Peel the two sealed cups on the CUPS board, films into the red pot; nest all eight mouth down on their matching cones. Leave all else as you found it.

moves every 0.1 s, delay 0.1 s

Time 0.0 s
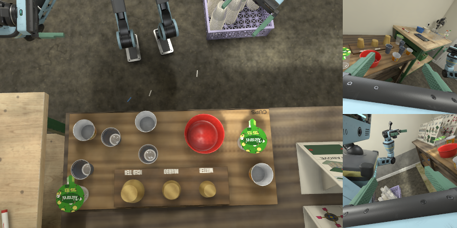C579 R415707368599510504502519402110e352772395 L548691356432521430427489568110e594752421

hold
R500498500 L500498500e503496505
R500492501e496490504 L500492501e508486512
R500485501e493482507 L500484501e511476517
R500479501e492476506 L500478501499500500500e511469518
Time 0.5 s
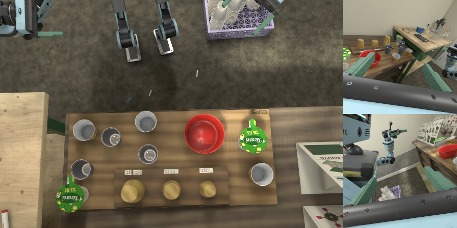C579 R415703368599510504502519402110e351767396 L548687356432521430427489568110e597746425

R500474500e492472503 L500473501e511466515
R500473500499500500500e492472501 L500474500e508466511
R500476500e495475502 L500477500e506471509
R500480500e497479503 L500480500e504474508
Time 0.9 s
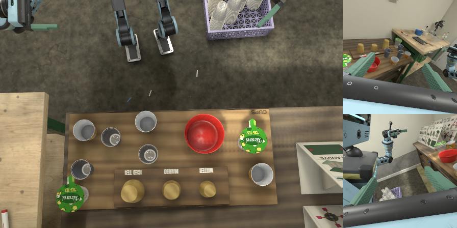C579 R415692369599510504503518402110e347755397 L548676356432521430427489568110e600732430

R500481500e498480503 L500481500e503476508
R500480500e498479503 L500480500e503475507
R500479499e498478503 L500479500e503474508
R500479499e497477503 L500479500e504472508
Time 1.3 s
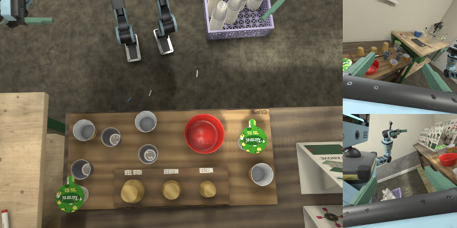C579 R415683369599510504502518402110e346746398 L548667356432521430427489568110e602721434

R500480500e497477503 L501480500e504472509
R500484500501500500500e498481505 L501484499e503475510
R500490499e500486507 L500491499e502481511
Re500494506 L500499499501500500500e502490509
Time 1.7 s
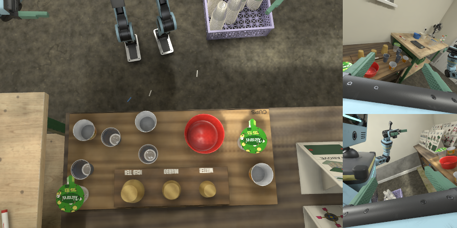C579 R415676368599510504502519402110e346738400 L548661356432521430427489568110e603710438

hold
R500500500
hold
hold
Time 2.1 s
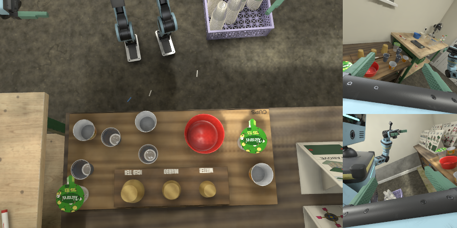C579 R415677368599510504502519402110e345737400 L548661356432521430427488568110e603710439

B502501499
B509504495
B520510489
B532515483
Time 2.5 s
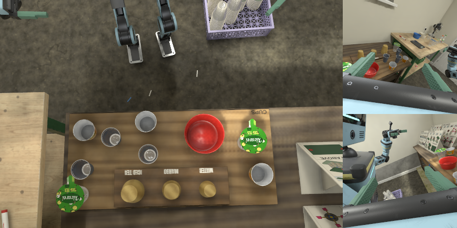C579 R416676366599510503501519402110e347737399 L549660352431521431428489569110e606709434

B542520477
B550523473
B555525470
B557526469
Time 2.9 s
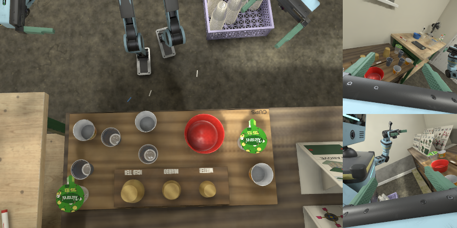C579 R425676349599510494492519402110e357737390 L555661323425521438435489575110e617709404

B556526469
B553524471
B547521475
B538518479
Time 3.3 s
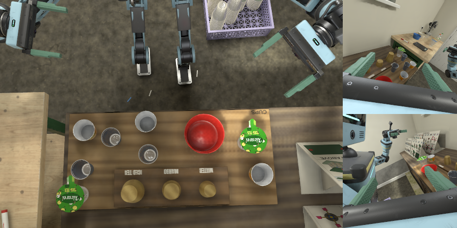C579 R431677333598510486484519403110e367737379 L559661295420521444441488580110e627709370

B528513484
B517508490
hold
hold
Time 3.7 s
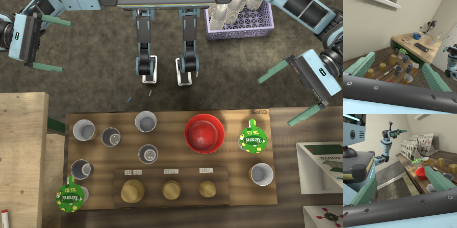C579 R432677328598510483481519404110e370737375 L559661287418521447444488582110e630709358

hold
hold
hold
hold
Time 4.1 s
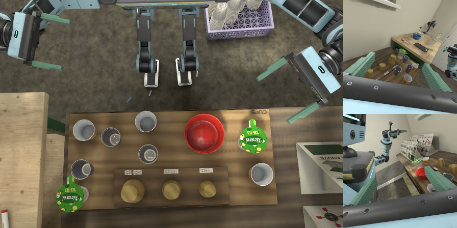C579 R432676329598510483482519404110e370737375 L559661288418521446443488582110e630709358

hold
R503501495500501502460 L501505500500501499487
R507502486499503504460 L503511498500502498500
R514504473498507506460 L506520496501503497500
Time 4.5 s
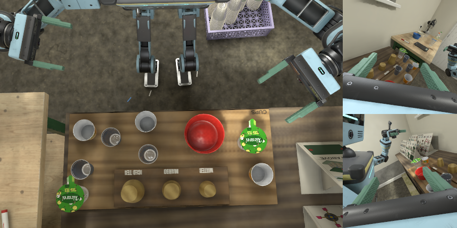C579 R433677326597513481479518404087e369735374 L559663288418522448444489582097e630710359

R520506462498510509460 L509528496501505495500
R524507455498512512460 L512537495501507493500
R525507452497512512460e481458480 L513543494501508492500
R523507453497512512460e486458476 L513543494501508493500
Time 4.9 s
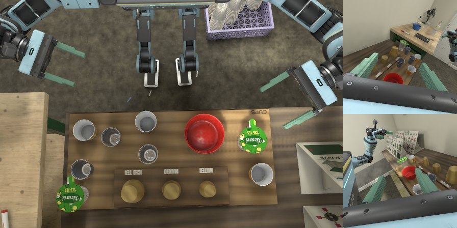C579 R445681305589529465461509408047e361721367 L565681285416532457453493588097e629716362

R521507456497512511470e494466471 L513541494501507493500
R521507457497512511500e506479461 L513542494501507492500
R523508457497513512500e517488453 L514545493501508491500
R525511461497514513500 L515548492502508491500
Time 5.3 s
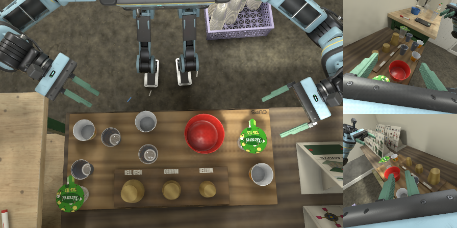C579 R453684289577540451447498415024e363711351 L570697283415541466461497592097e628720363

R525516471497514513500 L515548493502508491500
R525520482497514514500 L515548494501509491500
R525522489497514514500 L516548494501509491500
R526524492496514514500 L516547493501508491500
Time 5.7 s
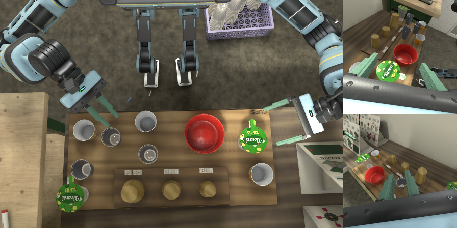C579 R464692280556552436433482428024e375709334 L576718280418552478474499596097e626722362

R526524493496514514500 L515545493501507492500
R524522495497513513500 L514541494501507493500
R521520495498512512500 L512536495501506493500
R517516496498509510500 L509527496501505494500
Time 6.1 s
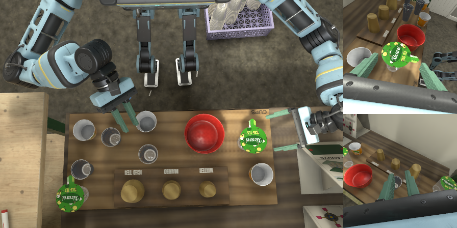C579 R475702278532557424426465442024e391710321 L582736277422561487484500599097e624724359

R511510497498506507500e519493487 L506517498501503496500
R505506499499504504500e508492493 L503509499
R502502500 L501503500500500499500
L500501500
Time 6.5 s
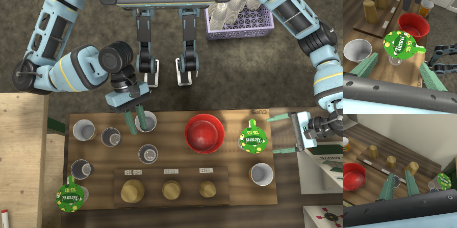C579 R478705277523558422425459448024e397708318 L584741277424564490487500599097e623724357

hold
hold
hold
Le508490502
Le513482503
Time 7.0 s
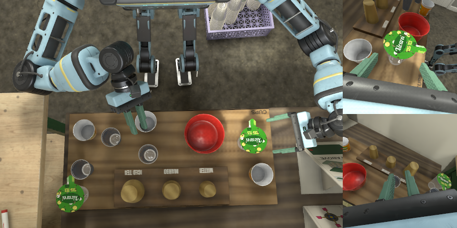C579 R478705277523558422425459448024e397708317 L584741277424564490487500599097e624722358

Le513480503
L500499500e511481503
Le509482501
Le508482501
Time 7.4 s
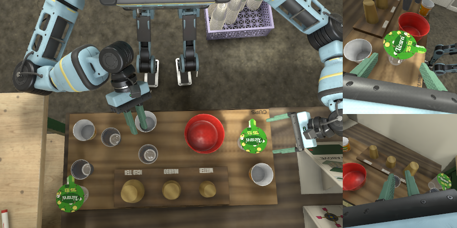C579 R478705277523558422425459448024e397708317 L584741277424564490487500599097e629714359

Le508481501
Le507483501
Le505485499
Le504485499
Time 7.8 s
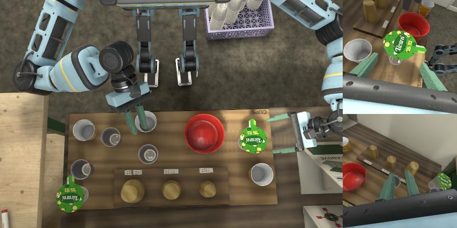C579 R478705277523558422425459448024e397708317 L584741277424564490487500599097e632707359

Le504484499
Le504485499
Le503486499
Le502487498
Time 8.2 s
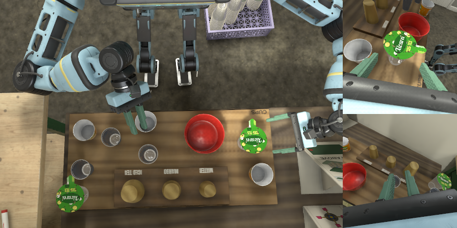C579 R478705277523558422425459448024e397708317 L584741277424564490487500599097e633700359

hold
hold
hold
L499500500500500500497
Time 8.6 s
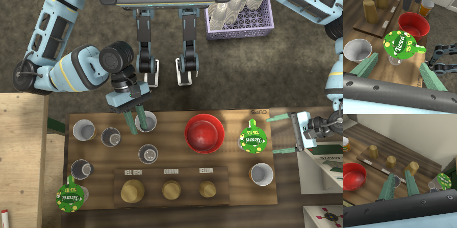C579 R478705277523558422425459448024e397708317 L584741277424564490487500599096e634698359

L497503499500500500496
L494506497
L487512496500500500497
L481517495e495505491
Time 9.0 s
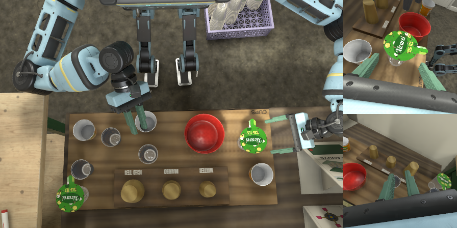C579 R478705277523558422425459448024e397708317 L581744276424564490487500599090e633700357

L477520495500500500497e494506490
L476519496
L479518498500500500497
L483515498
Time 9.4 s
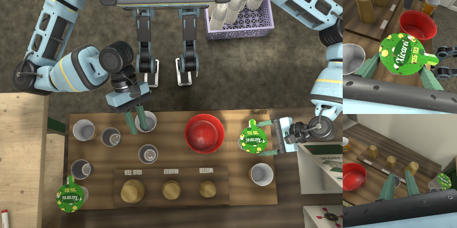C579 R478705277523558422425459448024e397708317 L571752274424564490487500599084e630703353

L489509499500500500497
L494505499
L498503500500500500497
hold
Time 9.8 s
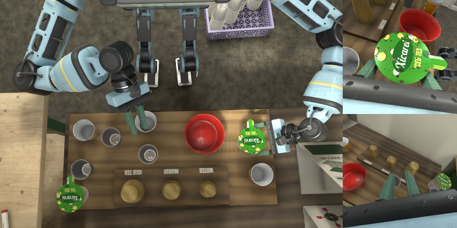C579 R478705277523558422425459448024e397708317 L568755273424564490487500599080e629704352

hold
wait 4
L500499500
L499493500
L499484500501499499497
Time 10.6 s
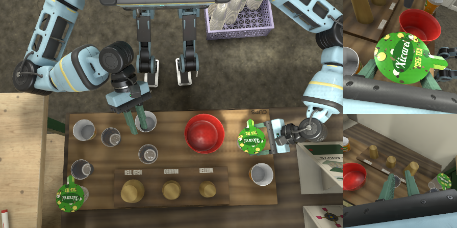C579 R478705277523558422425459448024e397708317 L568754273424564490487500599079e629704352

L496474500504497496496
L493469500507495492509
L492472500508494492497
L493479500507495493496
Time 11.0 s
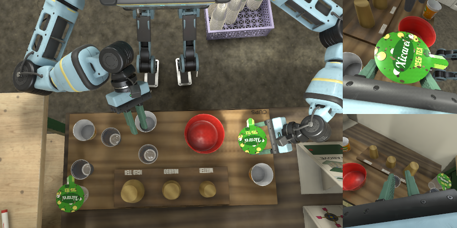C579 R478705277523558422425459448024e397708317 L566742274431571491480492598078e630698351

L496489500504497496509
L499496500501499499497
hold
hold
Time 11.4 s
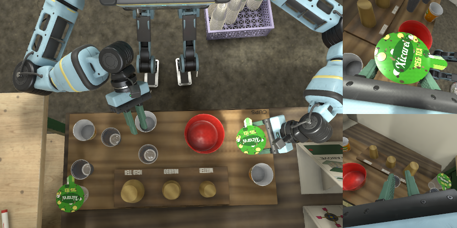C579 R478705277523558422425459448024e397708317 L565739274433574492477490597076e629696350

L500500500500500500509
hold
hold
R504499501499498501500e500495499 L496498500501499499500
R509498503498497502500e501489496 L492495500502499498500
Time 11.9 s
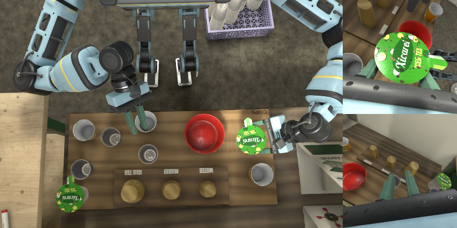C579 R479705277524557422426458447024e397707317 L564739274434574492476489597077e629696350

R518497506496494505500e507484492 L487491500503498497500
R527495509494491508500e516485488 L483487501504497496500
R534493511492489509500e522483486 L479484501505496496500
R538492512491488510500e524476485 L475482501505496495500
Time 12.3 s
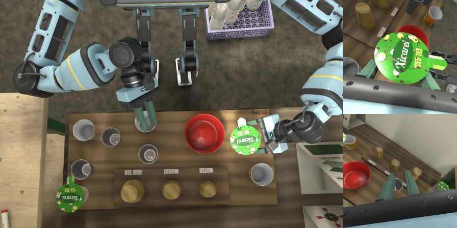C579 R489703281528553420438446443024e403701313 L557734274438578494472485595077e627693345

R539492512491487511500e528475487 L472479501506495494500
R540492513491487511500e529481488 L471478501507495493500
R540493513491487511500e531484490 L472479501507495494500
R539493513491487511500 L474480501506495495500
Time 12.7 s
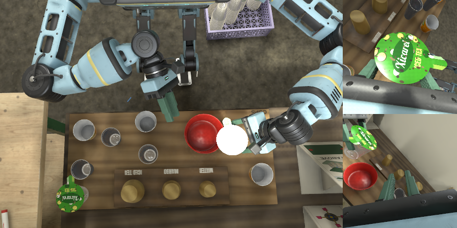C579 R507700287535547419459430442024e416691307 L545725274446584498463478590077e621688337

R536493512492488510500 L478482501505496495500
R531494511493490508500 L481486501504497496500
R521496508495492505500 L485490501503498497500
R513497505497495503500 L490493500502498498500e492491493
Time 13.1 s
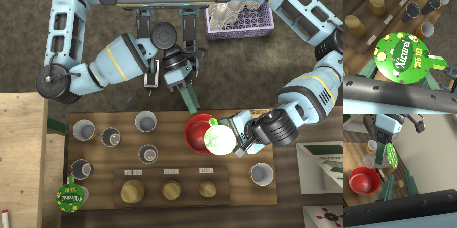C579 R520697292542543420477420445024e426686306 L536718275451587501457475587077e615683330

R506499502 L495496500501499499500
hold
R500500500500500500500
hold
hold
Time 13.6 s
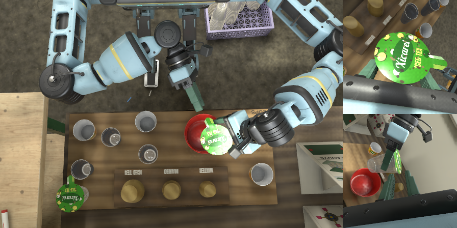C579 R521697292543542420479419446024e427686306 L535717275452588501456475586077e614682330

hold
R502504497
R505508493
R510512489501500499500
R512515485
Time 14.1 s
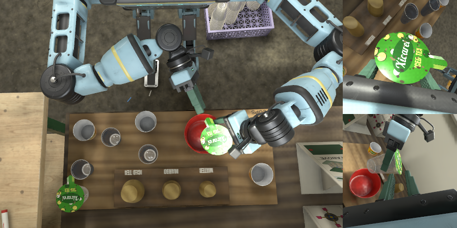C579 R524700290543542420478419445024e428688306 L535717275452588501456475586077e614682330

R511514484501500499500
R509510485
R506506490
R504504494
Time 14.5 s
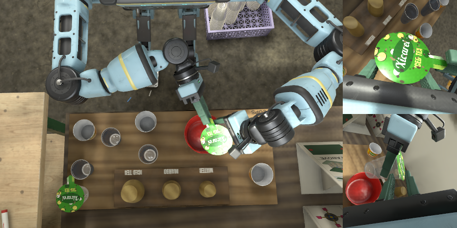C579 R528704283544543421478420445024e430691306 L535717275452588501456475586077e614682330

hold
hold
R500500500500500500476
hold
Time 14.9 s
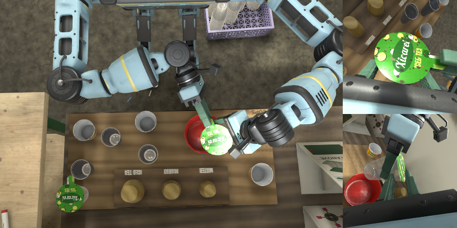C579 R528705283544543421478420445016e430691306 L535717275452588501456475586077e614682330

hold
hold
hold
R499499499502499500500
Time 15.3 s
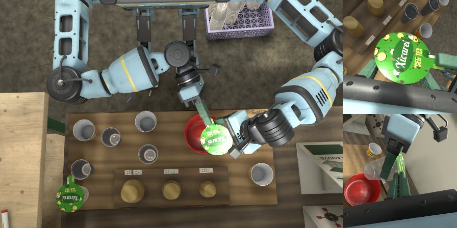C579 R528705283544543421478420445001e430691306 L535717275452588501456475586077e614682330

R499498498504498501500
R499497497508497502500
R500497495512495503500
R500497493515493504500
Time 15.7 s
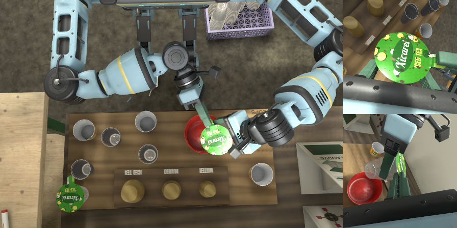C579 R528704281546555431485428433001e428689306 L535717275452588501456475586077e614682330

R500498492516492505500
R501498489516492504500
R502497485515493504500
R502496482513494503500
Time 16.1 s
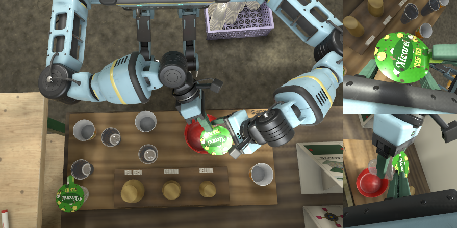C579 R528703276549570448496443418001e427685306 L535717275452588501456475586077e614682330

R503496480510495503500
R503496477506497502500
R503495475503498500500
R502495473
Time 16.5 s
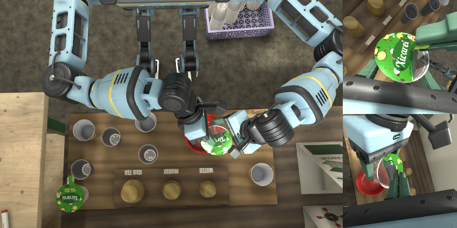C579 R530701265550577459502452412001e431683305 L535717275452588501456475586077e614682330

R502495472500500500500
R503494472
R503494471
R503494471
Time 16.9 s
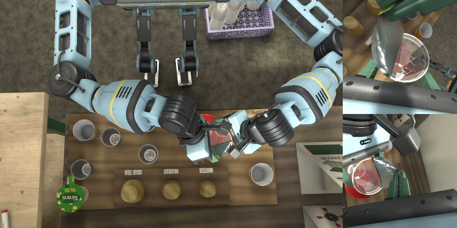C579 R532699253549577459503452412001e437681305 L535717275452588501456475586077e614682330

R503494471
R503494471
R503494473
R502496479
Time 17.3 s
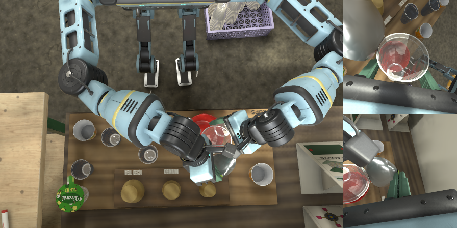C579 R533697242549577459503452412001e445677307 L535717275452588501456475586077e614682330

R501497486
R501498493
hold
hold
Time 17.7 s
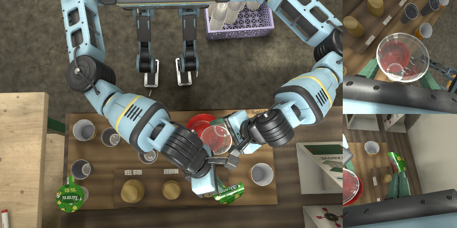C579 R534696238549577459502452412001e449676307 L535717275452588501456475586077e614682330

hold
hold
hold
hold
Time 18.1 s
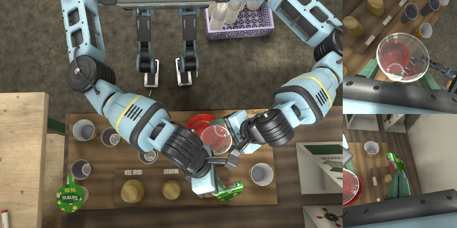C579 R534696238549577459502452412001e449676307 L535717275452588501456475586077e614682330

hold
hold
hold
hold
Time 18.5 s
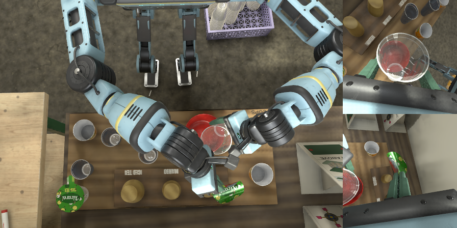C579 R534696238549577459502452412001e449676307 L535717275452588501456475586077e614682330

hold
hold
hold
hold
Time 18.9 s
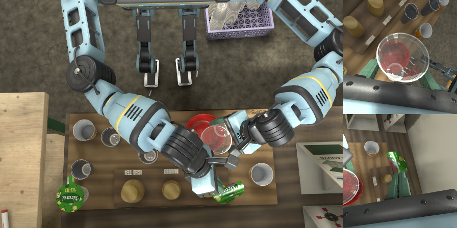C579 R534696238549577459502452412001e449676307 L535717275452588501456475586077e614682330

hold
hold
hold
hold
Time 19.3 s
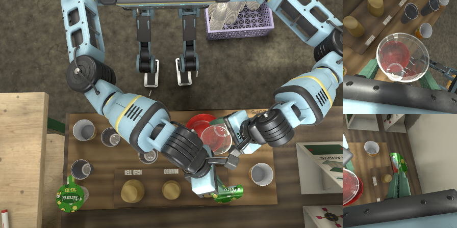C579 R534696238549577459502452412001e449676307 L535717275452588501456475586077e614682330

hold
hold
hold
hold
hold
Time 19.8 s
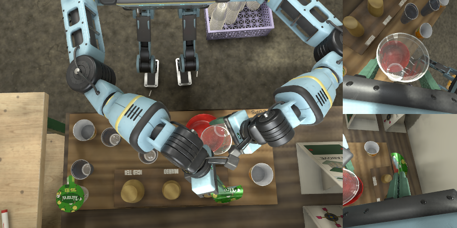C579 R534696238549577459502452412001e449676307 L535717275452588501456475586077e614682330

R499503504499499501500 L506505499498499502500
R498508510499498502500 L514512499494497504500
R497514516498497503500 L525521499490495507500
R497518522496496504500 L532526498487494509500
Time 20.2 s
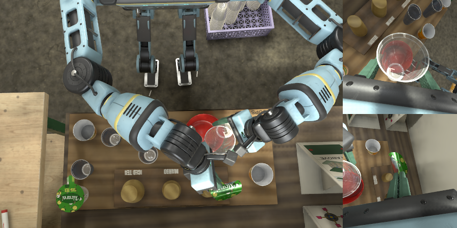C579 R533699242549577458506450414001e444678306 L541722274447585492454480586077e620685336

R496523527495495506500 L536529498486493511500
R495524530495495506500 L536529498486493511500
R494526531496494506500 L537530499485493511500
R494527532495494507500 L536529499485493510500
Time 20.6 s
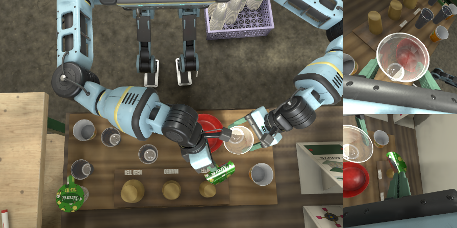C579 R530711256545577455518443420001e435684305 L559737273436569466447492584077e633694356

R494528532495494507500 L534530499487494509500
R495527532495494507500 L529530498489495508500
R495527532495493507500 L519530499492496506500
R494527532494493507500 L509528500
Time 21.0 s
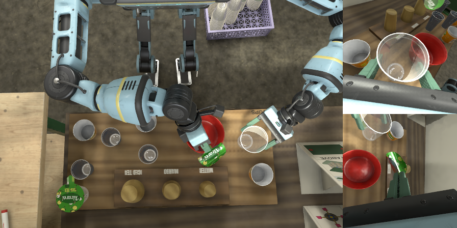C579 R528721269542577453530439426001e428689306 L569748273432557453442498581077e637698367

R494526532495494506500 L502520500
R494526530495495506500 L500511500500500500500
R495523527495495506500 L499504500
R497520524496495505500 L500501500500500500532
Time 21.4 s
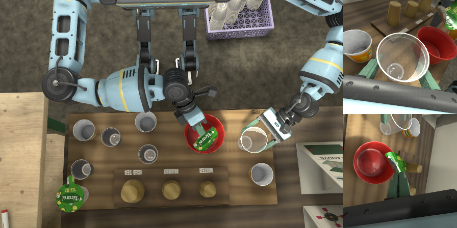C579 R525731282540577450541436435001e426693306 L569754273432556452441498581077e636701367

R497515518497496504500
R498510512498498503500
R499504506
R500502502
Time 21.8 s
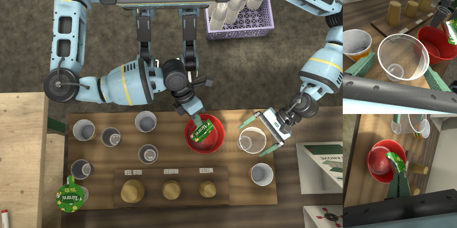C579 R524736288538577449546436438001e426695306 L570754273432556452441498581109e636701367

hold
hold
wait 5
R503506499 L502498502
R507513497 L505495504
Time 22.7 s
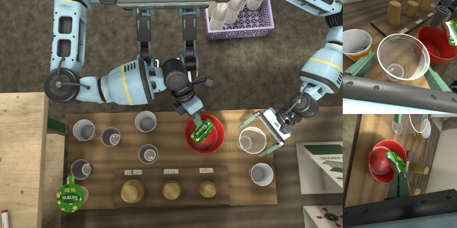C579 R524736288538577449546436438001e426696307 L570754273432556452441498581109e636700368

R512522496 L511491507
R514529496499499500500 L515488510
R510533496e509515502 L518483513
R505531498 L519478513
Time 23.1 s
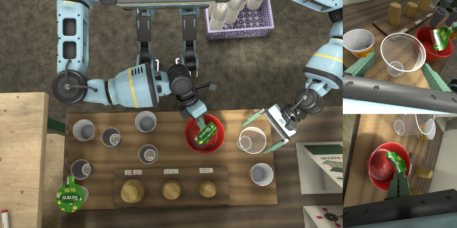C579 R529747286539576448546436439001e431702307 L575749277433556452441498581109e639696374

R501523499500500500500 L519474513
R500515500 L517472512
R500507500 L514473511
R500502501500500500520 L511475508
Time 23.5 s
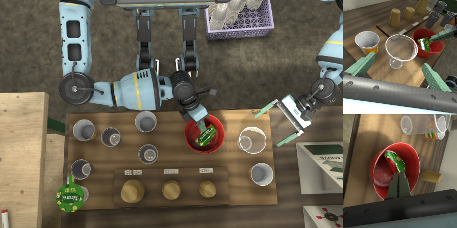C579 R530756286539576448546436439001e431706308 L582738282433556452441499581109e641689382

L507481505
L504487502
L502494501
hold
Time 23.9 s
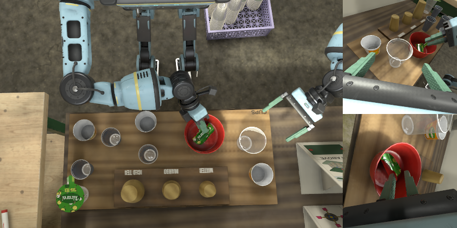C579 R530756286539576448546435439021e431706308 L585731284432556452441498581109e642687385

hold
hold
hold
R498496502 L499499499501499501500
R495490505 L497497499502498503500
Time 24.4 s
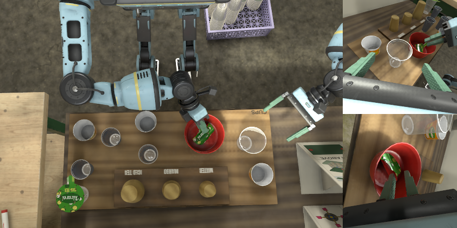C579 R530755286539576448546435439021e431705308 L585731284432556452441497581109e642687384

R489483508501502499500 L495495499503497505500
R482478508501504498500 L493495498503497506500
R475479500500508495500 L491494497504496507500
R469484491501512492540 L490492497505496508500
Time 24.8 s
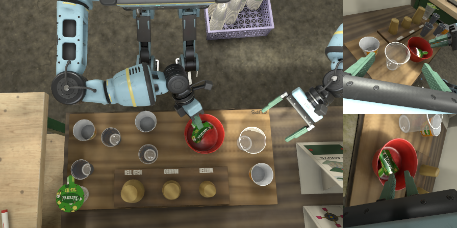C579 R520746288538575445537434435021e424703308 L582728283430552451437486576109e641687384

R465488485501515490540 L489491497506495509500
R463489483501516490540 L488491497506495510500
R463489482501516490540 L488491497506495510500
R463489482501516489540e468501511 L489492496506494510500
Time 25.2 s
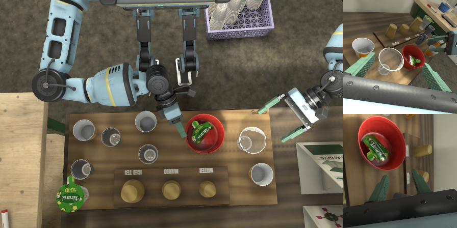C579 R506742281536571439513432428067e409705311 L578724282426546450435472571109e641688382

R463489482501516489532 L489491496506494510500
R463489482501516490500 L489491497506495510500
R463490482501517490500 L489491496506495510500
R462489482501517490500 L489491496506495510500
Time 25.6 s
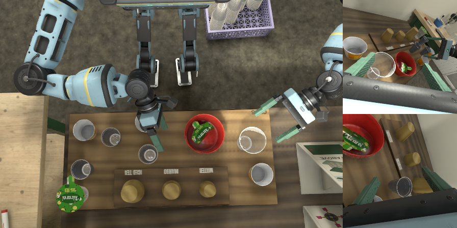C579 R490737273530567432484433427099e397705317 L573720280424540448435456562109e641689381

R462489482501516490500 L489491496506494510500
R462489483501516489500 L489491497506494510500
R462489483501516489500e478497514 L489491497506495510500
R462490483501516490500e480495513 L489491496506495510500
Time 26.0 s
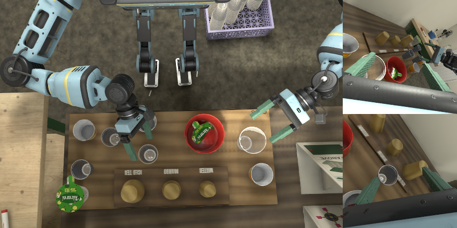C579 R474733265523564427457440433099e386705323 L568716279423533445438441552109e641690379

R462489482501516490500 L489491496507495510500
R462490483501516489500 L490491496506495510500
R462489483501517489500 L489491496506494510500
R462489483501517490500 L489491496506494509500e499497494
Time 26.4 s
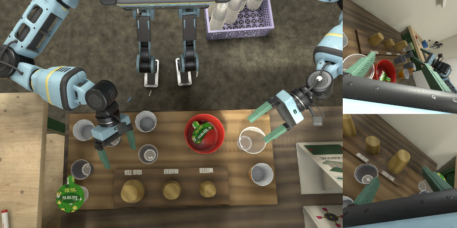C579 R455727256513563423430451448099e379704329 L563712277423526441445426539109e640691378

R462489483501516490500 L490491496506495509500
R462490483501516490500 L490490496506495510500
R462490483501516490500 L490492497506495510500
R462490483501516490500e491493507 L491492497505495509500
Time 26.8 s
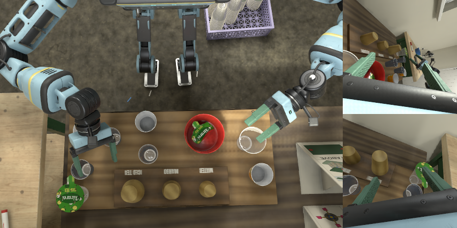C579 R441724249505563423415462464099e374703333 L559709275424521438453417529109e640690376

R465493485501516489500 L491493497505496508500
R468497486501517489500 L493494497504496507500
R475508490502516490500 L495496498503497505500
R482517493501516490500 L497497499502498503500
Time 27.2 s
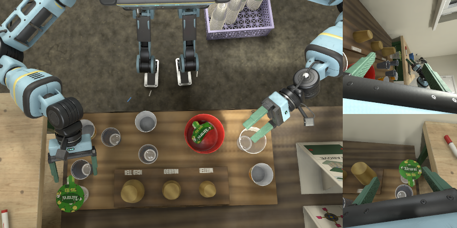C579 R426724243495565424403480488099e372703334 L556706274426517435461410521109e640690374

R486522494501516490500 L498498499
R487524495501516490500
R488524495501516490500
R488522496501515491500
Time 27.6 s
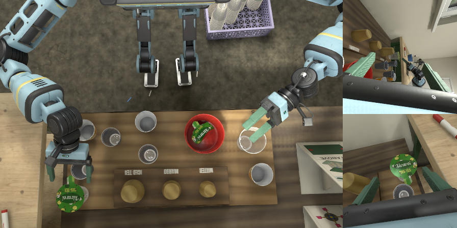C579 R421733241488568427401493509099e374708335 L555706274426517434461410521109e640690373

R491517497501511493500
R495511499500507496500
R498505499
R500501500500501500500
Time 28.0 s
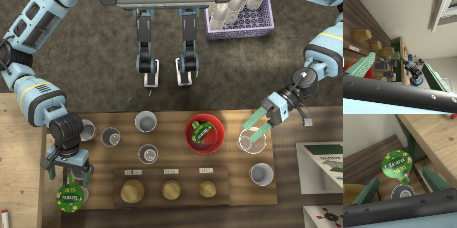C579 R419739240485569429402500521099e375711335 L555706274426517434461410521109e640690373

R500500500
hold
Re498495500
Re496488499
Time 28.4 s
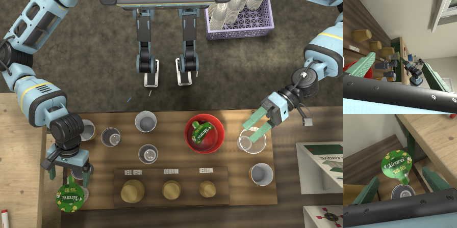C579 R419739240484569430402500521099e375710334 L555706274426517434461410521109e640690373

Re495483498
Re495481498
Re495481498
Re496481498
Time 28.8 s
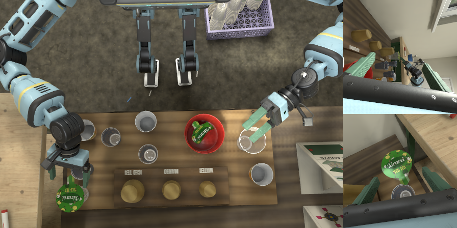C579 R419739240484569429402500521099e373702334 L556706274426517434461410521109e640690373

Re497481498
Re497480498
Re498481498
Re499483498
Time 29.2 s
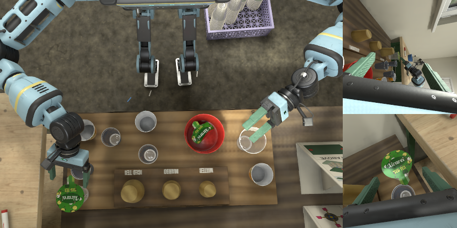C579 R419739240484569430402499521099e372694332 L555706274426517434461410521109e640690373

R500499500500500499500
hold
hold
hold
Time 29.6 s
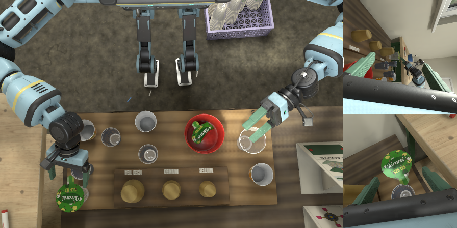C579 R419739240485569430402500521099e372692332 L555706274426517434461410521109e640690373

R501504499500500500497
R503509497500500500496
R503516492
R502522486500500500497
R499525481
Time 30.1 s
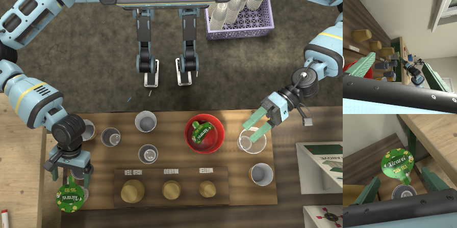C579 R420744238485569430402500521092e374695330 L556706274426517434461410521109e640690373

R496524478500500500497
R495521479e512506490
R496517482500500500497
R497510488
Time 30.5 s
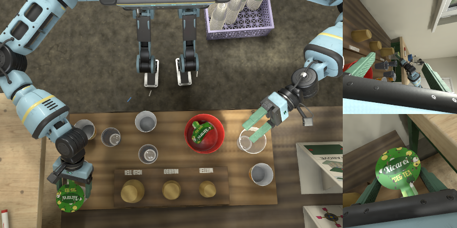C579 R418754229485570430402500522086e380698326 L555706274426517434461410521109e640690373

R499506494500500500497
hold
R500500500500500500497
hold
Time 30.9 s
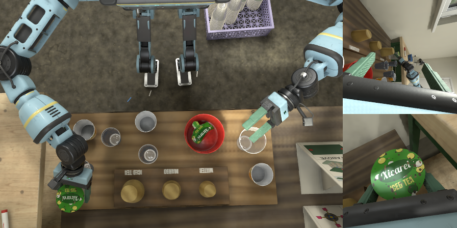C579 R418756226485570430402500522082e381699325 L555706274426517434461410521109e640690373

hold
hold
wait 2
R500498500
R501489500
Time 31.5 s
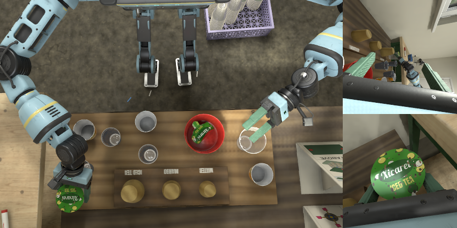C579 R418756226485570430402500522081e381699325 L556706274426517434461410521109e640690373

R502478501500500499500
R506465503502501494500
R509456504503503489500
R511455504503503488500e496478500
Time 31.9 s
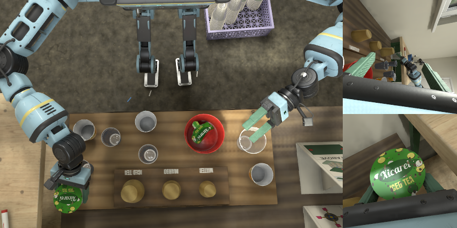C579 R420742227489572432403508524081e379694326 L555706274426517434461410521109e640690373

R510463504503503490500e498482500
R506479503502502494500
R502494501
hold
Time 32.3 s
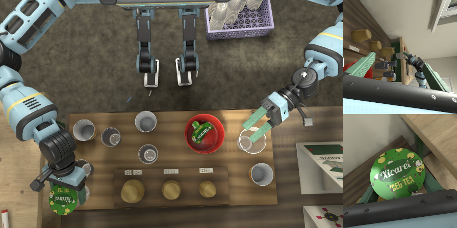C579 R423731228494575434405516527081e378689326 L556706274426517434461410521109e640690373

hold
R502499501501500498500 L499500499502499500500
R505498502501501497500 L497500498505499501500
R507498503501501496500 L495499497508498501500
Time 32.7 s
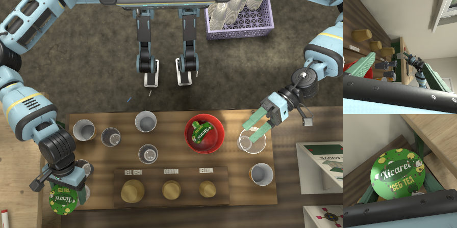C579 R424731229496576435405518527081e378689326 L555706274427518434461410518109e639688372

R510498504502501495500 L494500496510497500500
R511497504502502494500 L492498494512496500500e496483486
R513496505502502493500 L492499493514496500500e496484485
R516495506503502492500 L491499492516495500497
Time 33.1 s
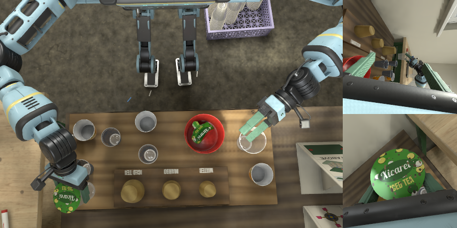C579 R428730230500578437408524530081e379689325 L552705272429528435462408502109e638681367

R520494507504503490500 L490498492518495501509
R523493508504504488500 L489498493519494501497
R523493509504504488500 L489498493519494501500
R523492509504504488500 L488498493519494501500
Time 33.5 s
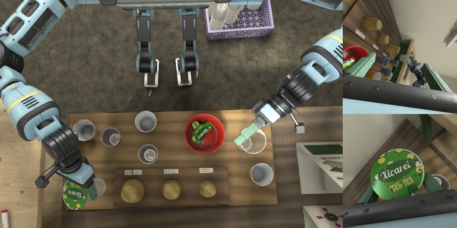C579 R437727234509580441414536537081e380689324 L547705268434544439464410475105e634675358

R524493509505504488500e504498497 L488498493519495501497
R524493509505503487500e504499497 L488498493518495500500
R524492509504503487500e502499498 L488498493518495500497
R523493509504504488500 L487498494519495501500
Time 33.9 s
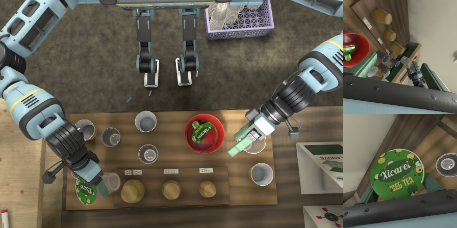C579 R447724238521582446425548544081e382689323 L542704265438559448468421448099e628669349

R524492508504504488500 L488497494519495501497
R524492508504504487500 L488497494518495500500
R524493509505504487500 L488498494518495500497e479487479
R524491509505503487500 L487497494519495501500e478487480
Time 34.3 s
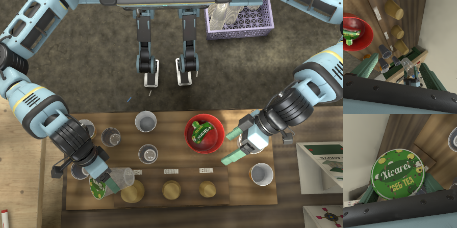C579 R457721242533580450438558553081e384690321 L537703263440571462473438426093e620664340

R524492509504503488500 L487497494519495501497
R523492509504504488500 L488497495518495500500
R524492508504504487500 L488497495518495500500
R524491508504504487500 L487496494518494501500
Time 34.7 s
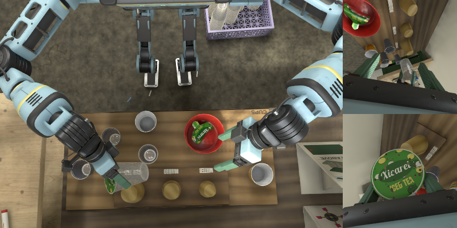C579 R467717246544576453453564560081e385692320 L532701260442578479480461410090e610660331

R523492509504504488500 L487496494519494501500
R523491509504503488500 L487496495519495500500
R524491508504503488500 L487496495518495500500
R524491508504504487500 L487496494518495501500
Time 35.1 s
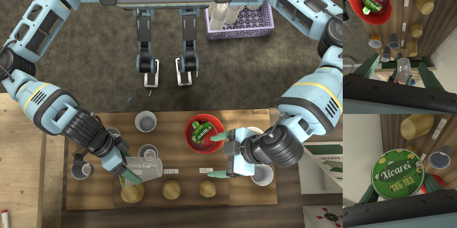C579 R479712250556569455471568568081e388694319 L525699257442581499489492401090e598660323

R523491508504504487500 L487496494518495501500
R522492508504503488500 L487496495519495500500
R521492507504503489500 L487495495519495500500
R519493507504503490500e506502497 L487495495518495501500
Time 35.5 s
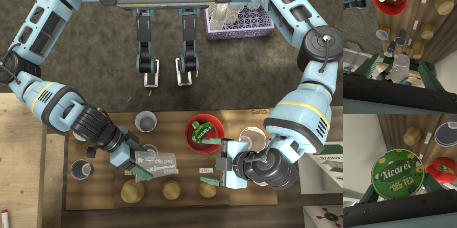C579 R487709253565562456485567573081e390697318 L520697255440579516496517401090e583662316

R516494506503503491500 L488495494516495501500
R512494505502502493500 L490496495513496500500
R509497504501501495500 L493498497509497500500
R506497502501501497500 L496498498506498500500
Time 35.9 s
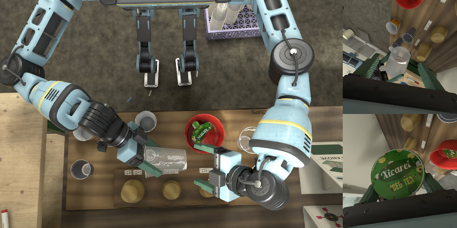C579 R494706256570556456496565576081e392698317 L516696253438573529502538408090e567666311

R504499501
hold
hold
hold
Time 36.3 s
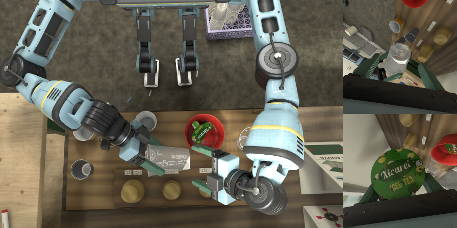C579 R495706256571555456498564577081e392699317 L515695253438572531503541409090e564667311

L499501500500500500497
L495502501500500500496
L491505503
L483509504500500500497
L477512505
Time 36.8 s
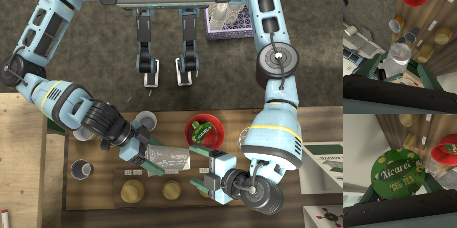C579 R495706256571555456498564577081e392699317 L512697253438572531503541409083e565667311

L474513506500500500497
L475513506
L479512505500500500497
L483509504
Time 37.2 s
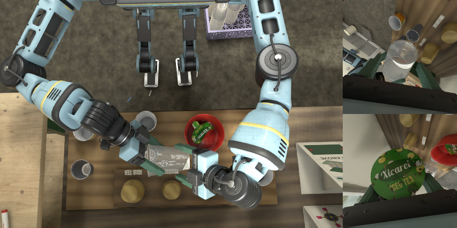C579 R495706256571555456498564577081e392699317 L500703256438572531503542409077e564669310

L489506502500500501497
L494504501
L497502501500500500497
hold
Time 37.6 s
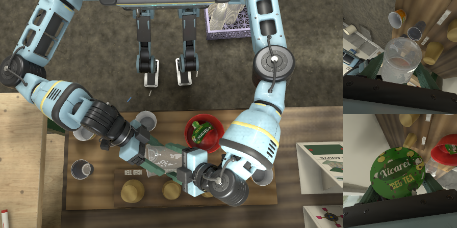C579 R495706256571555456498564577081e392699317 L497705257437571531503542409073e563670310

hold
hold
hold
hold
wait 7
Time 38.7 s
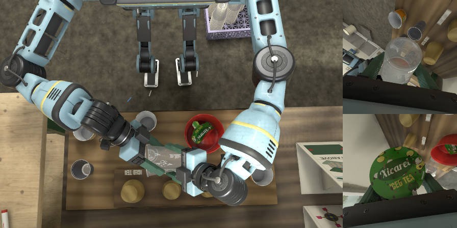C579 R495706256571555456497564577081e392698317 L497705257437572531503541409072e563669310

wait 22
R500499500500500499524
hold
R500500500
hold
hold
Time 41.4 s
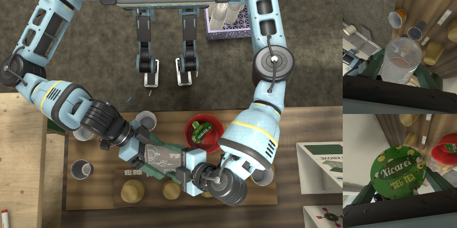C579 R495706256571555456498564577105e392699317 L497705257438572531503542409072e563670310

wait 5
R499500500
R496497502 L501500500
R491492506
R482486512 L502500500
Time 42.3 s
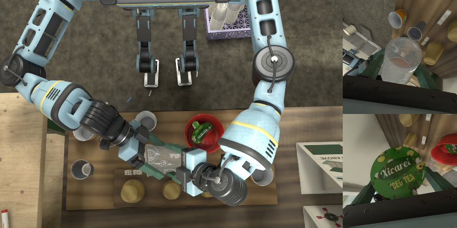C579 R494705257571555456498564577105e390698318 L497705257438572531503542409072e563670310

R476481517499500501500 L502500500
R478481517498499504500 L503499500
R484485515496498507500 L505499500500501500500
R493490511494496511500 L512498500499503499500
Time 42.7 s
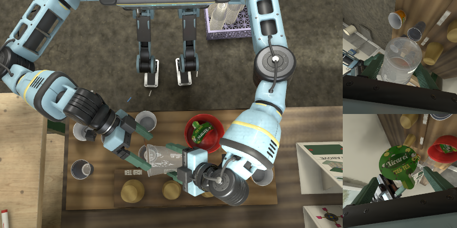C579 R485697263569556455495566575105e383694322 L498705257438572531502542409072e564669310

R500495508492495514500 L518497500498506499500
R505497507491494515500 L519495500498507499500
R504498506490495516497e506482494 L518495500499507499500
R504497507490495516496 L515496500499506499500
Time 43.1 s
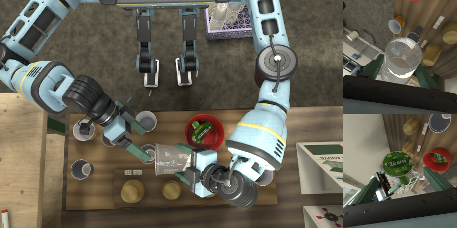C579 R485695267559564451473573563102e385687320 L507703257442573535494539408072e564669310

R504497507490495516500 L513497500499505499500
R504497506491495516497 L508498500499503499500
R504497506491494516500
R504496506490494516497
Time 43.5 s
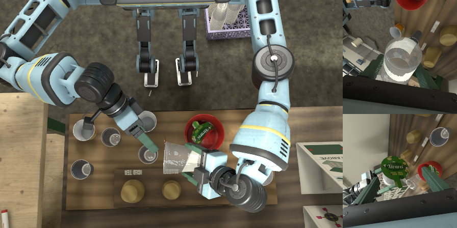C579 R486694270549569447453572551098e389681317 L510702257444575537490538408072e563669310

R504496507490495516500
R504496506491495516497
R504496506491495516500
R504496506490495516497
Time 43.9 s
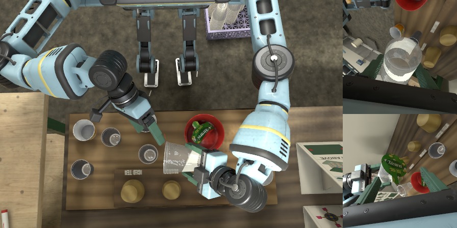C579 R488692273535571439431564533092e394674315 L510702257444575537490538408072e562669310

R504496506490495516500e512483496
R504495506491495516497e512482497
R504495506491494516500e512482498
R505496506490494516497
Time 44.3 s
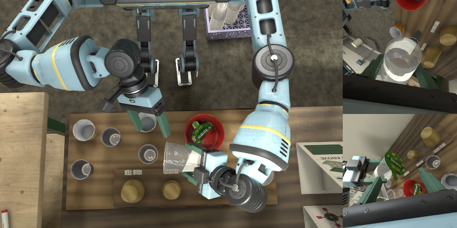C579 R489690275526569432417551520086e400667314 L510702257444575537490538408072e562669310

R504495506490495515500
R505494507490495515497
R504495506491495516500
R505495506491495516497
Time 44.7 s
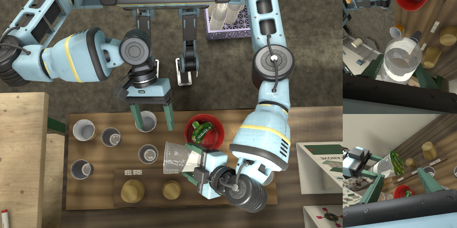C579 R491688278517562423406532506080e406661313 L510702257444575537490538408072e562669310

R504495505492495514500
R503496504494497510500
R502498503496498506500
R501499501498499503500
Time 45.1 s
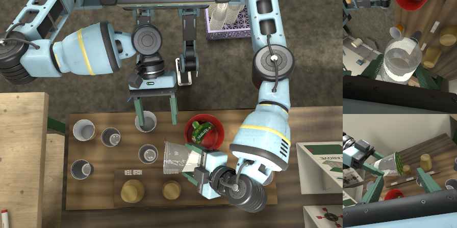C579 R493686280511556418401515497077e410657313 L510702257444575537490538408072e562669310

hold
hold
R500500500500500500460
R500500500500500500460
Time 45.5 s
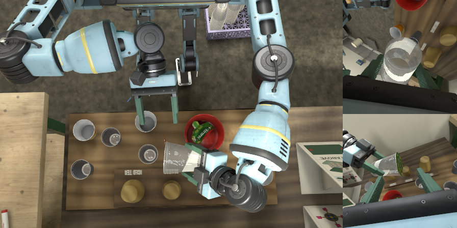C579 R493686280510555417401513496074e411656313 L510702257444575537490538408072e562669310

R500500500500500500460
R500501500500500500464
hold
hold
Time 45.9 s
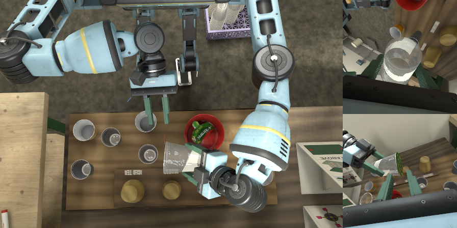C579 R493686280510555417401513496024e411656313 L510702257444575537490538408072e563669310

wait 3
R502503497500499500500
R503508493500498500500
R505514488500498500500e500505498
R506517483500497500500e501509497
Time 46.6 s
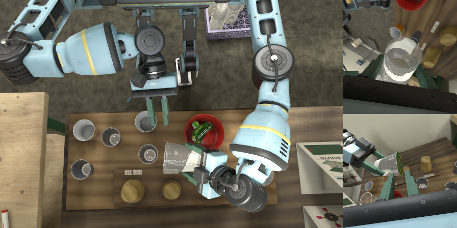C579 R494689278512555417401513495024e411658312 L510702257444575537490538408072e563669310

R506516483e501512496
R504514484e502509497
R503508489e502505498
R501504494
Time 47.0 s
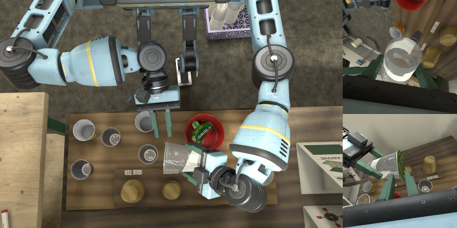C579 R496696270514555418401513492024e411662311 L510702257444575537490538408072e563669310

hold
R500501499
R500500499500500500476
hold
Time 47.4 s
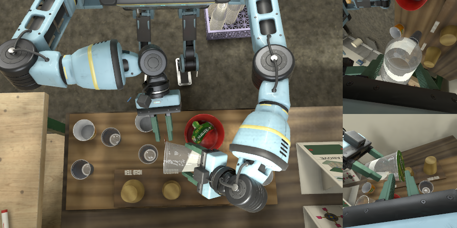C579 R496696270514555418401513492023e411662311 L510702257444575537490538408072e563669310

hold
hold
R500500500500499500500
R499500500500498499500
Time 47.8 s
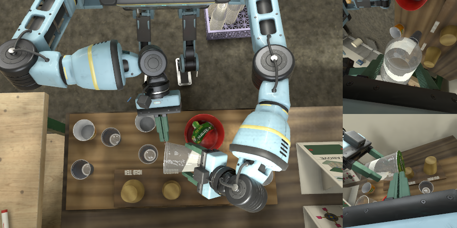C579 R496696270514555418401513492001e411663311 L510702257444575537490538408072e563669310

R498500500499496498500
R496501499499492495500
R494502497499489493500
R494503496499486491500
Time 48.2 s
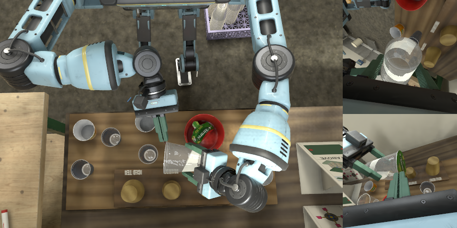C579 R495696269524553419403518484001e403666313 L510702257444574537490538408072e563669310

R495505495499485490500
R494507493499485490500
R492509490499485490500e468519517
R490510488499487492500
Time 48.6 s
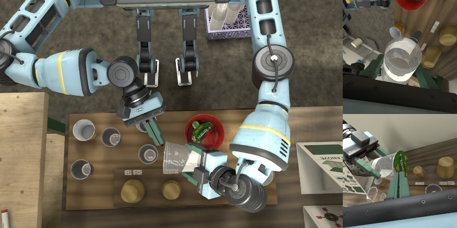C579 R493699267548547426412531463001e388675319 L510702257444575537491538408072e563669310

R489511486499490493500
R487514484499494495500
R485515483499497498500
R484515482
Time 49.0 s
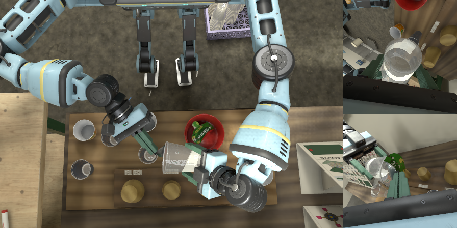C579 R488704260561541432421538452001e381681324 L510702257444575537491538408072e563669310

R485515482 L501499500500501500500
R484515481
R483515481e495501504
R483516481
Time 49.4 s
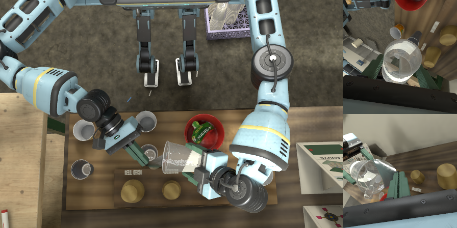C579 R481711252561541432421538452001e378683325 L510702257445575537490538408072e562669310

R484515481 L499500501
R483516481
R484515482 L500500500
R488512486 L501500500500500500497
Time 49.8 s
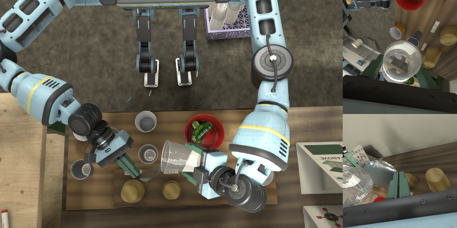C579 R474718244561541432421538452001e378685326 L510702257445575537490538408072e562669310

R492507491 L500500500500500500509
R496504496
L500500500
R500500500
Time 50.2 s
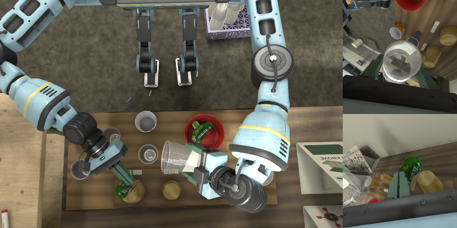C579 R471721241561541432421538452001e378685326 L510702257445575537490538408072e562669310

hold
hold
hold
hold
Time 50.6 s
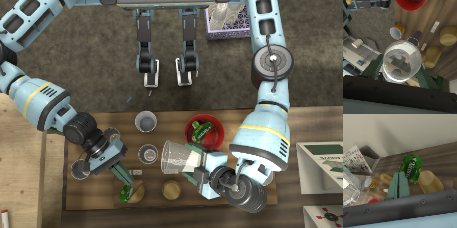C579 R471720241561541432421538452001e378685326 L510702257445575537490538408072e562669310

hold
hold
hold
hold
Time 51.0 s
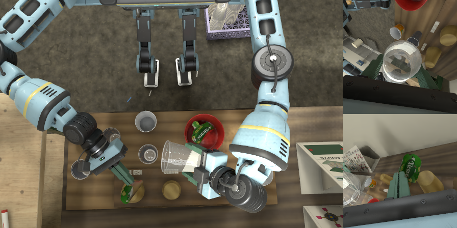C579 R471720241561541432421538452001e378685326 L510702257445575537490538408072e562669310

hold
hold
hold
hold
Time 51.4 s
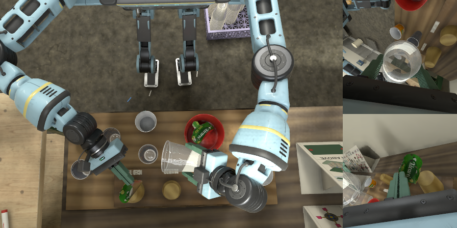C579 R471720241561541432421538452001e378685326 L510702257445575537490538408072e562669310

hold
hold
R505501504502500500500 L503500501498502500500
R511503510503501500500 L507500503496504500500
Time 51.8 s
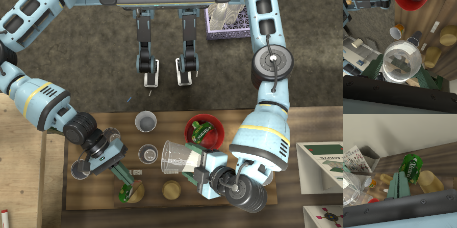C579 R471721241561542432421538452001e378685326 L510702257445575537490538408072e563669310

R522506519506503500500e507505494 L515500505493508499500
R532509527509505501500e512506490 L520501507490512499500
R538510532510505501500e520507485 L522501508488514499500
R540512534510506501500e524506483 L524501508488515499500
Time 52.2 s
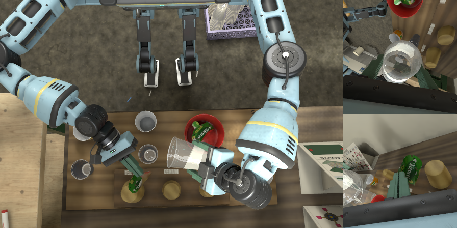C579 R482723250557549434418542460001e383688321 L517702259451580535477527406072e573665312

R540512536511506501500 L524501508488515499500
R541511536511506501500 L523500507487515498500
R541511536511506502500e537505480 L523501507487514498500
R541511536511506502500e541501481 L524501508488514499500e525490512
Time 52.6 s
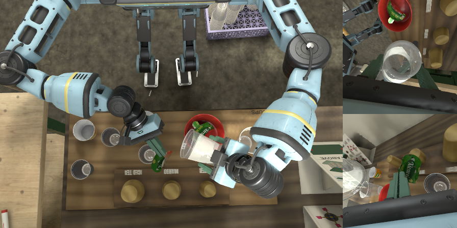C579 R499728266550560438415546475001e398691313 L527703263460587529456510410072e585661316

R541511536511506501500e543502483 L524500508488515499500
R540511535511506501500e546502485 L523500507488515499500
R538510533511505501500 L522501507488514498500
R534509530509505501500 L520500506489513499500
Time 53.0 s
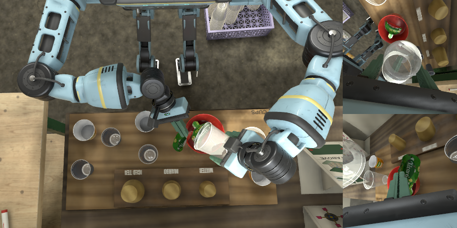C579 R516733282544571445412546490001e417692307 L537703266467592520438495422072e596658322

R525506523507504501500 L515499505492510499500
R515505514504502501500 L509500503495506499500
R507502506502501500500 L503500501
R502501502 L501500500499501500500
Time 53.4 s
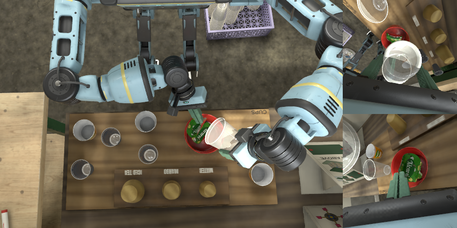C579 R526735291540576449411545498001e427693306 L543703268471595514428488431072e601657325

hold
hold
hold
hold
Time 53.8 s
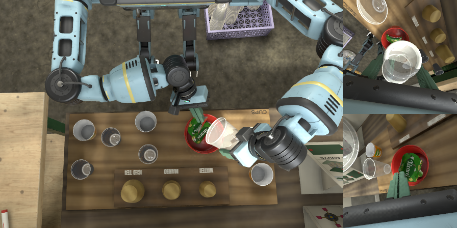C579 R526735291540576450411546499001e427693306 L543703268471595513428487432072e601657325

R501506496
R504513492
R506522488
R507528486e506512502
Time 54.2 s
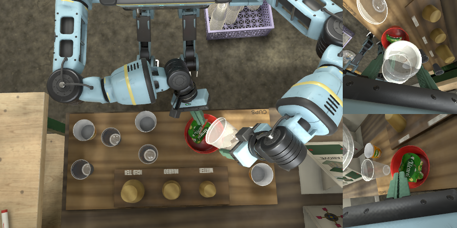C579 R528741288540577450411546499001e428697306 L543703268471595514428488432072e601657325

R505532489e505515503
R503532494e503516503
R501525498
R500514500500500500500
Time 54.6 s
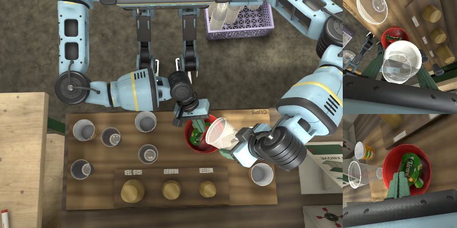C579 R529754285540576450411546499001e430703308 L543703268471595514428488432072e601657325

R500507501
R500503500500500500520
hold
hold
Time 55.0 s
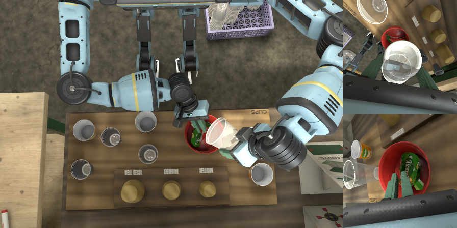C579 R529755285540576450411546499021e430704308 L543703268471595514428488432072e601657325

hold
hold
hold
hold
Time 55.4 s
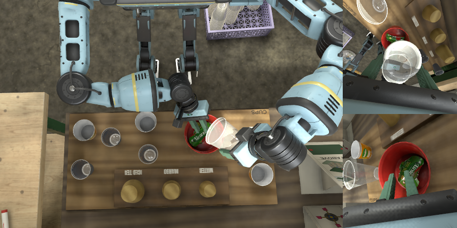C579 R529755285540576450411546499021e430704308 L543703268471595514428488432072e601657325

hold
hold
hold
hold
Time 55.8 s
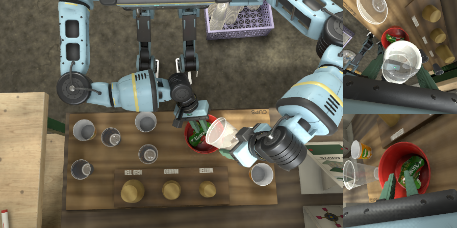C579 R529755285540576450411546499021e430704308 L543703268471595514428488432072e601657325

hold
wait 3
R499497502 L497501500498502500500
R497494504 L493502499496504499500
R494491505500500501500 L488503498493508499500
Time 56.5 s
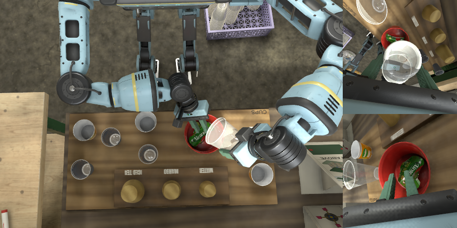C579 R529754285540576450411546499021e429703308 L542704268471595512427486433072e600657325

R491490507 L483505498490512499500
R487488509499501502500 L481506498488513498500
R483488509498502503500 L480506497487514498500
R478490509496502506500e492489499 L479506497486514498500
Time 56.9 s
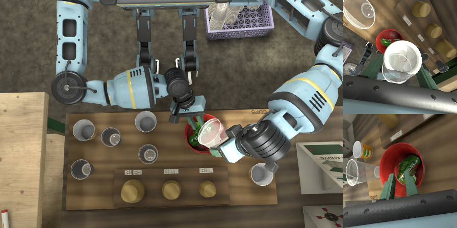C579 R524749288538577448410544499021e426701307 L535706267475597502416480450072e598657324

R472493508495503508540e490487499 L479507497487514498500
R467496507495504509540e487488499 L479506497487514498500
R465498506494504510540 L479506497487514498500
R464499506493504511540 L478505497487514498500
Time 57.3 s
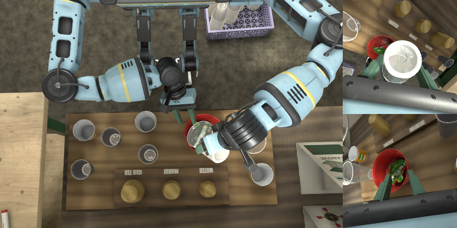C579 R509747292525576440405531500060e421696307 L524709266478596486406475477072e596656323

R463499506493505511531 L478505497487514498500
R462500506494505511500e490492501 L479506497487514498500
R463499506494504511500e492489501 L479505497487514498500e492497497
R465499506494504511500e496481499 L478505497487514498500e492497497
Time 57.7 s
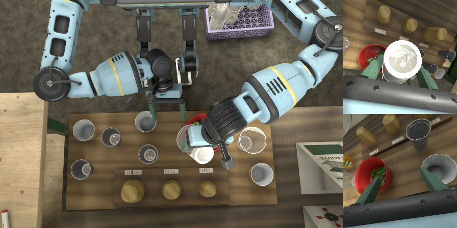C579 R495746294511573432402518503091e416692307 L516711264477594474403476499072e592656321

R468499506494504510500e501473498 L478505497487515498500e492499497
R472499505495504509500e504472498 L478505497487515498500
R476499504496503507500e505478500 L478504497487514498500
R483499503497502505500e505483500 L477505498487514498500
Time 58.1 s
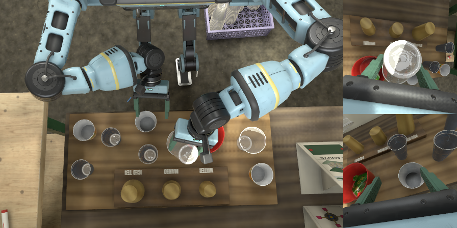C579 R482746296497567426400504507091e416682307 L506713263473588462405481525072e588656320

R488499502498502504500e506489500 L477506498487514498500
R494499501e503494500 L478505498487514498500
Re501498500 L478505498487514499500
R499501500500500500500 L478504498488514499500
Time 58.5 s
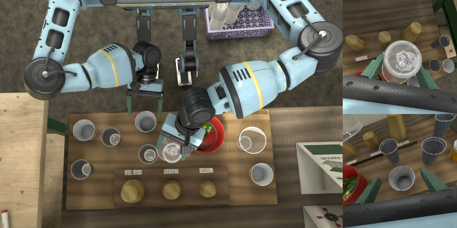C579 R477745297493565424400500509091e417678307 L497715262467581451412492547072e585657318

R500501500 L480505499489513498500
L485502499491509499500
L491502500494506499500
L496501499
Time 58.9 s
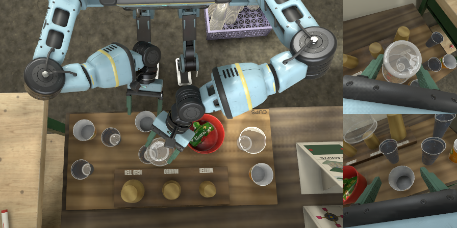C579 R477746297493564424400500509091e417679307 L489717261460574446422502562072e582659316

hold
hold
hold
R500503499500500500497 L494500492
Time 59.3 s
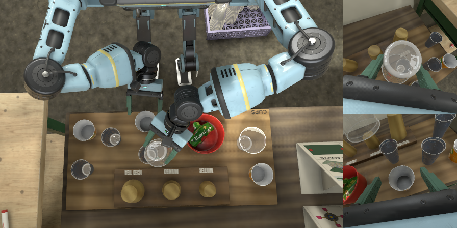C579 R477746297493564424400500509091e417679307 L488717261459574446422503562072e581659316

R500508498500500500509 L486501482
R500514495500500500497 L477504471500500501500
R500519493 L471505462499500501500
R500522491 L469505458e457515491
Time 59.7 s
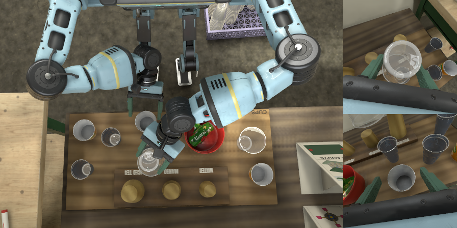C579 R477751295493565424400500509085e418682307 L480718249459573446422502562072e570663312

R500522489500500500497 L469504458
R499520490 L471505461
R499516491500500500497e501507500 L474509466
R499510494e502503500 L482514476
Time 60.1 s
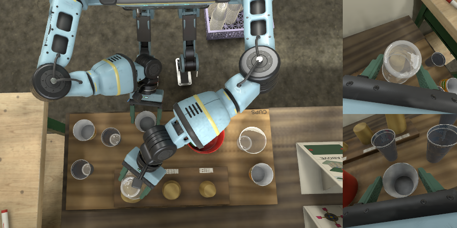C579 R477760290492564424400500510079e418687307 L466722231459573446422502563072e550673310

R500505496500500500497 L490520487
L496526494
R500501500500500500497 L498532498499500500500
L500537499
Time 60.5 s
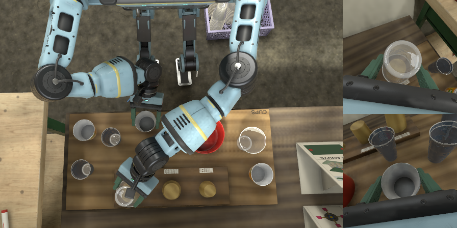C579 R477761290492564424400500510074e418687307 L464732229459573445422503562072e544681310

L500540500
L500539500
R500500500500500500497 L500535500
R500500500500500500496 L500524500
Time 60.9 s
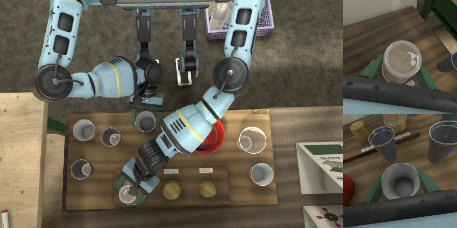C579 R477761290492564424400500510072e418687307 L464750229459572445422503562072e541691311

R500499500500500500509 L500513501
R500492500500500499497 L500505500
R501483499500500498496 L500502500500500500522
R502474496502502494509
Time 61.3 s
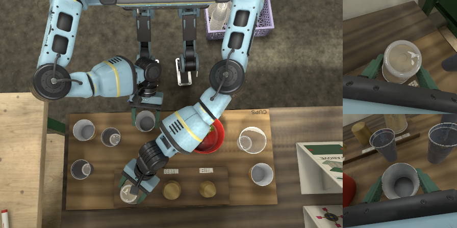C579 R477758290493564424400501510071e417685307 L464752229459572445422503562080e540693311

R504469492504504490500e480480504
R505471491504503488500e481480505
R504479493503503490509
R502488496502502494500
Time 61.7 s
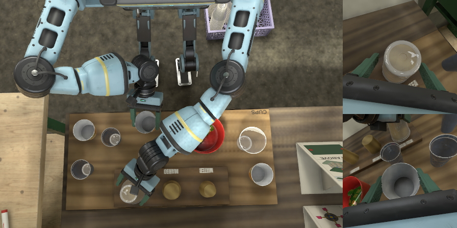C579 R479746286499569428402515515073e409678309 L464752229459572445422503562094e541693311

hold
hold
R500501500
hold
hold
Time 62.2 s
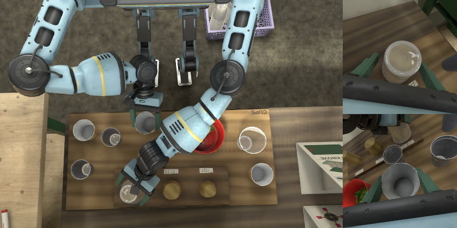C579 R479745286500570428403517516072e408678309 L464752229459572445422503562094e541693311

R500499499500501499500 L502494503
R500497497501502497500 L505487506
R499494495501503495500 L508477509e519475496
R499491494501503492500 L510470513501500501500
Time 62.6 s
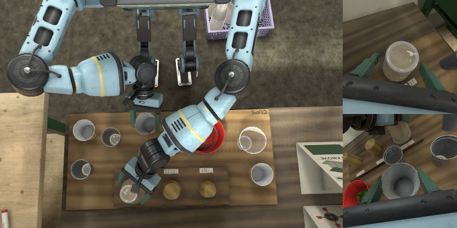C579 R479744285501571429404521519072e407677310 L466747231458572445422503562094e546687310

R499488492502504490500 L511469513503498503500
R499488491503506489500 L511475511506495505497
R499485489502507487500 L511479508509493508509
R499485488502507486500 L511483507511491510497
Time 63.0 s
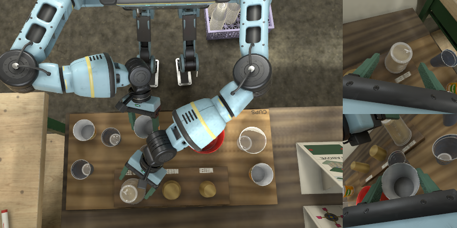C579 R479738281507572431411535528072e400677312 L471735236456573447418492557092e556678309

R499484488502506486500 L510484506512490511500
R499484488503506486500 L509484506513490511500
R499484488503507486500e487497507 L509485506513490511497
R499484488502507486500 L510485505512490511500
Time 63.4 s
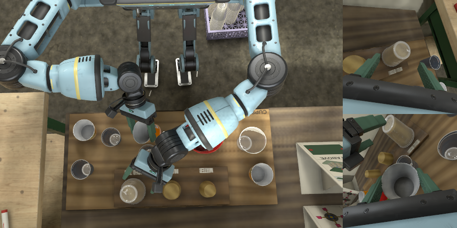C579 R479731275516573433425553540072e394677315 L475727239451574455414466538085e563677309

R500483488502506486500 L510484505512490511497
R499484489503507486500 L509484505512490511500
R499483488502507486500 L509484505512490511497
R499484488502507486500 L510484506512490511500
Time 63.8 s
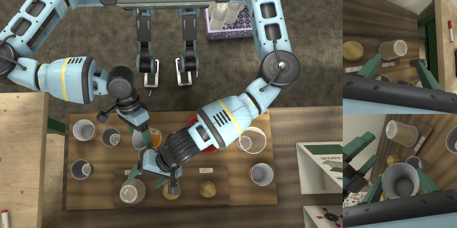C579 R478724270524571434440564548072e389678318 L479721241446573459416449520079e570676310

R499483488502507486500 L510484506512490511500
R499483488503507486500e492499505 L509484505513490511500
R499483488503506486500e494498504 L509484505513489511500e512495503
R499483488502506486500e494500504 L509484505512490511500e513493504
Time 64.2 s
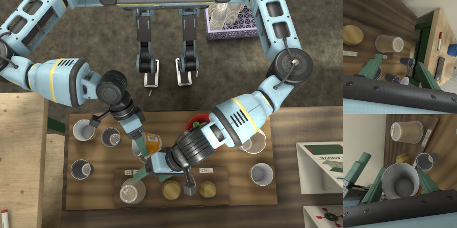C579 R478717265531569434460572557072e386678320 L483714243440571464425434496079e577674311

R499483488502507486500 L509483505512490511505e516496505
R499484488503507487500 L510484505512490511500
R499483488502507486500 L510484505512490511497
R498483488502507486500 L510483505512490511500
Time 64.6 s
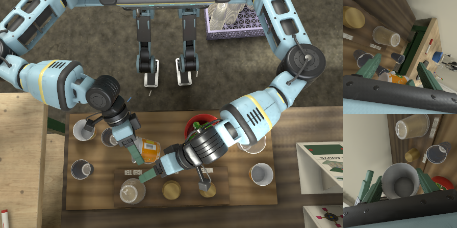C579 R478710259538564433482576563072e384679321 L488707246433566466440425473082e584673313

R498483488503506486500 L509483505512490511500
R499483487503506486500 L509483505512490511500
R499484488502507487500 L510484504512490511500
R499485489502506488500 L510483504512490511500
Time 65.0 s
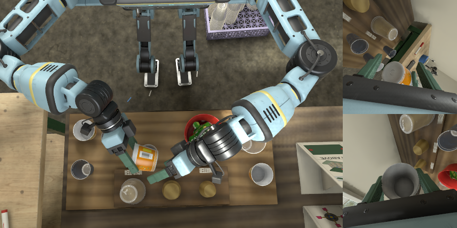C579 R477703254543559432504574567072e383681322 L492699248428561467459424451081e590672316

R499487491501505490500e499498501 L509483505512490511500
R499489492501505491500e500499500 L509484504511491510500
R499492495501503494500e501504499 L507488503509493508500
R500496497501502496500e501506499 L504493502506495505500
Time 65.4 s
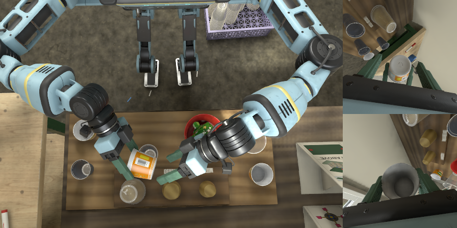C579 R477698251546555430518571568072e383682322 L495693250424555466477428434081e595671318

R500497498e500503500
R500499499 L501499500
L501501500500500500500
hold
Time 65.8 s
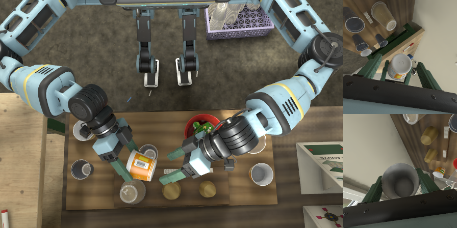C579 R477697250546554430520571568072e383682322 L496692250423554466480429432081e596670319

L499500500500500500497
L496500500500500500496
L491500499
L485500498500500500497
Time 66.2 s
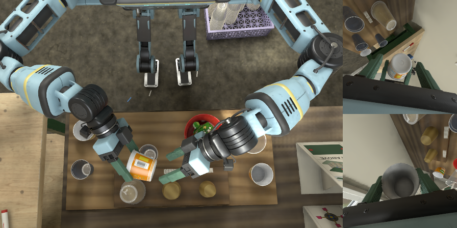C579 R477697250546554430520571568072e383682322 L494692250423554466481429432077e595670318

L480501497
L479503497500500500497
L480505497
L483505498500500500497
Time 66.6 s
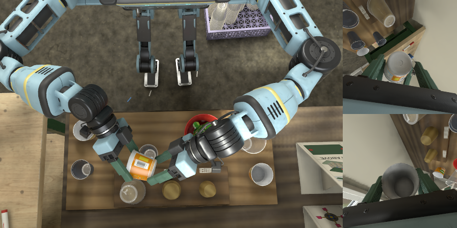C579 R477697250546554430520571568072e383682322 L485693248423554466480429432071e588670315

L487505499
L492504500500500500497
L496502499
L498501499500500500497
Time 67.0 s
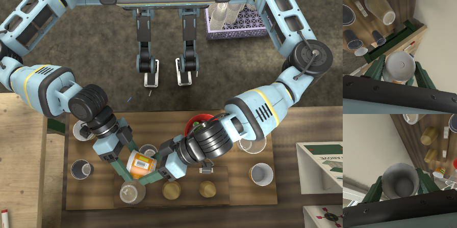C579 R477697250546554430520571568072e383682322 L481695248423554466480429432065e584670314

hold
hold
R500500500500500500525
hold
hold
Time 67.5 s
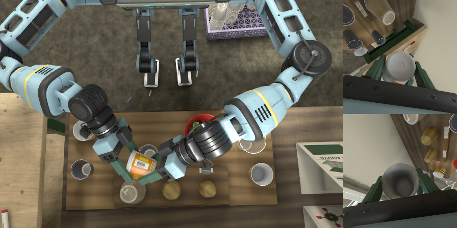C579 R477697250546554430520571568083e383682322 L481695248423554466480429432063e584670314

hold
R500500501 L501500500
R497498504 L505500499
R492495508 L509500498
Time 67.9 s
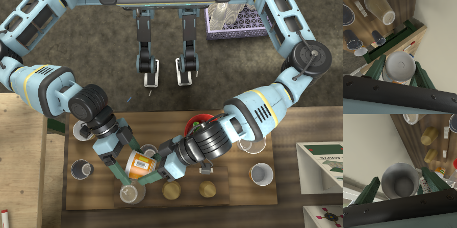C579 R477697250546554430520571568097e382682322 L482695248423554466480429432063e585671314

R487493513500499501500 L513502498498501498500
R483495517500498504500 L515506498495503495500
R485504516500497509500 L514511501492505491500
R489513514500496514500 L511515504490507488500
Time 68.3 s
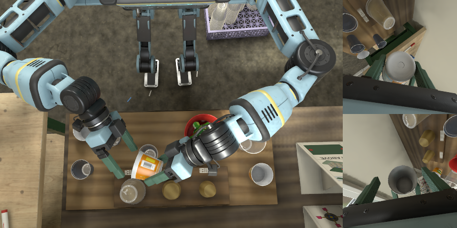C579 R470695256545556430516572568097e377681327 L487697247425556465475427436063e588671315

R491518512500495517500 L509516504489507486500
R492520511500494518497e499494501 L509515504489507486500
R492521510500494519509e500492500 L509515505488508487500
R492520510499494519497 L509516505488508487500
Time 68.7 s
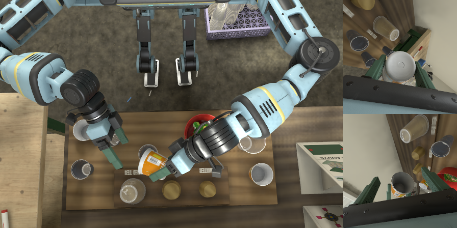C579 R467703261536565433492573568095e376678327 L491703249433565463453425453063e590669316

R492520510499494519500 L509515505488507486500
R491520511500495518500 L509515505489507486500
R491520511500495518497 L509515504489507486500
R492520511500494519500 L509515504489507486500e501490503
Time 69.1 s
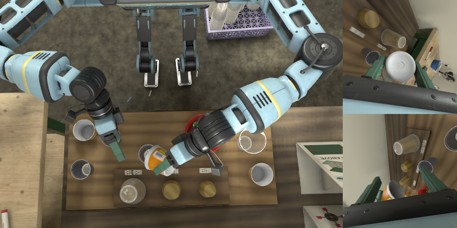C579 R462713267520573435463567564088e377678326 L496711251445571457432432474063e591666317

R492520510499494519497 L509515504488508487500e501490503
R491519510499494518500 L509515505488508487500
R491519510500494518497e507497495 L509515505489507486500
R491518510500495519500e507495494 L509513504489507486500
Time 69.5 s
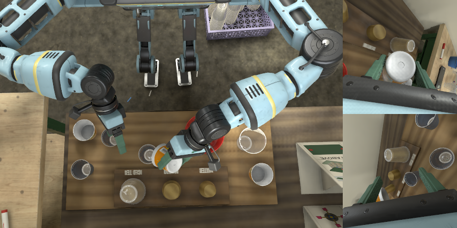C579 R459720270508576435442557559082e379677325 L499717253453573451419442492063e591663318

R492519511499495519497e508497493 L509514504488507487500
R492519510499494518500 L509514504488507487500
R491519510500494518500 L509515504489507486500
R491518510500495519500 L508513504488507486500
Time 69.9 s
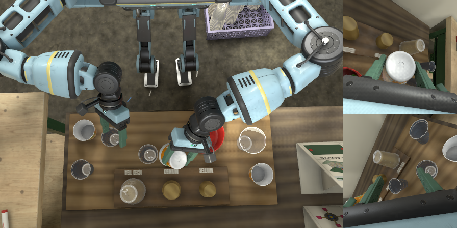C579 R454729275491574434422536551079e383677322 L504724255464573442408463512063e591661318

R492519510500495519500 L508514504488508487500
R492518510499494518500e512501492 L509514504489508487500
R492517510499494518505e514500491 L509514504489507487500
R492516509500495518500 L507513504489507487500
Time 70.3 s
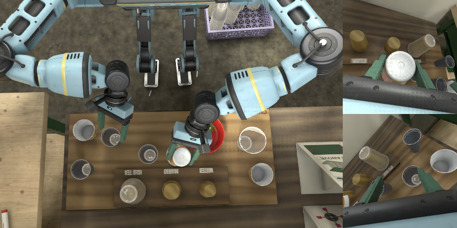C579 R451736279479570431412516544079e389677318 L507729256470569434405483526063e591663318

R493514508500496514500 L506511504491505490500e496502498
R496507504499497509497 L504504501493503493500e497497499
L502504501e499501499
R500502501 L501503501500501499500
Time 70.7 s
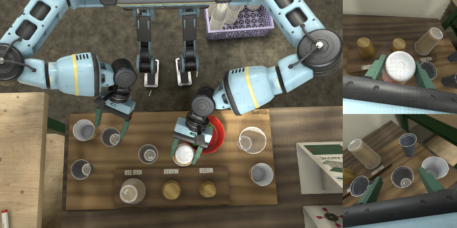C579 R449741282471564429408500538081e392678316 L509733258474565428406500533063e590663317

hold
hold
hold
hold
R499504498500500500497 L497501490
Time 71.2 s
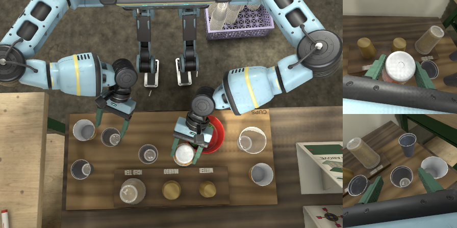C579 R449741282471564429408500539081e392678316 L509733258474565429406500534063e590663318

R498508497500500500496 L493503478
R497514494 L488505465e478505491
R497519492500500500497 L484506456499500499500e469505489
R497522490 L483507453e468511489
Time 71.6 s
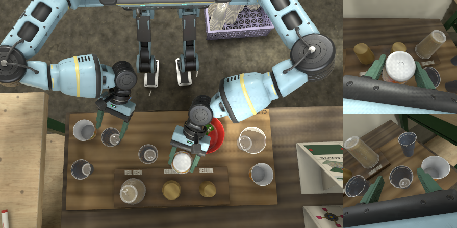C579 R448746280470564429408500539074e392681316 L506734246474565428406500534063e581666314

R496522489500500500497 L484508455e468513490
R496520490e500507499 L489512466e473515492
R497515491500499500497e500507500 L492515477e480515496
R498510495 L496524489
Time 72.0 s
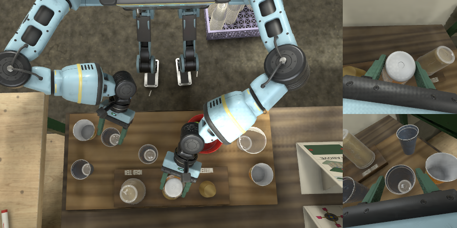C579 R447755276470564430408500539068e393685315 L500739229474565428406500534063e569672310

R499505497500500500497 L498527495
L500533499
R500500499500500500497 L500532500
L500524500e495516499
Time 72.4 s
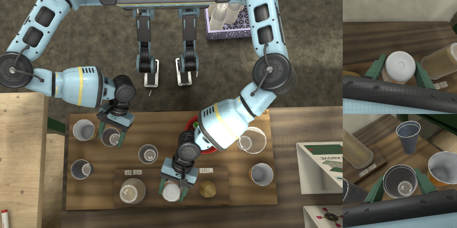C579 R446757275470564430408500539064e393686316 L499751227474565428406501534063e567682309

L500513500
L501505500
L501502500500500500522
hold
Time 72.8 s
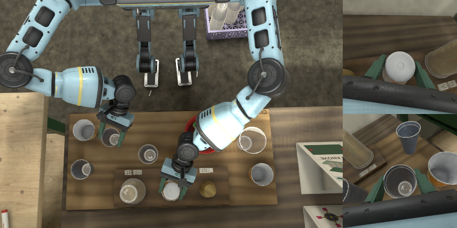C579 R446757275470564429408500538063e393686316 L499757227474564428406500534064e566684309

hold
hold
R500499500
R500490500
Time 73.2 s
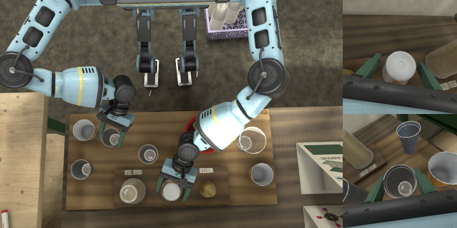C579 R446757275470564429408500538063e393686316 L499757227474564428406500534085e566685309

R501478500500500498500
R505464499501501493500
R510455497502502489500e488476508
R511456496503502488500e490475508
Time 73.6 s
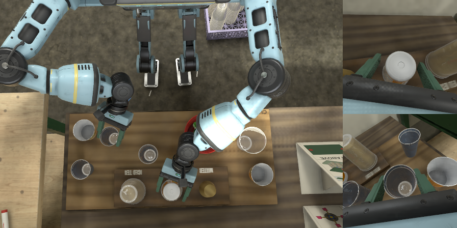C579 R448745274474567430408506540063e388679318 L499757227474564428406500534085e566684309

R510464497503502489500e492482507
R505479498e496490504
R502492499500500498500
hold
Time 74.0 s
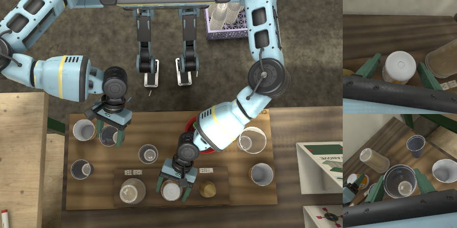C579 R451732273481572433411515542063e386674320 L499756227474564428406500534085e566684309

hold
R501500499500500498500 L500496501
R504498498500501496500 L501490503
R507497496500501493500 L503482505500500501500
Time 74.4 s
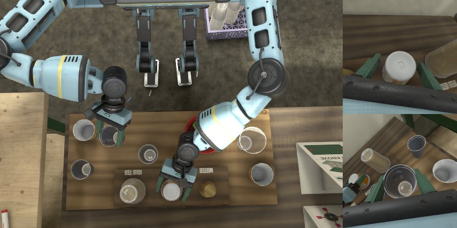C579 R451732273483572433411517542063e386674320 L499756227474564428406500534085e567683309

R510496495501500491500 L503478508501499503500
R511494495501500489500 L504478510503496507500
R513493494500501488500 L505479511505494511497e519486504
R514493493501501487500 L506482511507493514509
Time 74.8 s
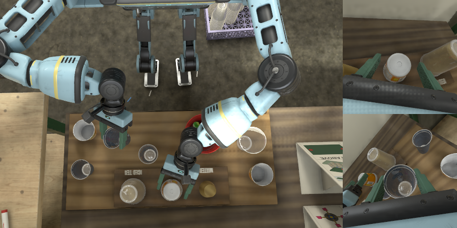C579 R456729270494575434416531544063e385675321 L501745232472564429405490529084e574677311

R515493493501500486500 L506483511508493515497
R515492493500500486500e496500503 L506484512508493516496
R515492493501501486500 L505484512508492516500
R515491493501501485500 L505484512508492516497
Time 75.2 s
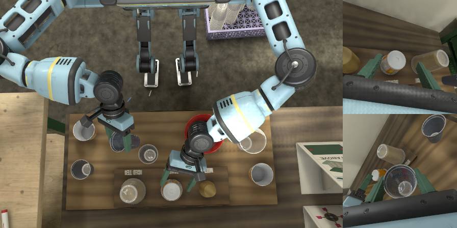C579 R463726267509576435424547545063e383676322 L504738237464565433408465515080e584676313

R515492493501501485500 L506485512508492516500
R515492493500501486500 L506484511507492516497
R515492493500500486500 L506484511507492516500e519499508
R515492493501500486500 L506484511508493516497e518499508
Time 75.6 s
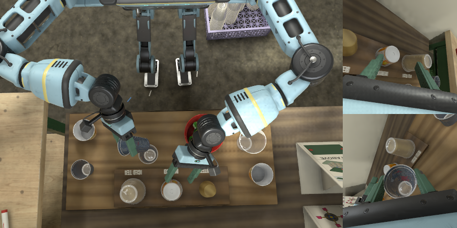C579 R470723264524573436437562547063e382679322 L506731242457562435418442499074e593676317

R515491493501501486500 L505483511508493516500
R515491493500501486500 L506484512508492515497
R515490493500501485500e501503500 L506483511507492515500
R514491492501501486500e500504500 L506484511507492516497
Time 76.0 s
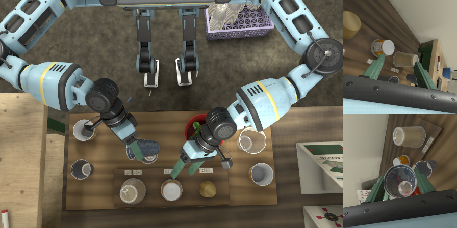C579 R476719262536568437450572549063e382682322 L508724247451559436432428485068e602678321

R515491492501500486500e501507499 L506483511507492516500
R515492493501500486500 L506484511508492516500
R514490493500501486500 L506483511508492516500
R515489493500501486500 L506483511507493516500
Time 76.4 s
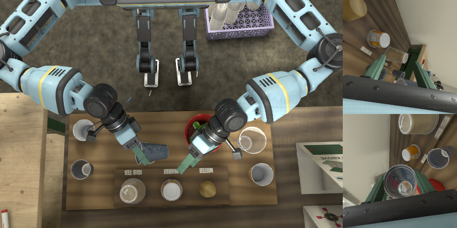C579 R482715258549560437467580551063e383685322 L511717251445554436455416469065e609681326

R515490493500500485500 L506483511507493516500e514505511
R514491493501500486500 L506483511508492516505e512504510
R512491494501501487500 L506483511508492516500e513506511
R511492494500501488500 L506484510507493515500e511507510
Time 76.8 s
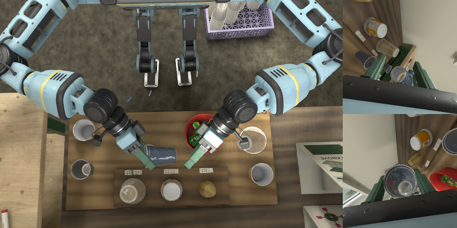C579 R488711255560550438485584553063e384690321 L513710256440547435480413455070e615684330

R510493495500500490500 L506485509506493514497e511506510
R508495496500500493500 L504489507505495510500
R505496497500501495500 L502494504503497506500
L501497501
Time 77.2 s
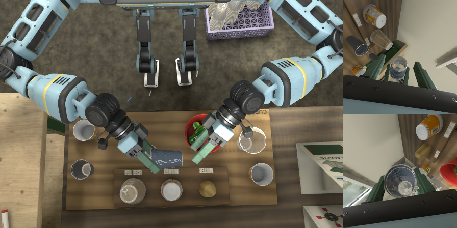C579 R492708253566542437497585553063e386693320 L516704260438541433500415447067e618686333

R500500500500500499500 L500499501500500501500
hold
hold
hold
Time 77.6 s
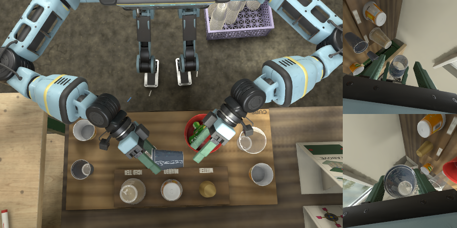C579 R492708253566541437498585553063e386693320 L516704260438541433502415447067e618686334

hold
L497500498500500500497
L492500496500500500496e492507493
L486501493e487513489
L482502491500499500497
L480503490e483510486
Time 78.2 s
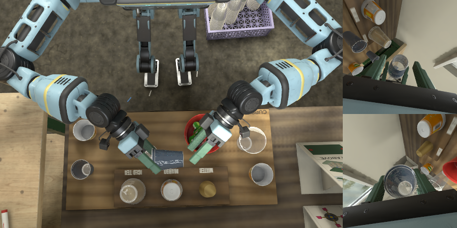C579 R492708253566541437498585553063e386693320 L511704258438541433502415447060e613690329

L482504491500500500497e481515487
L485504492e485512490
L488503494500500500497
L492502496
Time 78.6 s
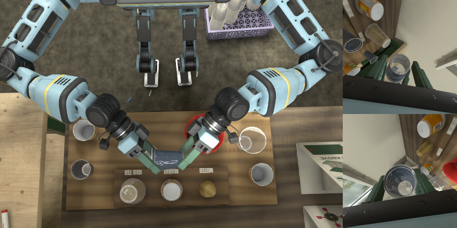C579 R492708253566541437498585553063e386693320 L504705254438541433502415447054e606694325

L496502497500500500497
L498501499
L500500500500500500497
hold
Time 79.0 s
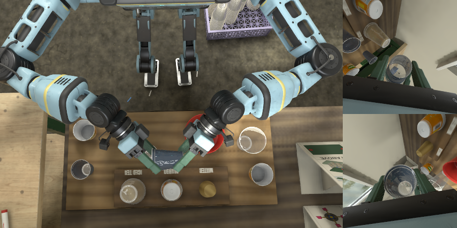C579 R492708253566541437498585553062e386693320 L502706253438541433501415447049e605694324

L500500500
hold
hold
R500500500500500500525
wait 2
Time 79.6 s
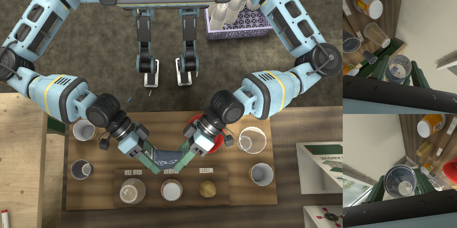C579 R492708253566541437498585553084e386693320 L502706253438541433502415447049e605694324

hold
R498499501 L502500500
R495498503 L506500500
R490497506500500501500 L511501501499500499500
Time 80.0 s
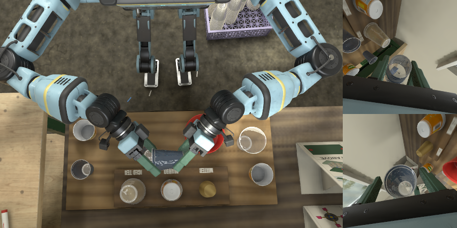C579 R492708254566541437498585553087e385693321 L503706253438541433501415447049e606694324

R485496510500500502500e486492510 L515502501499501496500
R484498511499499504500e486489510 L516503501497503492500
R487503510498498508500 L514504502495505488500
R492510508498498513500 L512508502495506484500
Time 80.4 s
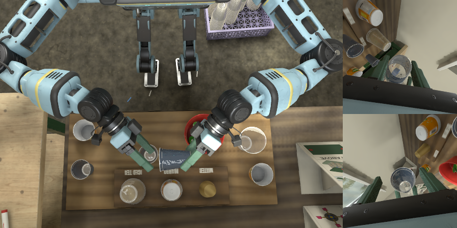C579 R486707257565543437494585552087e380690324 L509707254439544433493414450049e610691327

R497513505497497517500 L511507502494507483500e504483502
R499516504497497519497 L511508502494507483500e504484502
R499516504496497519509 L511508502494507483500e502486501
R499517504496497519497 L511508502494506482500
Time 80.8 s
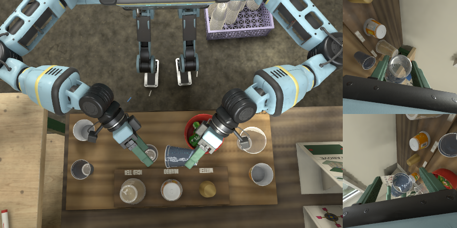C579 R484713260555555437470583547084e382686322 L514711255445552435466415460049e612685328

R499516504496497519500 L511506502494506483500
R499516504497497519497e513489491 L511507502494507483500
R499516504497497519500e514488491 L512508501494507483500
R499515504497497518500e515490491 L512507501494506483500
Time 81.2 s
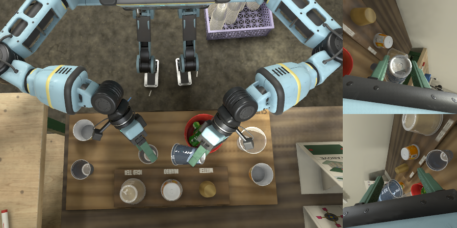C579 R484720262541565436445574539079e387682319 L519713256453560435441424472049e612681329

R498516504497497518500 L511507502494506483500
R498516504496497519500 L511507502494507483500
R499515504496497519500 L512506501493507483500
R499515504497497519505 L512506501493506483500
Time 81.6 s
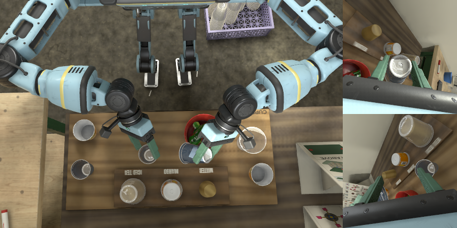C579 R483727264526570434425558532079e394679315 L524717256463565433422440486049e613678329

R498514503496497519500e519492491 L511506502494506483500e499490500
R498514503496497519497e520492491 L511506501494506483500
R498514504497497519500e522495491 L512506501494506483500
R498514504497497518500e522496492 L511506501494507483500
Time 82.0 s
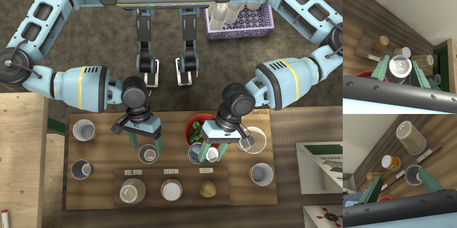C579 R482733265509571430410536525081e403677311 L529719257473566430408461498049e613675329

R498513503496497518500 L511506501494507483500
R499513503496497518500 L511505501494506483500
R499513503497497517500 L511506502494506483500
R499509503498498514500 L509504501495505486500
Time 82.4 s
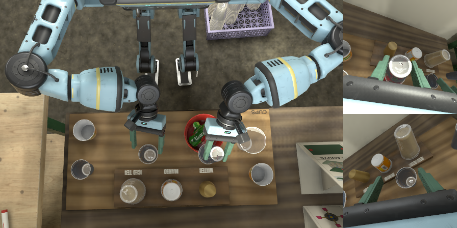C579 R481739267494567426402511518081e412676308 L534722257483565426401487510049e613673330

R499506502498499509500 L506503500496504490500
R500504501499499505500 L504502500498502494500
hold
hold
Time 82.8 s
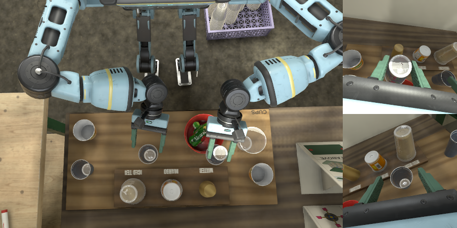C579 R481741267487564424401499516081e416677307 L537723258488564424401501516049e612673330

hold
R500503499500500499497 L497502486e494498495
R500507497500500500509 L495504470e485499489
R500514494500500500497e504505499 L493506457e480502483
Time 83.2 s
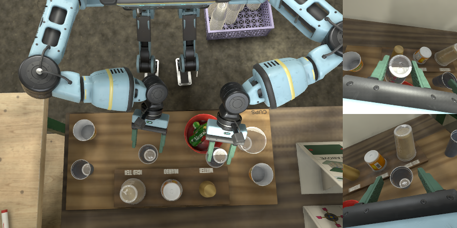C579 R481744267487564425401500516078e416678307 L535724249488564424401500516049e609672327

R500519492500500500496 L492507452e475506482
R500521490 L492508454e473506482
R499522490500500500497 L493510459e476509485
R498519490 L496514472e483509490
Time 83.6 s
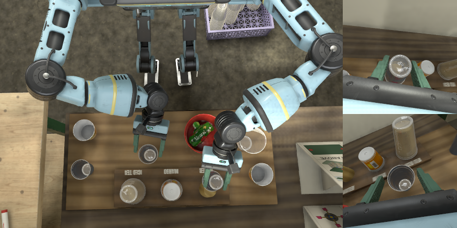C579 R481752263487564425401500516073e418682307 L532728232488564424401500516049e598675319

R498515491500500500497 L498521485
R499511494 L500528494
R500506497500500500497 L500534499
R500502498 L500537500
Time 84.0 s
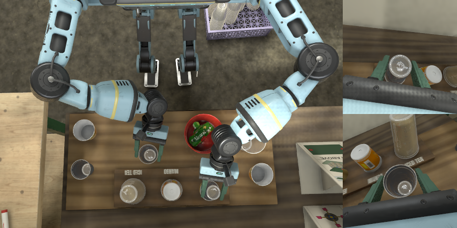C579 R481757260487564425401500516067e418685307 L532741228488564424401500516049e595682317

R500501500500500499497 L500537500e495521498
R500500500 L500528500e496514499
L500517501e497510499
R500500500500500500497 L500508501e501505501
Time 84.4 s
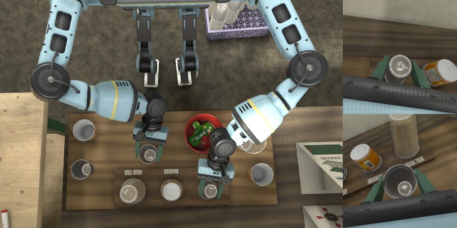C579 R480757260488564425401500517064e418685307 L532751228488564424401500516049e593689317

L500503500500500501522e500502500
hold
L500500500500500500500
hold
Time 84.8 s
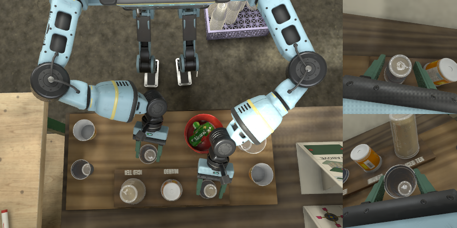C579 R480757260488564425401500517062e418685307 L532752228488564424401500516071e593689317

R500499500
R500492500
R500483500500500499500
R502474500502501494500
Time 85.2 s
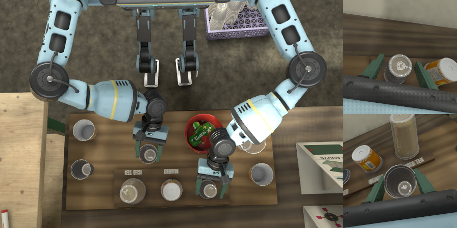C579 R481753260488565425401501516062e417683307 L532752228488564424401500516071e593689317

R503469499504503489500e485483504
R503472499504504488500e486485504
R502478499503503490500
R502489499502502494500
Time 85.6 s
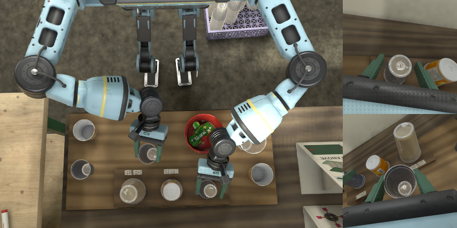C579 R482742260495570429404515521062e411678308 L532752228488564424401500516071e593689317

hold
R500500500500500500500
hold
R500500500 L500499500
R501498500500500498500 L500494502
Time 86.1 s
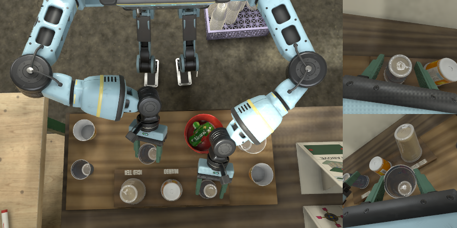C579 R482741259496570429404517522062e411678308 L532752228488564424401500516071e593689317

R502497499501501495500 L501488504
R502494499501502492500 L500481507501499502500
R502492499502502490500 L499476509502498504500
R503491499502502487500 L497477511503497509500
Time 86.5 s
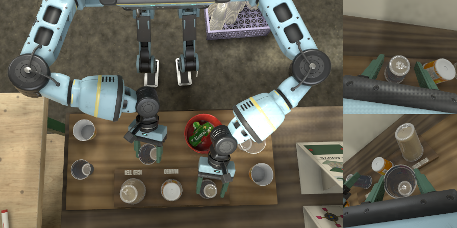C579 R483739259501571430406525524062e407678309 L532745230487564424401498515071e596685318

R504490498502502486500 L495483512505495514497e510492505
R504489498503502486500 L494485512506494516509
R504488498503502485500e485500506 L493485512506494517500
R504489498502502485500 L493487513507493517497
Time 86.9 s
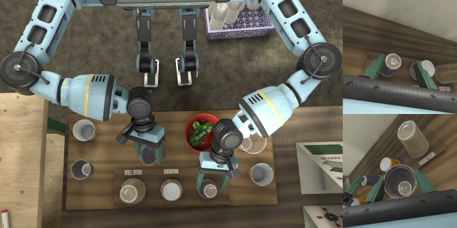C579 R484734258513573433414542529062e401679311 L530737235480566427403477506070e601683321

R504488498502503485500 L493486512507493517500
R504489498503503485500 L493485512506494517500
R504488498503502485500 L494485512506494517500
R504488498502502485500 L493485512507494517500
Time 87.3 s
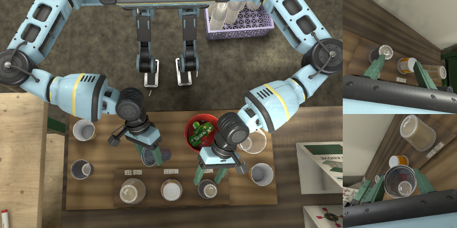C579 R486728257528571436429561536062e396682314 L526730241468566431414450492067e606684324

R504488498502502485500 L493485512507494517500e509500506
R504488498503503485500e491503505 L493485512506493517500e509500506
R504487498503503485500 L493485512506493517500
R504487498502502486500 L494484511506494517500
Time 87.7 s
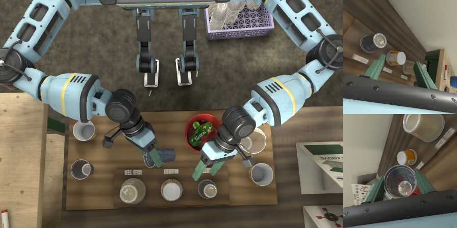C579 R488724257540567437444572541062e392684316 L523724246460563434429433480067e610685326

R504488498502502486500 L494485511506494517500
R504487498503502485500 L493485512506494518500
R503487497503503485500 L493485512506493518500
R504487497502503485500e494506504 L493484512507493517500e507503506
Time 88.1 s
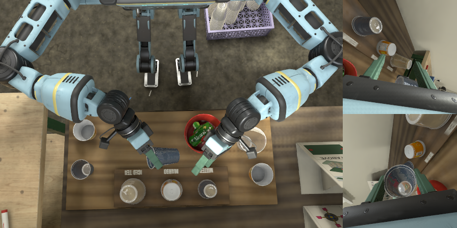C579 R489718256551559438462580546062e389687318 L521717251450557435451419467067e613688329

R504487498502502485500 L494484511507494517500e507502506
R503487498502502485500 L494483511506494517500e505505505
R503488498503503486500 L494484511506494517500e505507505
R503489498502502487500 L494484511506494517500
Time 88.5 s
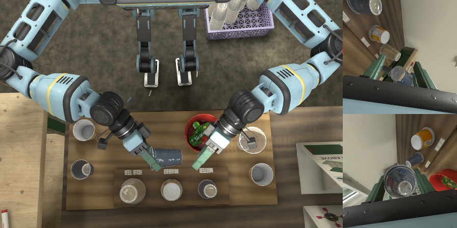C579 R491712255561549438483585550062e386691319 L518710256443549435477414455067e616690332

R503489498501502488500 L494485511506494516500
R501492498502502491500 L495488509505495513500
R501494499501501494500 L497491505503497509500
L499496502
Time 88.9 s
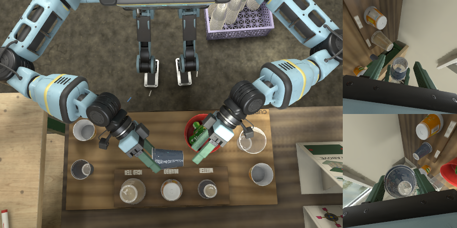C579 R492708254566542437497585553062e386694320 L516704260438542433499415447067e617693333

R500500500500500499500
R500500500
hold
L500500500500499500497
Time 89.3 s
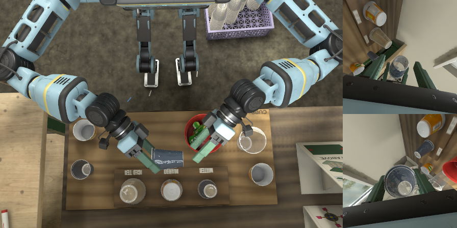C579 R492708254566540437499585553062e386694320 L516704260438541433501415447067e617694333

L497500498500499500496
L492500497500500500509
L486500494500500500497
L481500491e484499486
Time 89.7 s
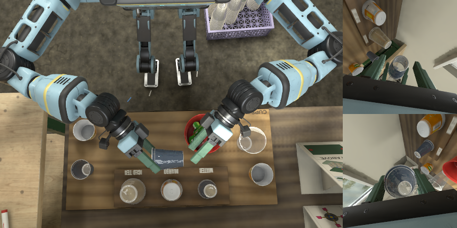C579 R492708254566540437499585553062e386694320 L512704259438541433502415447060e614694331

L480501490500500500497e483499486
L482503491e484502488
L485505492500500500497e486504490
L488504493e488503492
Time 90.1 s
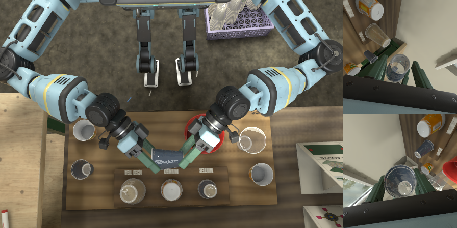C579 R492708254566541437499585553062e386694320 L505705255438541433502415447054e607695325

L492502496500500500497
L496501498
L498501499500500500497
hold
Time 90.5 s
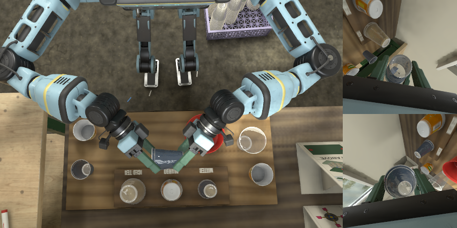C579 R492708254566541437499585553062e386694320 L502706253438541433502415447049e605695324

L500500500
hold
hold
R500500500500500500525
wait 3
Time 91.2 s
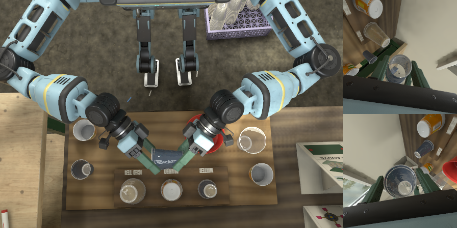C579 R492708254566540437499585553087e386694320 L502706253438541433502415447049e605695324

hold
hold
R498499501 L502500500
R496498503 L506500500
R491497505 L510501501500500499500
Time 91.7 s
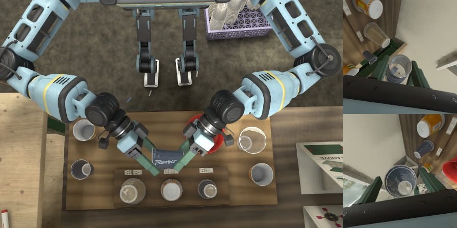C579 R491707255566541437499585553087e385694321 L504706253438541433501415447049e606695324

R484496508500500502500e485491510 L513502501500500496500
R478498509500500505500 L513503501499501492500
R476502508499499508500 L511504501498502487500
R475509505499498512500 L508506501498502484500e499482497
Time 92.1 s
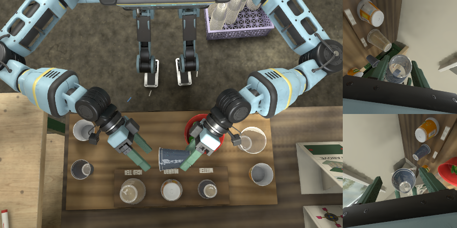C579 R483707258564544437493585552087e378690326 L509707254442547433491415448049e608692326

R475514502499498516500 L506507501499502483500
R475516499498499519497e494486505 L506507501499502482500
R475517498498499520509 L506507502498502482500
R474517499498498520497 L506507502498502482500
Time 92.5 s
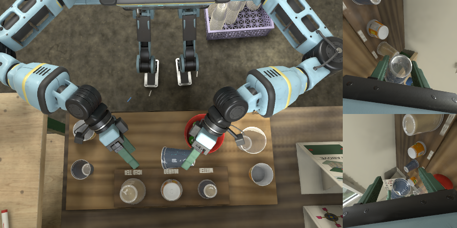C579 R472713258552558437469582549086e375685329 L511710254454559433467419451049e606685324

R474517499498498519500 L506507501498503482500
R474516498498499519500 L506506501498503482500
R474516498498499519500 L507506501498502482500e491485495
R475516499498499519500 L507506501498502483500e490485495
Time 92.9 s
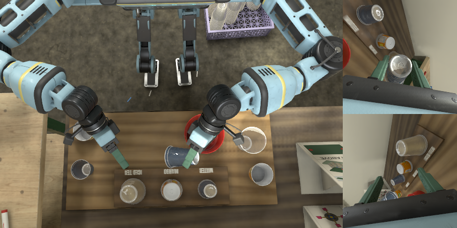C579 R460721257535568436446571545081e373683330 L514713255469567433445430455049e603680322

R474516499498499520500 L507506501499502483500
R474515499498498520500e499493501 L507506501499502482500
R474515498498498519500 L506505501498502482500
R474515499498499519500 L507505501498502482500
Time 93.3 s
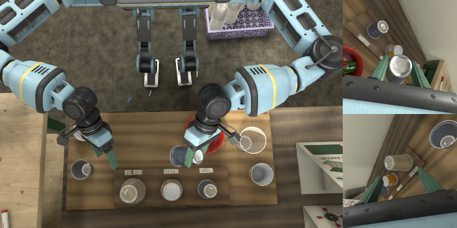C579 R449727256517573434426554540081e372681331 L517716256485572432427446459049e598675319

R474515499498499519500 L507505501498502482500
R474515498498499519500 L507505501498502482500e486488495
R474515498498499519500 L506505501498502482500
R475514499498498519500e500498500 L506504501498502483500
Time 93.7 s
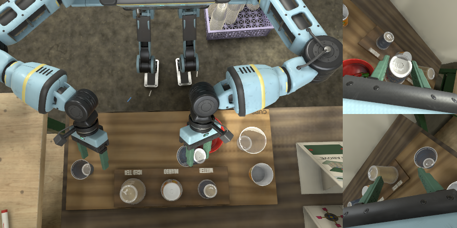C579 R438734255497572431413532537081e372682331 L520718256503572430413467463049e592670317

R475514499498498520500 L507504501498502483500
R476512498498499519500 L507503501498502483500
R478512499499499517500 L506504501498502483500
R482509499499499513500 L505503500498501485500
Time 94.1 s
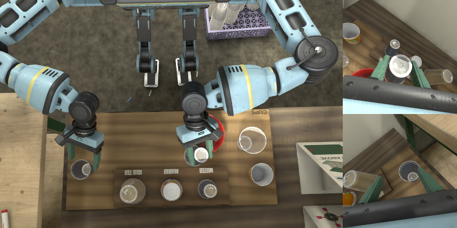C579 R427740255480567429406507534081e373682331 L523720256518567428407489466049e586667315

R488506500499500508500 L503503501499501489500
R494503500499500504500 L502501501500501494500
R498501500
R500500500500500501500 L501500500500500499500
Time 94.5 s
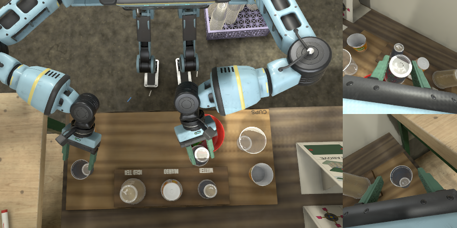C579 R424741255475564428406500533081e373683331 L524720257524564427405499467049e584667314

hold
hold
R499503498500500500497 L504501488
R499507496500500500496 L508502475e501501500
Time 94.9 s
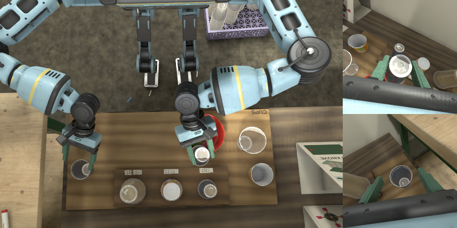C579 R424742254475564428406500533078e373683330 L525720255525564427405500468049e583667314

R499514493 L513504463e502503500
R499519491500500500497e506506494 L515504455e499507498
R497522490e506507494 L516506455e497510497
R497521488500500500497e505508495 L513508461499500500500e494510498
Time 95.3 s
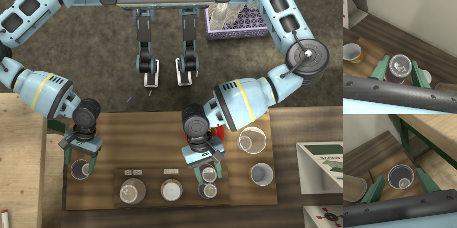C579 R423749251474564428406499533074e375686328 L531722237525564428406500467049e583669314

R497520490e506509495 L509515473
R497516491500500499497 L504520485
R498511494 L502528494
R499506497500500500497 L501533499
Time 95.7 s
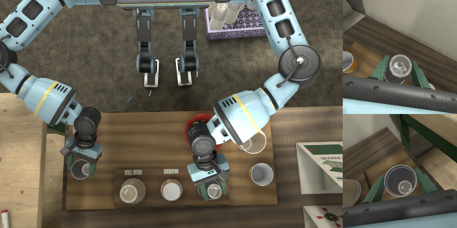C579 R422756247475565428406500533068e377689327 L534731229525564427406499467049e581675312

R499502498 L500536501
R500501500500500500497 L499535500
R500500500 L499525500
L500515500
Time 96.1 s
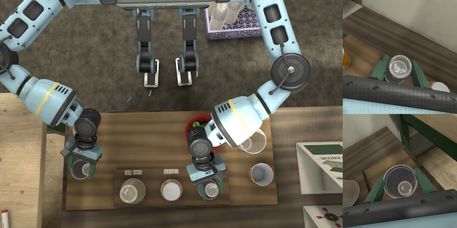C579 R422757246475565428406500533063e377690326 L534744229525564427406499467049e579684311

L500507501
L500503501500500500522
hold
hold
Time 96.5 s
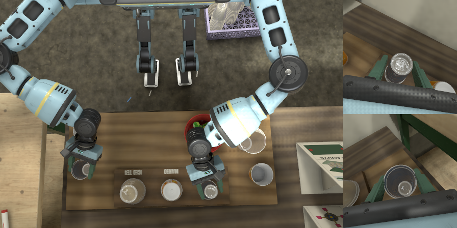C579 R422757246475565428406500533062e377690326 L534746229525563427406499467069e579685311

hold
R500499500
R500492500
R501483501500500499500
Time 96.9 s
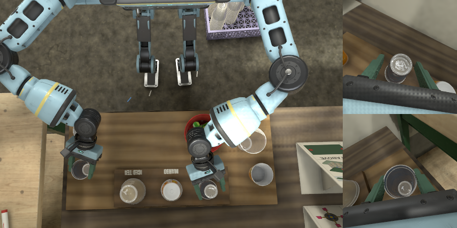C579 R422756246475565428406500533062e377689327 L534746229525563427406499467071e579685311

R506474501501501493500
R511469502502502488500e494484505
R512472502503502488500
R510479501503502490500
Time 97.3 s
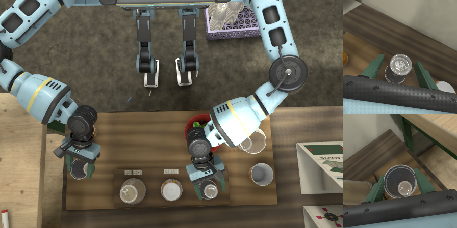C579 R426744247482569430407512536062e375683329 L534746229525563427406499467071e579685311

R506489500502501494500
R502496500
hold
hold
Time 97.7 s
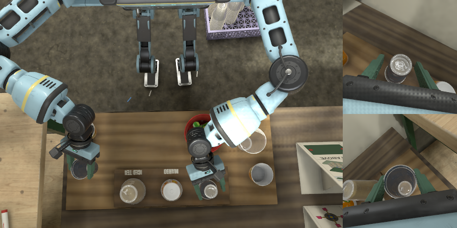C579 R427741247485572432408516537062e374682329 L534746229525563427406499467071e579685311

R504499501500501498500 L500496501
R508497501501501495500 L499491503e501491500
R513495501502502492500 L498484505501500502500
R517492502502502489500 L497480508501499504500
R522490502503502487500 L496478510502498508500
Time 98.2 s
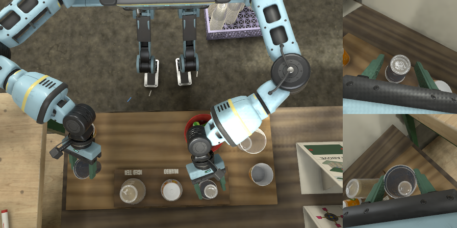C579 R431739248490574434411523539062e375682328 L533741230524564427406498467071e581680312

R523490503503503486500e505496496 L495482511503497512497
R524489502503503486500e506495495 L494484511503496515509
R525489502503503486500 L493487512504496517497
R525490503504503485500 L493489512505496518500
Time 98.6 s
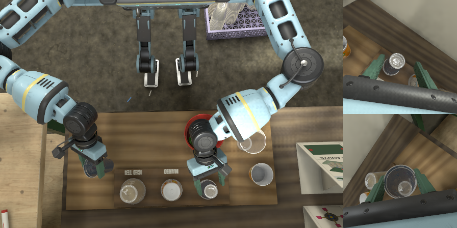C579 R441734249503578438419539545062e377681327 L531733236514571431409481462070e587678314

R525488503503503485500 L493487511504496519500
R524489502503503485500 L493487512504496519500
R525489502503502485500 L493487512504495518500
R524488502503502486500e504498496 L493487512505495518500e514500507
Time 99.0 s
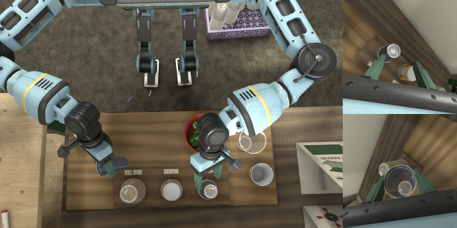C579 R452730250517579441432553551062e378682325 L528728241498577436420460455065e595678317

R524488502503503486500 L493487512505496518500e516500508
R525488503504503485500 L494485511504496518505e517501509
R525488503504503485500 L493486512504496519500e515503508
R524487502503503486500 L492486512504496519497
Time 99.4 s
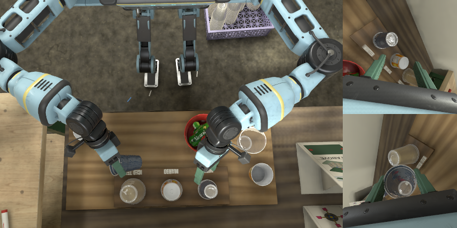C579 R464724251534576445449564558062e380682324 L524721247478577440440441446070e601679321

R524488502503503486500 L493486511504496518500
R525487502503502485500 L493485511504496518500
R525487502503502485500 L493486512505496519500
R524487502503503485500 L493485512505496519500
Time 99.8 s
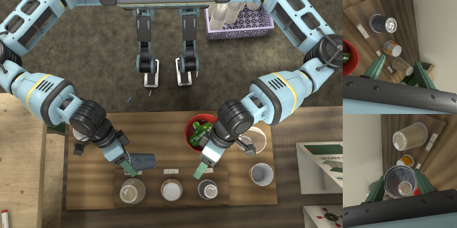C579 R475718252547570447466570563062e383684322 L521714252461572443462431439066e607682324

R524488502503503485500 L493485511504496518500
R524487502503503486500e506503496 L493485511504495518500e512504509
R523488502503503486500e506502496 L493485511504495518500
R522487502503502487500 L494484510504496517500
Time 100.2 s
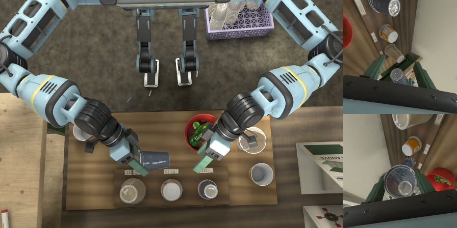C579 R484713253557563448483572568062e386686320 L518709256448564444483428433066e612684328

R519490502503502488500 L495487509504497516500
R514492501502502491500 L496491507502498512500
R510495501501501494500 L497494505501499507500
R505497500
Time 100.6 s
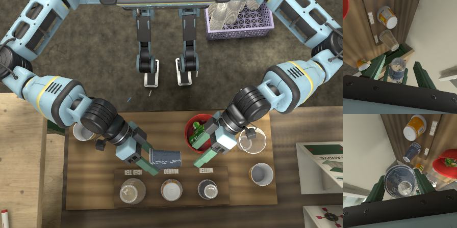C579 R492709254565555448496571571062e388688318 L516704260438555444501429430066e615687331

R502499500500500499500 L499499500500500501500
hold
hold
L497500499500500500497
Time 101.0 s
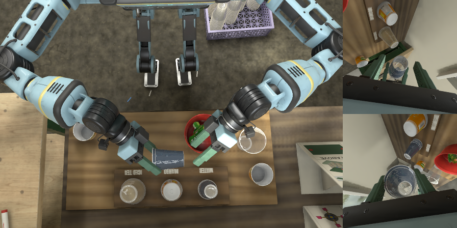C579 R493708254566554448498570571062e388688318 L516703260437554444502429429066e615687331

L493501497500500500496
L486502494
L481503492500499500497
L481504492
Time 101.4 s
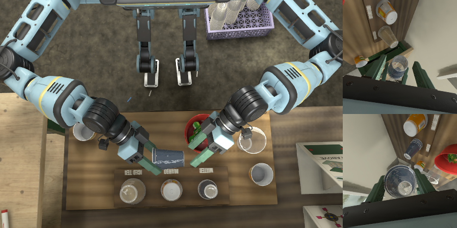C579 R493708254566554448498570571062e388688318 L512703258437554444502429429059e610688327

L483505493500500500497e485499489
L486505494
L488504494500500500497
L492504496
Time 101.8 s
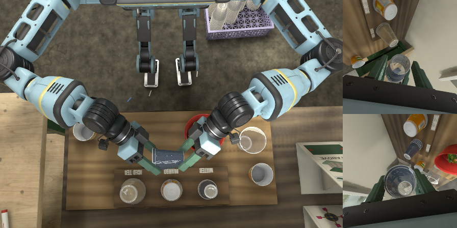C579 R492709254566554448498570571062e388688318 L505705255437554444503429429053e605688323

L496502498500500500497
hold
L500500500500500500497
hold
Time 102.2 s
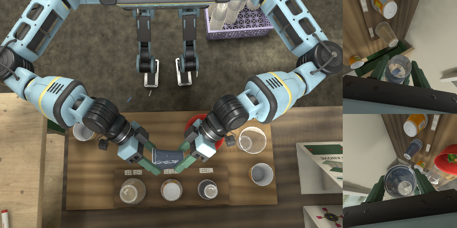C579 R492708254566554448498571571062e388688318 L503706254437554444503429429049e604688322

hold
R500500500500500500525
hold
hold
hold
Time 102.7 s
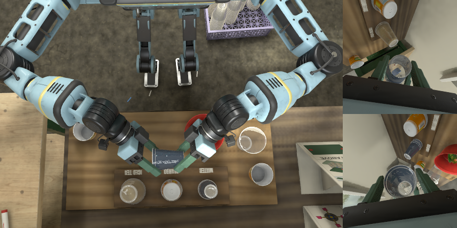C579 R492708254566554448498571571086e388688318 L503706254437554444503430429048e604688322

hold
hold
R498499501 L502500500
R495498502 L505500500
R490496504 L510500501499500499500
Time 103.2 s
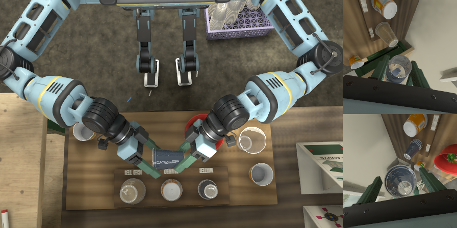C579 R491708255566554448498571571087e387688319 L504706254438554444503430429048e605688323

R485494508500500501500 L515501501498501496500
R480497511500500504500 L515503502497503492500
R476502513499500509500e484490512 L512504502496505488500
R474509514499499513500e486488511 L510505502495506484500
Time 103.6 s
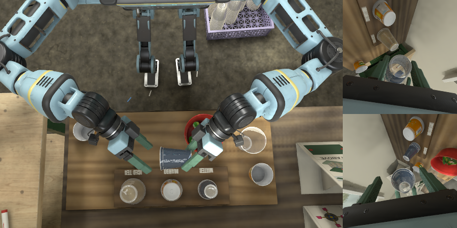C579 R483707259562558448493571570087e381686323 L510707255442559444492427432048e608686325

R475515513499499516500 L509505502494506483500
R475520513499499518504 L508505502494506483500e497486498
R475519513499499519500 L509504502494507483500
R474520513499499520500 L509505503494507482500
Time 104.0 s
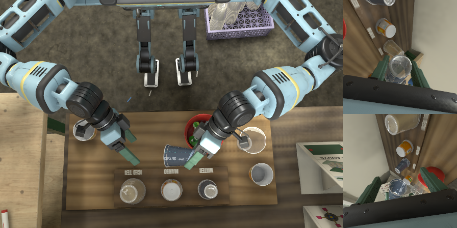C579 R470715265544573447471567568091e377682327 L514710256454568443463427443048e607681324

R475520514499499520500 L509506503494506482500
R475519513498499520500 L509504502494506483500
R475519513498499520500 L509504501494506483500
R475519514499499519500e497495503 L509504502494506483500
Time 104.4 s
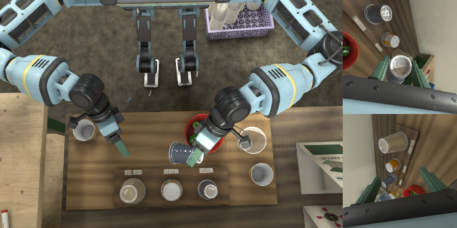C579 R461723270525580445453559565091e375681329 L518712257465573441443434452048e606677324

R474519514499500519500e498494502 L508504502494507483500e495488499
R474518513499500519500 L508504502494507483500e496488499
R474518513499499520500 L509503501494506483500e497491499
R474518513499499520500 L509504502494506483500e496492499
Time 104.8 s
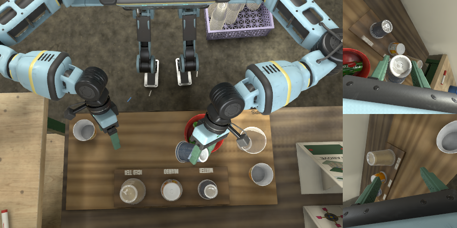C579 R449731276502582443437545563091e374680329 L521713257478575437423447464048e604673323

R474517513498499519500 L509504502494506482500e495491498
R475516513498499519500 L509502502494506483500e496491499
R475518514499500520500 L509504502494506483500e496492499
R475517513499500520500 L509504501494506483500
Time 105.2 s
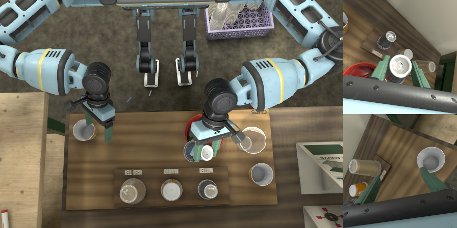C579 R438738282479578441425526561091e374681329 L525715258492573432409467476048e602669323

R475516513499499519500 L508502501494507483500
R476515513499499518500 L508502502494507483500
R479513512499499517500 L508502502494506483500
R484510509499499513500 L506502501495505486500
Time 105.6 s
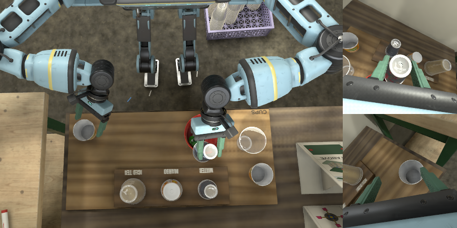C579 R427745288459567438419505558091e375684328 L529716259504566425401493489048e601667322

R489507505499500509500 L504502500496503490500
R494504503 L503501500498502494500
R498501501500500502500
Re503497498
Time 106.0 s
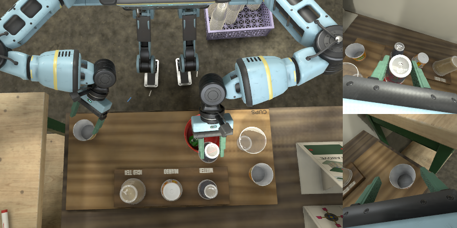C579 R425746289455564438419500558091e376686328 L530717259506564423400500492048e600666322

hold
hold
hold
R499503499500500499497 L501500487e498499499
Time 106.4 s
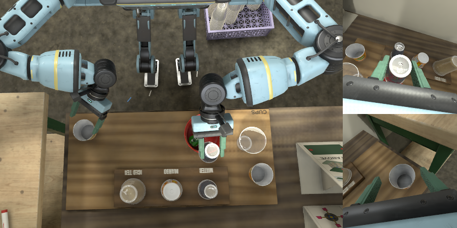C579 R425747289455564438419500558091e376685327 L530717259506564423400500492048e600666322

R498508497500500500496 L503501472e494499497
R495514494 L503503459e491505494
R494518492500500500497 L503504452500499501500e488507492
R493520491 L504505451e485507491
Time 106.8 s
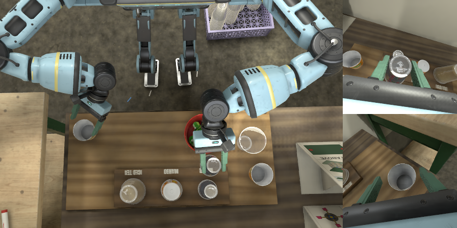C579 R422753286455564438419500559084e376687328 L532718240507564423400499491048e596668319

R493520491500500500497 L503506456
R493520493 L502514470
R495515493500500499497 L501519483
R497509496 L501526493
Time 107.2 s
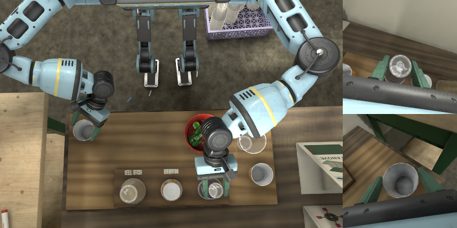C579 R420760283455564438419500559078e376690328 L533723229506564424400499491048e590672316

R498504498500500500497 L501532498
R499502499 L500536500e497519497
R500501500500500500497 L500536500e497517498
L499527501e498513499
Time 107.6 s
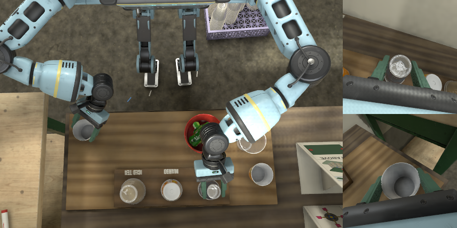C579 R420761282455564438419500559073e376691328 L533739228506564423400499491048e589680315

L500516501e498509499
L500508500e498504499
L500504501500500500522
L500501501
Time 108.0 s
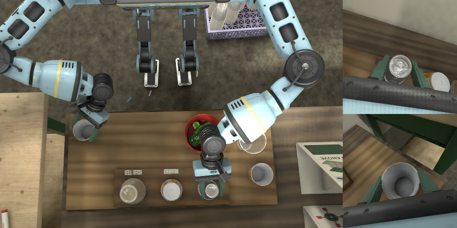C579 R420761282455564438419500559073e376691328 L533742229506564423400499491063e588683314

hold
hold
R500499500
R500492500
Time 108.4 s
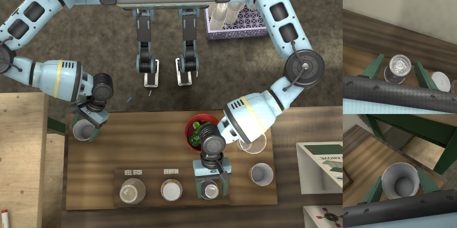C579 R420761282455564438419500559073e376691328 L533742229506564423400499491070e588683314

R501483499500500498500
R506474498500500493500e493483506
R511470497501501488500
R512472496501501487500
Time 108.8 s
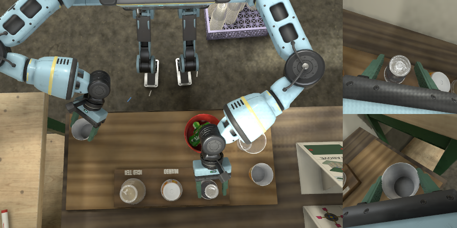C579 R422751282461569439420508559073e373685331 L533742229506564423400499491070e588683314

R509479497501500489500
R505489498500500494500
R502497499500500498500
hold
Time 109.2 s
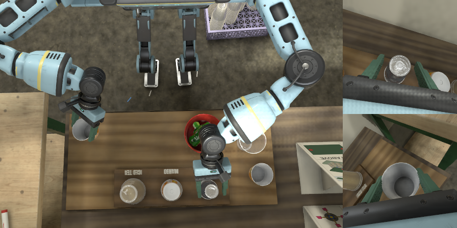C579 R425745281468573440421515560073e370683333 L533742229506564423400499491070e588683314

R500500500
L500499500
R503498499500500498500 L500494502
R508496497500500496500 L500488504
R513494495501501493500 L499482507501499502500
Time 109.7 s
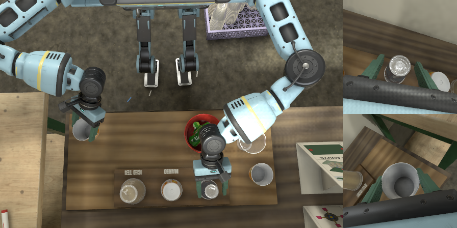C579 R426745280470574440422517560073e370683333 L533740229506563423400499491070e589681315

R518492493501501490500 L498478509502498504500
R522489492501500488500e503495497 L496479510503497509500
R524488491501500486500e503494497 L494485511505495513510
R526488489501501485500e503494496 L493489512506494516500
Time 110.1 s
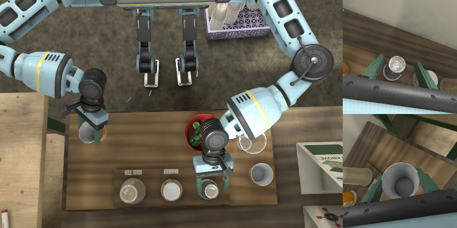C579 R435740277483579442427529561073e372681331 L531731234502567426402487486075e593677316

R526488489501501485500 L493490512506494517500
R527486490501501485500 L493488511506494517500e510497505
R527486490501500485500 L492490512506494517500e508498504
R527486490501500484500 L492489511506494517500e511500506
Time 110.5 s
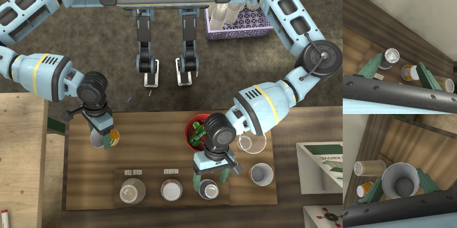C579 R447735272500582443436544563073e374680329 L528726239490573432410464475080e597677319

R527487490501501484500 L492490511507494517500e511502506
R527486489501501485500 L492488511507493518500e511502506
R527487489501500485500 L492490512507493517500e511504506
R527485489501501485500 L492488512506494517500e509503505
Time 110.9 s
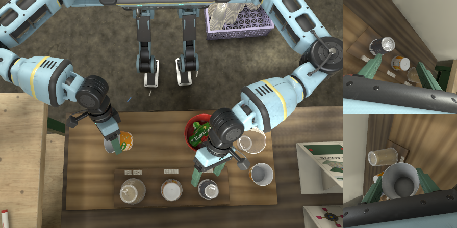C579 R458730268516582445447554565073e377680327 L525722243479575437423447463080e601678321

R527485490501501485500 L492488512506494517500
R526485490501500485500 L493489511506494517500
R526485490501500484500 L492488511506494517500
R527485490501501484500 L492488511506494517500
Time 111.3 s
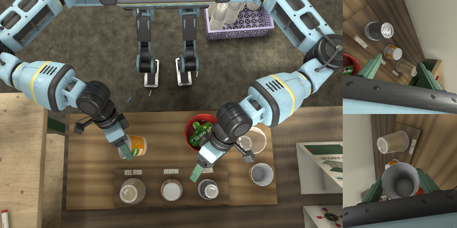C579 R469723264534577446461563567073e380681324 L521717248465573441443434452080e605680323

R527485489501501485500 L492487511506494518500
R526485489501501485500 L492488511506494518500
R526484490501501485500e509503493 L492488511507494517500e508503506
R525485490501500485500e509503493 L492487511507494517500e508502506
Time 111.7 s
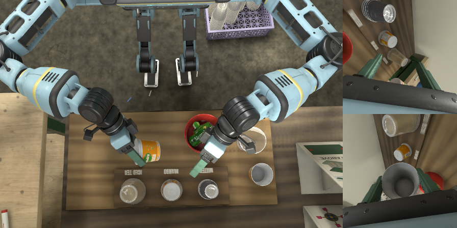C579 R481717260549569447478569569073e384684321 L518711253452567443467426441080e609683326

R524485490500500486500 L493486511506493517500
R522487492501501487500 L493488511506494517500
R520487492501501488500 L493487510505494516500
R514491494500500491500 L494490508504496512500
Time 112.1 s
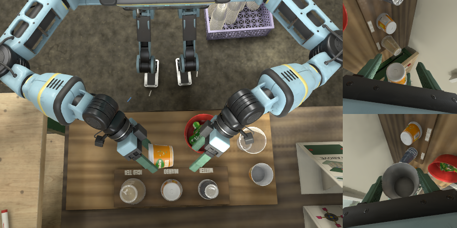C579 R491710256562559448493570571073e388686318 L515706258441559444492427432080e613685329

R509494496500500495500 L496494505503497508500
R504497498500500497500 L498497502502499504500
hold
hold
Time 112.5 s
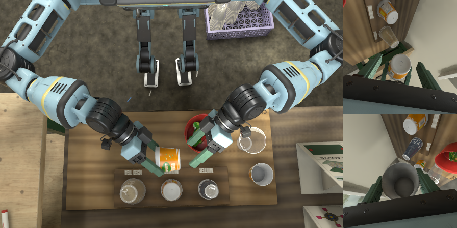C579 R495708254566554448498570571073e389688317 L513703260438555444502429429080e613686329

hold
L497501499500500500497
L492501497500499500496
L486501494
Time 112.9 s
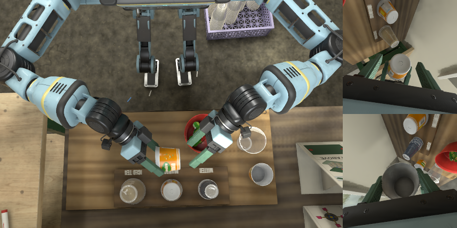C579 R495708254566554448498570571073e389688317 L512703259438554444502429429076e612687328

L481502492500500500497e484498488
L480504492
L482504493500500500497
L485506493
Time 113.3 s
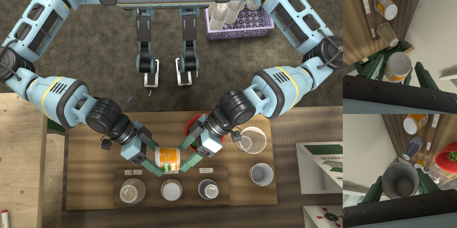C579 R495708254566554448498570571073e389687317 L504704256438555444502430429070e605687323

L488505494499500500497
L492504496
L496502498500500500497
hold
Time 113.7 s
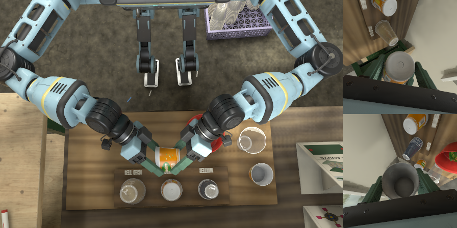C579 R495708254566554448498570571073e389687317 L500706254438554444502429429064e601688321

L500500500500500500497
hold
hold
R500500500500500500525
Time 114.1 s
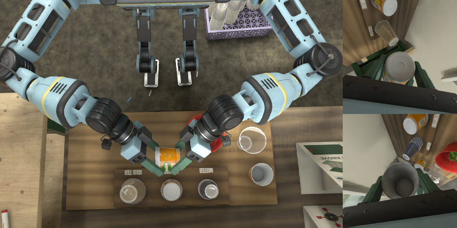C579 R495708254566554448498570571072e389687317 L500706254438554444502429429063e601688321

hold
hold
hold
hold
R497499501 L504500500
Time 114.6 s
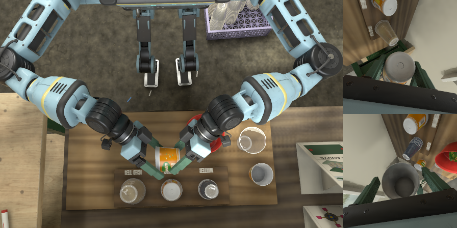C579 R495708254566554448498570571097e389687317 L500706254438554444502429429063e601688321

R494497503 L509500500
R490494505 L513501501498502498500
R488493507 L514503501497504495500
R487493508 L509506502495506490500e505492503
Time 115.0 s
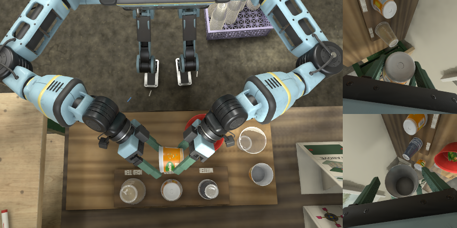C579 R491706256566554448498571571097e386687320 L505707254438555444498428431063e605688323

R486493507 L504508502492508487500e499490499
R488494505500500501500 L501509502491509486500
R492496504 L501510501491509486500
R497496502 L502509501491510486500
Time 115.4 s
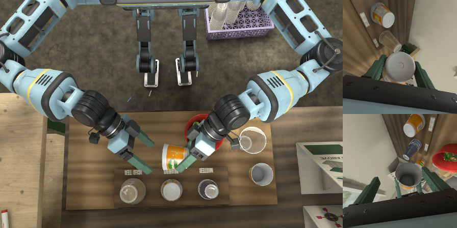C579 R486704258566555448498570571097e382685323 L506710255442560445477423441063e605685323

L502509501491510485500
L502509501491509485500
L501508502491509486500
L501509502492509486500e496491498
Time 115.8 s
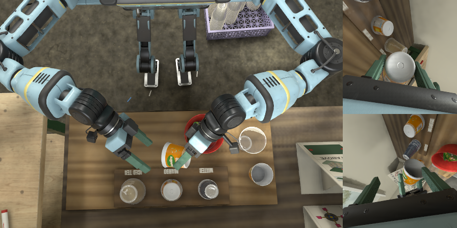C579 R486703259566555448498570571097e382685323 L507714255448564444452424456063e603683322

R500500501 L502508501492509486500
L502508501491509485500
L502510501491510485500
L501508501491510486500
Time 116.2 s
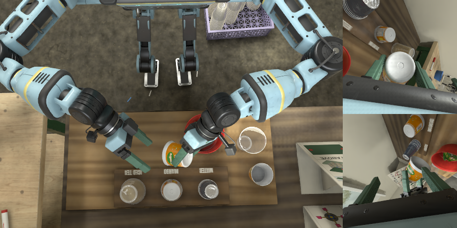C579 R486703259566555448498570571097e381685323 L507718256455568442431432474063e602680321

L502508501491509486500
L502508501491509486500
L501509501491509486500
L501508501491509485500e496492498
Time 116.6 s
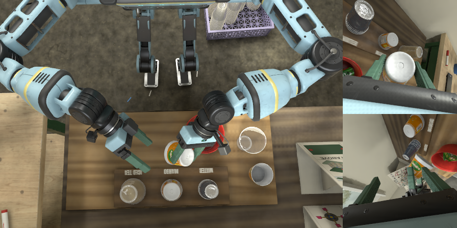C579 R486703259566555448498570571097e381685323 L508722256461569439416446494063e600678320

L502508501491509485500e495490498
L502508501492509486500
L501507501492510486500
L501508501491510486500
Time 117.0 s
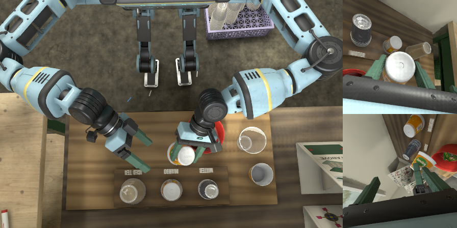C579 R485703259566555448498570571097e381685323 L509725257467569435407466512063e598675319

L502508501491509486500
L502508501491509486500
L501507501492509486500
L500505501494507489500
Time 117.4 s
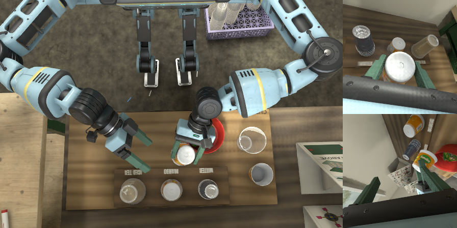C579 R486703259566555448498570571097e381685323 L509729257472566431405490529063e596675318

L500504500496504493500e497494499
L501502500497502497500
hold
L500501500
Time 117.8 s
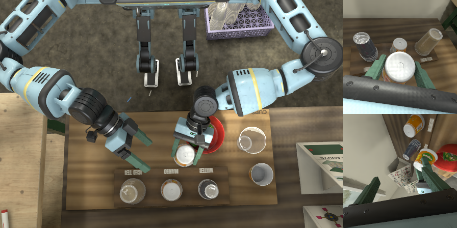C579 R485703259566555448498570571097e381685323 L510730257474564428406501535063e595673318

hold
hold
hold
L497500492
L494501483
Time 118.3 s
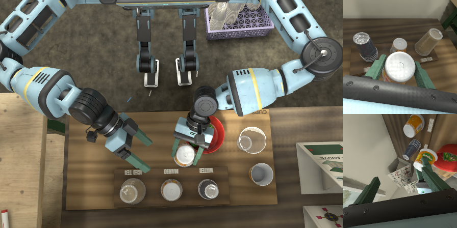C579 R486703259566555448498570571097e381685323 L509730256474565428406500534063e594674318

L489503469500501499500
L485503458e473502489
L483504455500501499500e467502488
L484505457e467507489
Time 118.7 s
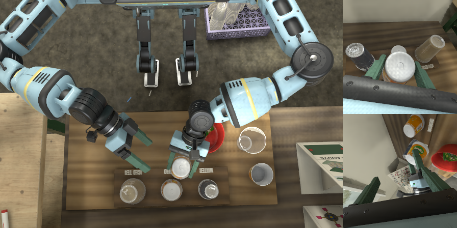C579 R485703259566555448498570571097e381685323 L503732240474565429407501536063e584675313

R500499500e499497501 L487509466e472511491
Re499497501 L492516477499500500500e479512494
L496523487
L499528495
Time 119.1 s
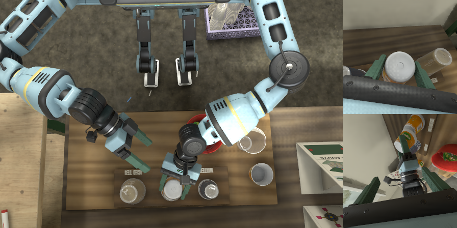C579 R485703259566554448498571571097e381684323 L500737229474565428407502536063e574680310

L499530499
L500529500
L500521500
L500512500
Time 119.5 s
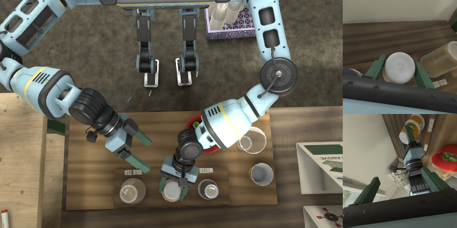C579 R485703259566555448498570571097e381684323 L499749228474564428407502536063e573688310

L501506501500500499496
L501504501501500499521
hold
hold
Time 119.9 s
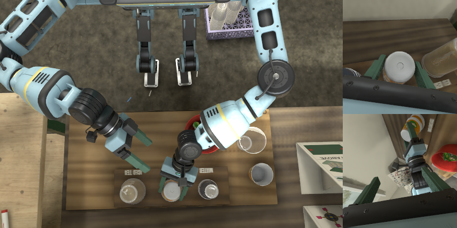C579 R485703259566555448498570571097e381684323 L499751228474565428407502536078e572689310

hold
hold
hold
L501495502
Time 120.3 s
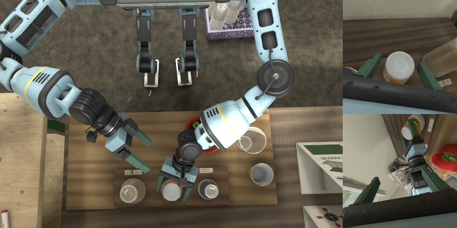C579 R485703259566555448498570571097e381684323 L499751228474565429407502536084e572689310

L502489504e505490500
L505481506500499500500e511485502
L510475510500497500500e515481503
L521472516500494501500
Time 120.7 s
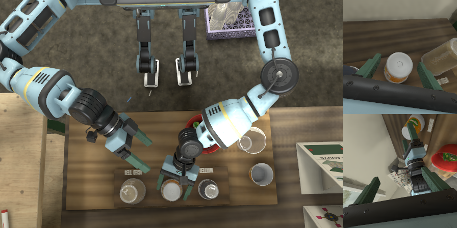C579 R485703259566555448498570571097e381684323 L501745230475565428406502535084e576683311

L531473522500491501520
L538474526500489500500
L541475527500488500500e535482514
L542475527500487500500e534482516
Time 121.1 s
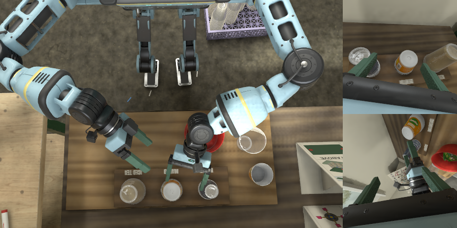C579 R486703259566555448498570571097e381685323 L517732242486564425402501519104e591676316

L542476528500487500500e531483517
L543480529500487500500e530486518
L544488529500486500500e528490519
L545499529500486500500
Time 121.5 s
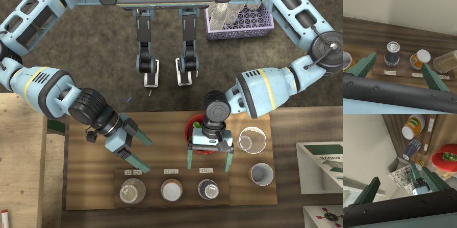C579 R485703259566555448498570571097e381684323 L533724253499564423400501503104e605670324

L545509530500486500500
L546514531501486501500
L546516531501486501500e525507521
L545516530500486500500
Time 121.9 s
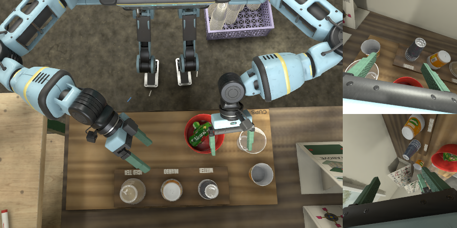C579 R485703259566555448498570571097e381684323 L552727267514564425402500482104e617673333

L540515528500487500500
L530512521500490500500
L519507513500494499500
L509504506
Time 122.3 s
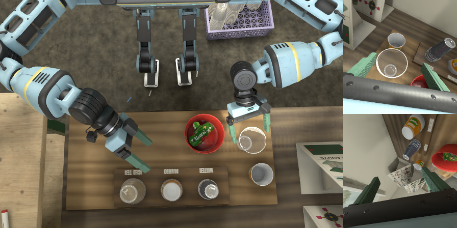C579 R486703259566555448498570571097e381684323 L567733277526564428406499466104e624677341

L503501502
hold
L500500500
L500501499500500500497
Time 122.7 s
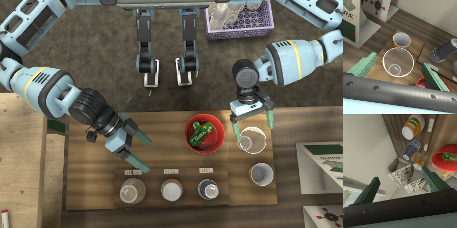C579 R485703259566555448498570571097e381684323 L568733278527564428406500465104e624677341

L500503498500500500496
L501507496
L502513493500500500497e498504497
L503519490e496505495
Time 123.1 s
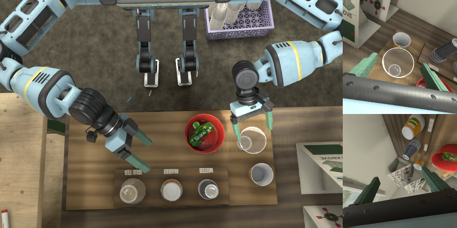C579 R485703259566555448498570571097e381684323 L569736277527564428406500465097e624678340

L504521489500500500497
L504521489
L504518490500500501497
L503516492
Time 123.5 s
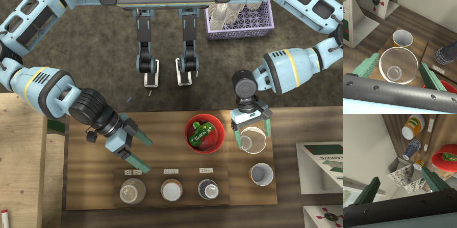C579 R485703259566555448498570571097e381685323 L570744272527564428406500465091e623682339

L502511495500500500497
L501505497
L500503499500500500497
hold
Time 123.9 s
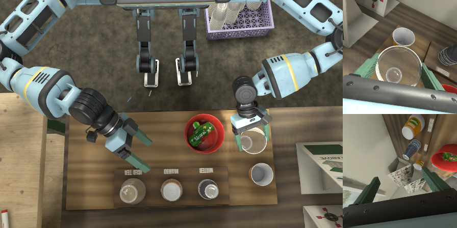C579 R485703259566555448498570571097e381684323 L571748270527564428406500465088e622684338

hold
hold
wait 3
L500500500
L499493500
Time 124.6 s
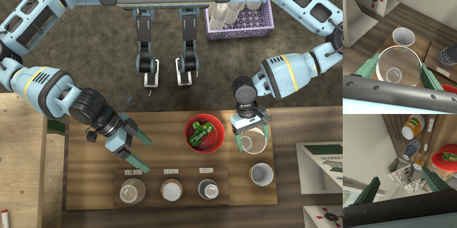C579 R485703259566555448498570571097e381685323 L571748270527564428406500465086e622684338

L498484500501500502500e501489502
L494474499502498507500
L490468498502497511500
L489471498502497512500
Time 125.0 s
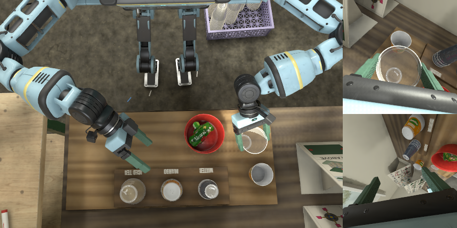C579 R485703259566555448498570571097e381685323 L569738270522568430408492463086e623679340

L491479498502498510500
L495489498502499506500
L498496499
hold
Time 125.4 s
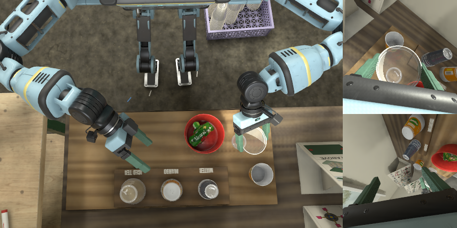C579 R485703259566555448498570571097e381685323 L566732269517571432410484461086e624677341

hold
R492500500499500500497 L496499499500499503500
R485500499499500499496 L490497497501498507500e496496496
R488500500500500499509 L482493496503497512500
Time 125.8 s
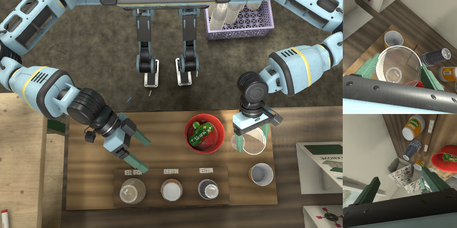C579 R481703259566554447498571570093e379685325 L563731268513573433412478458086e623676340

R496500500500500500497 L476491495504496516500
R501500500500500500497 L474491494504496518500
L474491493504496518500
R500500500500500500497 L473490493504496518500
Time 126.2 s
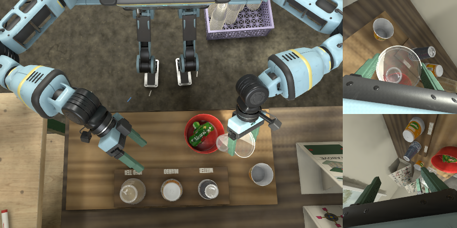C579 R482703259566554448498571571093e378685325 L552727265497578438423459451086e621676337

L472489494503496519500e494499494
L473489494503496519500e495499495
R500500500500500500497 L473489493504496519500e494500494
L473490493504496519500
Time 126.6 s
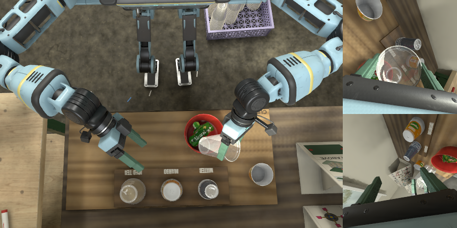C579 R481703259566554448498571570087e378685325 L540722262478578441441442444086e618676335

R500500500500500500497 L473489493504496518500
L473489494504496518500
R500499500500500500497 L473488493503495519500
L474488493503495519500
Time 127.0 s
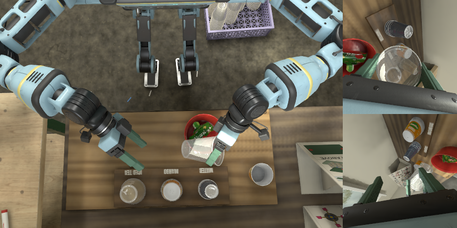C579 R481703259566554448498571571081e378685325 L530718260463574443460432438086e616678332

L473488494504496518500
L473488493504496518500e493506493
L473487493503496519500e492505493
L474487493504496519500
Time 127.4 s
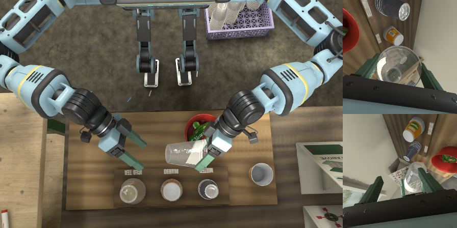C579 R481703259566554448498571571081e378685325 L518713257448564444484428432086e612681328

L476487494503496517500
L481492495503497513500
L487494496502498509500
L494496498500499505500
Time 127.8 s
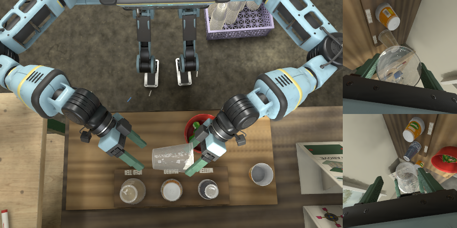C579 R481703259566554448498571571081e378685325 L509708254438555444502430429086e609685326

hold
hold
hold
R503503499500500500497
R507505498500500500509
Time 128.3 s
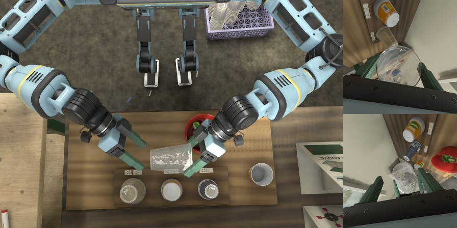C579 R481703259566554448498571570081e379685325 L509708254437554444503430429086e609685326

R514508496500500500497
R519511495
R520512494500500501497
R519510493e515501489
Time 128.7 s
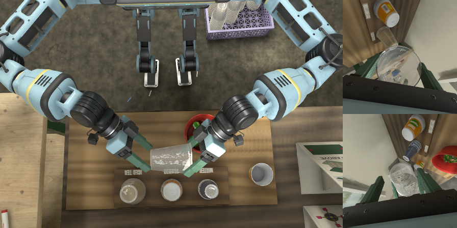C579 R488707257566554448498571571074e384687321 L509708254438554444503430429086e609685326

R516507493500500500497
R513505495
R508504497500500500497
R504502498
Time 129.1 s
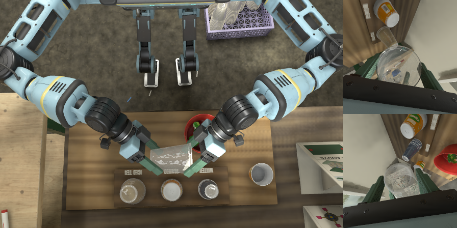C579 R495710255566554448498571571068e389688317 L509708254438554444503430429086e609685326

R502501499500500500497
hold
hold
L499500500500500500523
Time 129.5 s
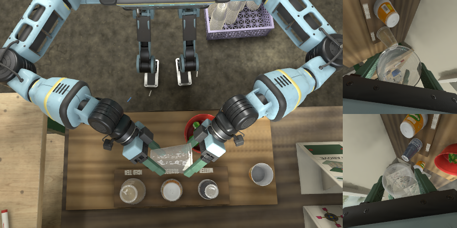C579 R495710254566554448498571571065e390688317 L509708254438554444503430429086e609685326

R500500500500500500497
R500500500500500500496
R500500500500500500509
R498500500500500500497 L502500501
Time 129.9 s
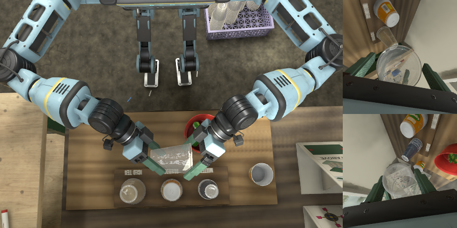C579 R495710254566554448498571571064e390688317 L509708254438554444503430429109e609685326

R494500500500500500496 L506498503
R490500500499500501509 L511495506
R487500501499499504500 L517493509500500498500
R488501502499499509497 L523497508499501495500e514491512
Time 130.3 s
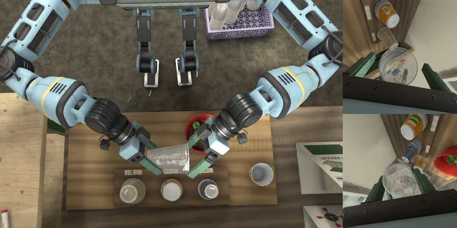C579 R491711254565555448495571570064e387688319 L514706257438555444503430429109e613684329

R492501504498498513509 L525504505499502491500
R496502504497498516500 L526511501498503486500
R497502504497498517500e508482495 L525517498497504483500
R497502504497498517500e509480495 L525518496497504482497
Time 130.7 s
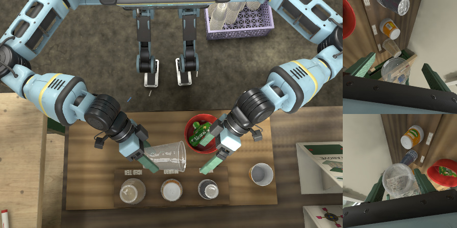C579 R489711256553566447478571566064e389682317 L525710258447564444486428432109e617681333

R497501505497497517500 L526519496497504481496
R498501505497497518500 L526519496497504481509
R497501505496498518500 L526519496497504481497
R497501504496498518500 L525519496496504481500
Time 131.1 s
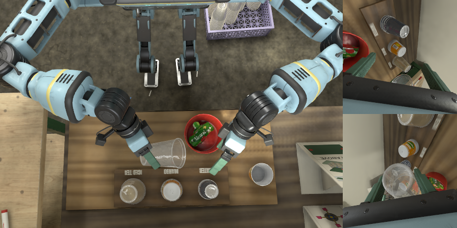C579 R487712258535575444454565560064e394675315 L537720256465575444459434437102e618680334

R497501504497498517500 L525518496496503481500e501496501
R497500504497497517500 L525518496497503481497e501494501
R497500505497497518500 L526517496497504481500
R497499504497498518500 L526518496497504481497
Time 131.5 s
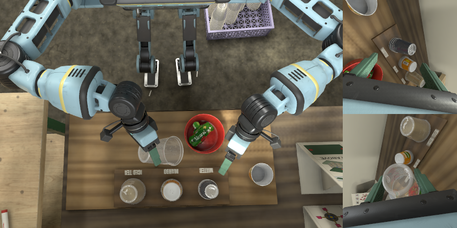C579 R486712260519579442438556555064e401669313 L547727254482579441440444443099e618678334

R497501504497498518500e517482497 L526518496497504482500
R497500504497498517500 L525517496496504482497
R497499505497498517500 L526517496496503481500
R497500505497497518500 L526518497497503481497
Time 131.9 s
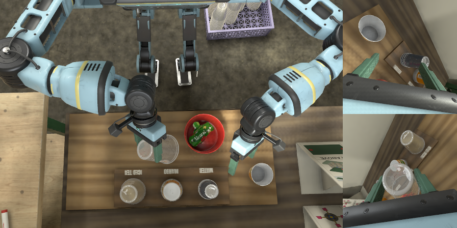C579 R484712262498578438421538549064e408662312 L560735252503578437422463450090e618679334

R497499504496497518500 L525516496497504481500
R498498504496498517500 L525516496496504481500e498501498
R498498505497498517500 L525515495496504482500
R497499504497497518500 L525514495497504482500
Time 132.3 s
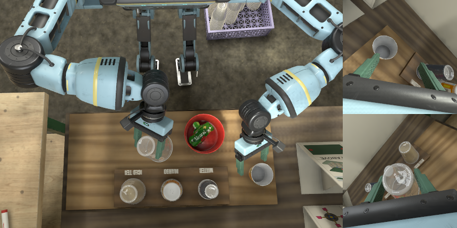C579 R483712264483573433413521544064e417658311 L569741251518572433412481456090e618680334

R498498504497497517500 L524514497497503483500
R498499504497498514500 L518512497497503486500
R498498503498499511500e514492501 L512508498498502490500
R499499501499500507500 L506504499499501495500
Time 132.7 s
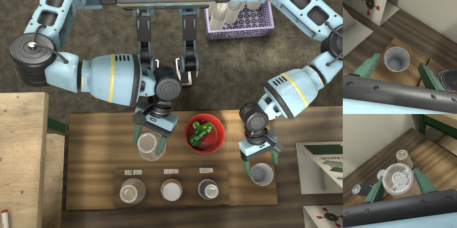C579 R483711265471565429409503541064e424654311 L578746249530565430408499460090e617683333

hold
R500500500 L501500500
L500500500
hold
R498501495 L500502499500500500497
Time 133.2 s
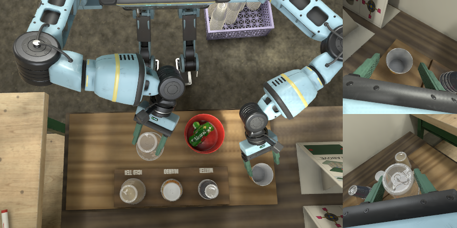C579 R482711265469564429409501541064e425654311 L578747249530564430408500460090e618683333

R493502487 L501504497500500500496
R487503474 L502509494
R481503462 L503514491500500500497
R478504455 L503518489e491506492
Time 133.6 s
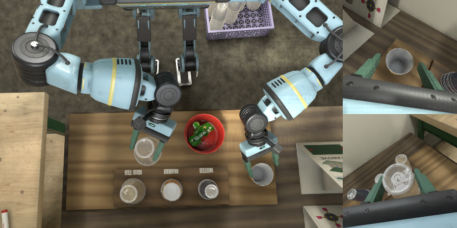C579 R479712257469564429409501541064e421656311 L579750248530564430408500460083e616685332

R477504453500499499500 L504520488500500500497
R478504454 L504518488
R479506457e497509498 L503516491500500500497
R483510465 L502511493
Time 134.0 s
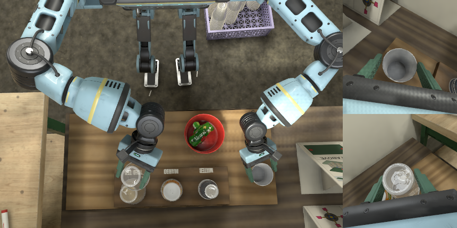C579 R469714237470564430409502541064e418661310 L581758243530564430408500460077e613689329

R489515476500500500500 L502507496500500500497
R494522487 L501503498
R498528495 L500502500500500500497
R500534498
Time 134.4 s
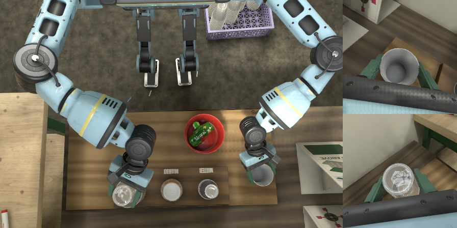C579 R465722228470565430409502541064e419667308 L581760241530564430408500460074e613690329

R501538499
R500539500
R500537500e505518497
R500529499e505514498
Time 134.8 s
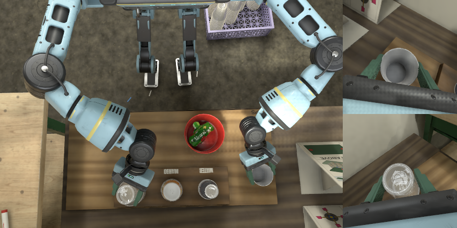C579 R465740228470564430409502541064e421676306 L581760241531564430408500460073e613690329

R500518499e503509499
R500509500 L500497500
R500505501 L500489500
R500502501500500500521 L497478500501499504500
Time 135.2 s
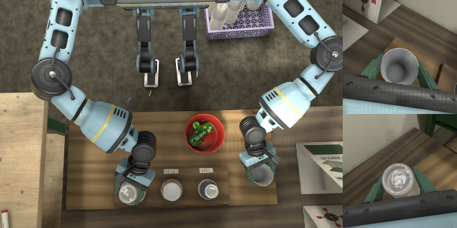C579 R465745228470564429409502541065e422679306 L581759241531564430408500460072e613689329

L491470502502498509500e507482505
L488469502502497512500e506482505
L489475502502498512500e505486505
L492484501502499509500e504492504
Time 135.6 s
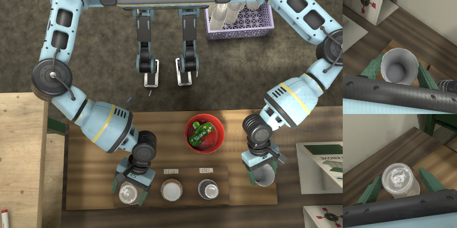C579 R465745228470564429409502541086e422678306 L577747242524569432410489457072e616682331

L497494501501499504500
hold
hold
hold
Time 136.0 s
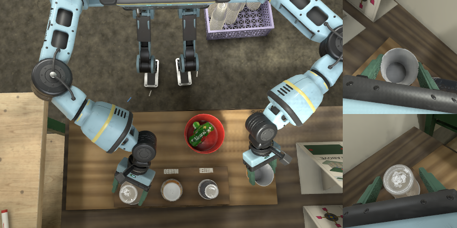C579 R465745228470564429409502541086e422678306 L576744242520571433412484456073e616682332

R500495501 L496498501501500502500
R501489503 L490496502501499505500
R503481506501500499500 L483492503501498509500
R505477509501501496500 L478491505502497512500
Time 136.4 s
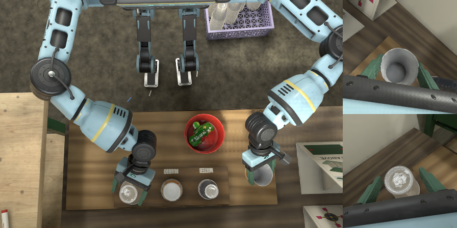C579 R465742229470564429409502541086e421676307 L573743243517573434413480455072e616681332

R507479511501502490500 L474488505503497514500
R507483512502503486497 L472488505503497515500e498496498
R507486512503503483509e482492506 L471487505503497516500e498496498
R508487513503503482497 L470486506503497516500e496497497
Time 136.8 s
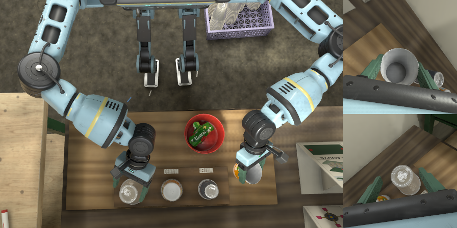C579 R468733234478570432411515544083e414672308 L562738245504578437421464450072e615680331

R509486513503504481500 L470486506503497516500e496497497
R509489513503504481500 L471487506503497516500
R509488513503504481509 L471486505503497516500
R509486513503503481500 L470485505503497516500
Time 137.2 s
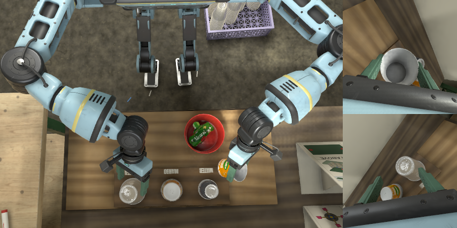C579 R472727239495577436422537550082e406671311 L549732247488579440435448445072e614680330

R509486513503503481500 L471486505503497516500
R509487512503504481500 L471486505503497516500
R509486512503504481500 L471485505503497516500e495499496
R509485512503504481500 L471485505503497516500
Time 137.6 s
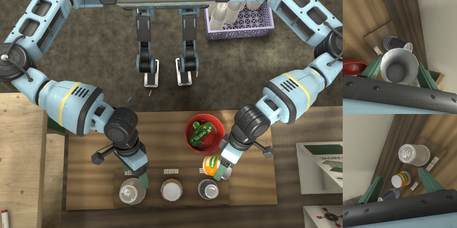C579 R476720245516578440441556558082e398672314 L535725250470577443454436439072e612680328

R509486513503503481500 L471485505502497516500
R509486513503503482500 L471485506503497515500
R509485512503504482500e485502508 L471485505503497515500
R509485512503504481500 L471485505503497516500e494503495
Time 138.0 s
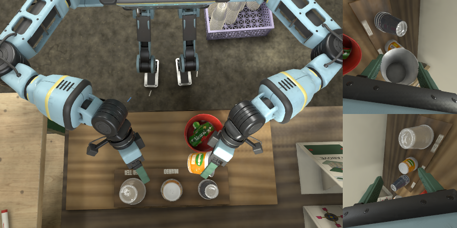C579 R480714250532575442459566563082e391674317 L523719251457571444470431435072e610682326

R509484513503503481500 L471484505503497516500e495503496
R508483512503503481500 L472483505502497516500e494504496
R508484512503504481500 L473486505502497515500
R508486511502504483500 L476487504502497513500
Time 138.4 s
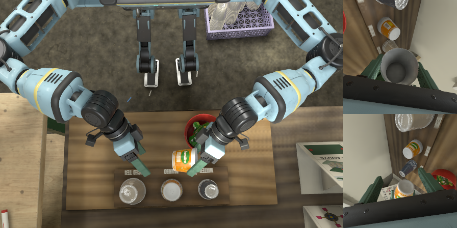C579 R483707256549566443483571568082e386677320 L511712254444561444490428431072e607684324

R506490508502502487500 L482490503502498510500
R504492506501501491500 L488493502501499507500
L494497501
R501499501500500499500 L498499501500500501500
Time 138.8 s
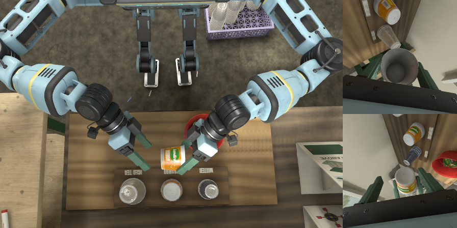C579 R485703259558559443498571570082e383680322 L504708255438555444502429429072e605686323

L500500500
hold
R501501500500500500497
R503502499500500500509
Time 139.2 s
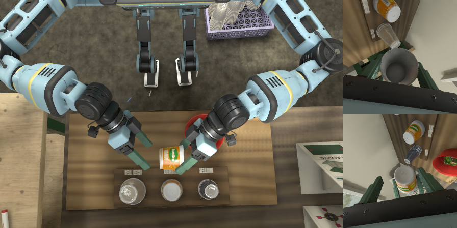C579 R485703259558558443498571571079e383680322 L504708255437554444502429429072e605686323

R507505499500500500497
R513509498
R517511496
R519511495500500500497
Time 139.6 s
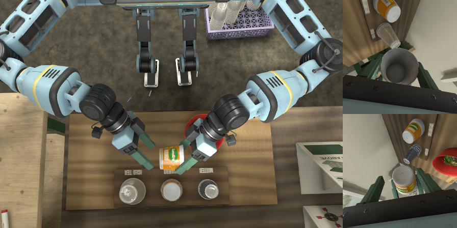C579 R490706258558558443498571571076e387682319 L504708255438554444502429429072e605686323

R517510494
R515508494500500500497e513502492
R512506494e512500493
R508503496500500500497
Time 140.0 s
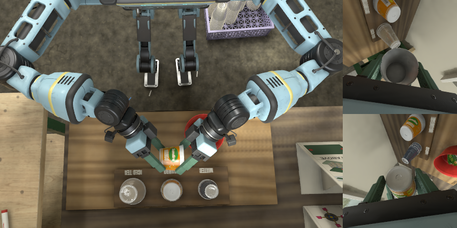C579 R497710256558558443498571571070e393683315 L504708255438554444502430429072e605686323

R503502498
R501501499500500500497
hold
R501500500500500500497
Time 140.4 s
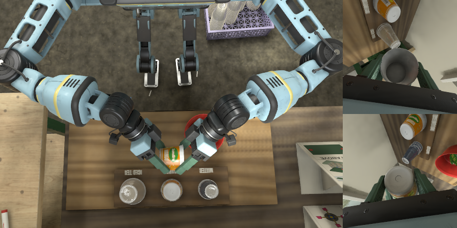C579 R498710255558559443498571571064e394683315 L504708255437554444502429429072e605686323

hold
hold
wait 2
L500500500500500500525
hold
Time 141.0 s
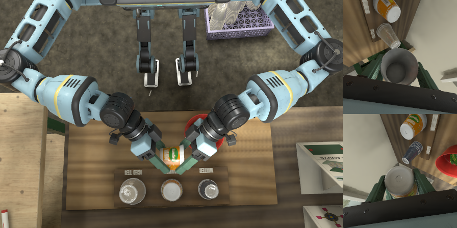C579 R498710255558559443498571571062e394683314 L504708255438555444502430429073e605686323

hold
hold
R499500500 L500500500
R495500500 L502499501
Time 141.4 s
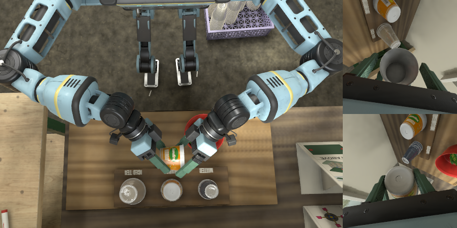C579 R498710255558559443498571571062e394683314 L504708255438554444502430429097e605686323

R490501500 L506497503
R486501502499499503500 L510494506e510494507
R483501504497498506500 L514493509500500500512e514493510
R484501507495496511500 L518492512
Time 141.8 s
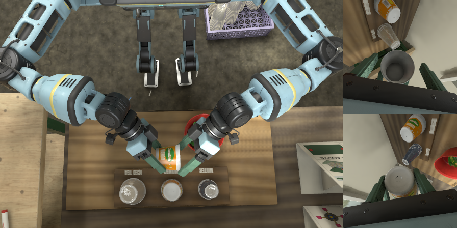C579 R493711256556560443494572569062e390682317 L508705257437554444502429429102e609684326

R486504510494494515500 L520492514
R487502511493493516500 L523489517
R487503511493493517500e495486504 L526489520
R487502510493493517500e495486504 L527489523
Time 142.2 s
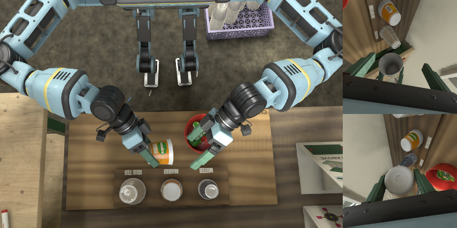C579 R487712260549565442474575561062e387678319 L516702263438554444502430429109e618683334

R488503510493493517500e498486503 L526490523
R488503511493493517500 L523491520
R487503511493494517500 L520492517
R487503510493494516500 L515495514
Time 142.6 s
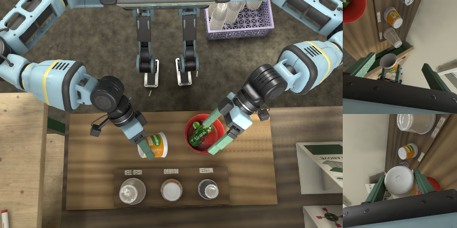C579 R481713265537569438446570546062e386673320 L528697274438554444502429429109e627681345

R488503509493493516500 L511496510
R494504507493493517500 L505498505
R502507505493493517500e514490493
R510509501493494517500e522490488 L500500500
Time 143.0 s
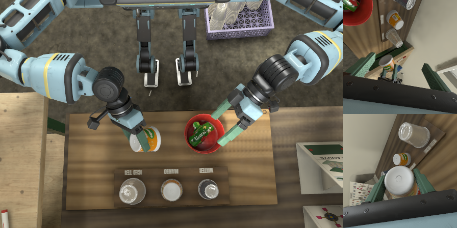C579 R478715268527570433426559532062e388669320 L531696277438554444502429429109e629681348

R516511498493494517500e527492485
R519511497493493517500e532495484
R520510496493493516500e531494486
R519511496493493516500e534496487
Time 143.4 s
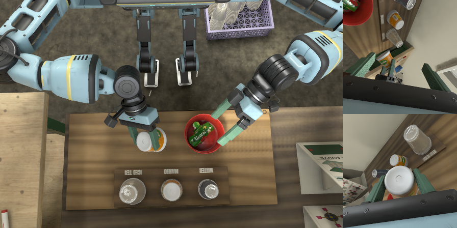C579 R485719267518568429412543519062e401666313 L531696277438554444502429429109e629681348

R519511496493494517500e534497488
R520510497493494517500e534494490
R519511497493493517500 Le501498501
R519509497492493516500
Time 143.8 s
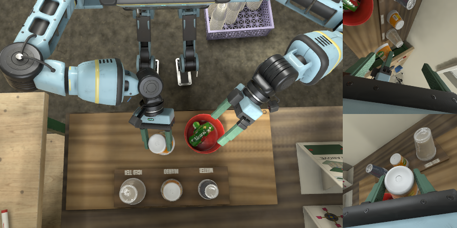C579 R493724266509563423403521506062e416665309 L531696277438555444502430429109e629681348

R519509497493494515500
R515508498495495512500
R510505498497496508500
R504502499498498504500
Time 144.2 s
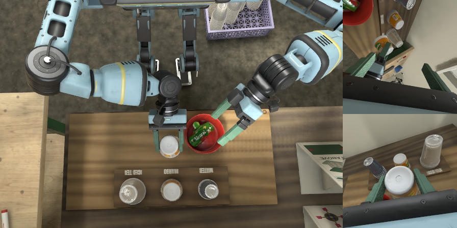C579 R501728265504557418400501496062e427665308 L531696277437554444502430429109e629681348

hold
hold
hold
R500501488
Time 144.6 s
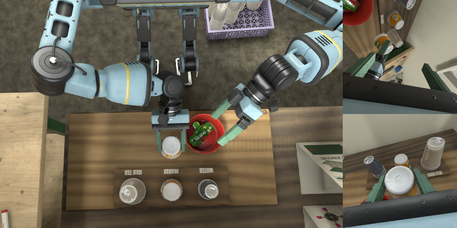C579 R501728264504556417400499495062e428665308 L531696277437554444502430429109e629681348

R500502475
R500503461e502504499
R500503452e506507498
R500503449e507510497
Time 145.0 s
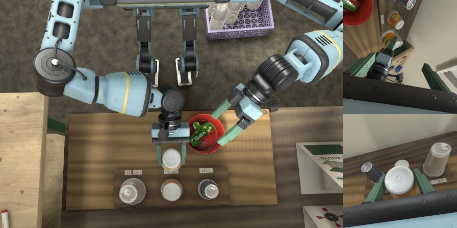C579 R501729249503556417400499495062e429667307 L531696277438555444502430429109e629681348

R500504451e510511498
R500508459
R500513470
R500521483
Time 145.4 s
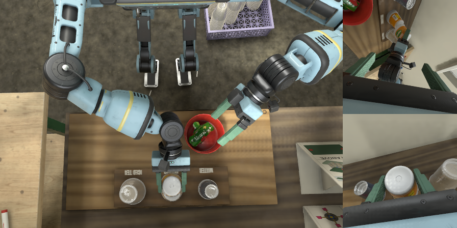C579 R502733231503556417400499495062e433673306 L531696277438555444502430429109e629680348

R500526493
R500531498
R500532499e507518499
R500525500
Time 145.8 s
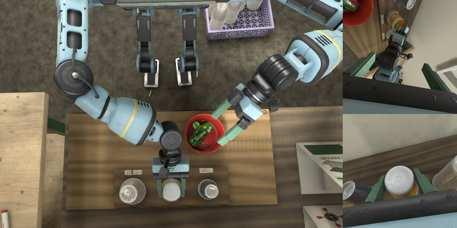C579 R502747229504556417400500495062e436681305 L531696277438555444502430429109e629680348

R501515501
R500507501
R500504502501500500522
hold
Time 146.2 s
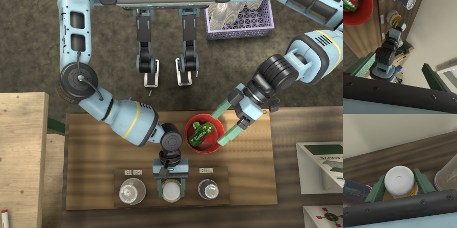C579 R502750229504556417400500495069e437684305 L531696277438554444502430429109e629680348

hold
hold
hold
hold
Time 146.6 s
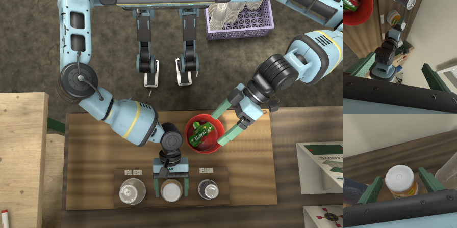C579 R502750230504556417400500495084e437684305 L531696277437554444502430429109e629680348

R500496501
R500490504
R500482509
R500476516500500500525
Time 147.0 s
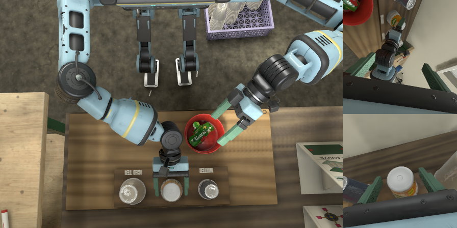C579 R502746232504556417400500495084e435681305 L531696277437554444502430429109e629680348

R499472526
R499470535e486473503
R499469541e488470504
R499470544e490473505 Le500499500
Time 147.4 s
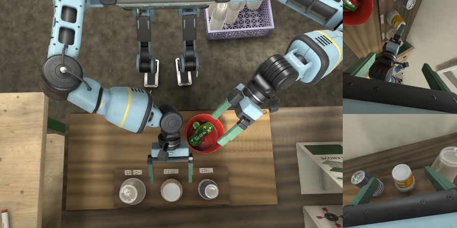C579 R501732246504556417400500495109e429670307 L531696277437554444502429429109e629680348

R499473543e493478505
R499475539e494480505
R499481529e497486504
R500489518e499490503
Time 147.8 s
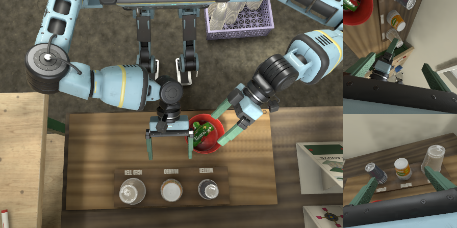C579 R500722262504556417400500495109e426661309 L531696277437554444502429429109e629680348

R500496508
R501498503
R500500500
hold
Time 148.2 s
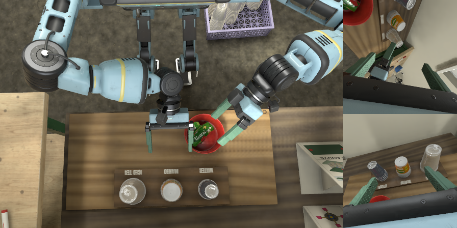C579 R500720264504556417400500495109e426660309 L531696277437554444502430429109e629680348

hold
hold
hold
hold
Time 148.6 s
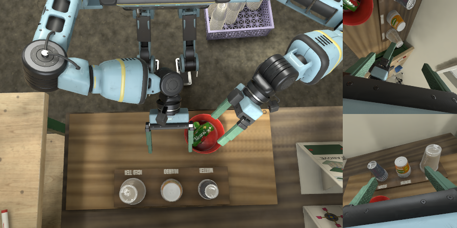C579 R500720264504556417400499495109e426660309 L531696277438554444502430429109e629680348

hold
hold
hold
hold
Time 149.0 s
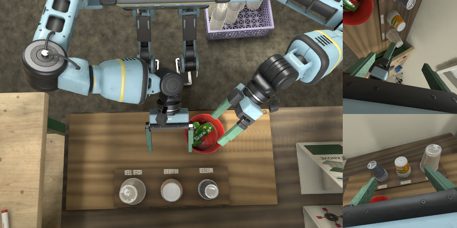C579 R500720264504556417400499495109e426660309 L531696277437555444502430429109e629680348

done
